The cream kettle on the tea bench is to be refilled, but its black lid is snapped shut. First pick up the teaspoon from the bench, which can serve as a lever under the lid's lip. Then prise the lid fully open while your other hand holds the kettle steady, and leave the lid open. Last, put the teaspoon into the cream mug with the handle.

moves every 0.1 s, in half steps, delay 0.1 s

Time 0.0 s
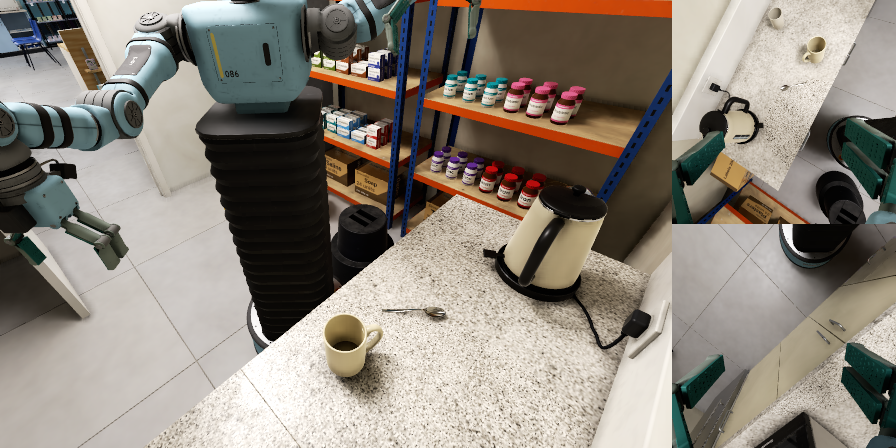C539 R390589341500600500600500499120e391550398 L539528410506590457407520530120e561498485

hold
R500504500 L500504500
R500514500e500514500 L500514500e500514500
R500528500e500530500 L500528500e498526502
R500544500e500544500 L500544500e498544502
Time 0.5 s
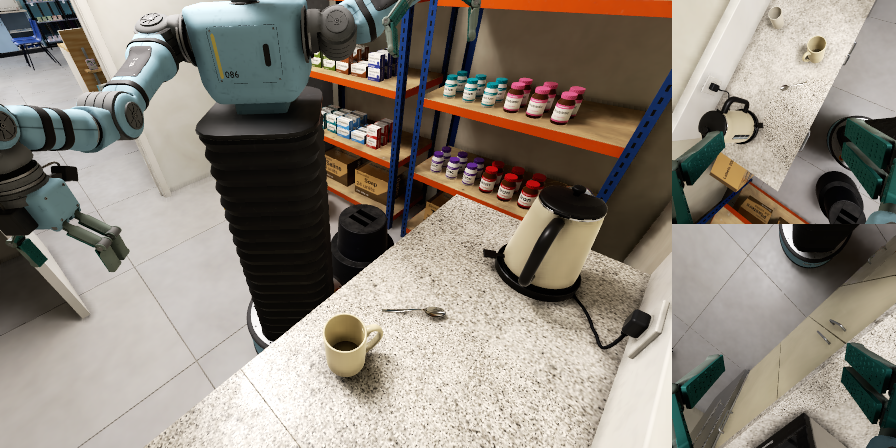C539 R390590341500600500600500499120e391551398 L539530410506590457407520529120e561499485

R500552500e500552500 L500554502e506558497
R500556500e500554502 L500556502e509564495
R500548500e500548500 L500548500e504552497
R500542500e500542500 L500542500e500542500
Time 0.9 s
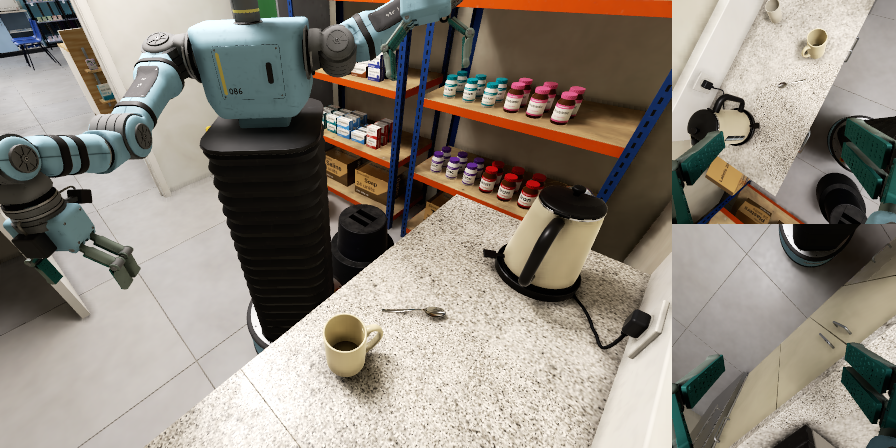C539 R390602341500600500600500499120e391561398 L539541410506590457407520530120e563511484

R500540502e500542500 L500542502e500540500
R500542502e500544500 L498542502e498542500
R500542500e500544500 L500542500e498540502
R500544500e500544500 L500544500e500544500
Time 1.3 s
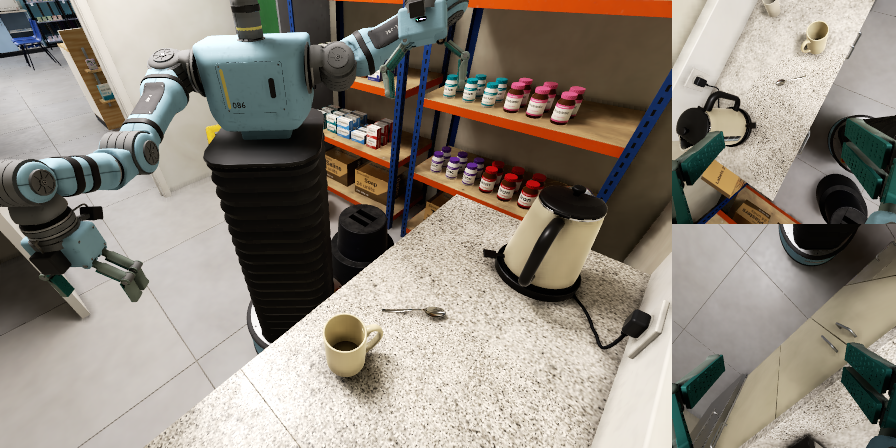C539 R390610341500600500600500499120e391570398 L539550410506590457407520530120e563520484

R500542500e500542500 L500542500e498542502
R500542500e500542500 L500542500e498540502
R498536500e500540498 L500536502e491530507
R498524500e500532498 L498524502e487518510
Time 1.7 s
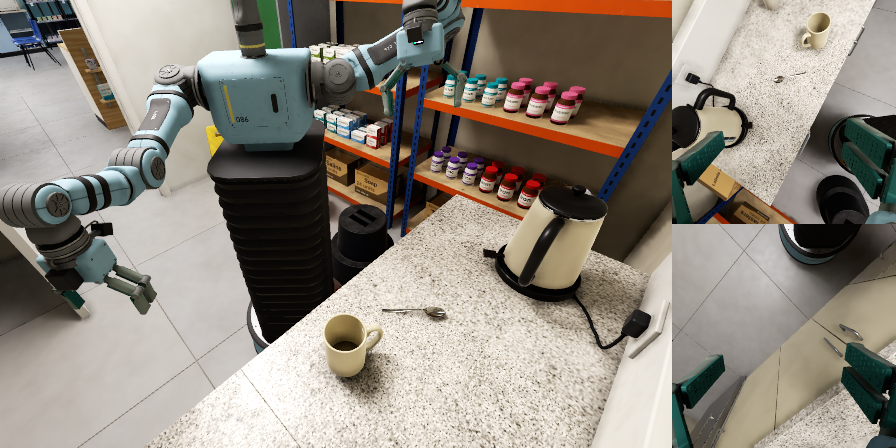C539 R390619341500600500600500499120e391579398 L539559410506590457407520530120e562528484

L498510500e491506507
R500500500 Le498502500
L500500500
hold
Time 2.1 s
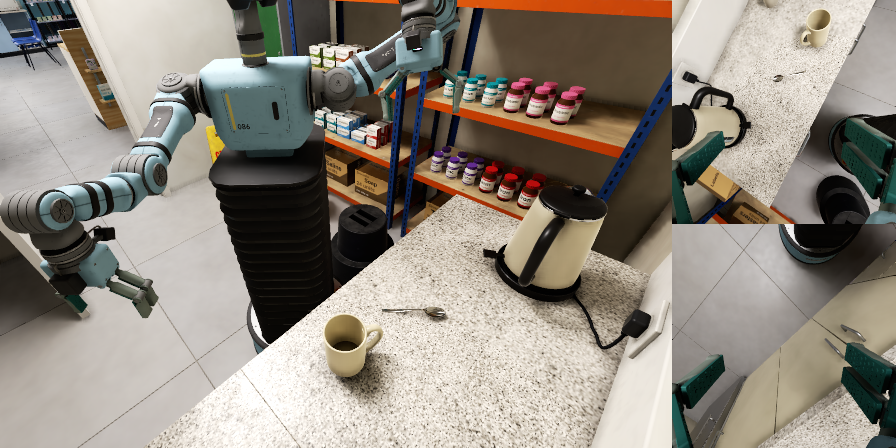C539 R390621341500600500600500499120e391582398 L539561410506590457407520529120e560530485

hold
hold
L491504497500504502500
L476510487499512510500
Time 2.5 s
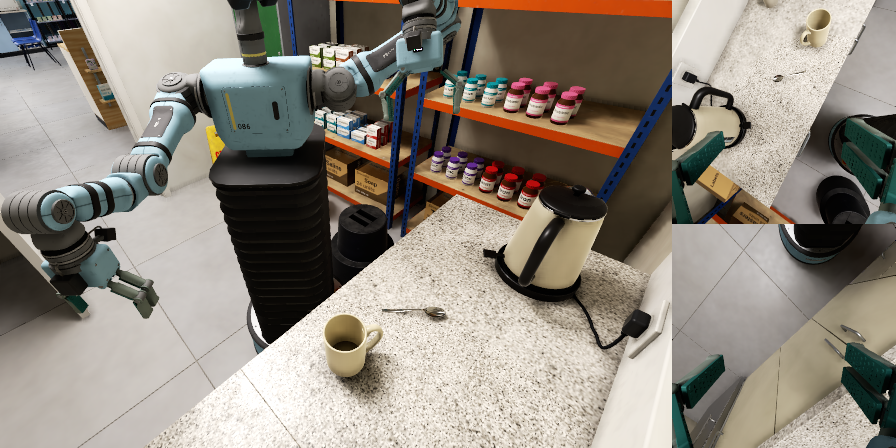C539 R390621341500600500600500499120e391583398 L539561410506590457407520530120e561531485

L456516476499524520500
L434520465499536533500
L413520456495546545500
L396514451488550556500
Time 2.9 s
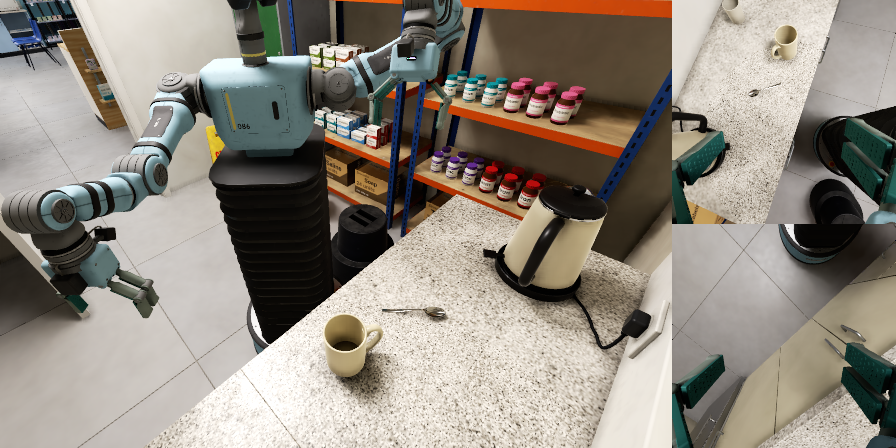C539 R390621341500600500600500499120e391583398 L528565405483589458412505547120e563533481

L383500447482552569500
L380482441474548585500
L395460431468538598500e526620429
L423444416463520605500e515632439
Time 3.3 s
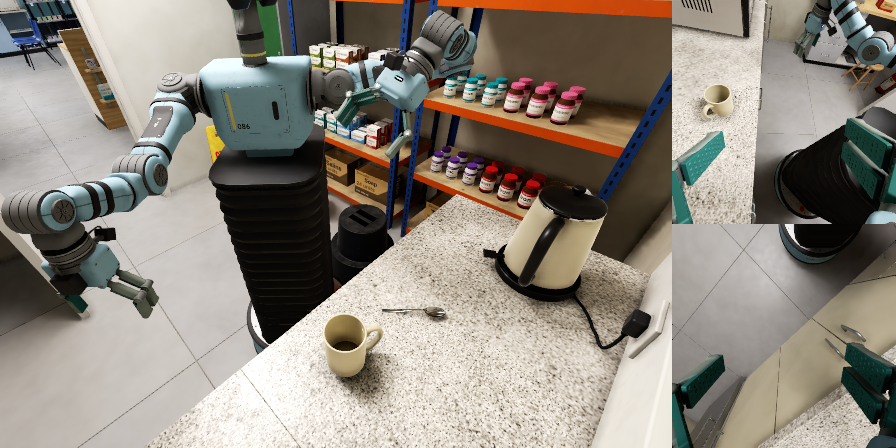C539 R390621341500600500600500499120e391583398 L505564395429561464439474575120e569546469

L473444397464494609500e501638449
L524462373470466610500
L583500352486438609500
L623526348507418602500
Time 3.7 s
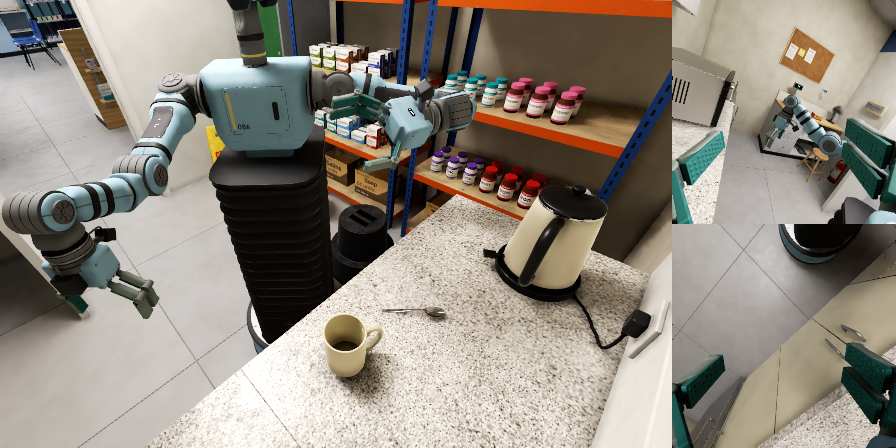C539 R390621341500600500600500499120e391583398 L502555374413491452461454580120e569574458

L636530367530416593500
L616520398547430582500
L587526422558446576500
L552540444565462571500
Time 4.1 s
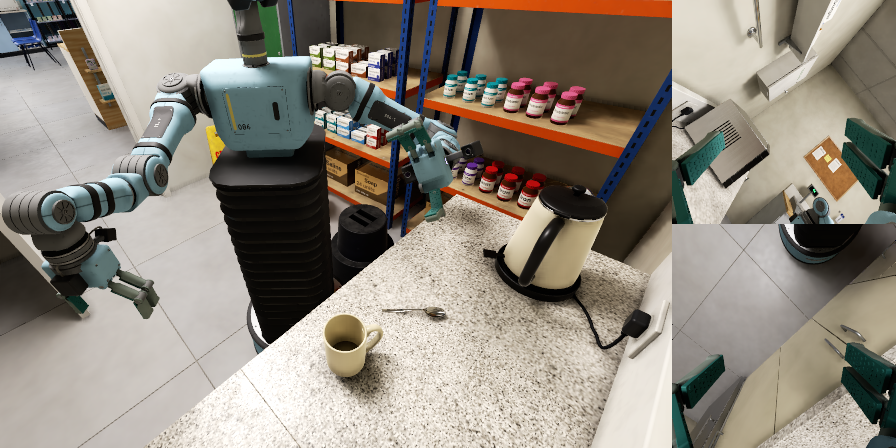C539 R390621341500600500600500499120e391583398 L527560349464467413470415544120e563594456

L515546467566478563500
L492534489567488555500
L483530511564490539500
L499550518561488513500
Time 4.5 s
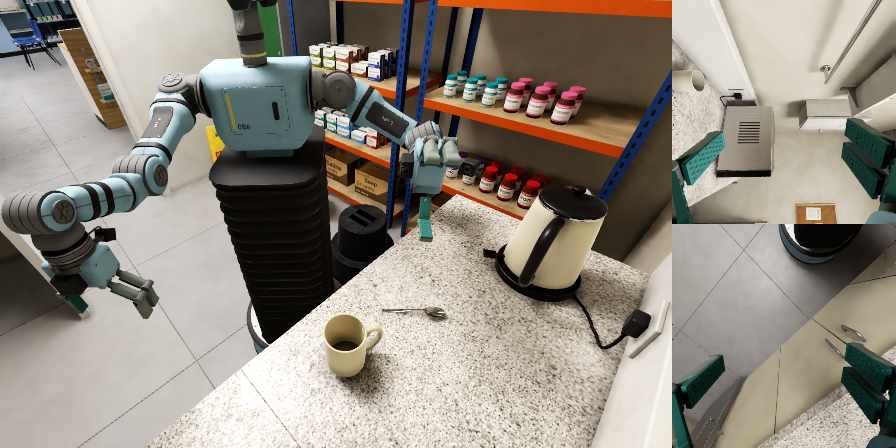C539 R390621341500600500600500499120e391583398 L530567344485501401506400498120e559598449

L525594519561482489500
L545636520564482470500
L553658529569484461500
L546654540569490463500
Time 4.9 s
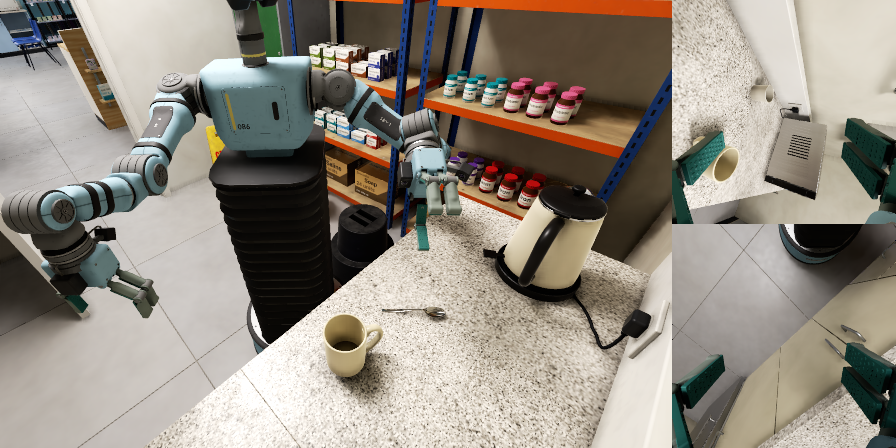C539 R390621341500600500600500499120e391583398 L535589348499543410499410457120e557599443

L534636550566496470500
L521614558561500475500
L511594557554504480500
L505572550545504487500
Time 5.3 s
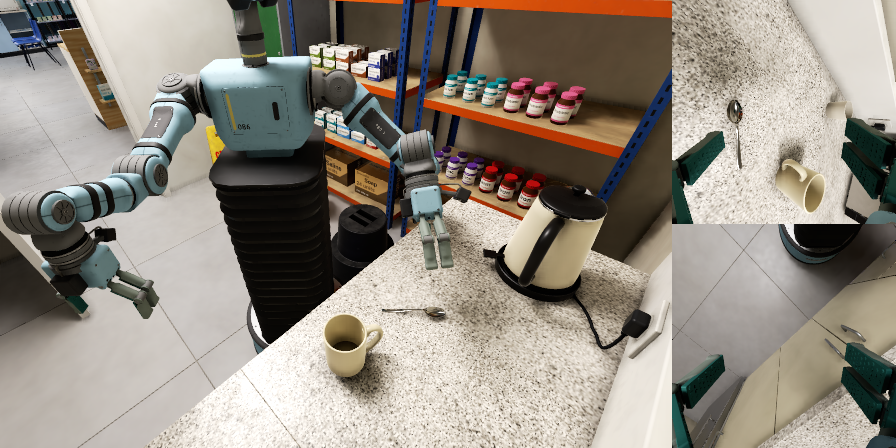C539 R390621341500600500600500499120e391583398 L542615358513576436484438424120e550607441

L504552538533502491500
L502532524521502495500
L502514512512502498500
L501504504506500499500
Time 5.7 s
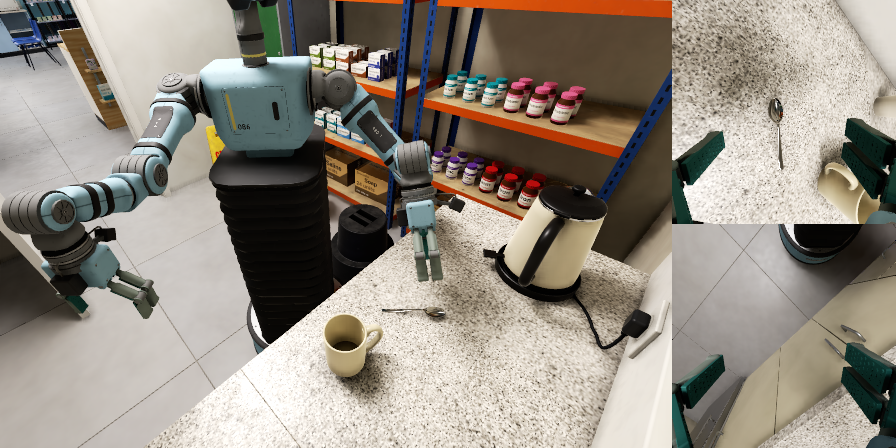C539 R390621341500600500600500499120e391583398 L542624365516586451479455413120e546611439

hold
hold
L502500500500500500460
L503508495506498499460
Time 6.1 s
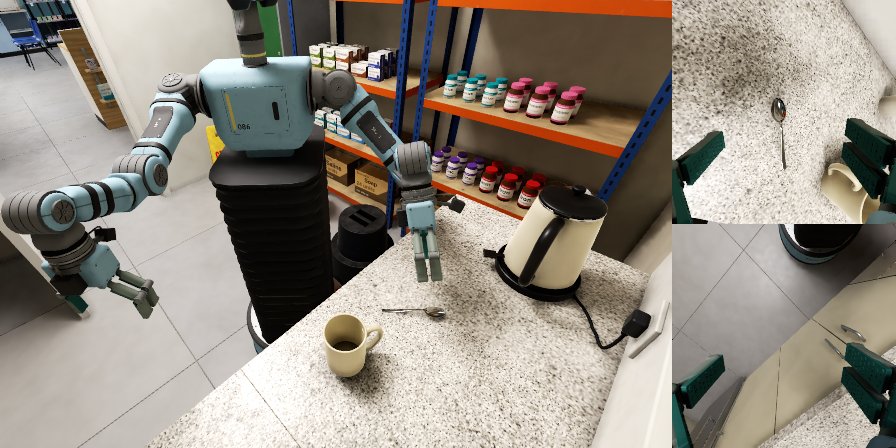C539 R390621341500600500600500499120e391583398 L542624365516587453479456413120e545611438

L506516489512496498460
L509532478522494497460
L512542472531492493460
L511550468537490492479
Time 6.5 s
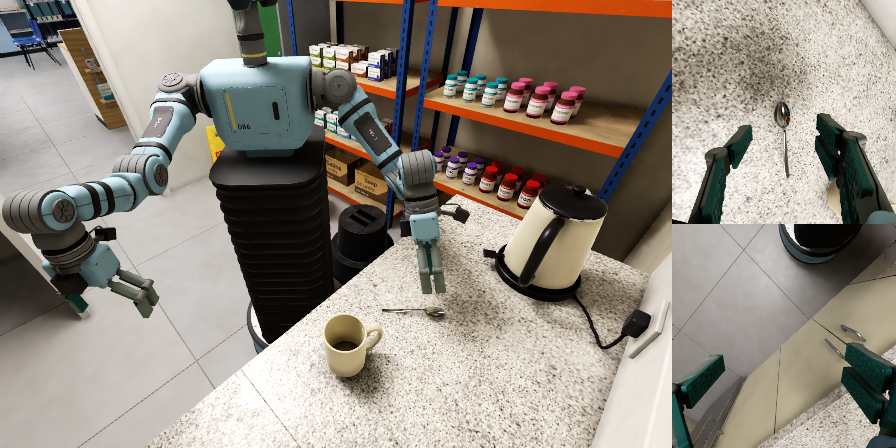C539 R390621341500600500600500499120e391583398 L544629362518591463481467408063e540612433

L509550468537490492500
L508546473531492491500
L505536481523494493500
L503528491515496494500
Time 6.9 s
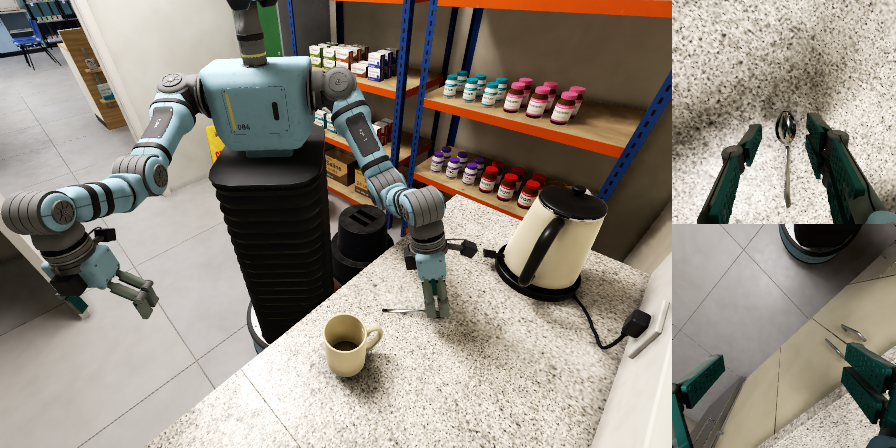C539 R390621341500600500600500499120e391583398 L546639356523597489486492401050e526609418

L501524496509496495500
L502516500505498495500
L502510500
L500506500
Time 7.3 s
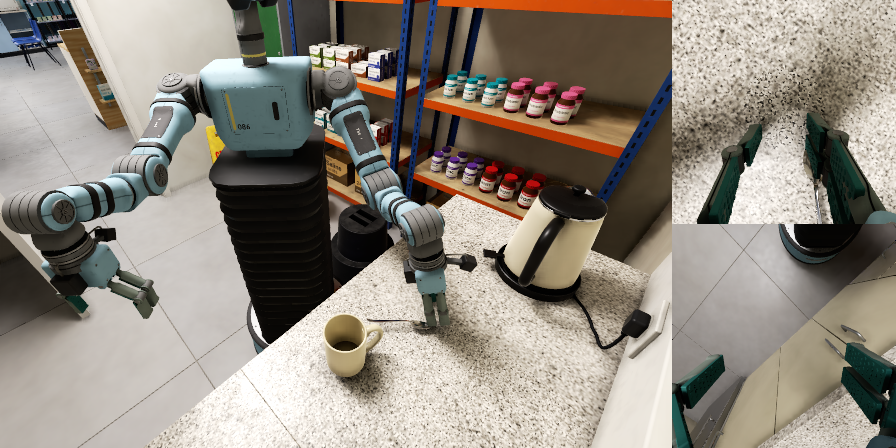C539 R390621341500600500600500499120e391583398 L546643355526597497488500401050e522606413

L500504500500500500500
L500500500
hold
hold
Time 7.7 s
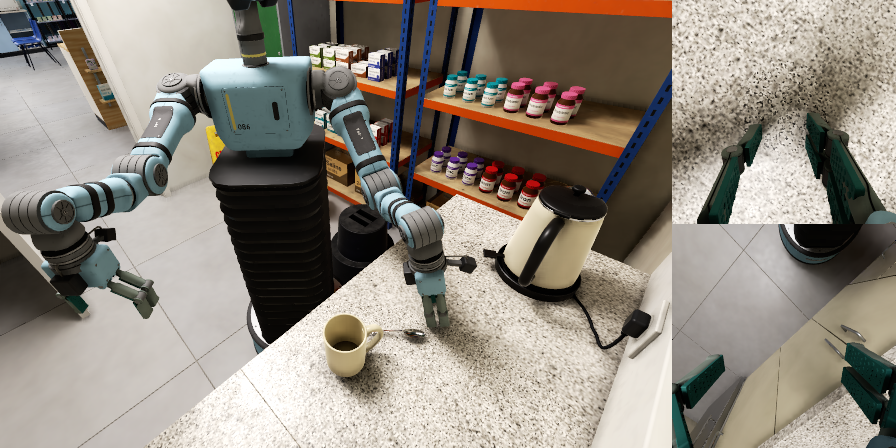C539 R390621341500600500600500499120e391583398 L546644355526597497488500401050e521606413

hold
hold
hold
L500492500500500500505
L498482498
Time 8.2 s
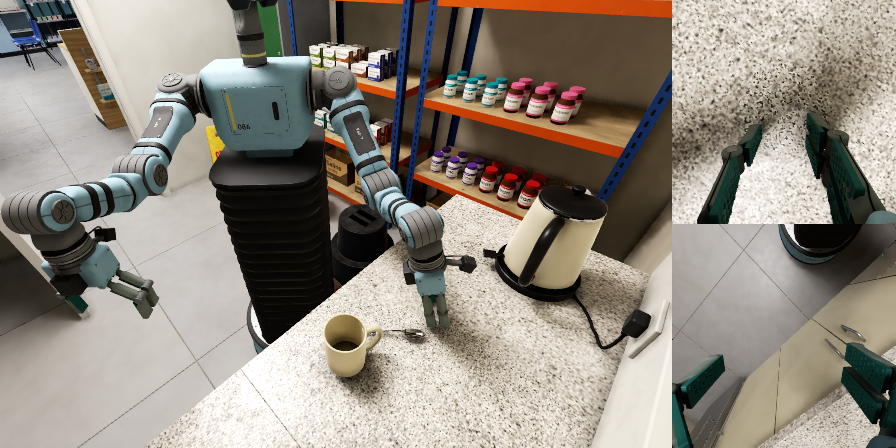C539 R390621341500600500600500499120e391583398 L546644355526597497488500401050e521606413

L493472493
L484468486500500500497
L470476474
L458486462
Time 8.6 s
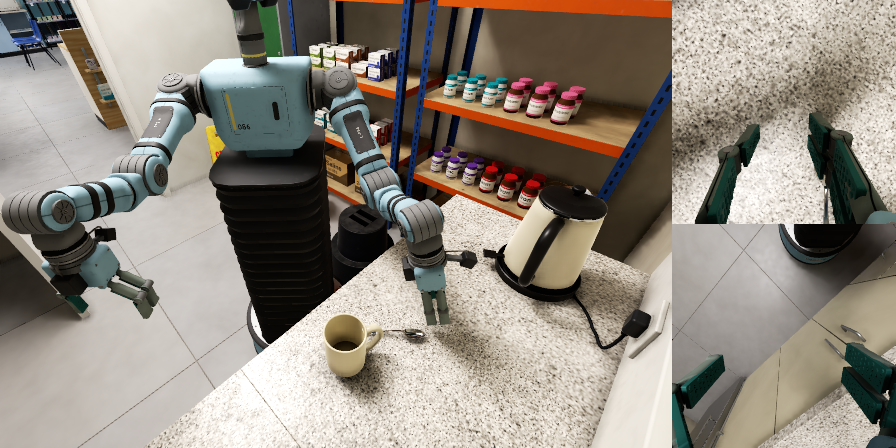C539 R390621341500600500600500499120e391583398 L545639353526597497488500401052e520604411

L451494455500498500500
L453500456
L462510465
L474518478
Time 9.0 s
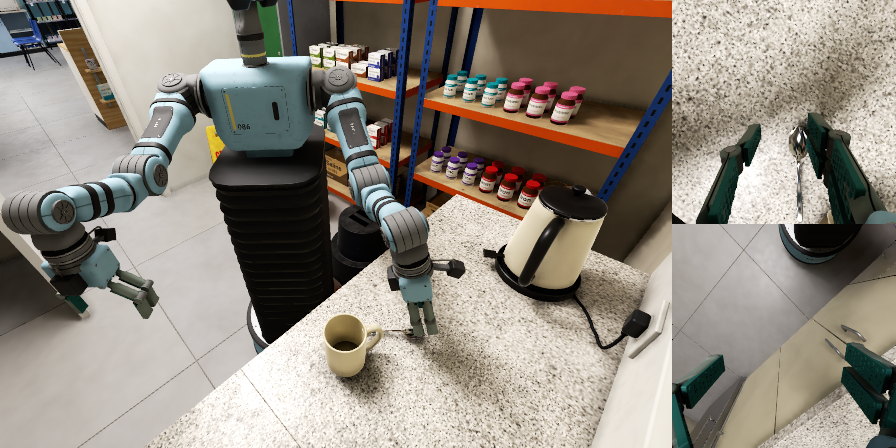C539 R390621341500600500600500499120e391583398 L536638345526597498489501401052e513597404

L488524490
L495526497
L500520498
L500514498
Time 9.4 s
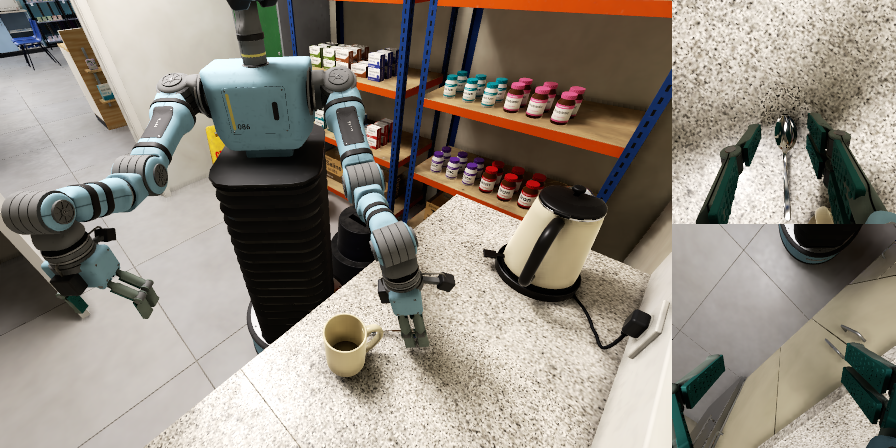C539 R390621341500600500600500499120e391583398 L533642342526597498489501401052e510595403

hold
hold
hold
hold
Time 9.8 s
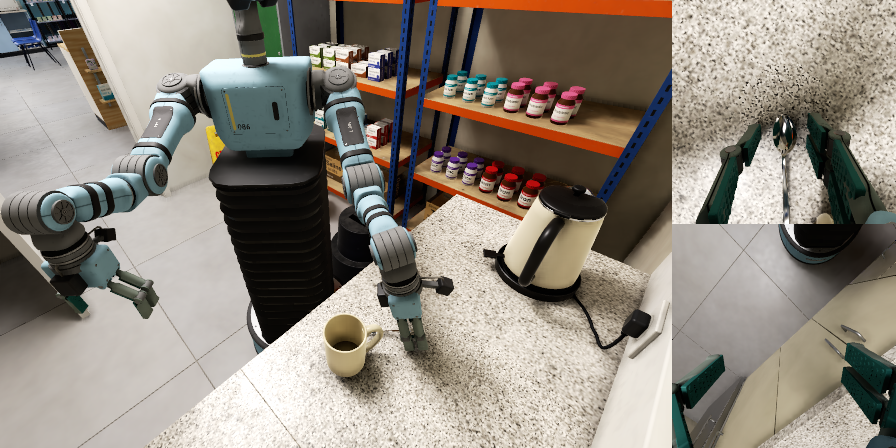C539 R390621341500600500600500499120e391583398 L533644342526597497489500401052e510595403

L500500500500500500470
hold
hold
hold
hold
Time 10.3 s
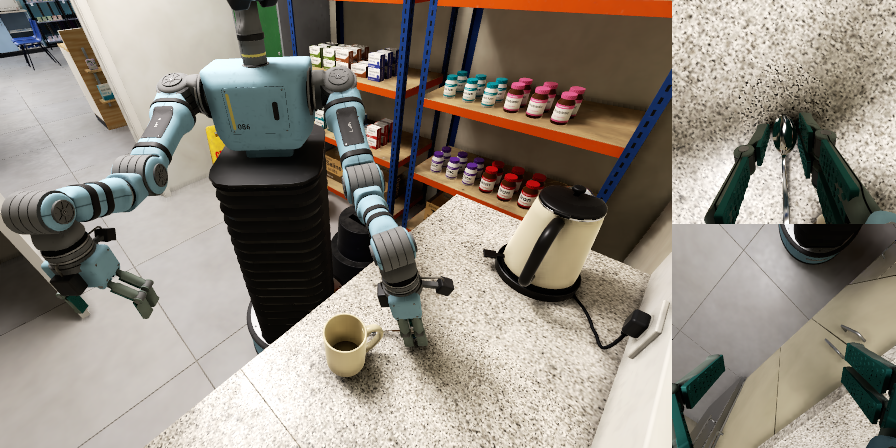C539 R390621341500600500600500499120e391583398 L533644342526597497489500401026e510595403

hold
hold
hold
L500496502
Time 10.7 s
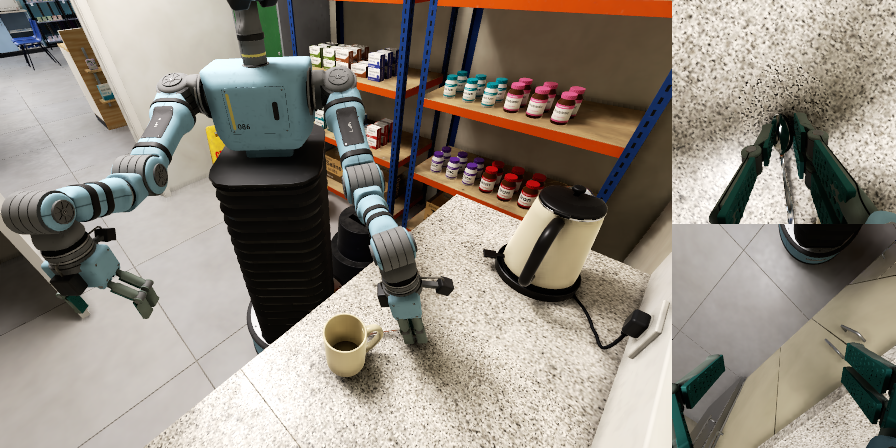C539 R390621341500600500600500499120e391583398 L533644342526597497489500401022e510595403

L500490502498500500500
L503478504494498503500
L505466507487498506500
L508458513478496515500
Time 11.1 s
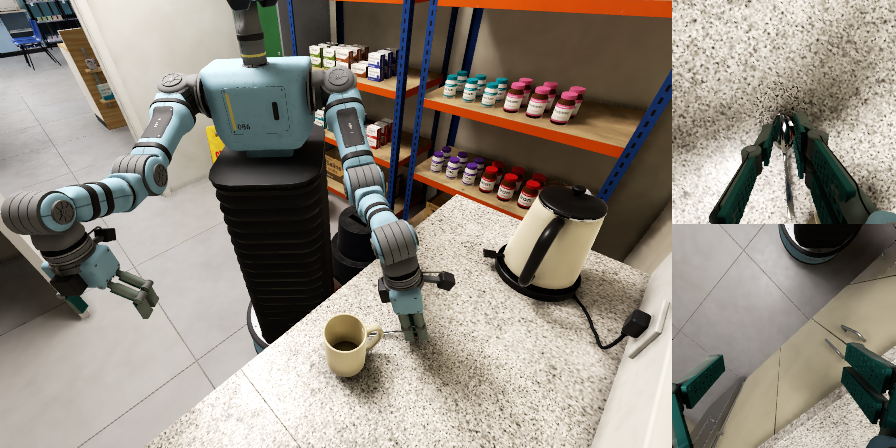C539 R390621341500600500600500499120e391583398 L533641342525597494490497401022e510596404

L511452517469494525500
R506500499498498498460 L509448519466492531500
R515500494495496495460 L501448518467490537500
R532504485490494489460 L476448514472484543500
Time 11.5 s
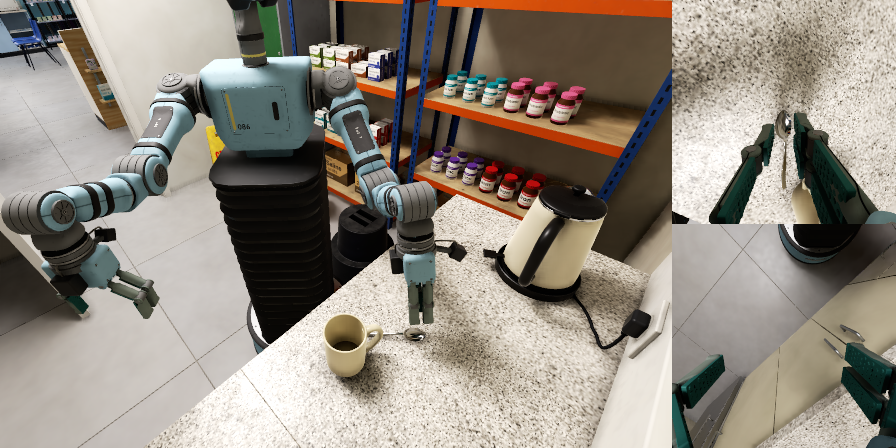C539 R391621341501600499600499500117e391583398 L534631345510596473497474404022e520604411

R551506474485490482460 L445450508479478550500
R566504470480488475460 L417450502488474554500
R572502469477486471460 L400450497493470560500
R575496473476486471475 L394454496497470559500
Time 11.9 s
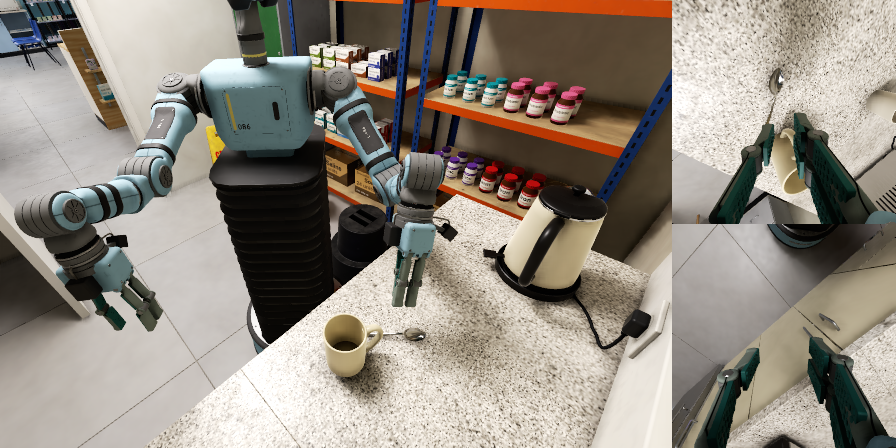C539 R402622336514598489599487508051e392584398 L522620347484590459523463410022e529606417

R577492476475486469500 L394458494500470557500
R580486482475488467500 L396470491506468554500
R581480484475488465500 L395484487514466551500
R581474488477488465500 L396496483521468547500
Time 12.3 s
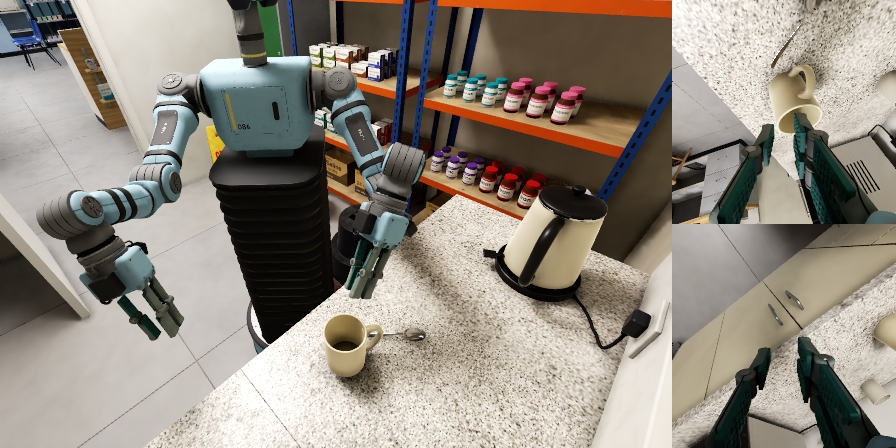C539 R418620331535590475593469520030e395590400 L501613346463580454555479419022e524608416

R582470492476488463500 L398504481527468545500
R580462496476488461500 L398508481531466544500
R577456501476490461500 L400510481531466542500
R574452505478490461500 L402508480528468540500
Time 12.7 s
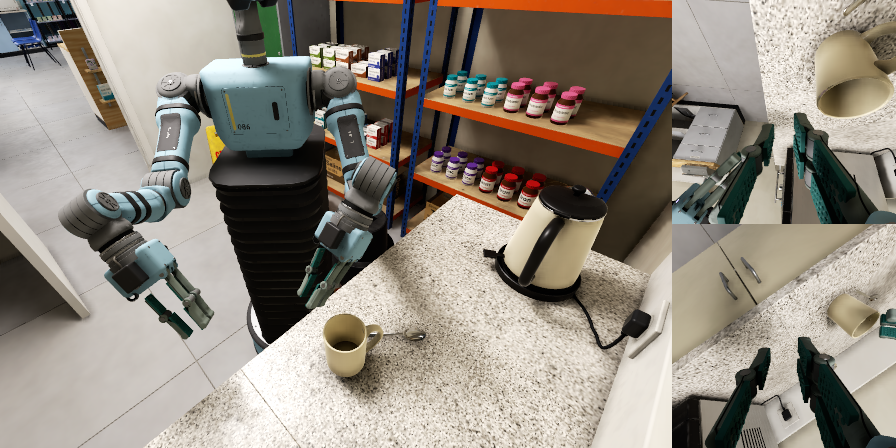C539 R434613329558574466581453534030e398595403 L481614342449576459574513434022e511609412

R570450508480490461500 L402508482528468540500
R556454508483492466500 L417506486523472535500
R538466509488494475500 L442504490516480524500
R521478507494496485500 L465502493510488515500
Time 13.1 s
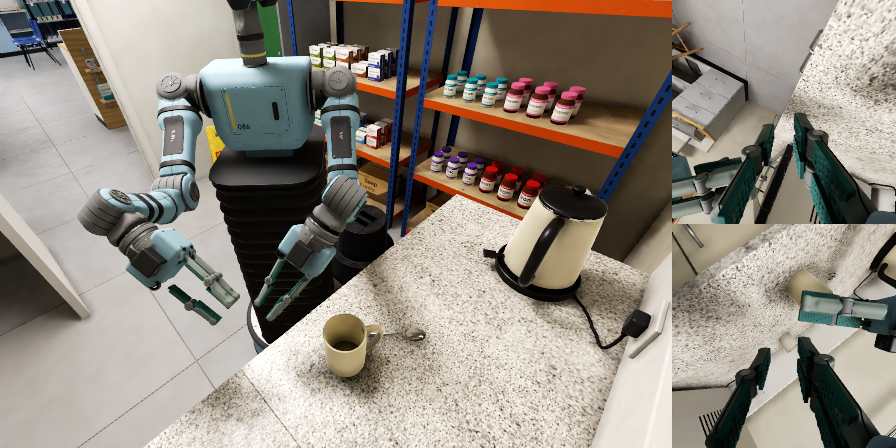C539 R447604330575553461566441545030e400600406 L463616339440570461578543455022e499609411

L485500496505494507500
R502498502
hold
hold
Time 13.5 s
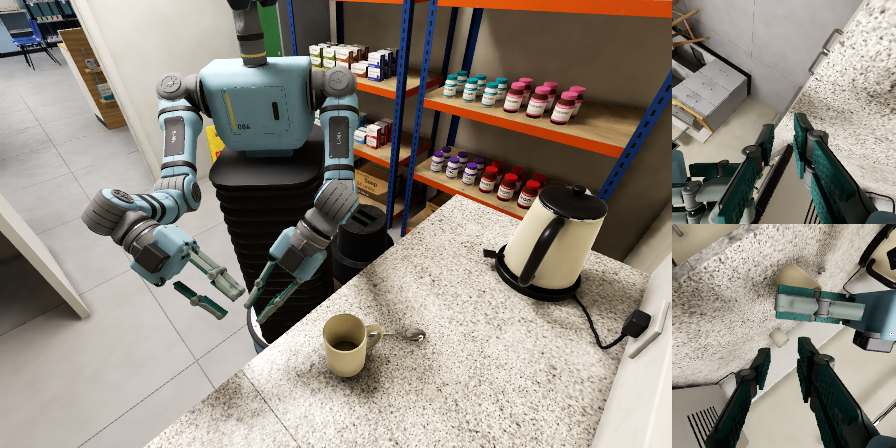C539 R449602331578549461563438547030e401601407 L460616338438568461578548459022e496609411

L515498508493506495528
L537494517486514486500
L569490528476524475500
L597486538469534466500
L614484544464540459500
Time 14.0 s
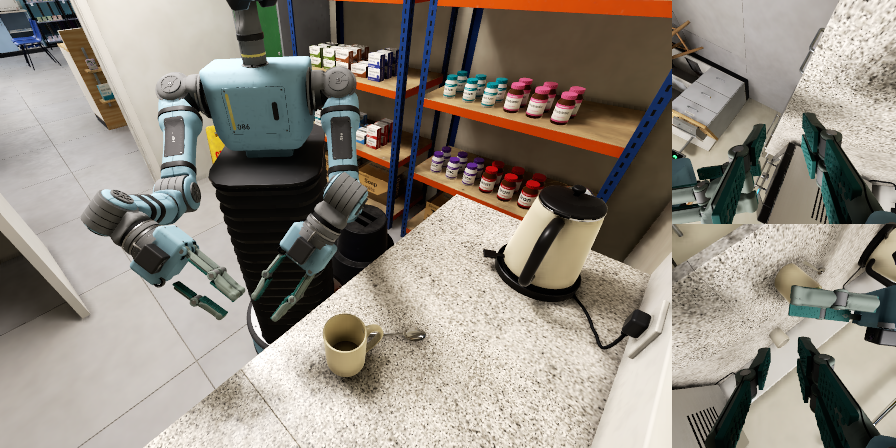C539 R449602331578549461563438547030e401601407 L467615341441570460578536449049e501611412

L616484543461542457500
L615488539465544457500
L616496533471544454500
L615514513482542450500
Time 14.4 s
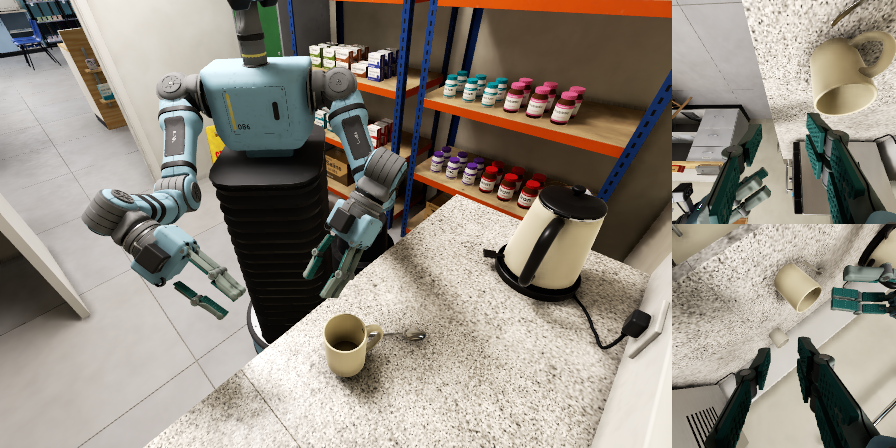C539 R449602331578549461563438547030e401601407 L490611349450574455564497424050e521611417

L614532493494540446500
L614546477501538441500
L611554471505534439500
L599558471511530440500
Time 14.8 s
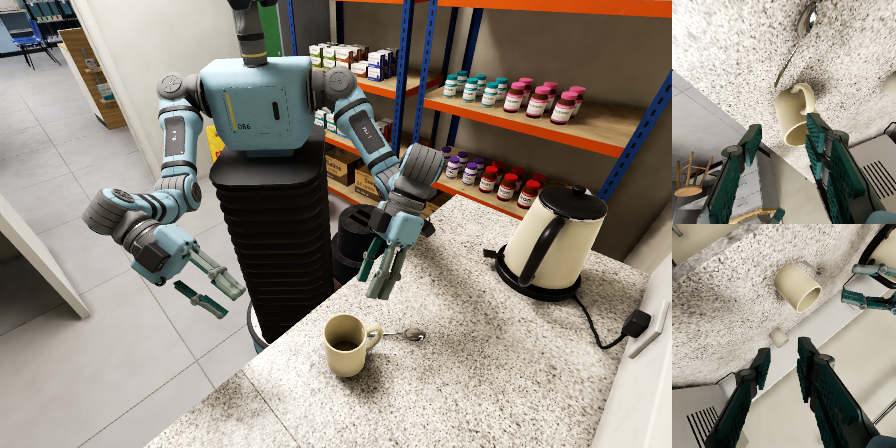C539 R449602331578549461563438547030e401601407 L513617349466585461534473410050e531605418

L583562475518528445500
L558566481525522454500
L536568485533516461500
L519564489534510469500
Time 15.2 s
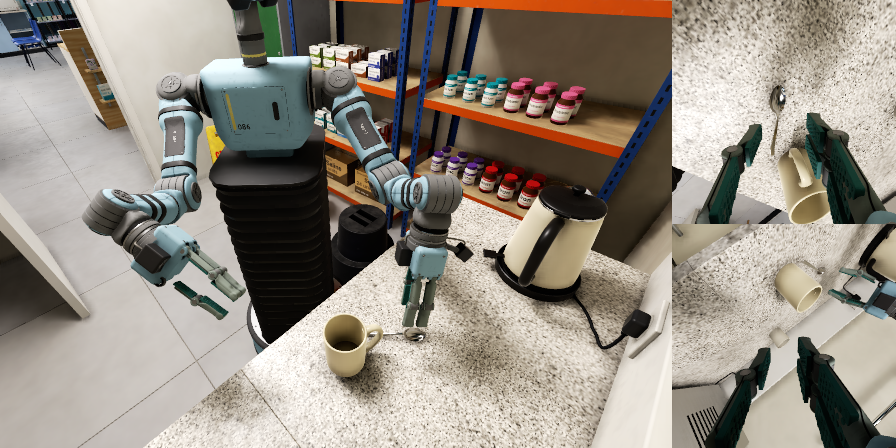C539 R449602331578549461563438547030e401601407 L531630343491597477505478403050e525599410

L511556492529508476500
L505544493518506483500
L501532496509504491500
L502518498
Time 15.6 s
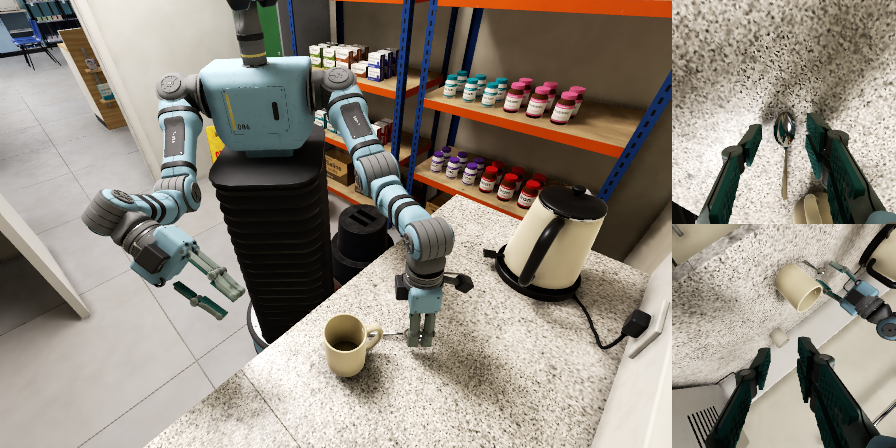C539 R449602331578549461563438547030e401601407 L534642342505600498496498400050e517587401

L502510498499500496500
L500506498500500498500
hold
hold
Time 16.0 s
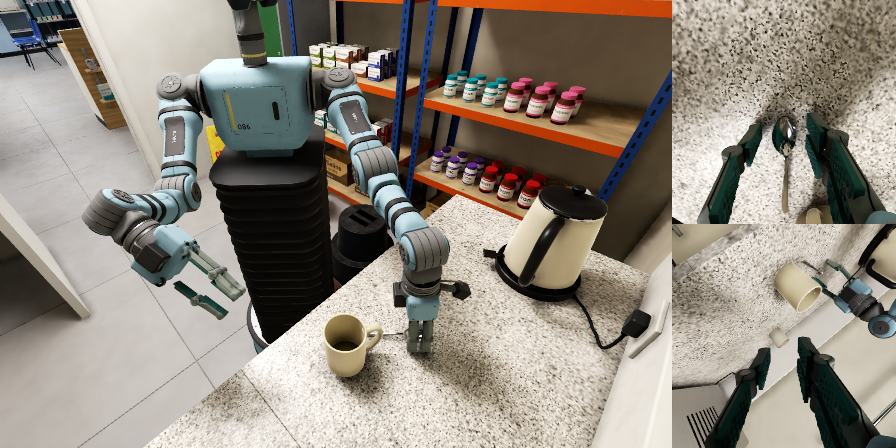C539 R449602331578549461563438547030e401601407 L534645342507600500496500400050e515584400

hold
L500502500500500500494
L500506500
hold
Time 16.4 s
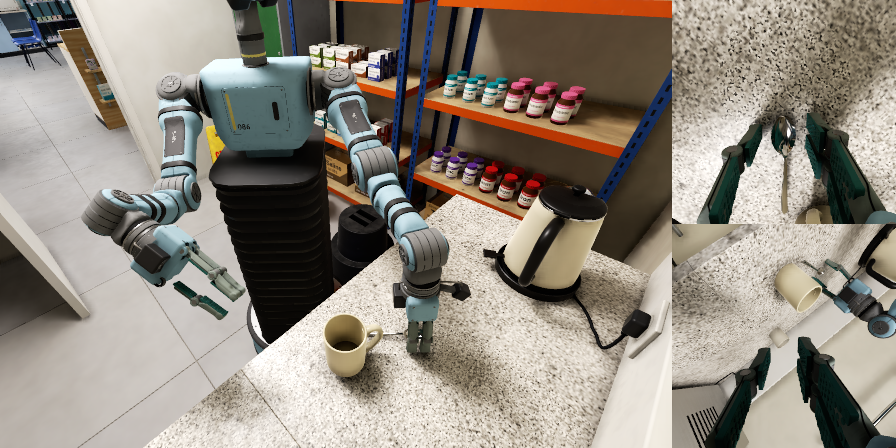C539 R449602331578549461563438547030e401601407 L534645341507600500496500400048e515584400

hold
hold
L500502500500500500476
hold
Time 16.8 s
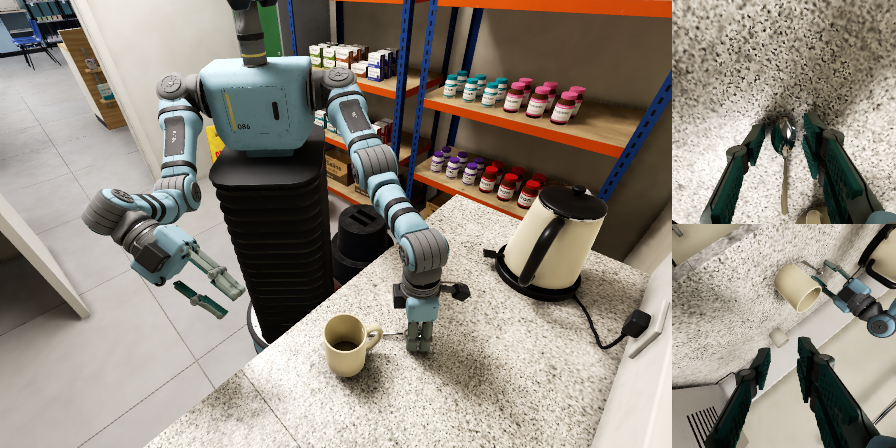C539 R449602331578549461563438547030e401601407 L534645341507600499496500400044e515583400

hold
hold
hold
hold
L500498502
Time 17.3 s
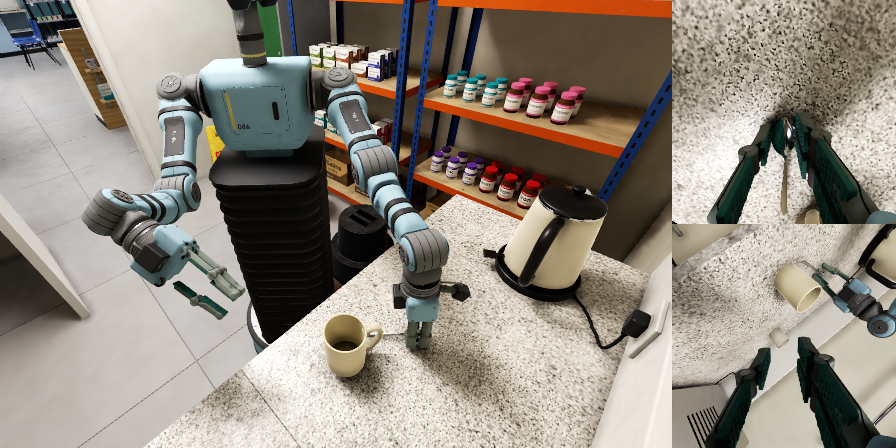C539 R449602331578549461563438547030e401601407 L534645341507600499496499400026e515584400

L503490504498500500500
L505476507494498503500
L506466515489496506500
L508456525482492515500
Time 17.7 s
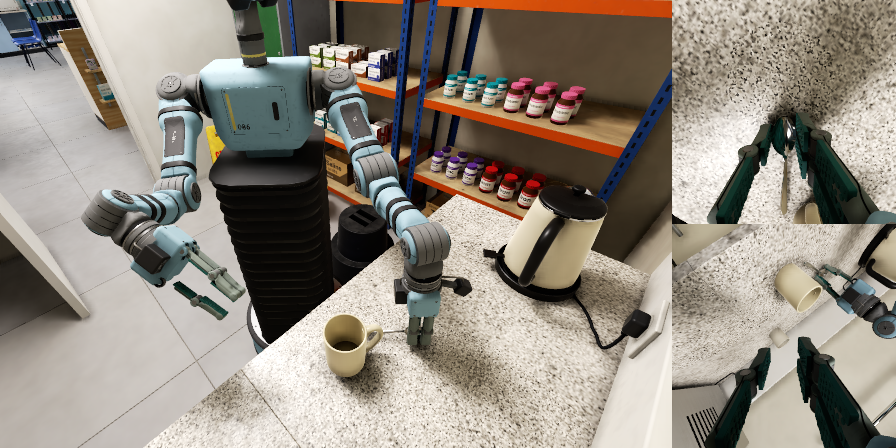C539 R449602331578549461563438547030e401601407 L534642342506600496496496400026e516589402

L507450531475490524500
L496448529474486530500
L481446523477480536500
L449444512482472539500
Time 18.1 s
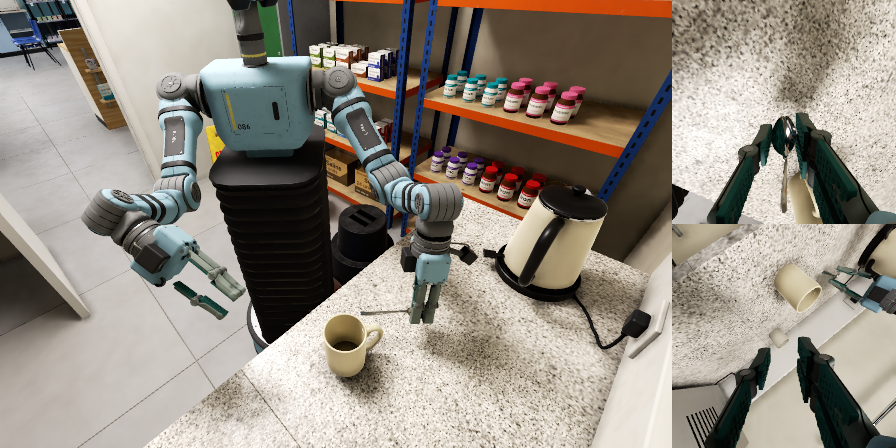C539 R449602331578549461563438547030e401601407 L534632347493597477507478403026e526601412

L423444499484468543500
R496500499498502500500 L402444492486464544500
R494498499498504502500 L395444489488464544500
R492496499499508504500 L395452487492464544500
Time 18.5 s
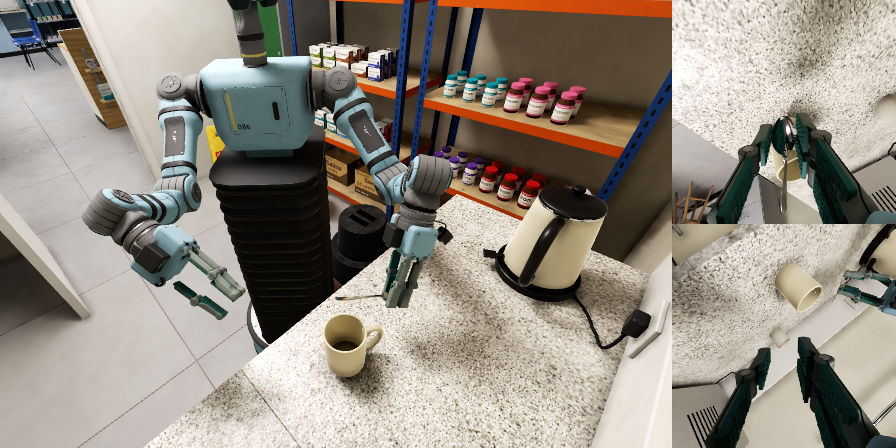C539 R448602331577549460563439547030e401602407 L519620347475589462537473411026e530605417

R490494499501510504500 L395460485495462545500
R488494500499512506500 L390474482501462544500
R488494500499512506500 L388488480506462544500
R490496499501508504500 L390500480510464541500
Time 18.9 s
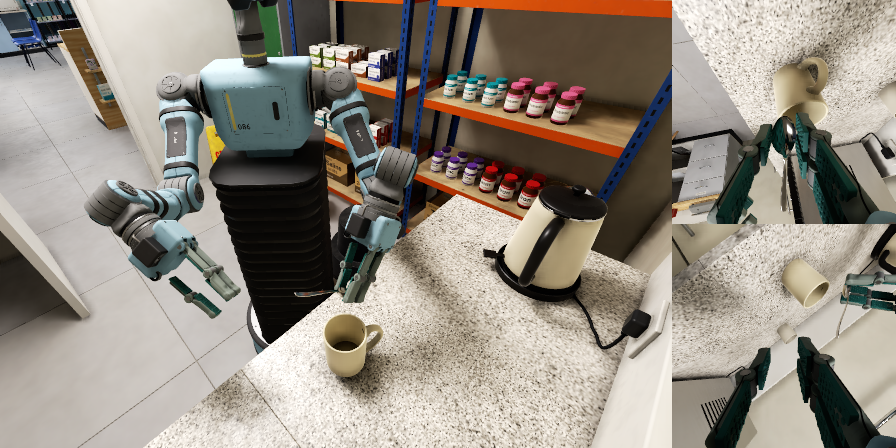C539 R446601331572552454569442543030e401603408 L497614344462579452565486426026e521609416

R494498501500506502500 L388504480512464541500
R498498500 L386506481512462541500
L388506482512462541500
L392504482512464541500
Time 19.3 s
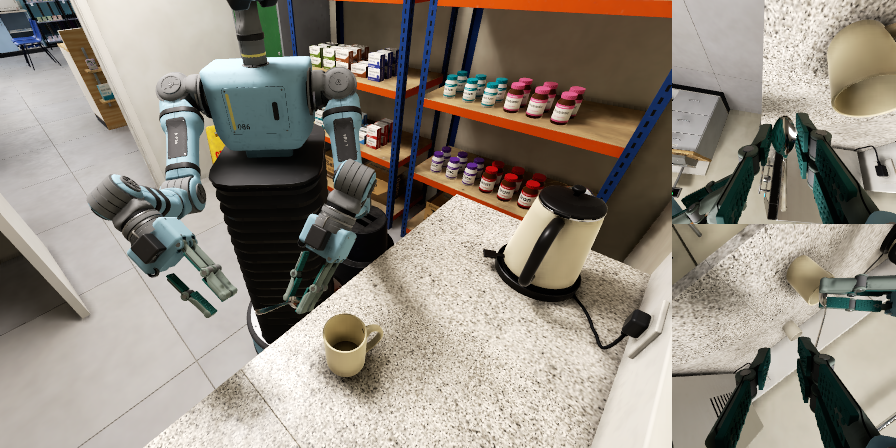C539 R445601331570553452571443540030e402604408 L474615340454572448583513445026e504613414

L402504482510468537500
L423502487508474529500
L450502493505482519500
L475500498
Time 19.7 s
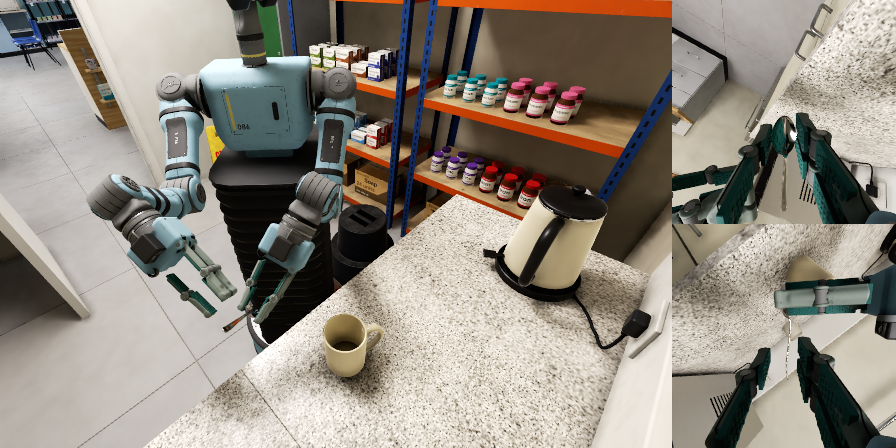C539 R445601331570553452571443540030e402604408 L456616337450565443586536465026e487615417

L492500499501498504500
hold
hold
R504504497500500500492
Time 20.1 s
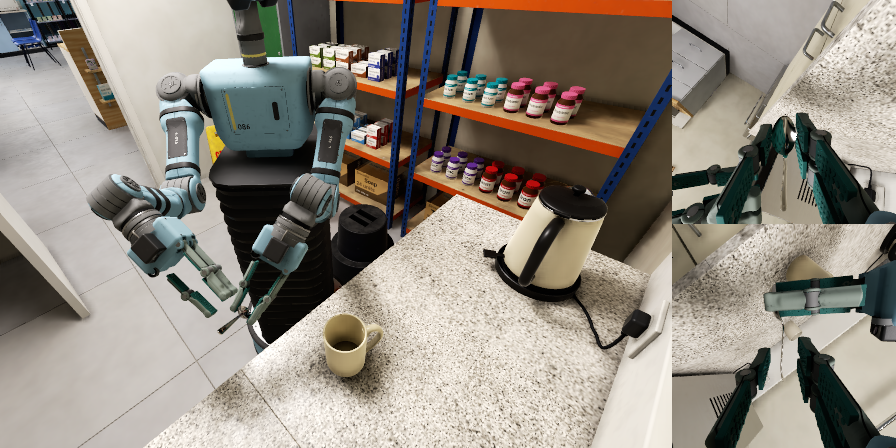C539 R445600331570553452571443540030e402604408 L454616337449564443586539467026e484616418

R509508493 L500498500
R518516487502500500500
R526520482504502499500
R529524479
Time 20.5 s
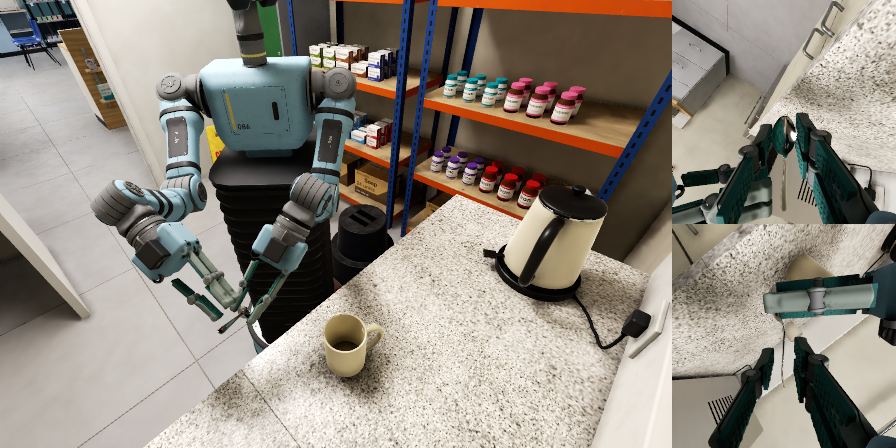C539 R448603329570553453571442540022e403603408 L454616337449564443586539467026e484616418

R528524482502504498500
R520518487
R513512492
R505504495500502500500
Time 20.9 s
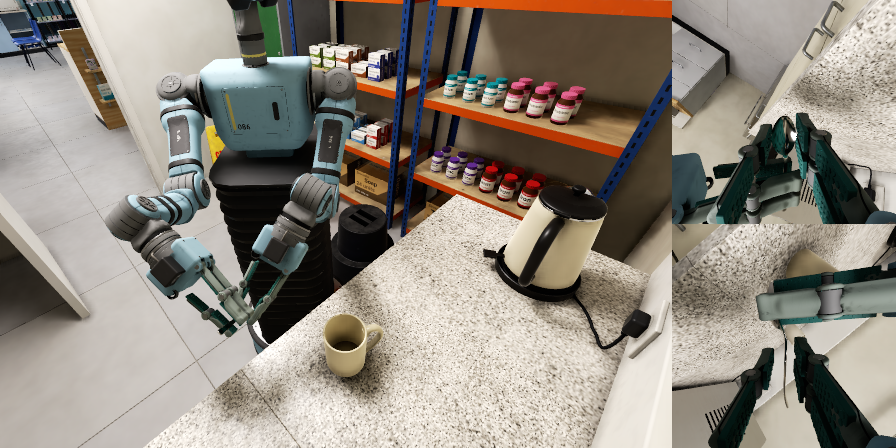C539 R453607325570553452571441537022e406601407 L454616337449564443586539467026e484616418

hold
hold
R502500502500500500478
hold
R500500500
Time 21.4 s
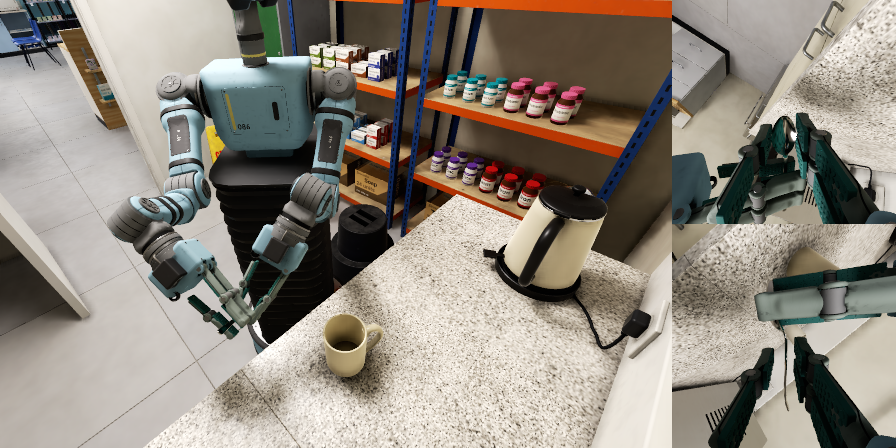C539 R454608325569554452571441537022e407600407 L454616337449564443586539467026e484616418

hold
hold
hold
L500500502500500500526
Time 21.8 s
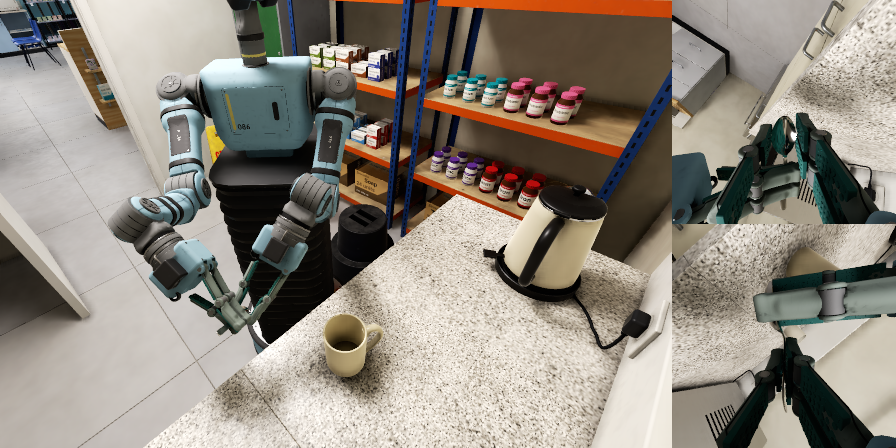C539 R454608325569554452571440537001e407600407 L454616337449564443586539467026e484616418

hold
hold
hold
hold
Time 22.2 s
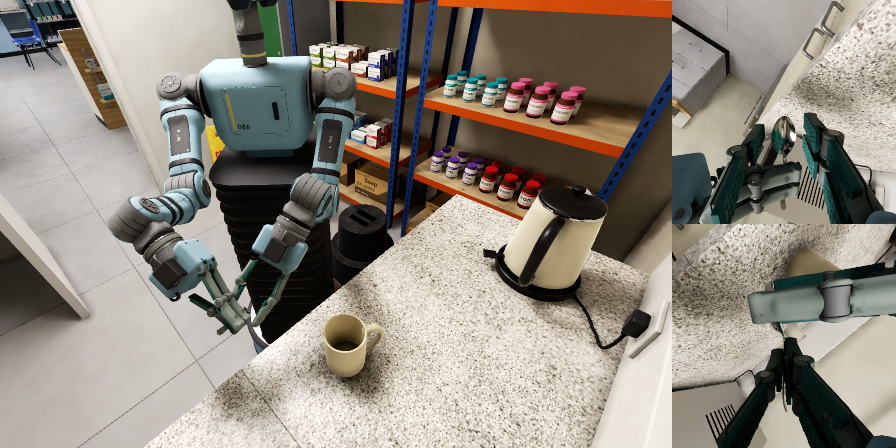C539 R454608324569554452571441537001e407600407 L454616337449564442586539467052e484616418

hold
L503496504
L507490509
L521480519498498500500
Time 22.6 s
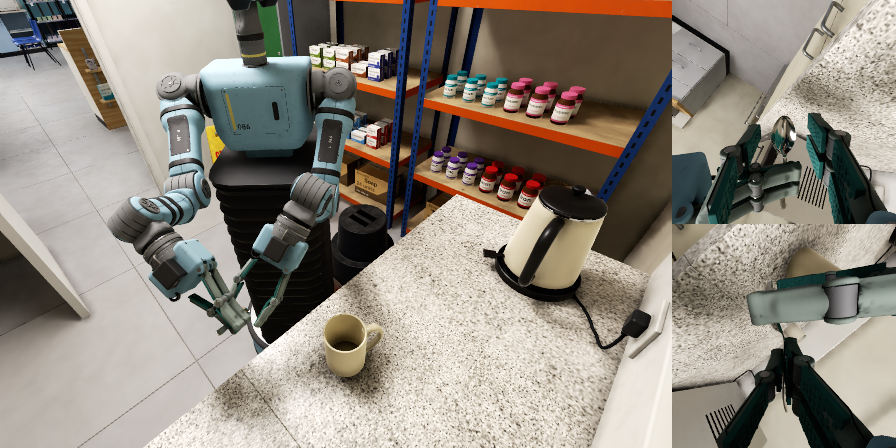C539 R454608324569554452571440537001e407600407 L455615337449564442586539467052e484616418

L539474529498494498500
L562476535495488495500
L586486538493480491500
R500498502 L607496537488472488500
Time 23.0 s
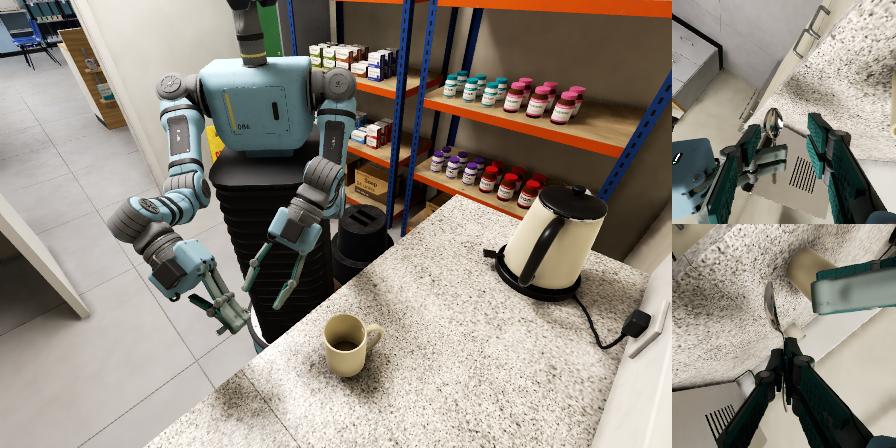C539 R453608324570554452571440537001e407600407 L464611343454563437589536471052e489618419

R500496502498498498500 L620504535485468484500
R495486505495496495500 L626508534485464482500
R487472510491490491500 L626508534487464484500
R478456517483484484500 L626508534485464484500
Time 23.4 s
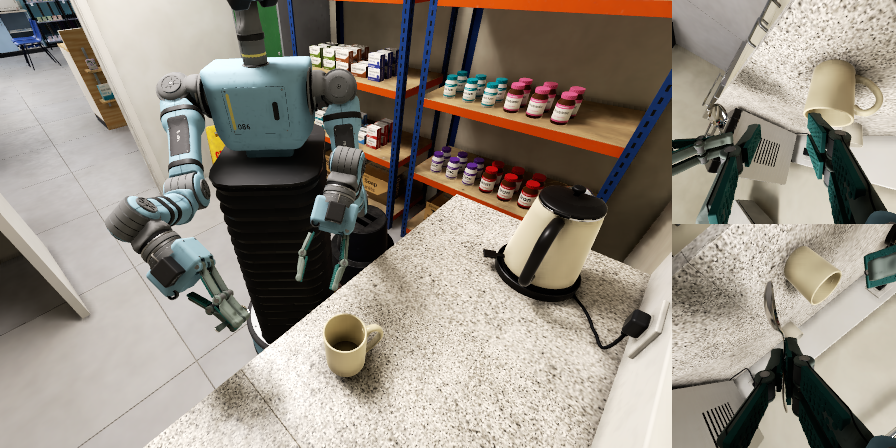C539 R453606325572551452569440540001e406601407 L489611350477559423596524489052e503625428

R471442523479480479500 L626506534485464482500
R469436525476478475500 L627506536485462482500
R467432525476476475500 L629506535483462482500
R467432525476474475500 L627506536483462482500
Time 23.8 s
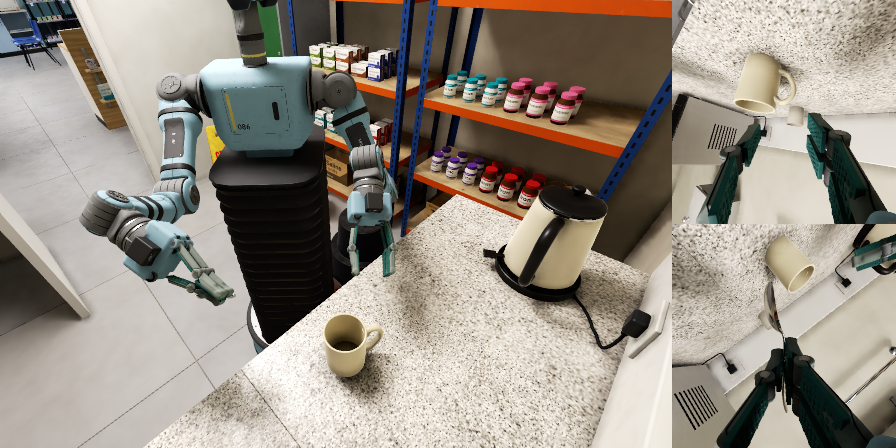C539 R447594330583534456555439557001e399604408 L514612357503552415598514512052e525627442

R467430525474474474500 L629506537483462482500
R467432525474476474500 L629504537485462482500
R469436525476478475500 L627504538485462482500
R471444523479480479500 L629504539483460482500
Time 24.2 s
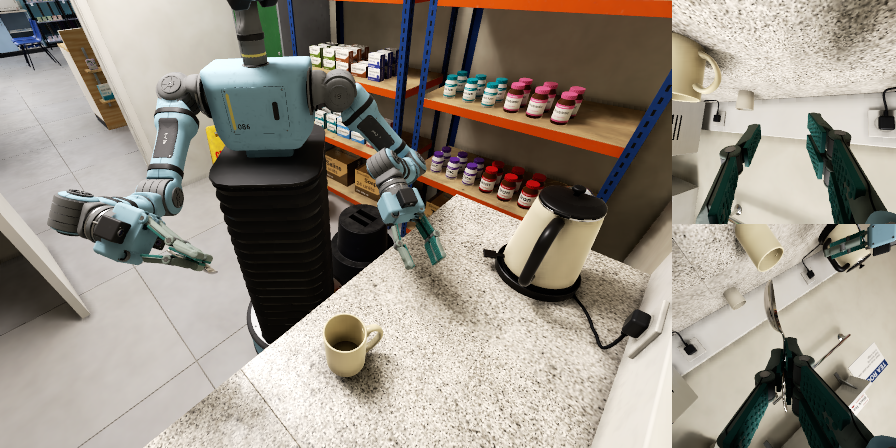C539 R441581335593512467534443575001e389603407 L540613364530541414594506535052e547617460

R478458515483486484500 L629504539483460482500
R489474508490492489500 L625504538485462482500
L623504538485462482500
R498498500500498498500 L606504533488468486500
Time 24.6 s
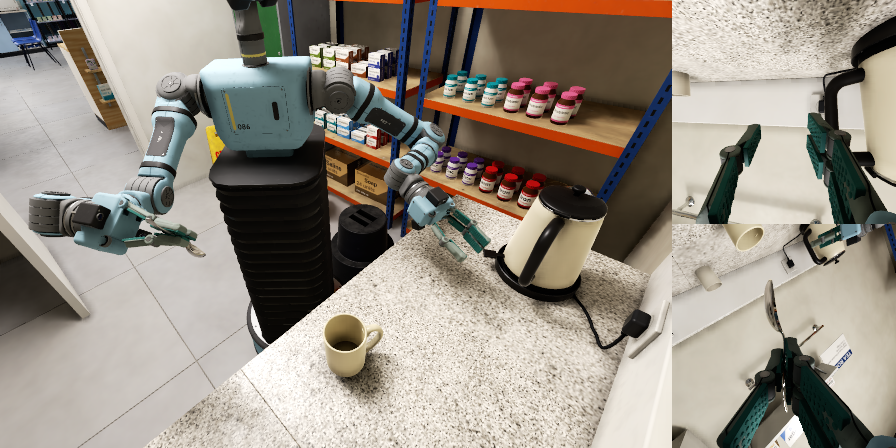C539 R437573338597500474522448583001e384601406 L565614371554527420583501556052e560602470

L579502527490476489500
L545500518495484493500
L520500509497490496500
hold
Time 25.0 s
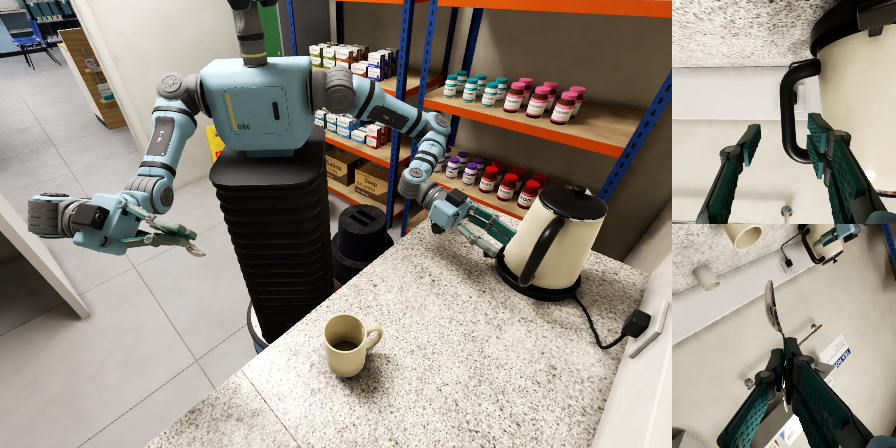C539 R437573338597500475521448583001e384601406 L579615375566518427574500567052e563596472

hold
hold
L507500495500500500494
L516502485
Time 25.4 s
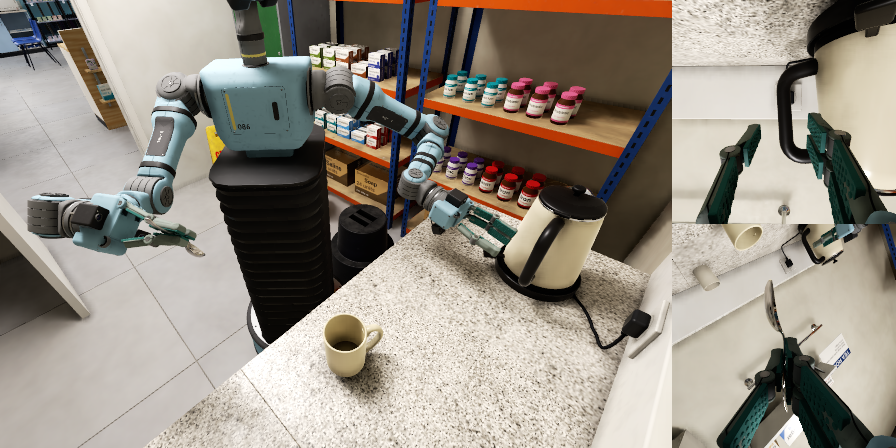C539 R437573338597500475521448583001e384601406 L579615375567518428573500568052e563597472

L530506473
L539508464
L541508462
L537510462
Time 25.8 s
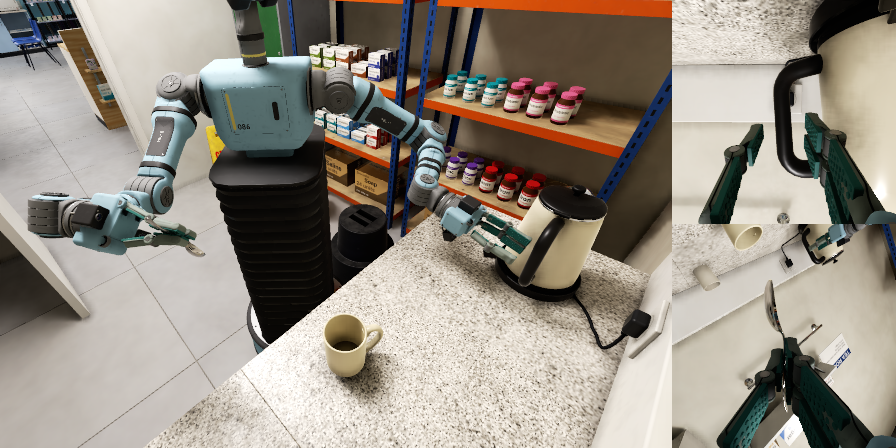C539 R437573338597500475521448583001e384601406 L586616369567518428573500568046e561601469

L531508467
L526506472
L519504479
L512504486
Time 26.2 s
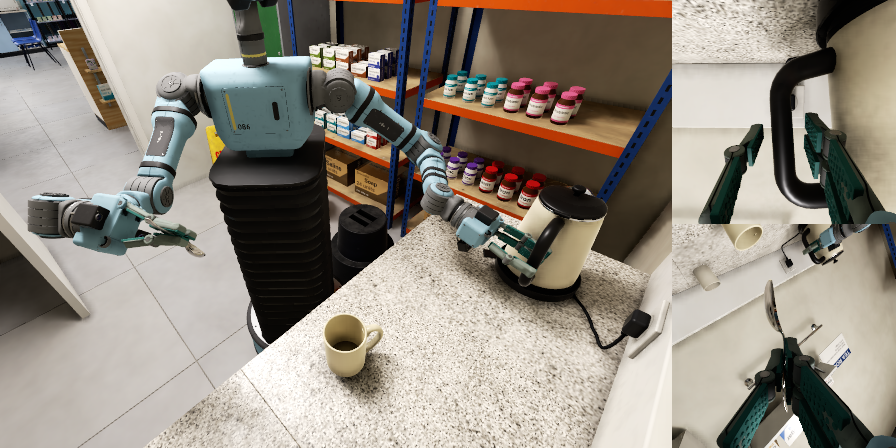C539 R437573338597500475521448583001e384601406 L592618362567518428573500568046e557606464

hold
hold
hold
L500498500500500500460
L500498500500500500460
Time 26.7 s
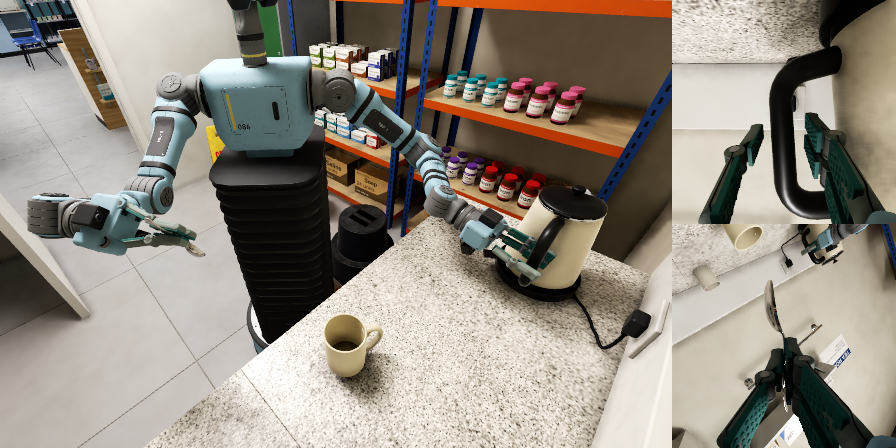C539 R437573338597500475521448583001e384601406 L593618361567518428573500568046e556607462

L500500500500500500460
L500500500500500500461
hold
hold
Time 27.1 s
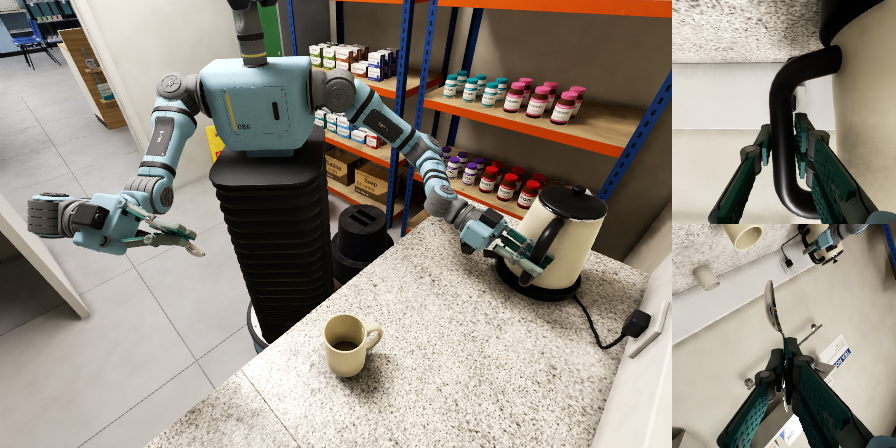C539 R437573338597500475521448583001e384601406 L594618361567518428573501568023e557607462

R500500500
hold
hold
L500498502505500493500
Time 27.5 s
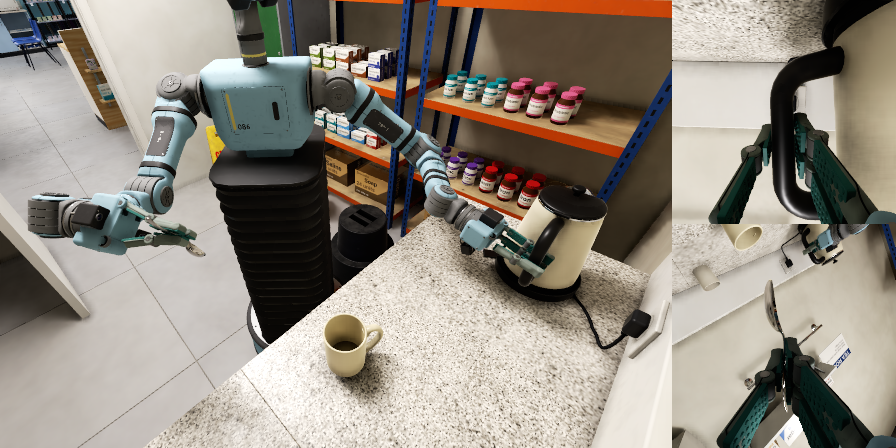C539 R437573338597500475521448583001e384601406 L593618361567518428573503568022e557607462

L502494502507500493500
L502484502509502491500
L501474504510502488500
L499460504510502486500
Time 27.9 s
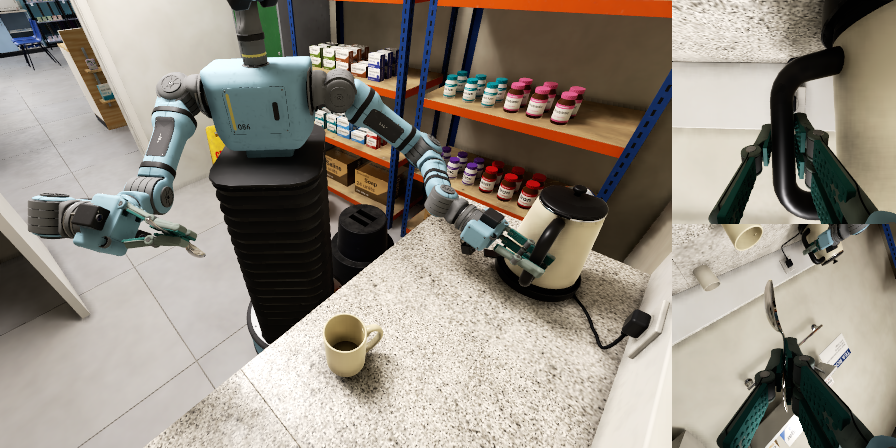C539 R438574337597500475521448583001e384601406 L594618361567519428573502568022e557606463

L497456505510502486500
L495456505
L493466505
L494478503
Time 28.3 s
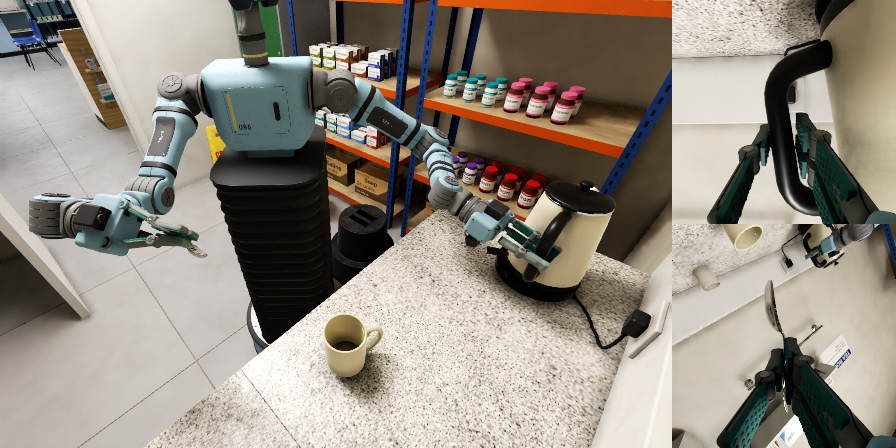C539 R438573337597500475521448583001e384601406 L594612361566519428574498567026e561601463

hold
hold
hold
hold
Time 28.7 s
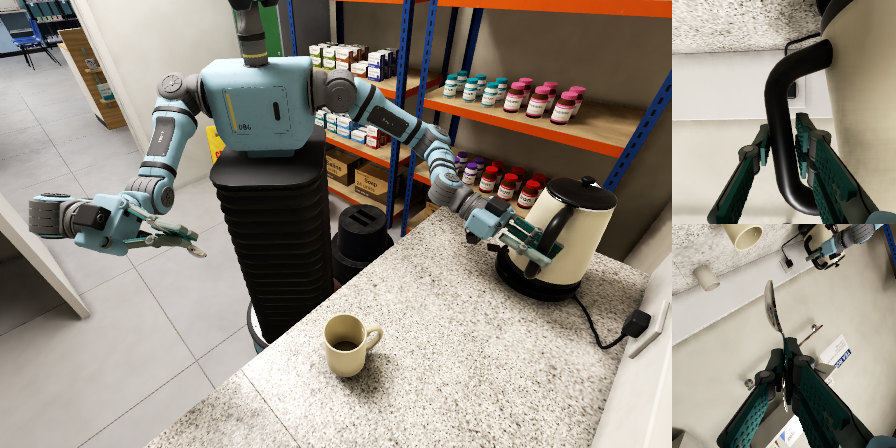C539 R438574337597500475522448583001e384601406 L594611360566518427574498567026e561600463

hold
L493488507
L491486509
hold
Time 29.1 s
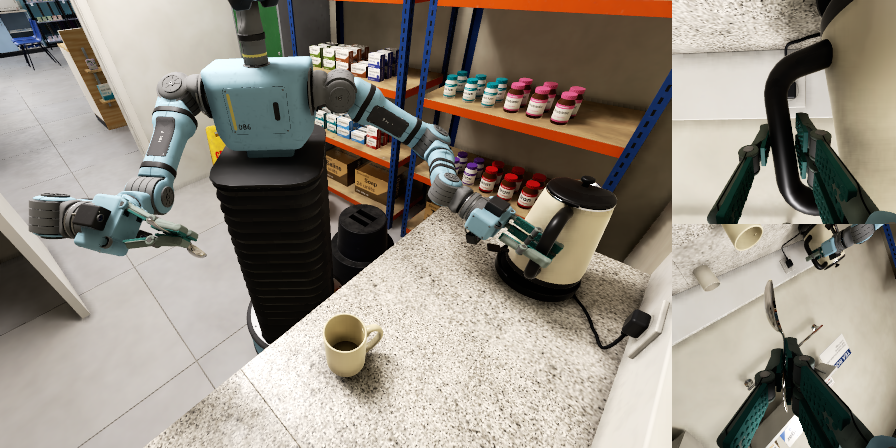C539 R438574337597500475521448583001e384601406 L594610361566518427574498567026e561600463

hold
L495490505
hold
hold
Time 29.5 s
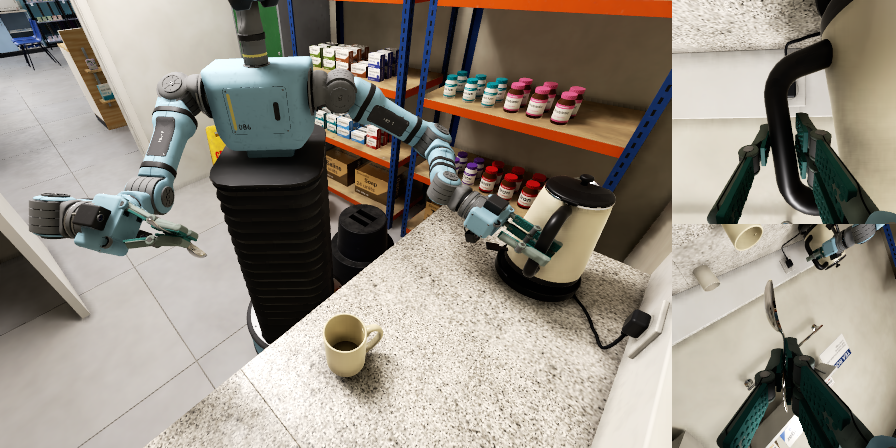C539 R438573337597500475522448583001e384601406 L594610361566518427574498567026e562599463

L486488500507504491500
L471484496507510491500
L448478490505520491500
L426472481505530491500
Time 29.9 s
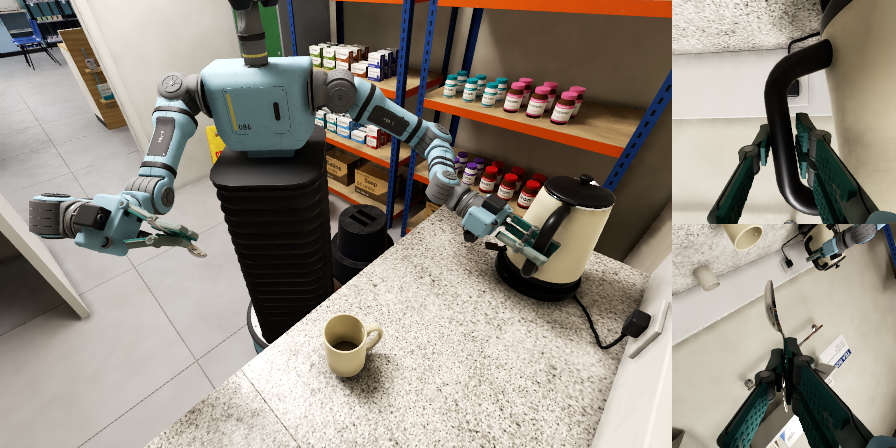C539 R438574337597500475521448583001e384601406 L591609360564518426576497565026e562599463

L407468475506538489500
L395464471506544489500
L389462472504546489500
L385460473504548489500
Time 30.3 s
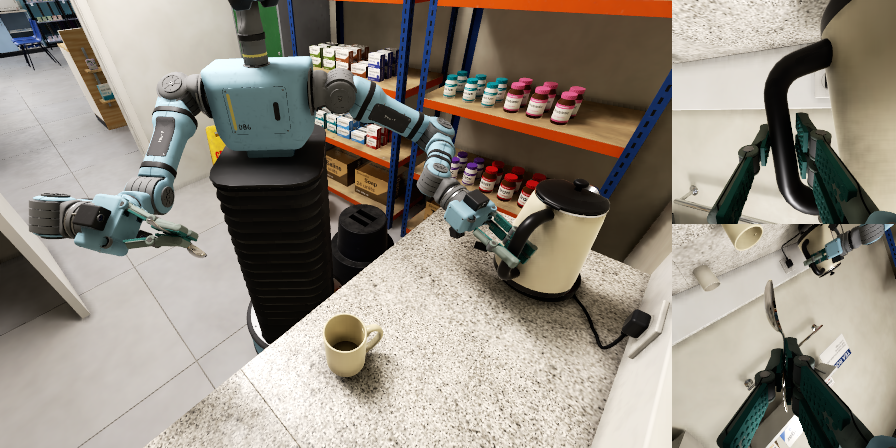C539 R438574337597500475521448583001e384601406 L575605355545518412589496545026e564595464

L385460477502548488500
L384458483500550488500
L385458491500550488500
L385456499500550488500
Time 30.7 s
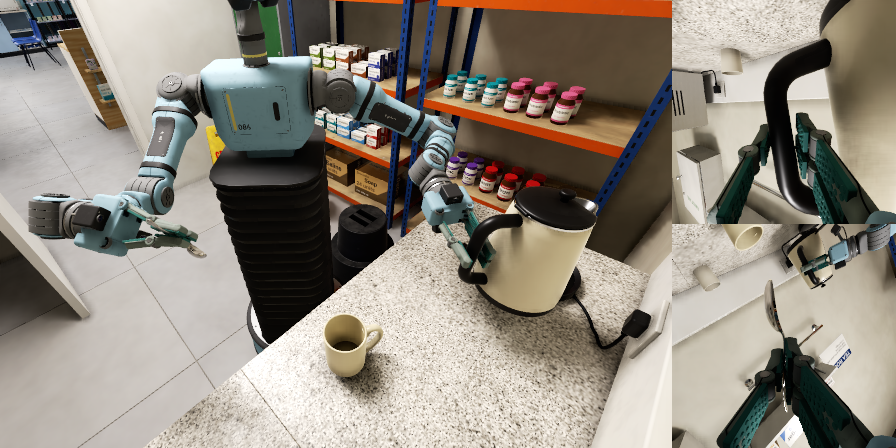C539 R438574337597500475522448583001e384601406 L552599350513518403599495513026e564594463

L386454507498550488500
L383454517496552488500
L385454531494554489500
L387454543492554489500
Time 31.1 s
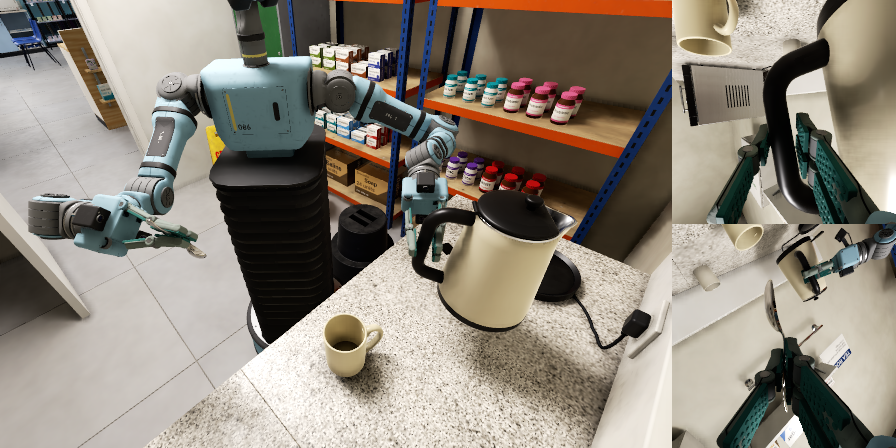C539 R438574337597500475521448583001e384601406 L529592350479519404597494477027e565592460

L393458554492552489500
L396460564492550489500
L402466573493550491500
L405472579491550491500
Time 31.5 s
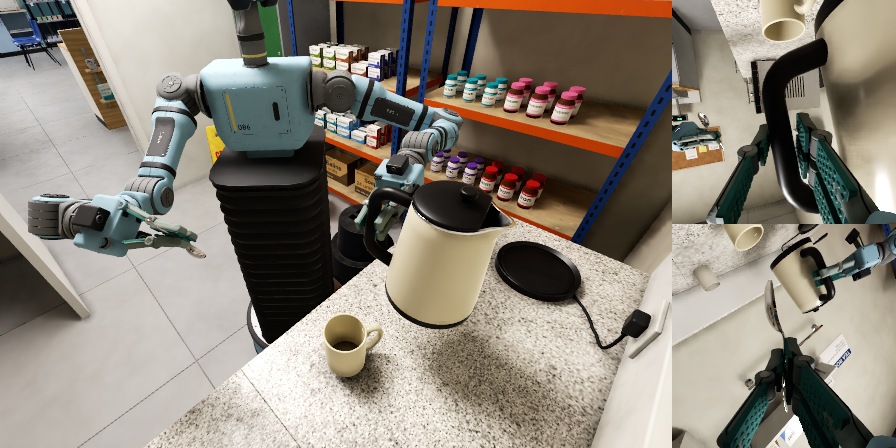C539 R438574337597500475521448583001e384601406 L508585360446518418583492444027e567586460

L411480580491550493500
L413488580491550495500
L417498579490550498500
L422508574490550498500
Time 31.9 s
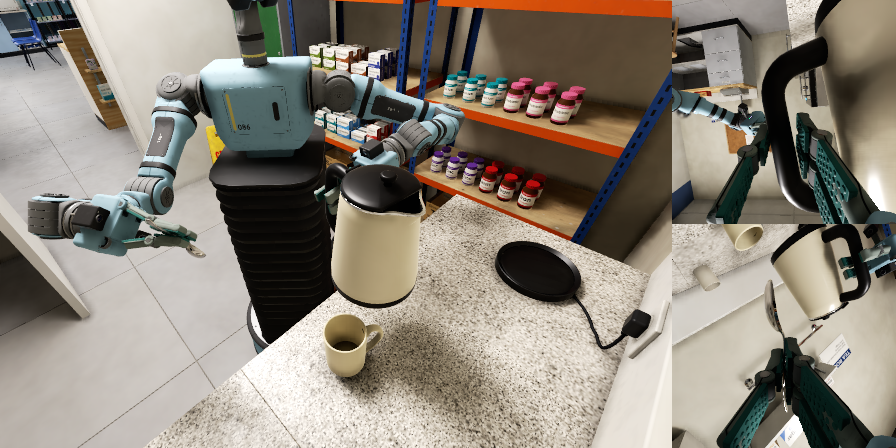C539 R437574337597500475521448583001e384601406 L490583376421519442558491419027e567586459

L429520565491550497500
L437530554491548497500
L449546538490548499500
L463560524490546499500
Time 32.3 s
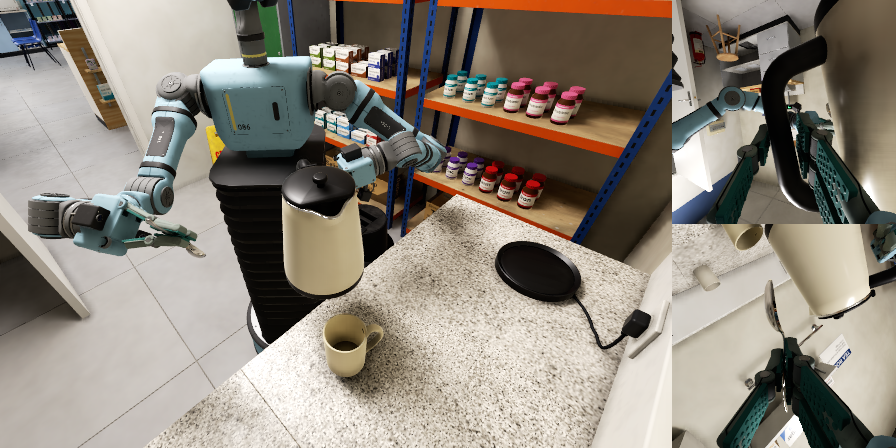C539 R437574337597500475522448583001e384601406 L476588389406518472527491404028e555607452

R505498503498500500500 L481568505490540499500
R513498504 L493574491490534498500
R527498504496498501500 L502572484490526498500
R537498505494498501500 L507566481490518499500
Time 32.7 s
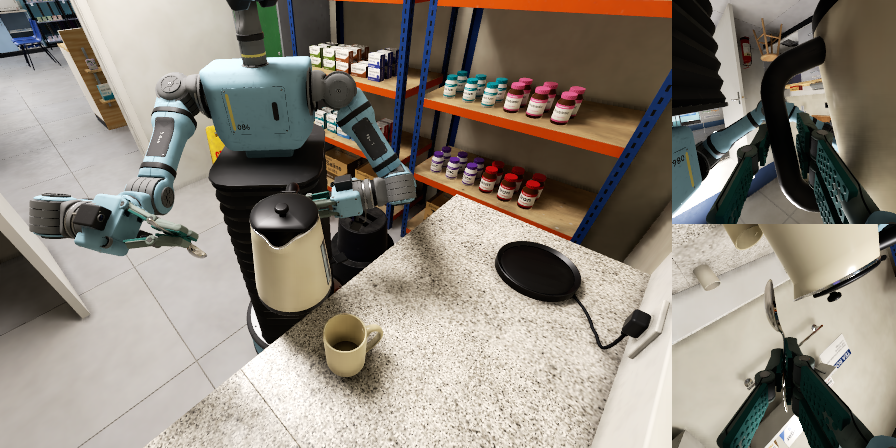C539 R438574337597500475522449583001e385601406 L471603391401517501497491400028e535621443

R547498505492500501500 L508554485492510499500
R552496506492502501500 L505540493496506499500
R556496508492500503500 L502528500498500498500
R556498508492500503500 L500518502500498500500
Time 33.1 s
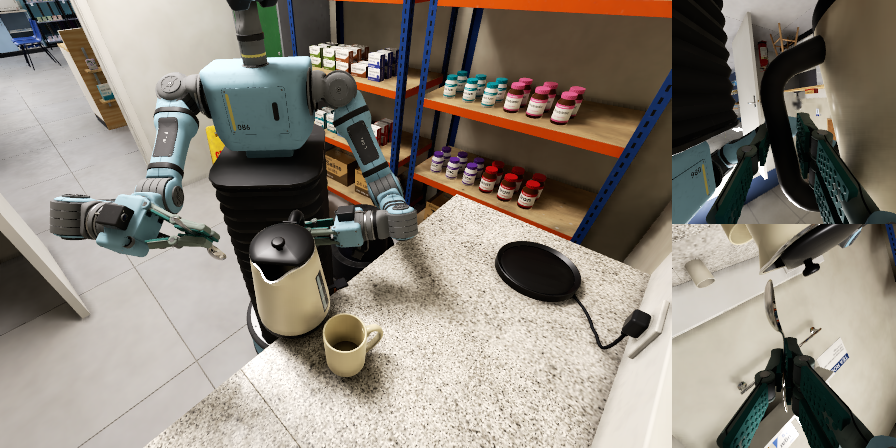C539 R448574337597500475522453585001e392601406 L473617387402517512486493401028e527624438

R554500508492500501500 L500514502504496497500
R551502504492500501500 L498510500506498499500
R547504503494500503500 L498504498504498499500
R541508502494502503500 L500500498500498500500
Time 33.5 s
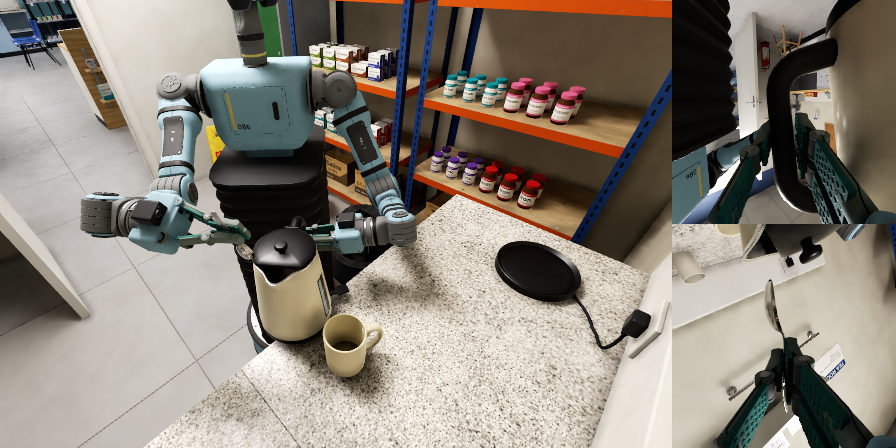C539 R459574338597500476522458588001e400601406 L473621387402518512488500401024e526625439

R533512503 L500498500
R525514504498500500500
R516514502
R510514501
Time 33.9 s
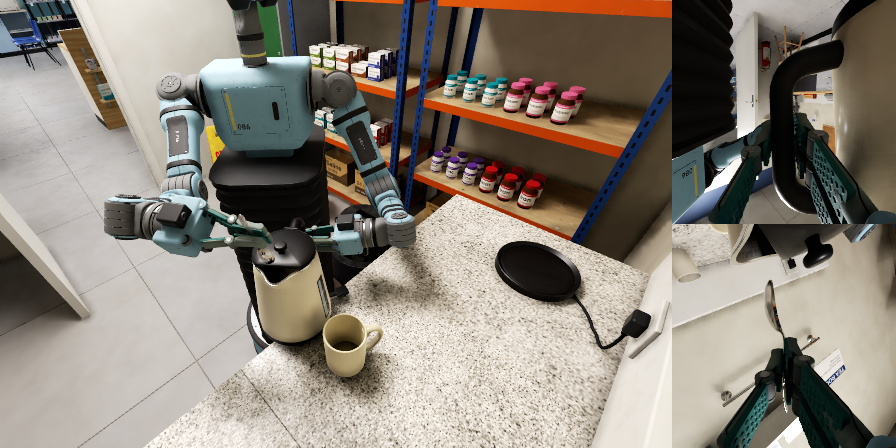C539 R466576339597500475523460589001e405601407 L472621387402518512489503401022e526625439

R504510501
R502506502
hold
R500500502
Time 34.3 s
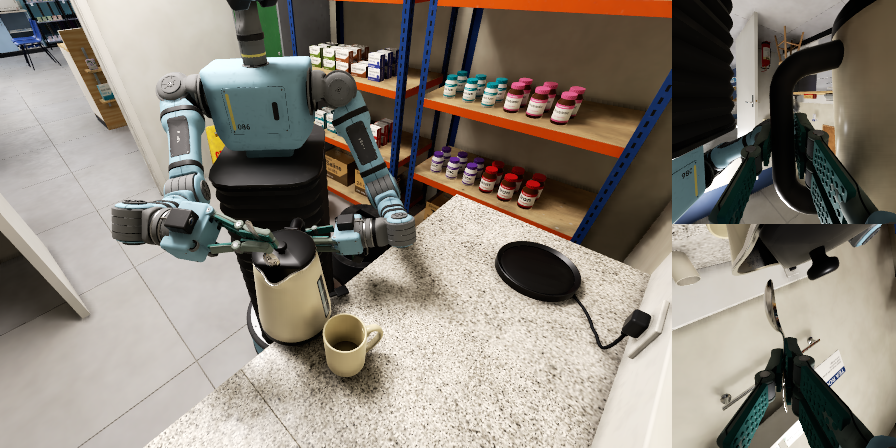C539 R468578338597500475523460589001e406602408 L472621387402518512489503401022e526625439

hold
hold
hold
hold
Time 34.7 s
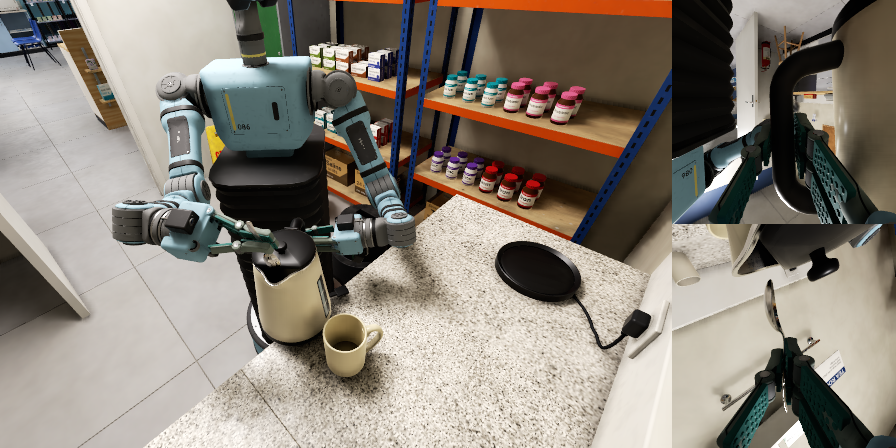C539 R468579338597500475523460589001e406602408 L472621387402518512489503401022e526625439

R500498502
hold
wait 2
R501500504
R501504506
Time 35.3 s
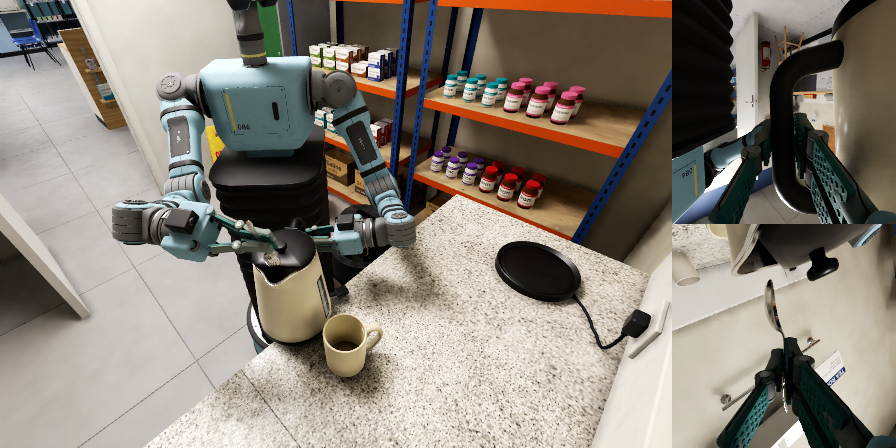C539 R468578339597500475523460589001e406602408 L472621387402518512489503401022e526625439

R501506508
R501508506
R501508506
R501510504
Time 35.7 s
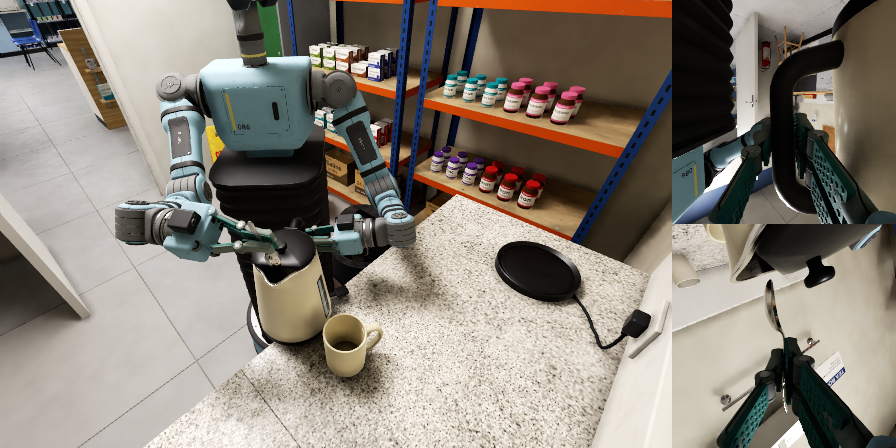C539 R468580340597500475523460589001e406603409 L472621387402518512489503401022e526625439

R502510502
R500510502
R500508502
R500508502502500500500
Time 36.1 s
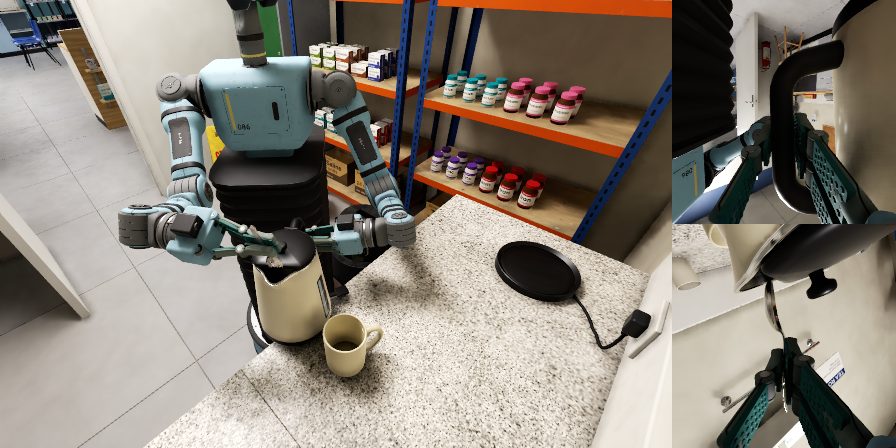C539 R468582340597500475523460589001e406604410 L472621387402518512489503401022e526625439

R500508502
R501510504
R500508502
R500504502
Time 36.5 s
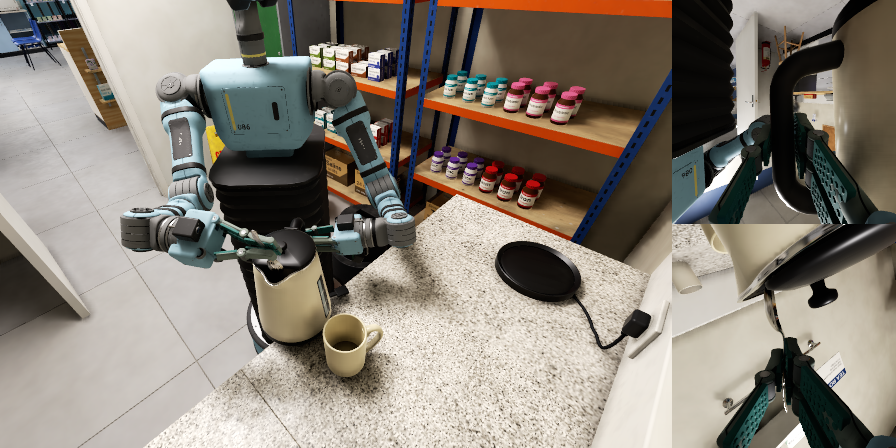C539 R468584340597500475523459589001e406605410 L472621387402518512489503401022e526625439

hold
hold
R498502498508500499500
R497504496516500496500
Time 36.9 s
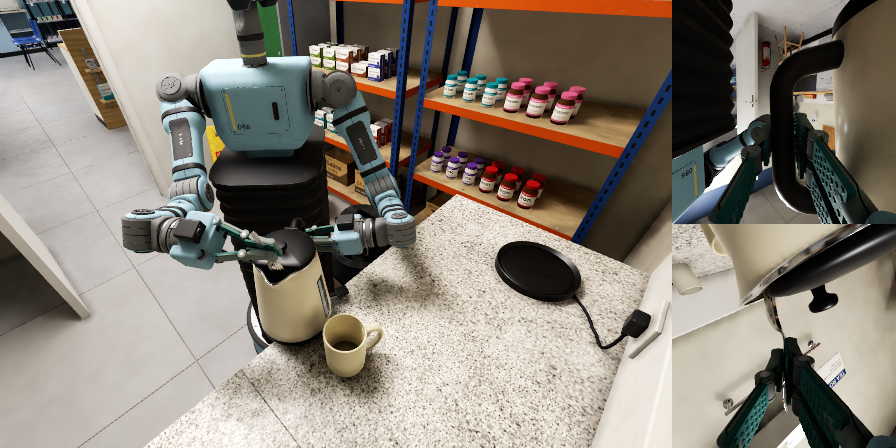C539 R468585340597500475523459588001e406605410 L472621387402518512489503401022e526625439

R497508492523500494500
R497510490529502494500
R496512488531502493500
R496512488531502493500
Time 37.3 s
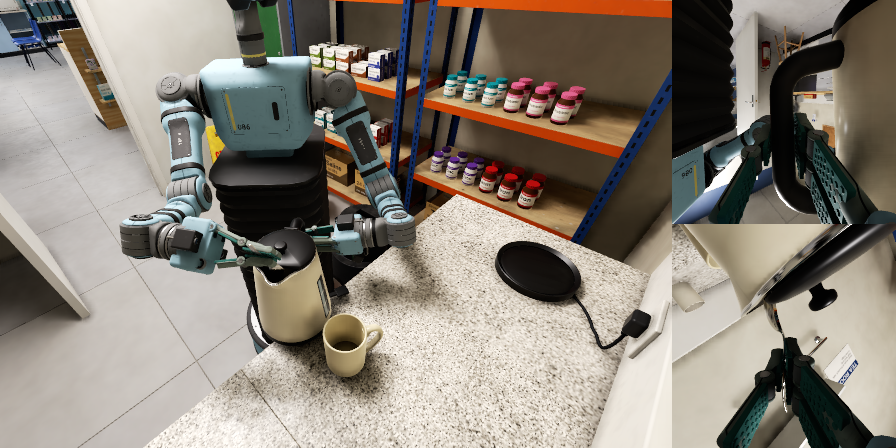C539 R468586338597500475520443579001e406605410 L472621387402518512489503401022e526625439

R494510489531500493500
R495512491531500493500
R497512490533500493500
R497512490531502493500
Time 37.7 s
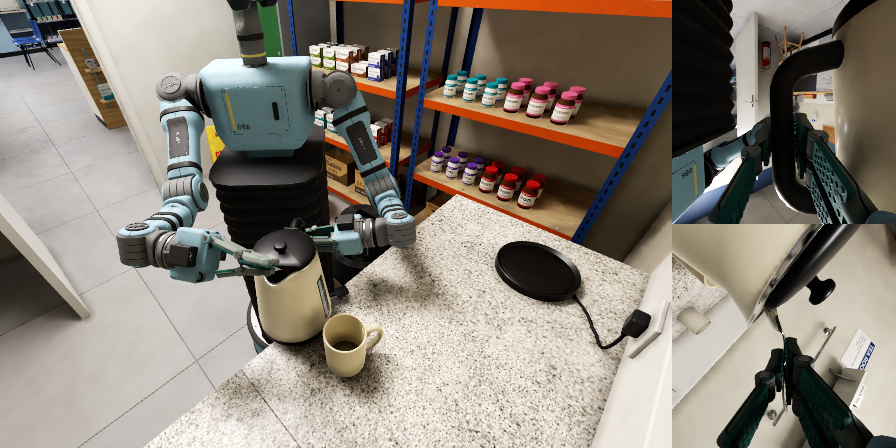C539 R467589336597500475516425564001e404603408 L472621387402518512489503401022e526625439

R497512490531502493500
R497512490531502493500
R496512488533500493500
R497512490533500493500
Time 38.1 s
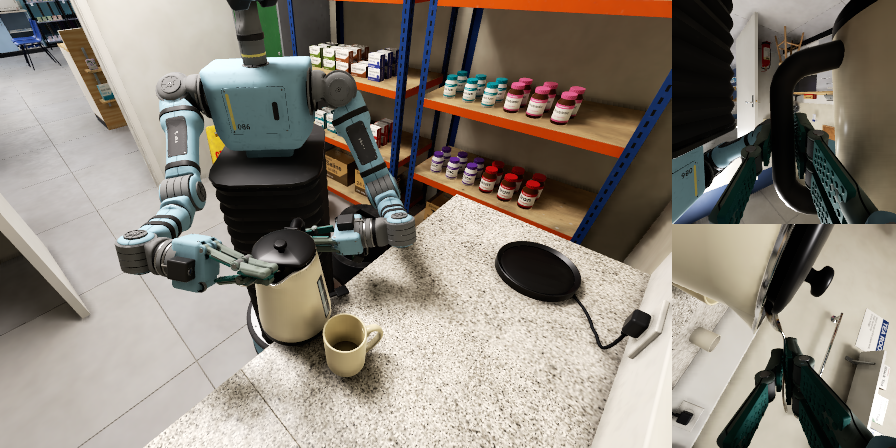C539 R466592334597500475511412545001e403602407 L472621387402518512489503401022e526625439

R497514490531502493500
R497514492531502493500
R497514492531500493500
R499512494532500495500
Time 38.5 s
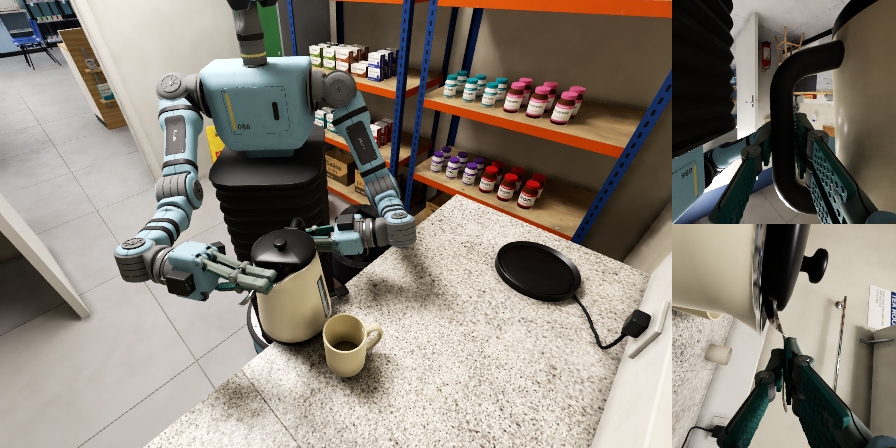C539 R465594332597499475505403523001e403600406 L472621387402518512489503401022e526625439

R500502500528500496500
R499488506525500494500
R500474512518500495500
R502466514
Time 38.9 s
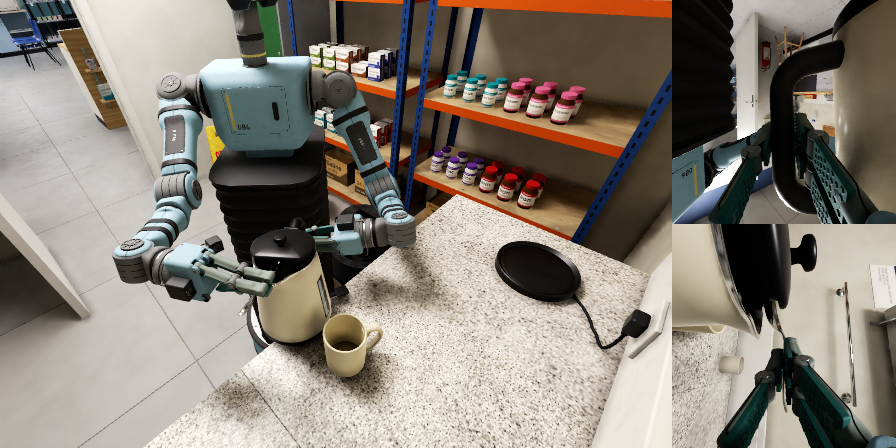C539 R465594332597501475502400503001e402599406 L472621387402518512489503401022e526625439

R502464516502500498500
R503464518
R503466522
R504466524
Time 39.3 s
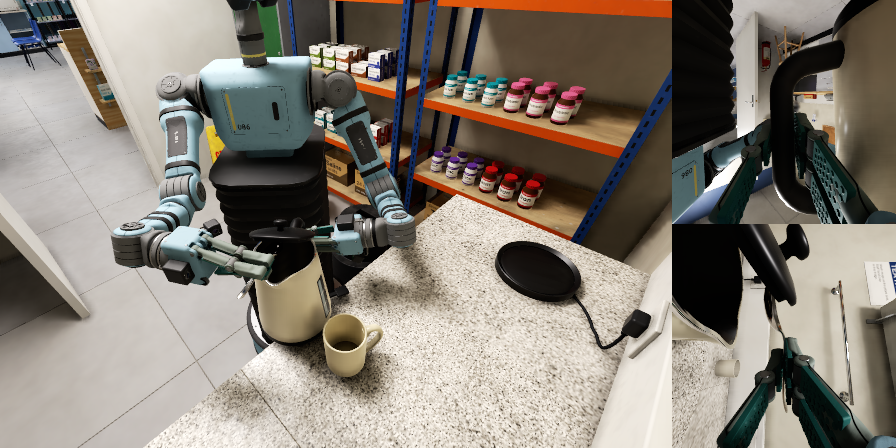C539 R466587335597501474501400501001e403602407 L472621387402518512489503401022e526625439

R504470528
R504472530
R504476530
R502480530
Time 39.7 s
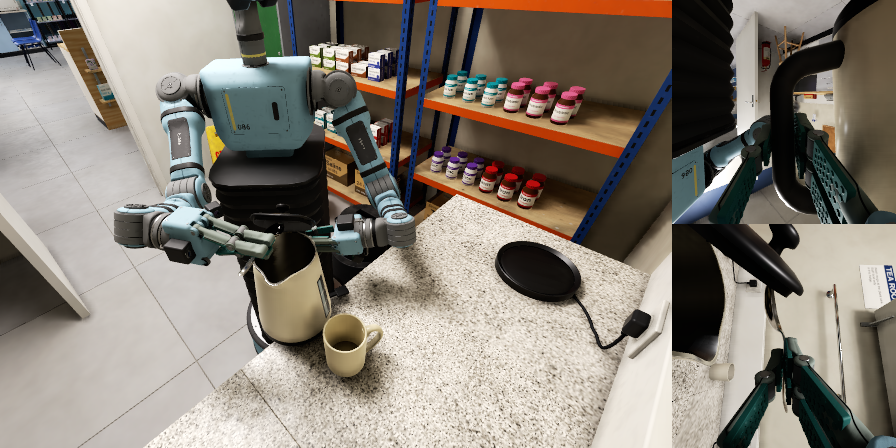C539 R466581340596500474501400501001e405605410 L472621387402518512489503401022e526625439

R502484526500498500500
R504488524
R503490522
R503490522
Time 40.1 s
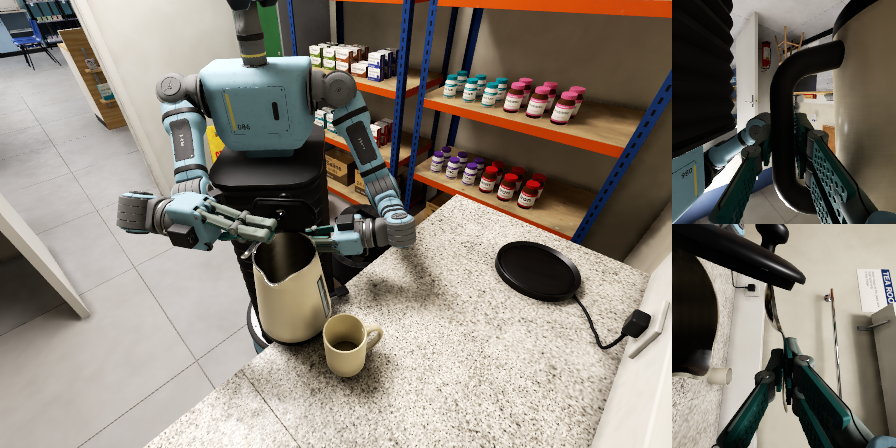C539 R467578345597501474501400501001e407607412 L472621387402518512489503401022e526625439

R503494518
R502496512
R499498496
R497500480498498500500
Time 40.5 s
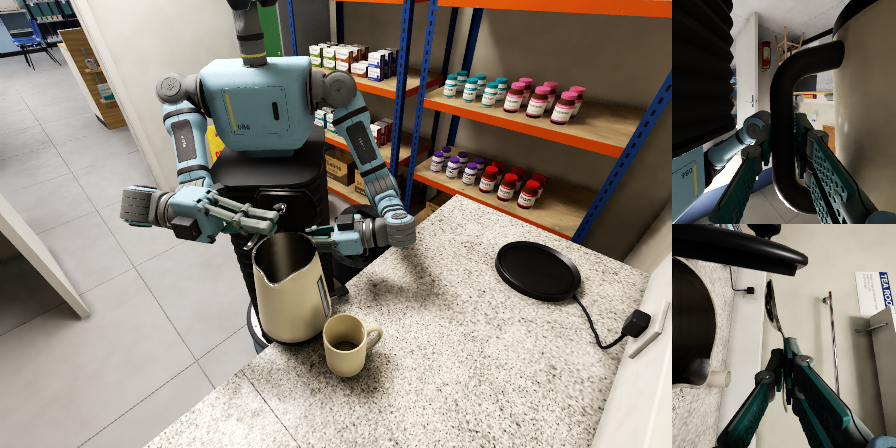C539 R467577347597500474501400501001e408609413 L472621387402518512489503401022e526625439

R495502464496500501500
R496502458496502501500
R496500462496502501500
R496500470
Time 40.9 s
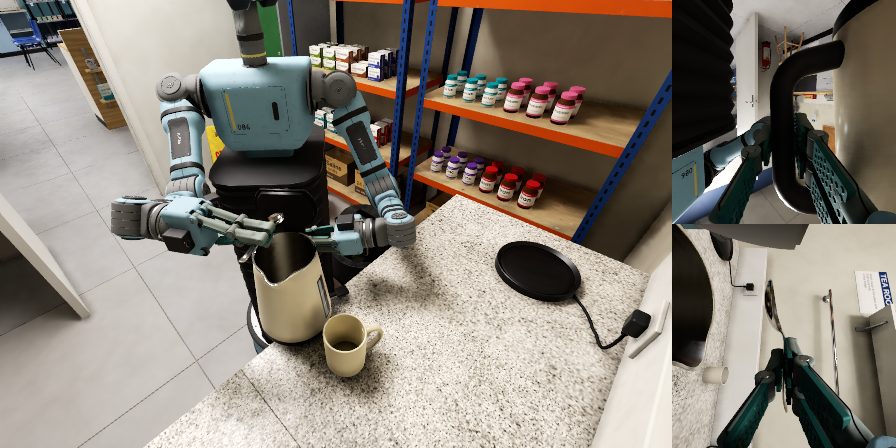C539 R466578340597500476501400504001e406604409 L472621387402518512489503401022e526625439

R495500482
hold
hold
hold
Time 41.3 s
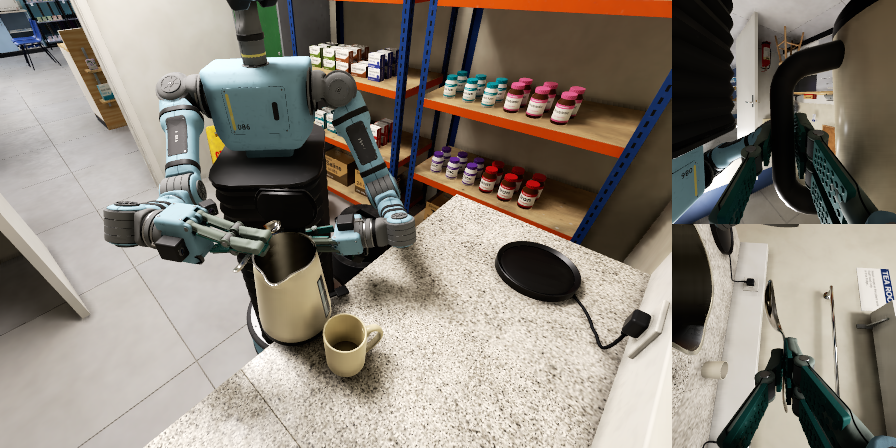C539 R466578337597500475501400504001e404600407 L472621387402518512489503401022e526625439

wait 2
R496498499498500500500 L502494502492500501500
R487496492496500501500 L502492502488500502500
R473492484494500501500 L500484500484502502500
R460490478492500503500 L498476502480502503500
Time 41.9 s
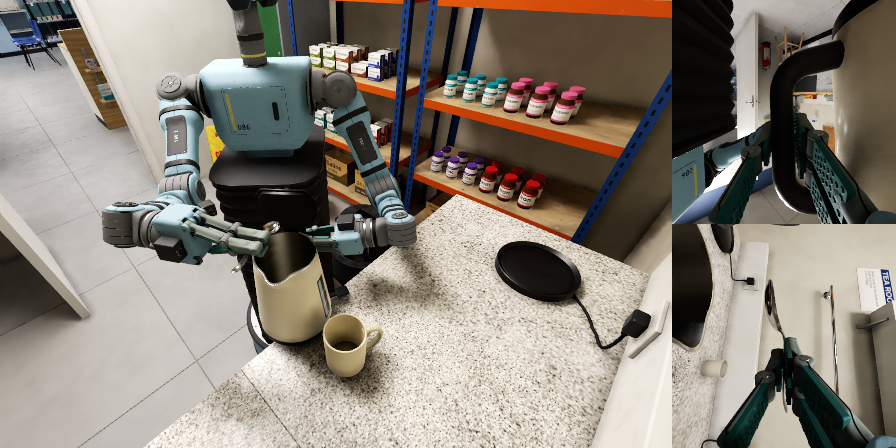C539 R465578336597500475501400506001e403600406 L473621387402518512489503401022e526625439

R447486471490502503500 L497462505478502503500
R440486466488502504500 L497454507478498503500
R445488468484502504500 L496440511482494503500
R454494475483502507500 L494432517484488502500
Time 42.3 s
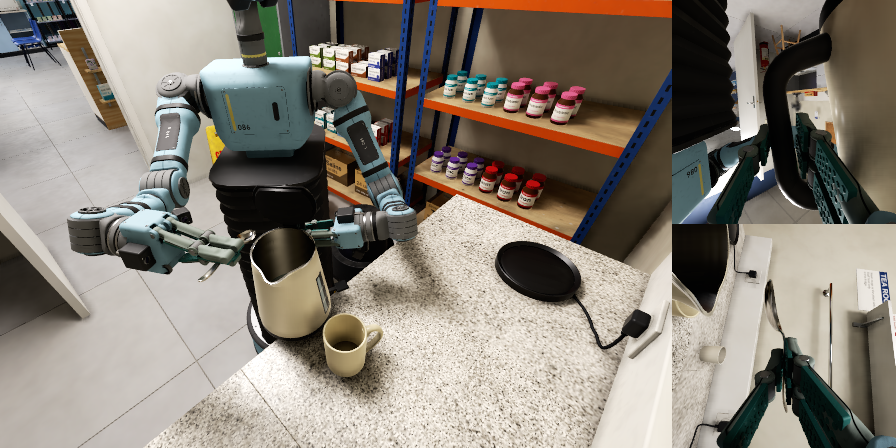C539 R455576330597500475503401512001e396593402 L472615387402519511488496401026e528624438

R469504482481504511500 L493424521486482504500
R482514490480504515500 L493420521488476504500
R496524499477504520500 L497416519490470503500
R503528506475504522500 L504416512488464502500
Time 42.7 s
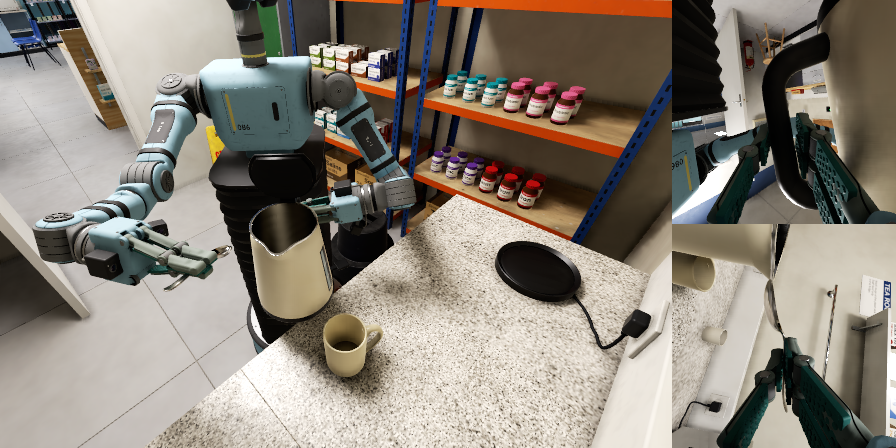C539 R448576325597503474509403523001e392587399 L471604390402519500499493400026e537621443

R505530509473502522500 L516426498488462502500
R507532509473502520500 L528434482490458499500
R507532509475502520500 L541450462490456499500
R507534507475504520500 L555464445488452500500
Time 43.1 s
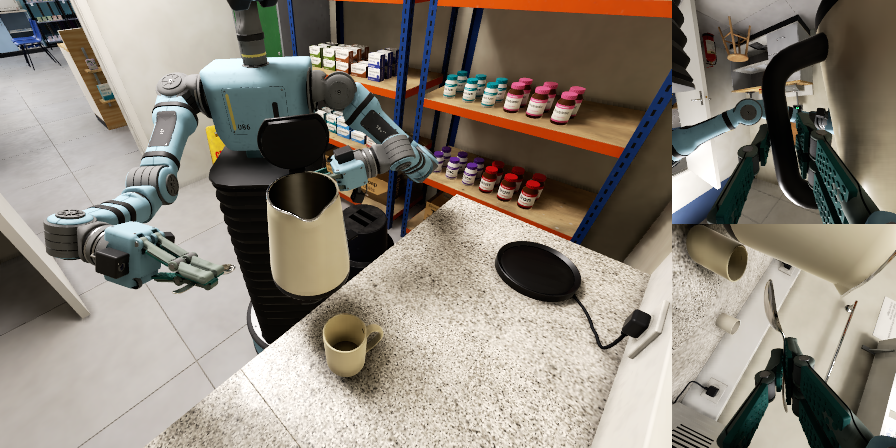C539 R449583326595513471525412541001e393591401 L474587390406519470529493405027e554608451

R505532507475502520500 L567480435488452498500
R505532507475502520500 L578490428491450495500
R505532509475502522500 L586498427491450493500
R507530507475502522500 L588504428491452493500
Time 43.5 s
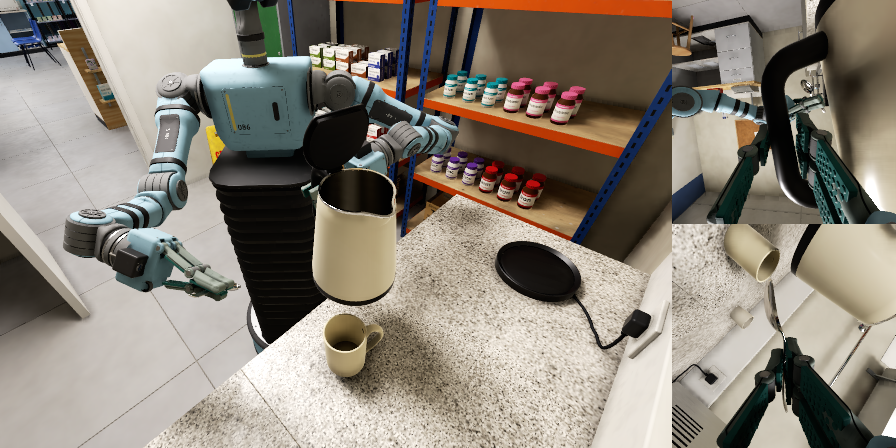C539 R451591327591521466538426555001e395597404 L487584376422518440560492420027e565591458

R505526507476502518500 L593510434493454493500
R503522508480502515500 L600512437495452491500
R501516508487502510500 L603514444495452491500
R501508506493500507500 L608514450495450491500
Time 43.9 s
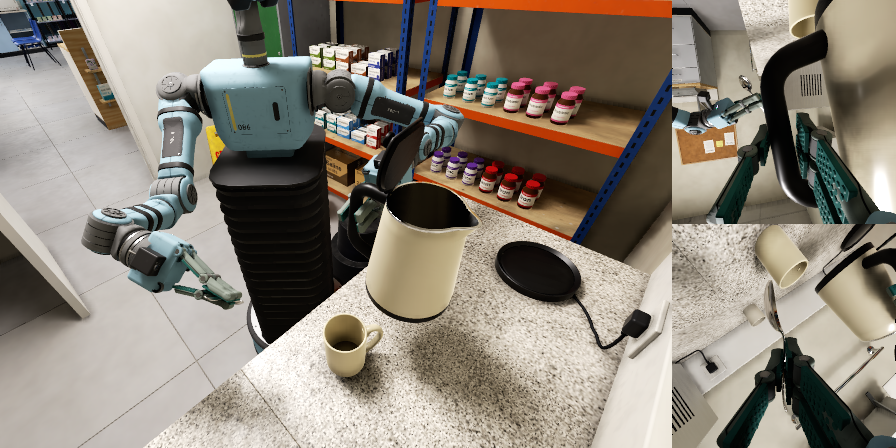C539 R452597327587527460548441565001e398602407 L506587362446518418582492444027e567585461

R499504504496500503500 L609516459495450491500
L614516467497448490500
L618516476497446490500
L618514489498446488500
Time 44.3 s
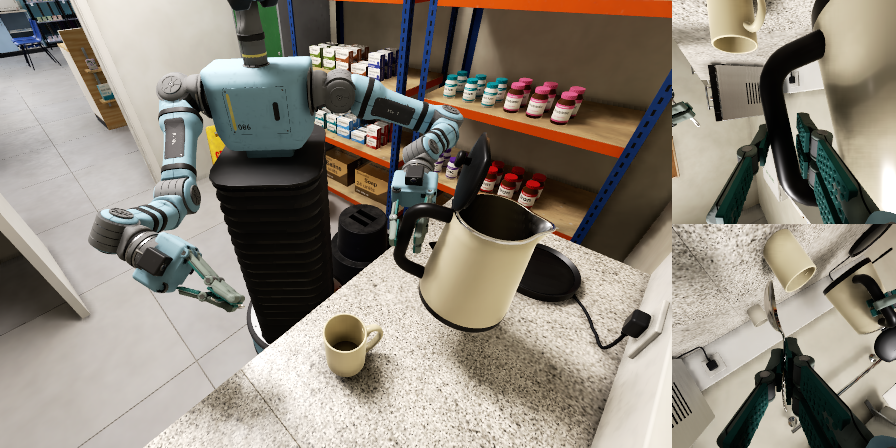C539 R453598328586529459550445567001e399604408 L528591353477518405596492475028e567586462

L619516498498446488500
L621516508499446490500
L618516517501446490500
L615514525501448490500
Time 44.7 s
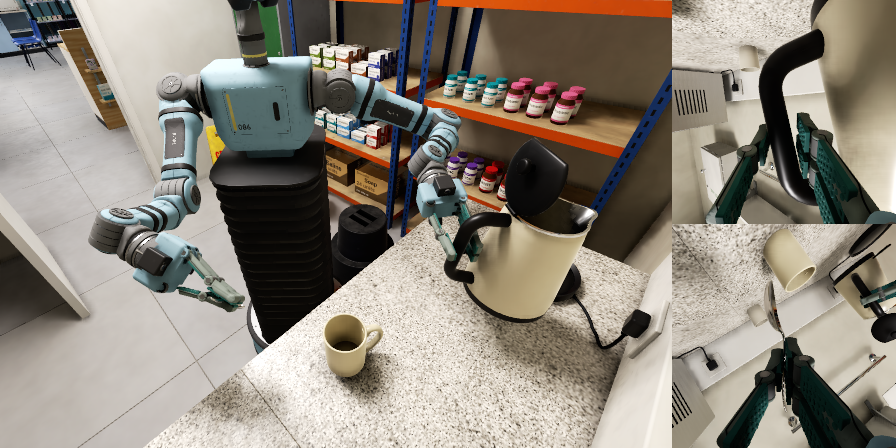C539 R453598328586529459550445567001e399604408 L551596350512518402599492511028e566589463

L616514533502448490500
L613514538502448490500
L611516542504448489500
L601518542504452489500
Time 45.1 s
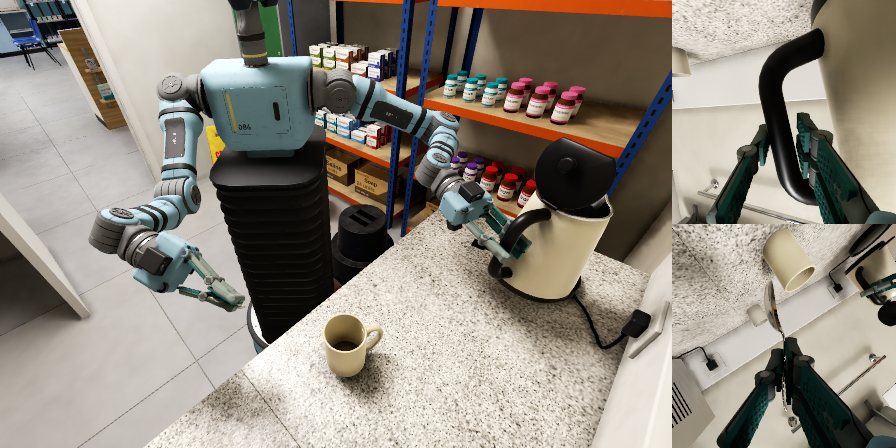C539 R453598328586529459550445567001e399604408 L574600355545519412589492544028e565592463

L578518537504462489500
L557520530505472491500
L534520521505482491500
L514518514507490491500
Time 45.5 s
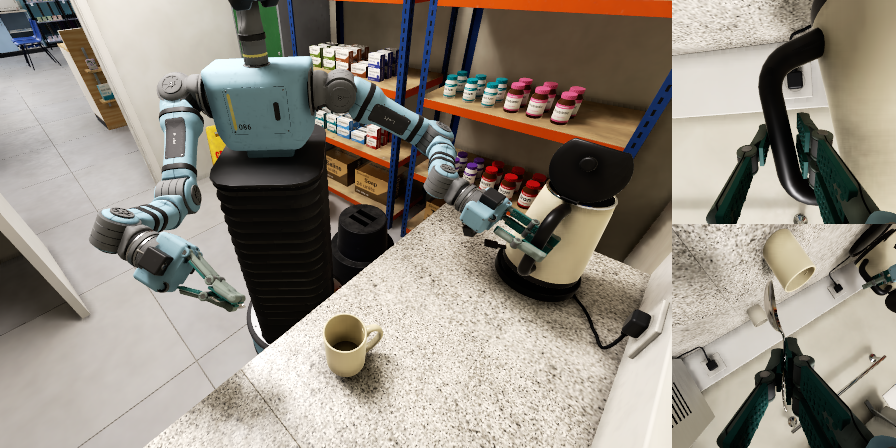C539 R453598328586529459550445567001e399604408 L591606360566518427575492566028e562598462

L503512510
L499504506
L499498506509498491500
L497492507510498488500
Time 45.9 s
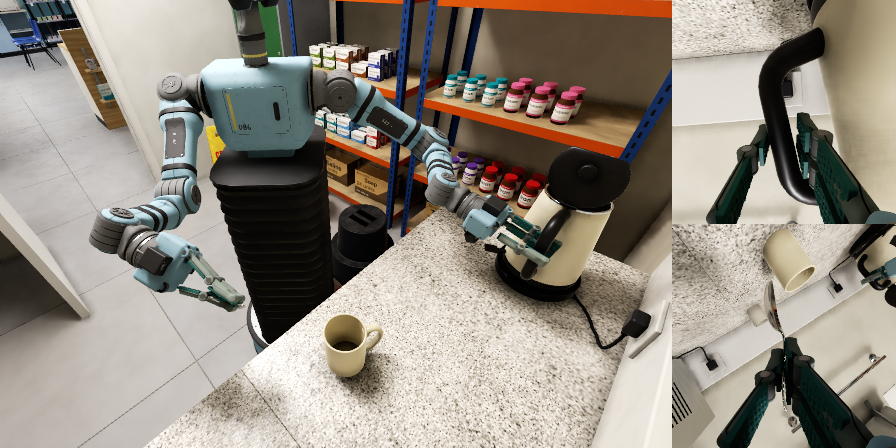C539 R453598328586529459550445567001e399604408 L594610361569518430572492569028e560602462

L497490507508500489500
hold
hold
hold
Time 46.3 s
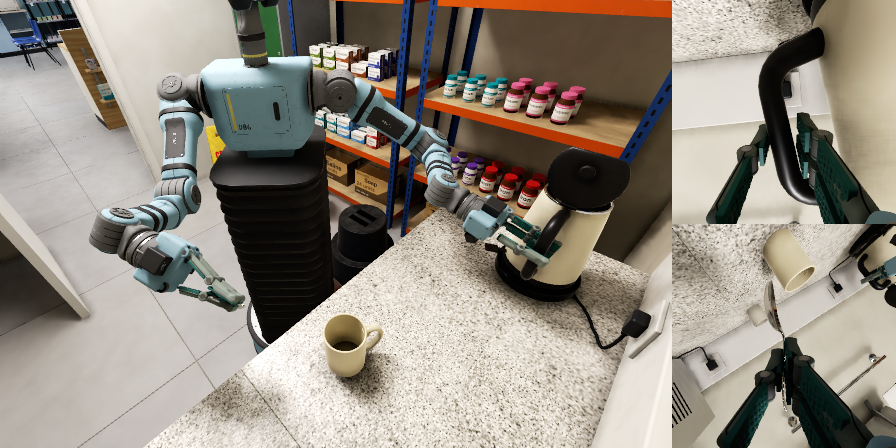C539 R453598328586529459550445567001e399604408 L594611361569518430572490569028e560602462

hold
R492496503
R490496503
hold
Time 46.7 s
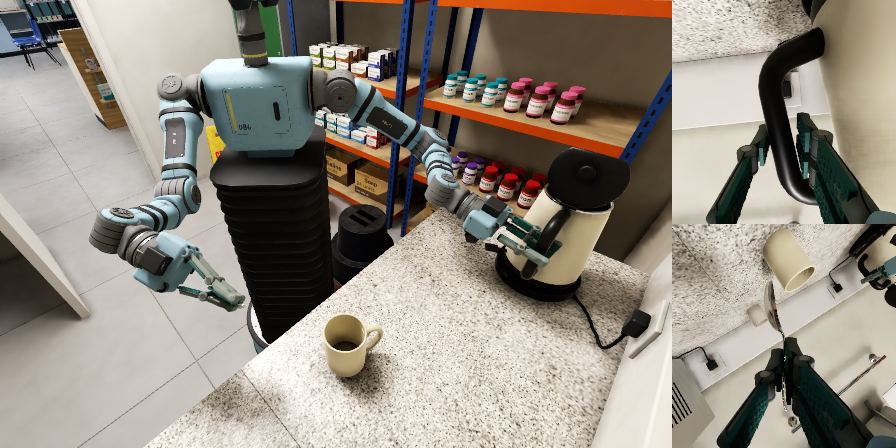C539 R453598328586529459550445567001e399604408 L594611361569518430572489569028e560602462

hold
R495498505
hold
L495492505
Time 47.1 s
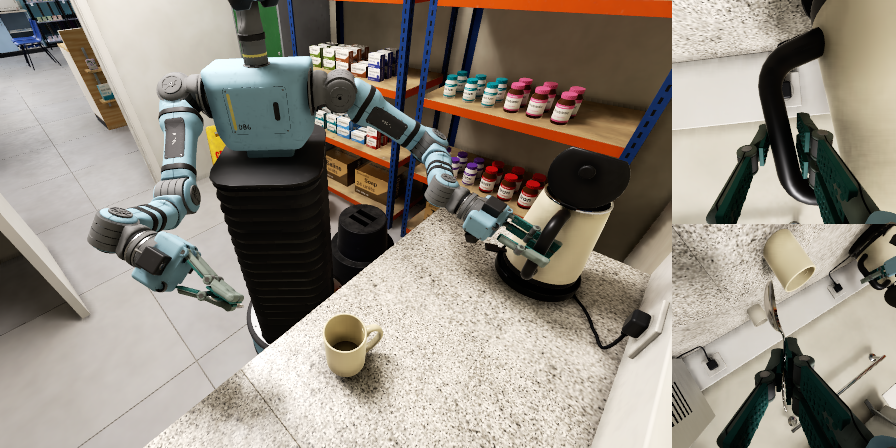C539 R452598328586529459550445567001e399604408 L594611361569518430572489569028e560602462

L495494505
L495498505
L494502503507500491500
L495506505
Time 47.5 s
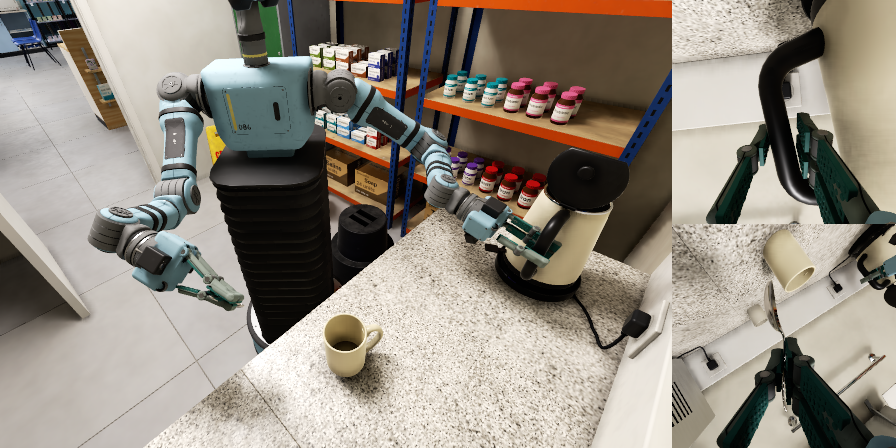C539 R452598328586529459550445567001e399604408 L594611362569518430572489569028e559603462

L495508505
L497506505503500495500
L497504505502498498500
L495502505498498502500
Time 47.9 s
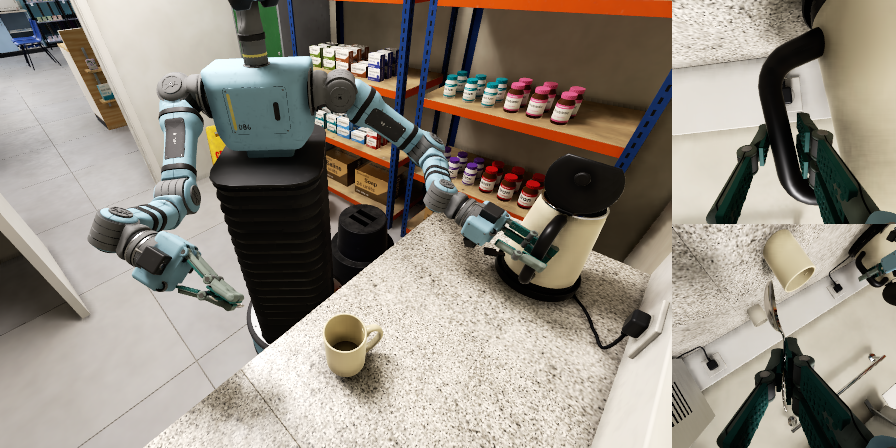C539 R452598328586529459550445567001e399604408 L594614361569517430572489569028e558605462

L494500503495498505500
L496500503495498505500
L496500503498498502500
L497500505500498500500
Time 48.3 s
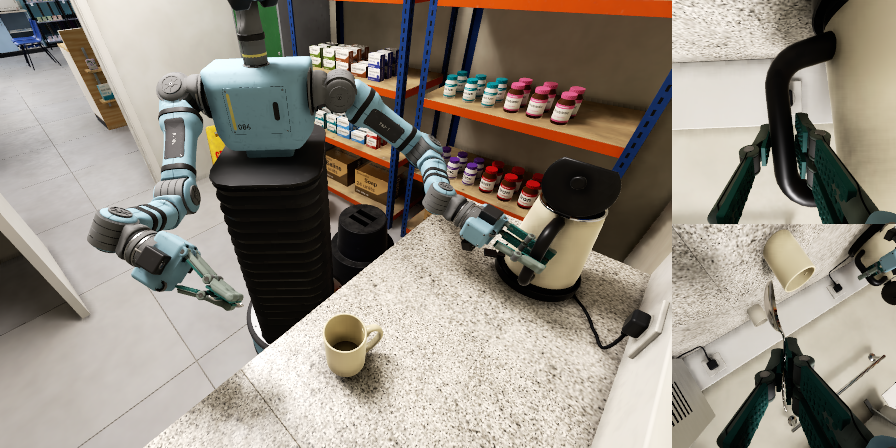C539 R452598328586529459550445567001e399604408 L594616361570518430571497570024e557606462

hold
hold
hold
L498494502
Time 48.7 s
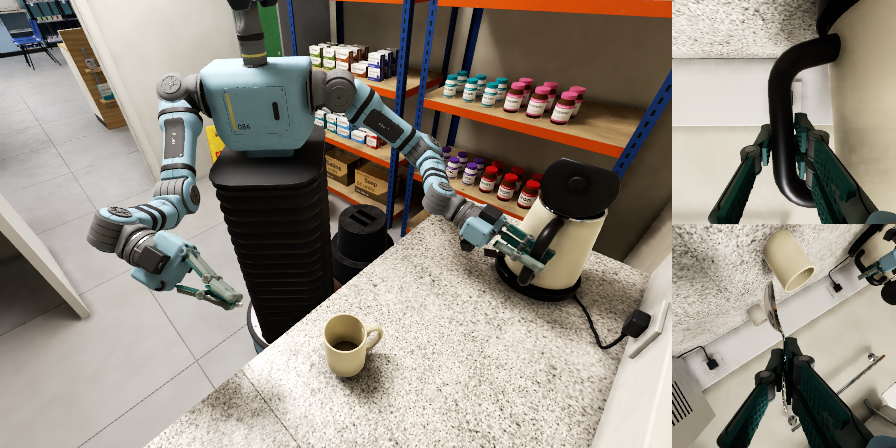C539 R452598328586529459550445567001e399604408 L593616361570518430571500571023e557607462

hold
hold
hold
L498498502500500498527
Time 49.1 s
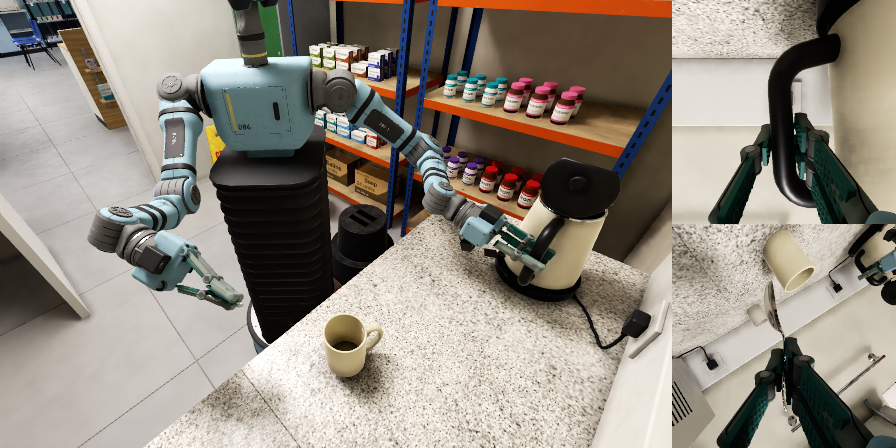C539 R452598328586529459550445567001e399604408 L593616361570518431570500571023e557607462

hold
hold
hold
hold
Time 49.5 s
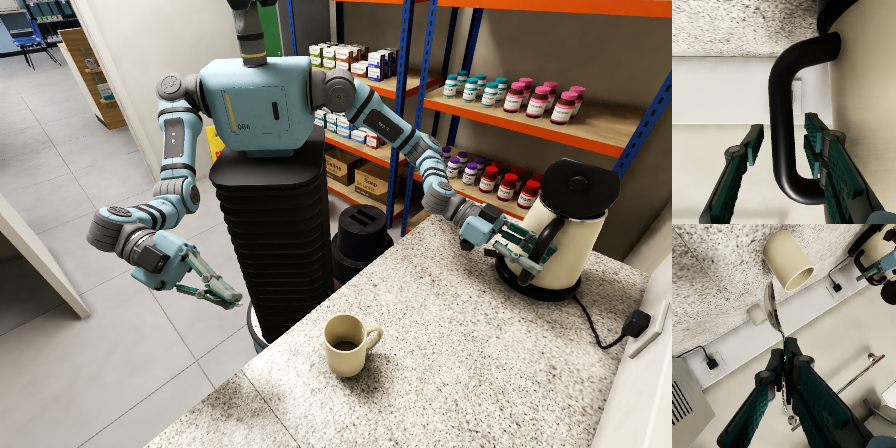C539 R452598328586528459550445567001e399604408 L593615362570517430571500571050e557607462

L495504507
L486502514
L474498526
L465490534
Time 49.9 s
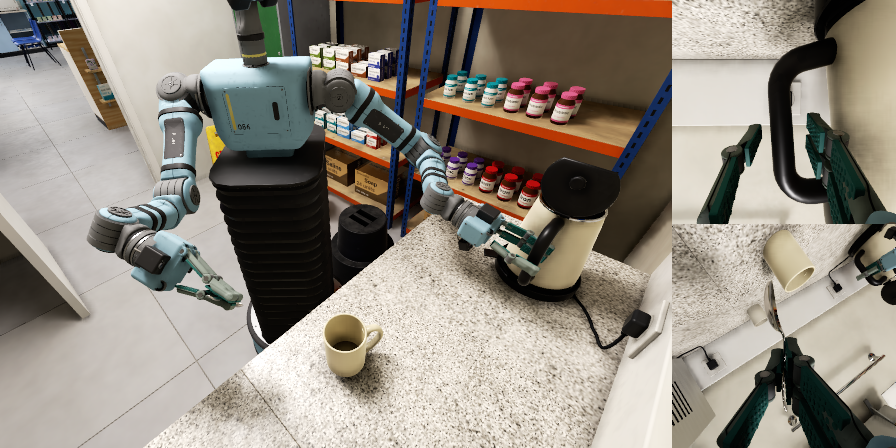C539 R452598328586529459550445567001e399604408 L592616363570517431571500571050e557606463

L457488537500502502500
L452486531502504502484
L439486509507510503500
L423484483513516506500
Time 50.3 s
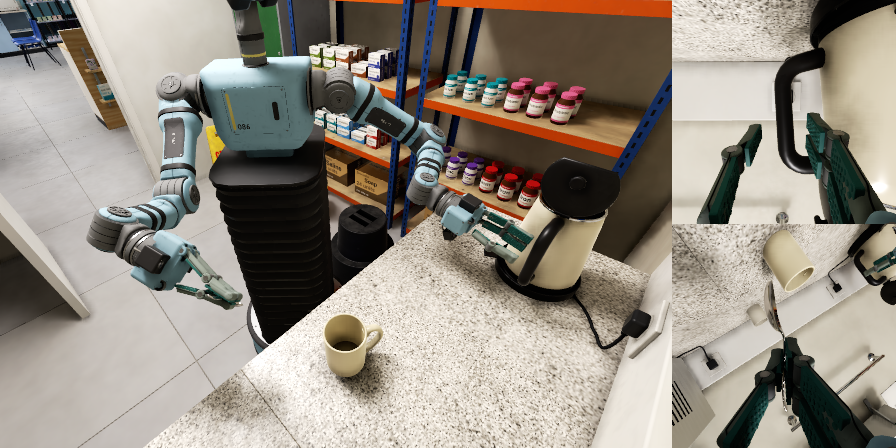C539 R452598328586528459550445567001e399604408 L584614370569518430572500570049e561601468

L407482457518524510500
L396482441520530511500
L391480433520532511500
L391480431520534511500
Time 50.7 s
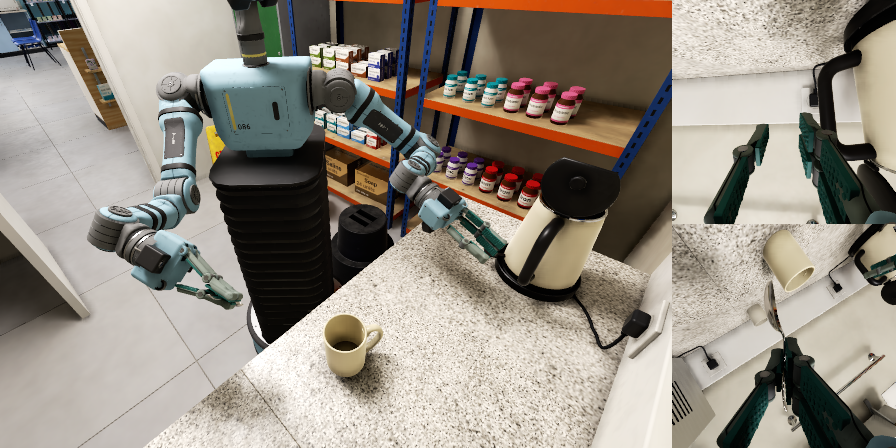C539 R452598328586529458550445567001e399604408 L566611364557530423581497559034e555609462

L389478432522534511500
L387478432522536511500
L385478434520536511500
L385478434520536511500
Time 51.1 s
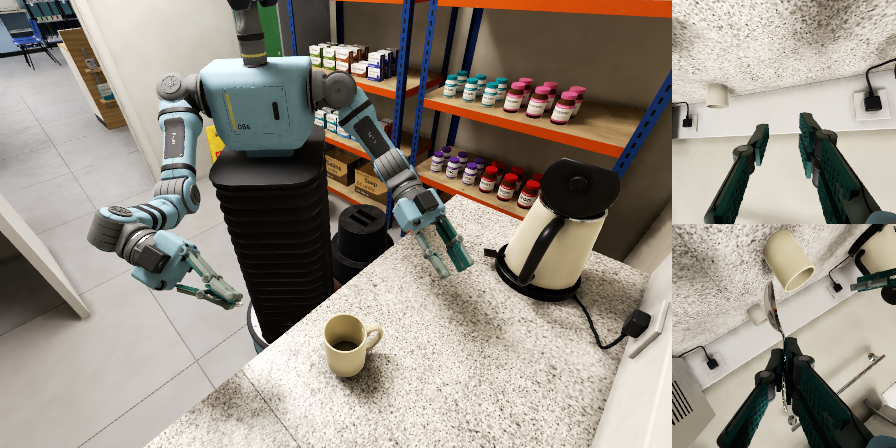C539 R452598328586529458550445567001e399604408 L544607350537546419592495539034e537619441

L388474438522536513500
L387470444522536513500
L384464457522536513500
L384458467522536513500
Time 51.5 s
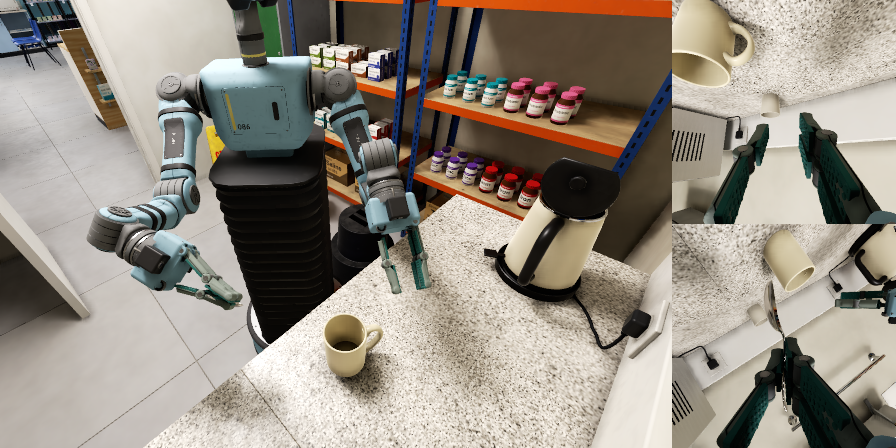C539 R452598328586529458550445567001e399604408 L522602338514560421599499516034e519615420

L383452475522536513500
L382448479522536513500
L384448481522536513500
L382446481522536513500
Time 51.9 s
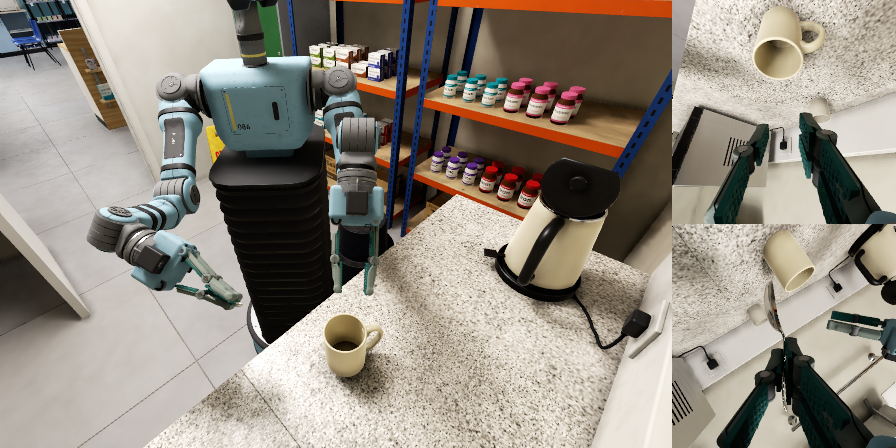C539 R452598328586529458550445567001e399604408 L498594332491573432600506493034e504602406

L384448481520536513500
L384446481520536513500
L390448484520534513500
L395450485518532511500
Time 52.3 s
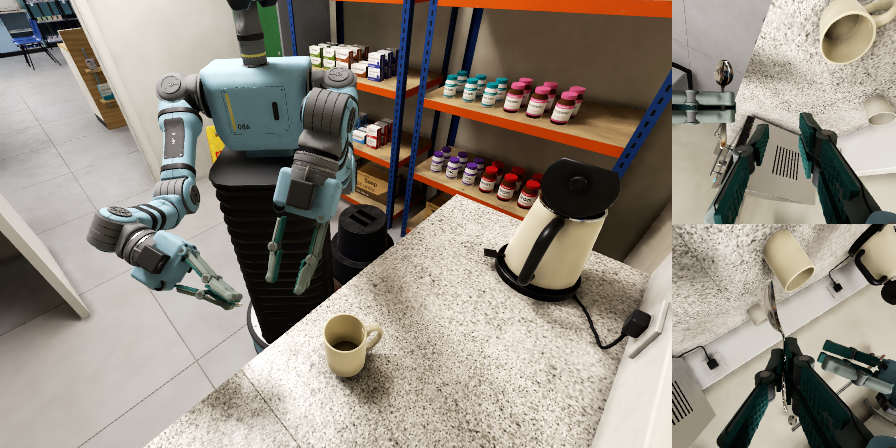C539 R452598328586529458550445567001e399604408 L475584328470581450594517471034e493582397

L418460490514524510500
L447472494507516507500
L475484496
L491492497498502502500
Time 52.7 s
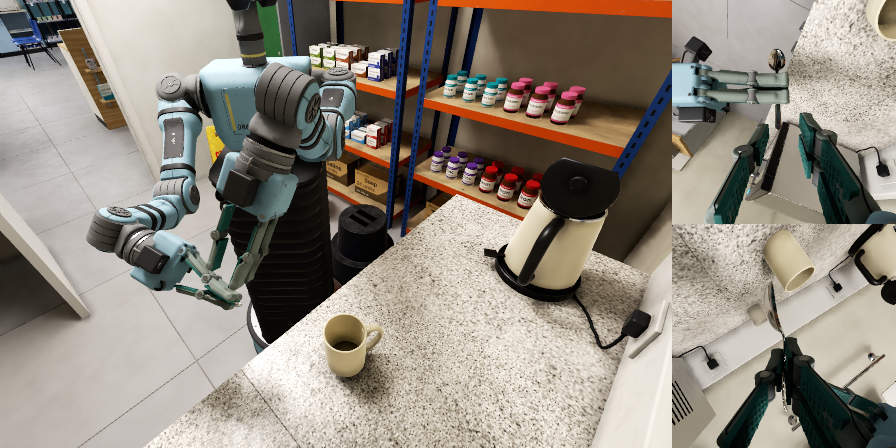C539 R451598328586528458550445567001e399604408 L458577326458584466587526458034e488562395

hold
L500498500
L498500500500500500492
L496506499
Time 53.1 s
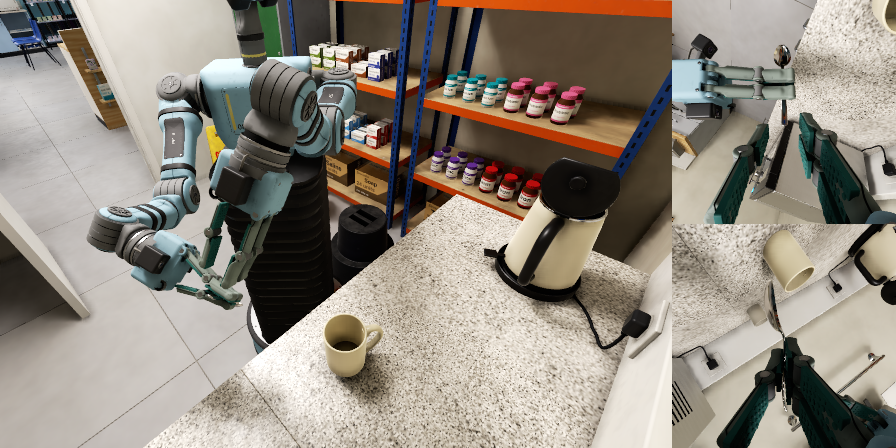C539 R452598328586529459550445567001e399604408 L457576326457584466586527457034e488560395

L493512495500500502500
L488522490
L486532486500498502500
L483538484502498502500
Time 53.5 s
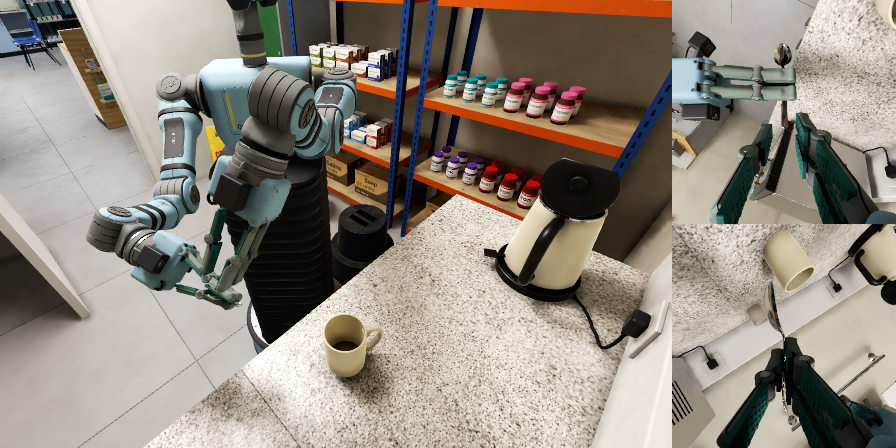C539 R452598328586529459550445567001e399604408 L456578325456583466586528457026e487561395

L483536484
L486528486
L491516491498498500500
hold
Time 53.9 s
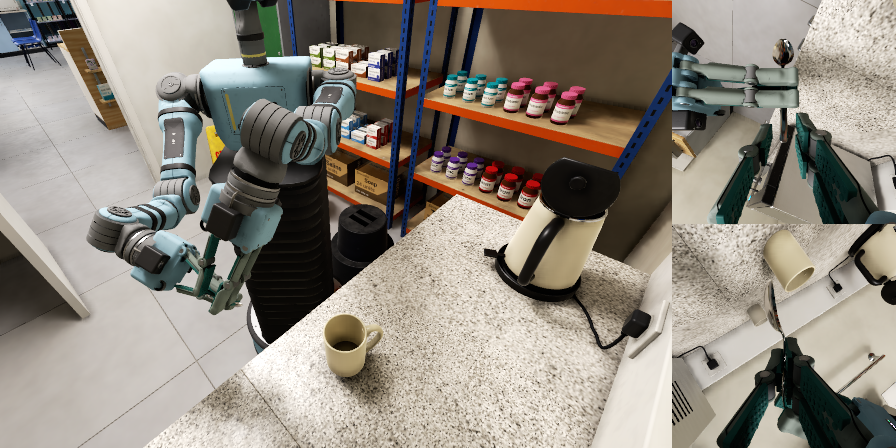C539 R452598328586529459550445567001e399604408 L452586322456584467586529458026e486560396

L500502498
hold
L500500500500500500474
hold
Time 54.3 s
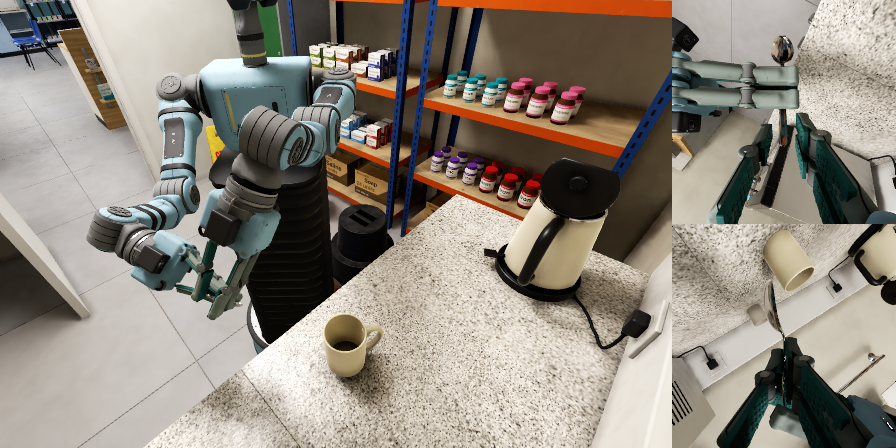C539 R452598328586529459550445567001e399604408 L452587321456583466586529458026e486560396

hold
hold
hold
hold
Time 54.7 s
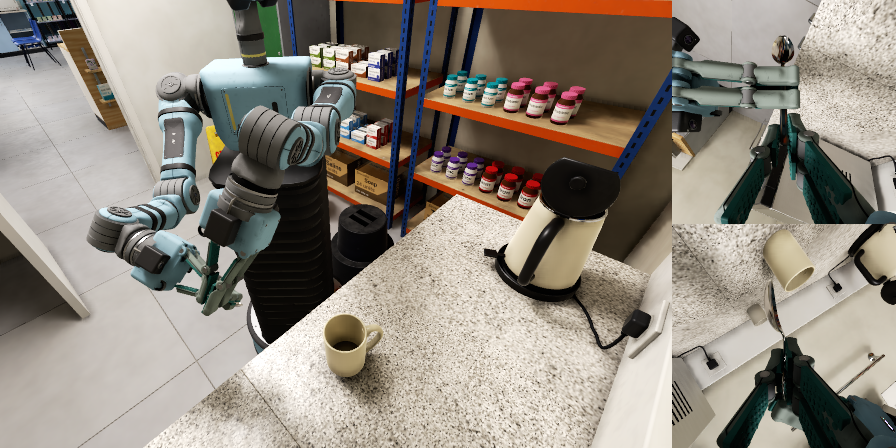C539 R452598328586528459550445567001e399604408 L452587321456583467586529458008e486560396

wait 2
L504500497
L506502497
L506502497
hold
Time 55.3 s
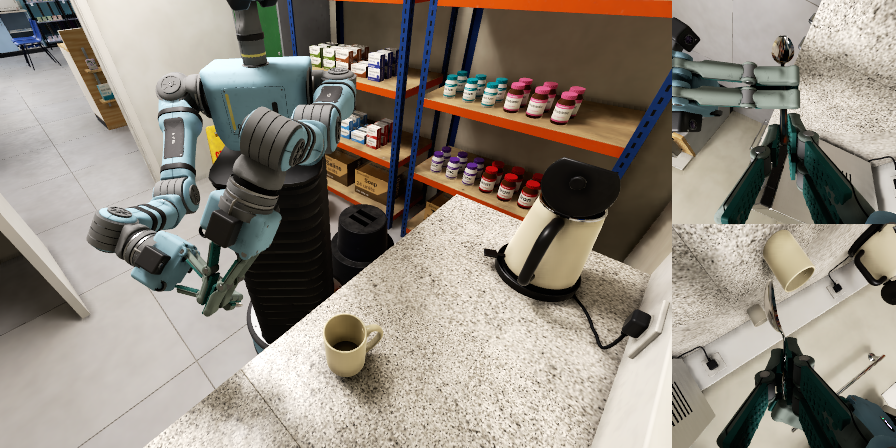C539 R452598328586529459550445567001e399604408 L452587321455583467586530458008e486559396

hold
R500500500500500500500
hold
hold
R498498502
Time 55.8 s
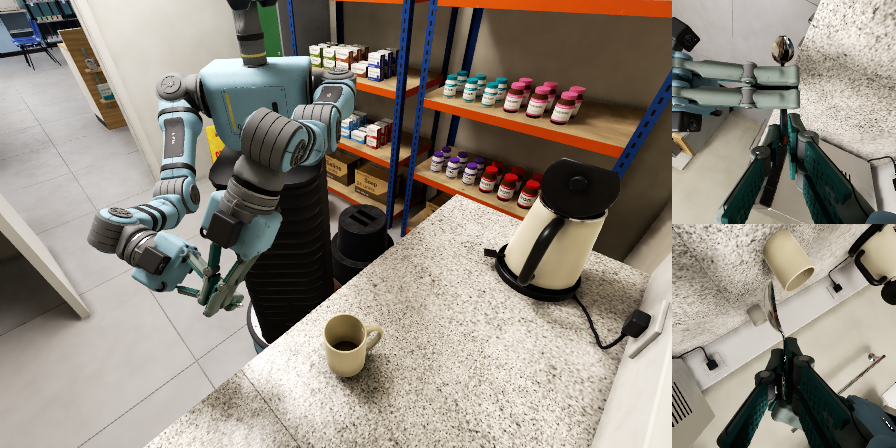C539 R452598328586529459550445567001e399603408 L452587321456583467586529458008e486559396

R500500500
hold
hold
hold
hold
R498498502500500500524
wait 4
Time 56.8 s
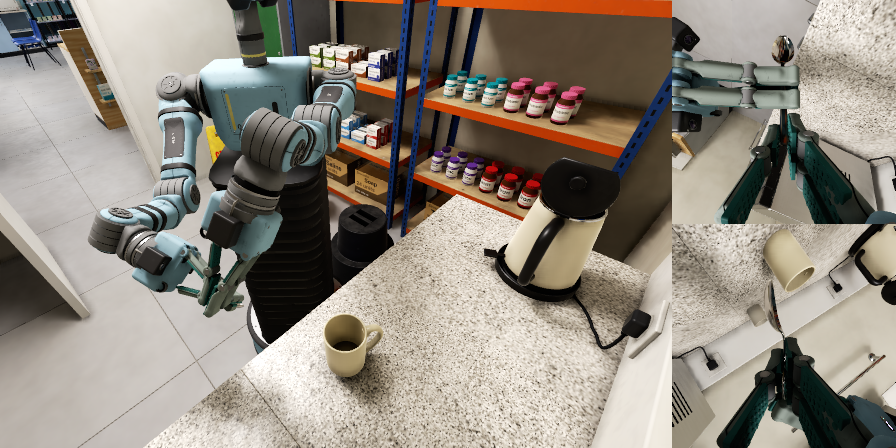C539 R452598328586529459550445567001e399603408 L452587321456583467586529458008e486559396

hold
R500500500
hold
R494498503
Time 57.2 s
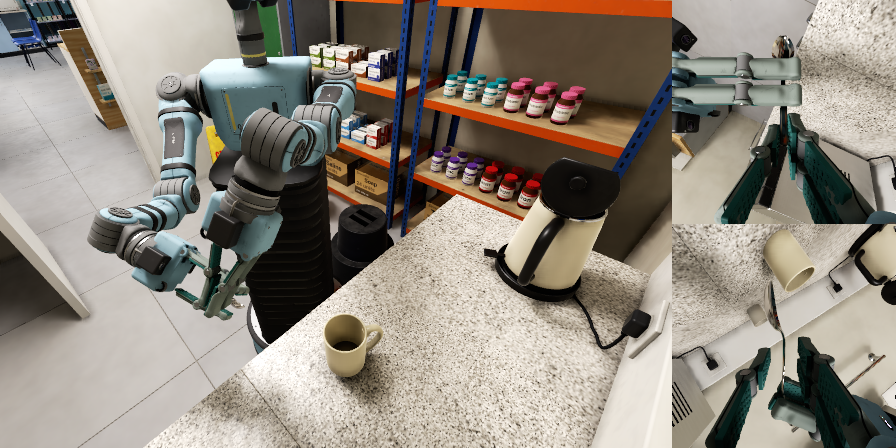C539 R452598328586529459550445567030e399603408 L452587320456583466586529458008e486559396

R485494508
R472488514
R457484521498500500500
R447482526 L510498502496496499500
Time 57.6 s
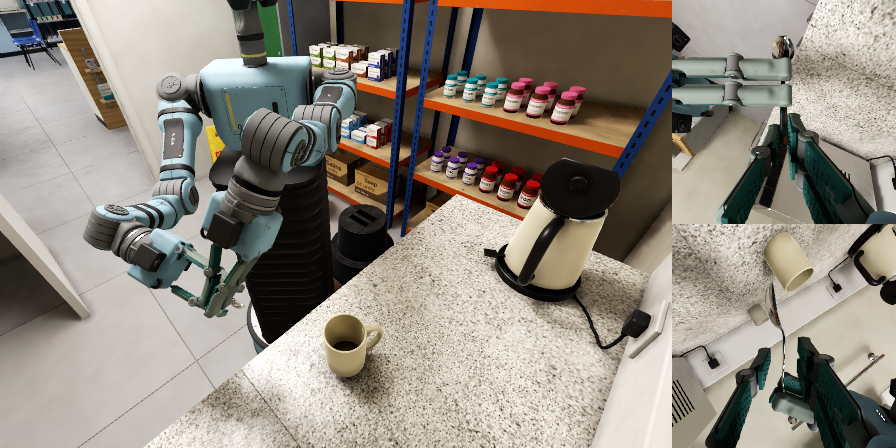C539 R449597329586529458551445567030e397605408 L452587320456583467586529458008e486559396

R442480529 L527500506490490498500
R442480529 L550502511479484497500
R445482526 L571504518473478494500
R455484523 L586504522469474493500
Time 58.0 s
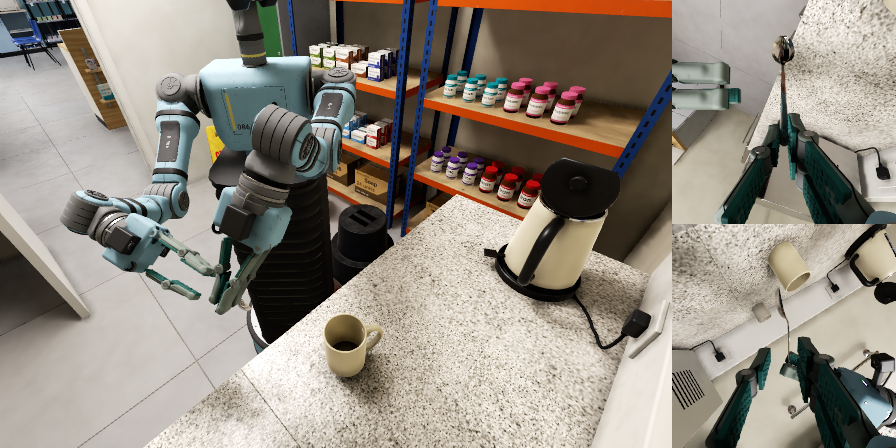C539 R437593335586529458551446567030e389608411 L458587321460581457589524462008e487573396

R466488517 L592504523466470491500
R481492511 L594504522466470491500
L596502522464468491500
L596502522464468491500
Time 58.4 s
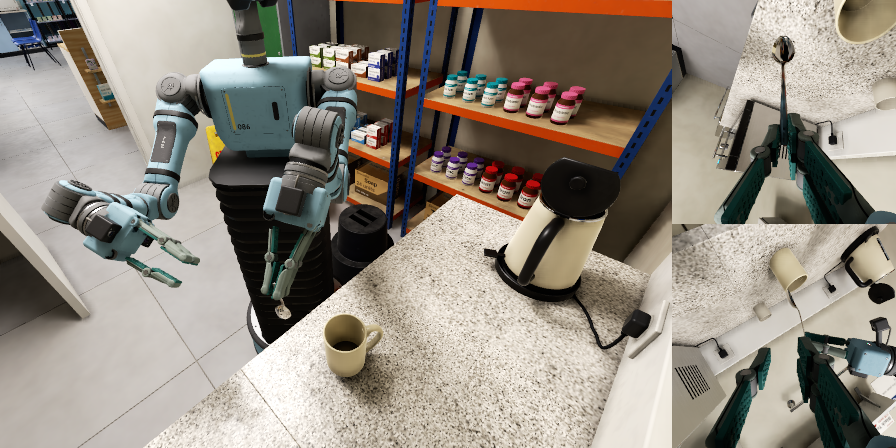C539 R430591339586529458551446567030e382609412 L476587326474568432596512476008e491595402

L592502521466470491500
R500500500 L577500517470474490500
L557500514479480493500
L534500509487488496500
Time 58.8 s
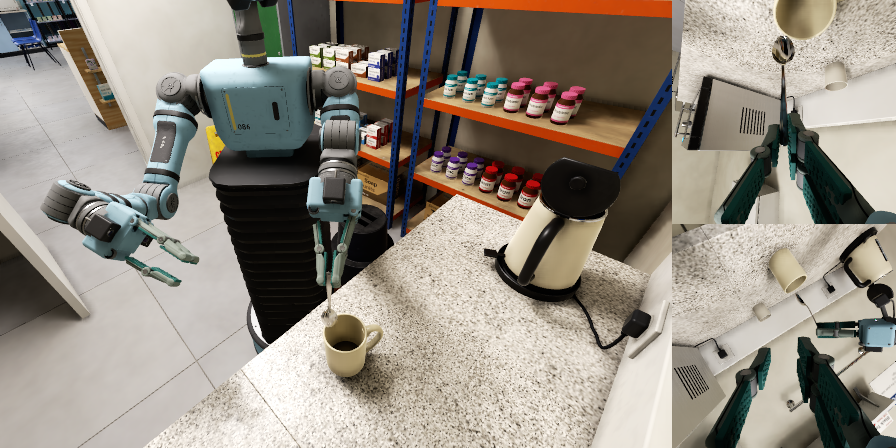C539 R430591339586529458550446567030e382609412 L494587330493550414600503493008e498609411

hold
L502500500498498498500
L500500500
hold
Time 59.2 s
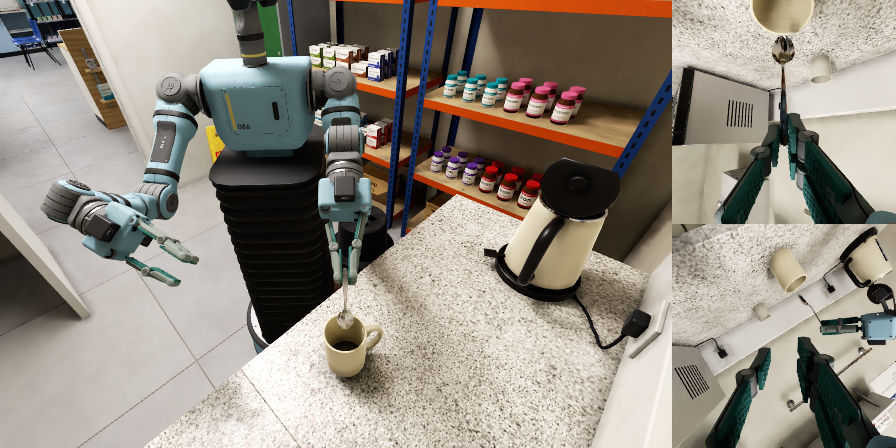C539 R430591339586528458550446567030e382609412 L498587331498545411600501499008e500612413

hold
hold
R504500499
R504500497
hold
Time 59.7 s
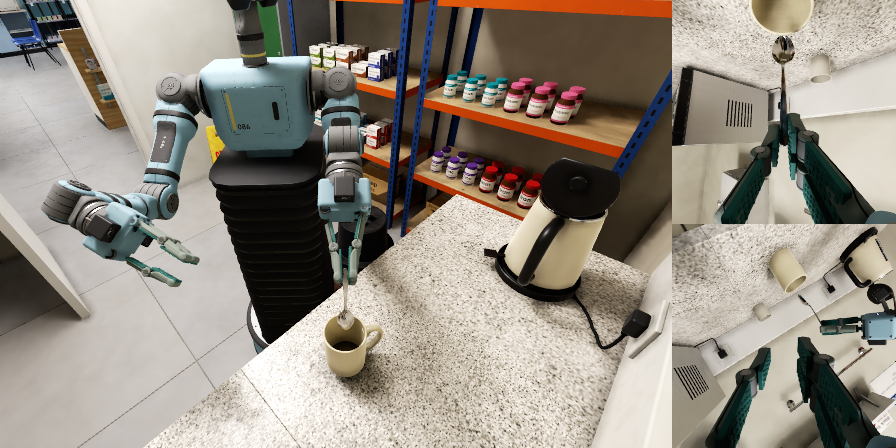C539 R430591338586528458550446567030e382609412 L498587331499545411600501499008e500613413

R500500500
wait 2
L500510502
L498522502
L497538505
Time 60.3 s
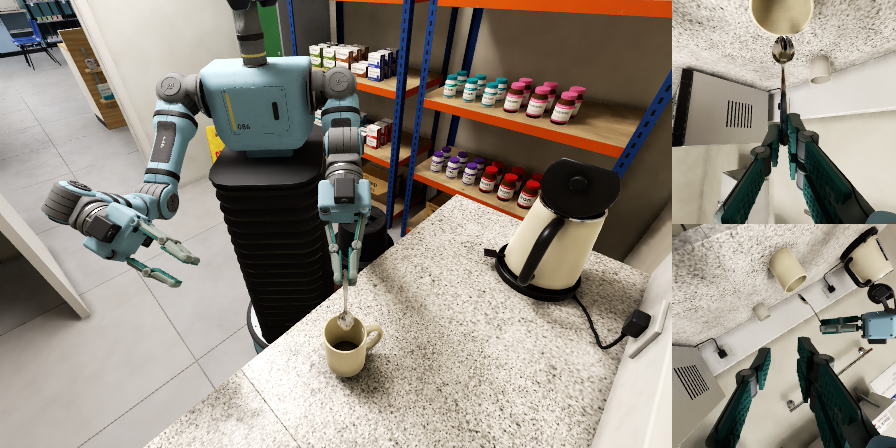C539 R431591338586528458550446567030e382609412 L498588331499545411600501499008e500613414

L497548505502498500500
L498558502
L498562500
L500564502
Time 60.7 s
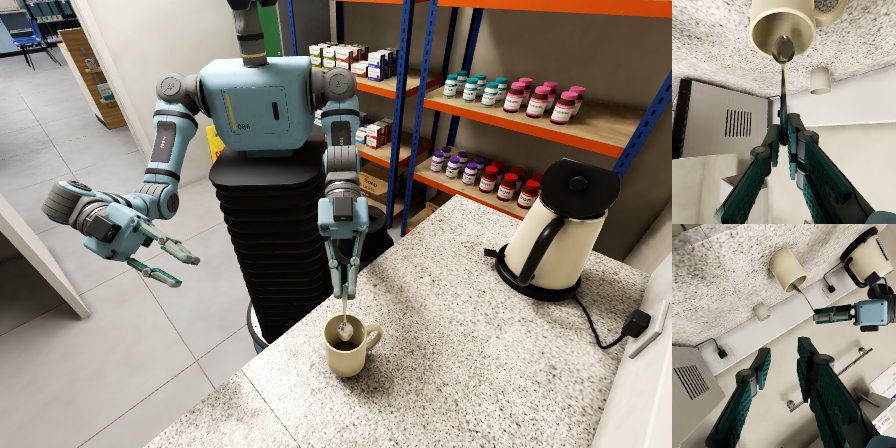C539 R431591338586528458550446567030e382609412 L498599331499546411600501500008e499618419

L500560502
L500552502
L500540502
L500530502
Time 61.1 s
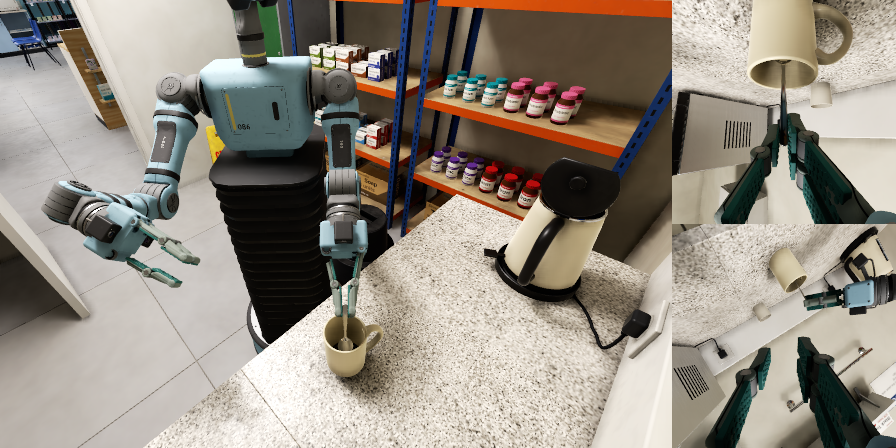C539 R431591338586529458550446567030e382609412 L498610332499546411600501500008e499624426

L500520500
L500516500
L500512500
hold
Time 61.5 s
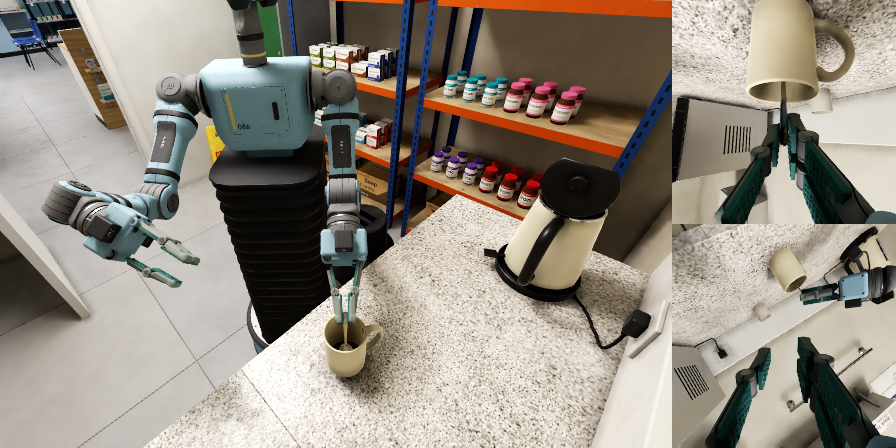C539 R431591338586528458550446567030e382609412 L498615331499546411600501500008e499626429

hold
hold
L500498502500500500540
L500500502500500500540
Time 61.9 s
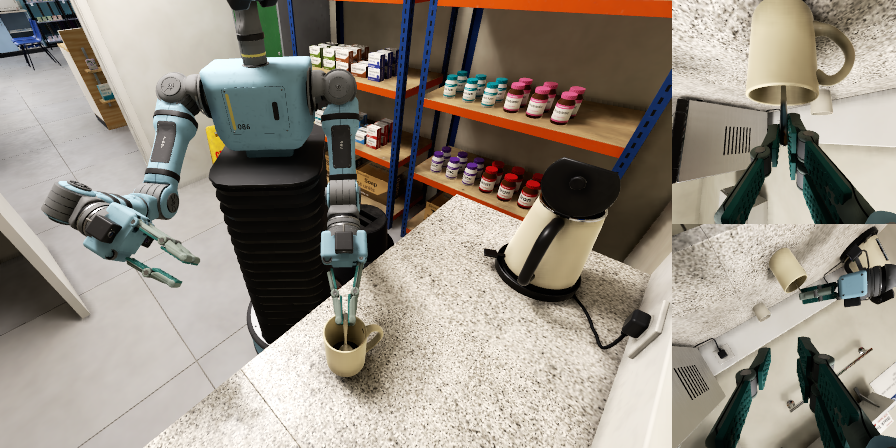C539 R431591338586528458550446567030e382609412 L498615332499546411600501500008e499626430

L500500500500500500539
hold
hold
hold
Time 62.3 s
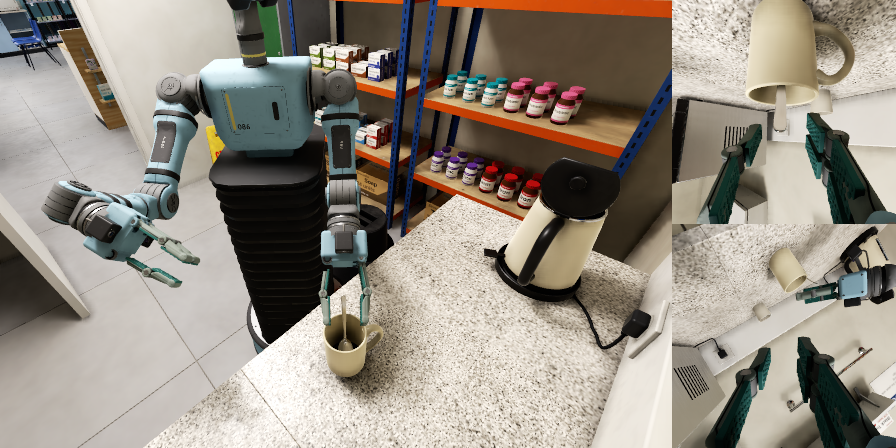C539 R431591338586528458550446567030e382609412 L498615332499546411600501500050e499626430

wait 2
L500498502
hold
L499492508
L499480518
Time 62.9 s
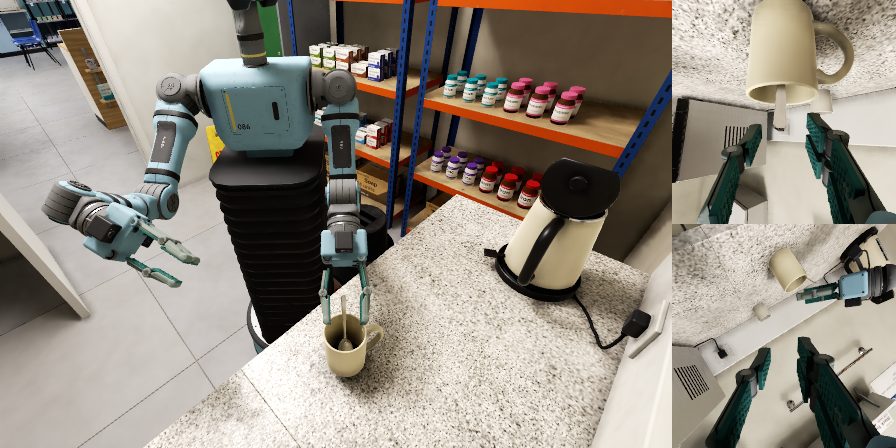C539 R431591338586528458550446567030e382609412 L498615332499546411600501500050e499626430

L500468528
L501458534
L500448542
L499440547
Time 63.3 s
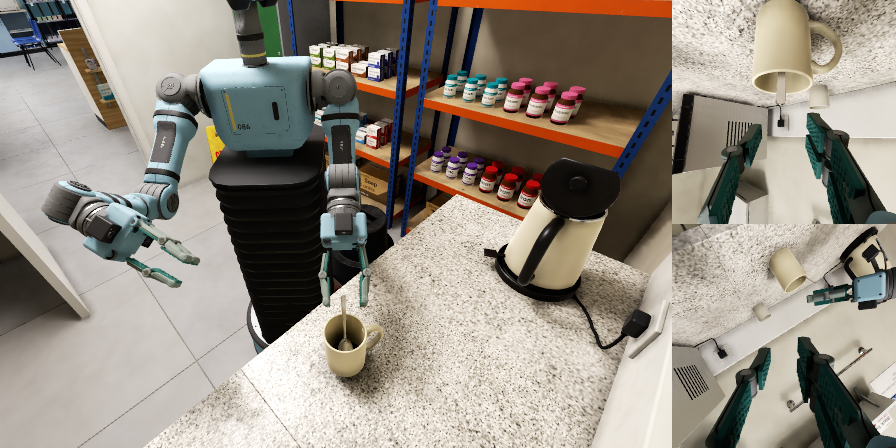C539 R431591338586528458550446567030e382609412 L498608338500546411600501500050e499626430

L499434549
L499432549
L501438544
L500456530
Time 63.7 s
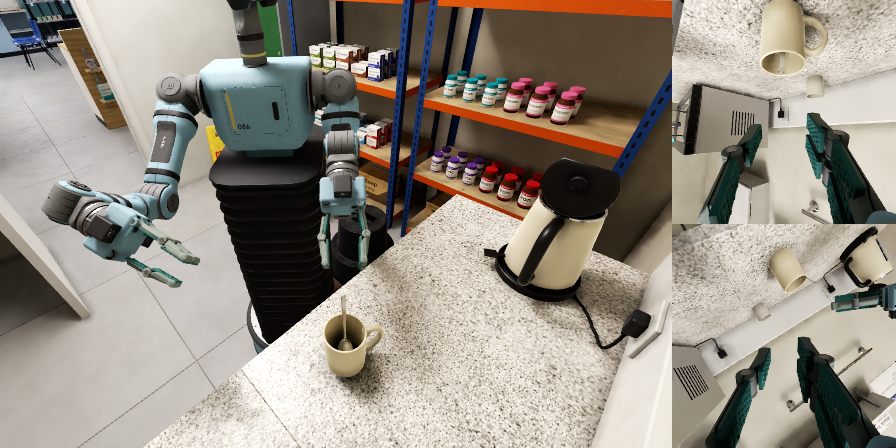C539 R431591338586528458550446567030e382609412 L498595348500545411600501500050e500624426

L500474516
hold
L500496502
hold
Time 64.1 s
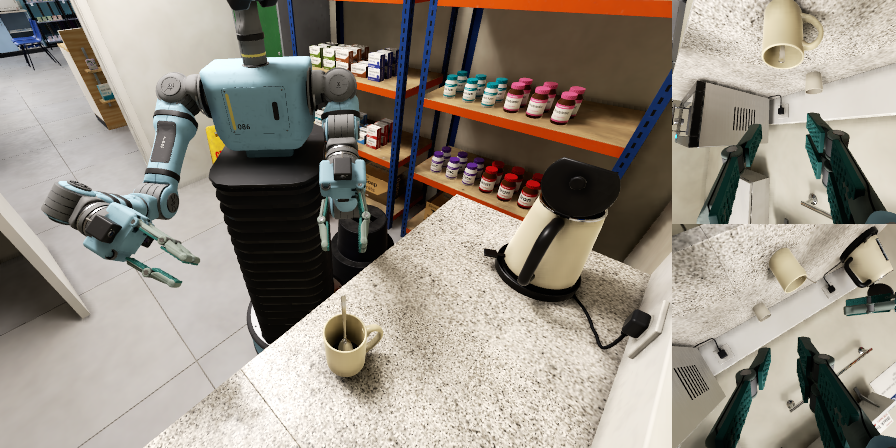C539 R431591338586528458550446567030e382609412 L498590352500546411600501500050e500621422

hold
hold
hold
hold
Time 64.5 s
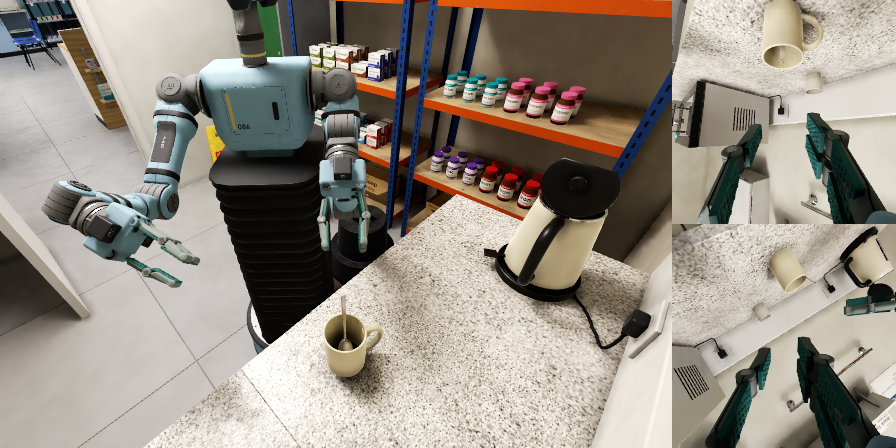C539 R431591338586528458550446567030e382609412 L498590352499546411600501500050e500621422

hold
hold
hold
hold
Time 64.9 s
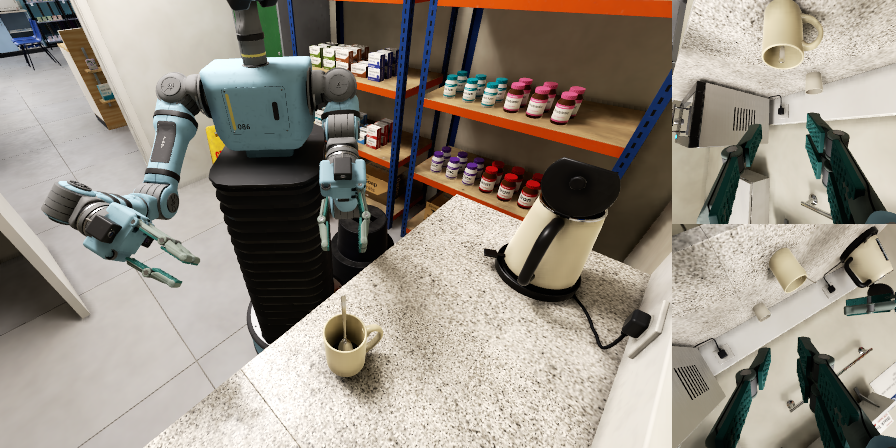C539 R431591338586528458550446567030e382609412 L498590352499546411600501500050e500621422

done
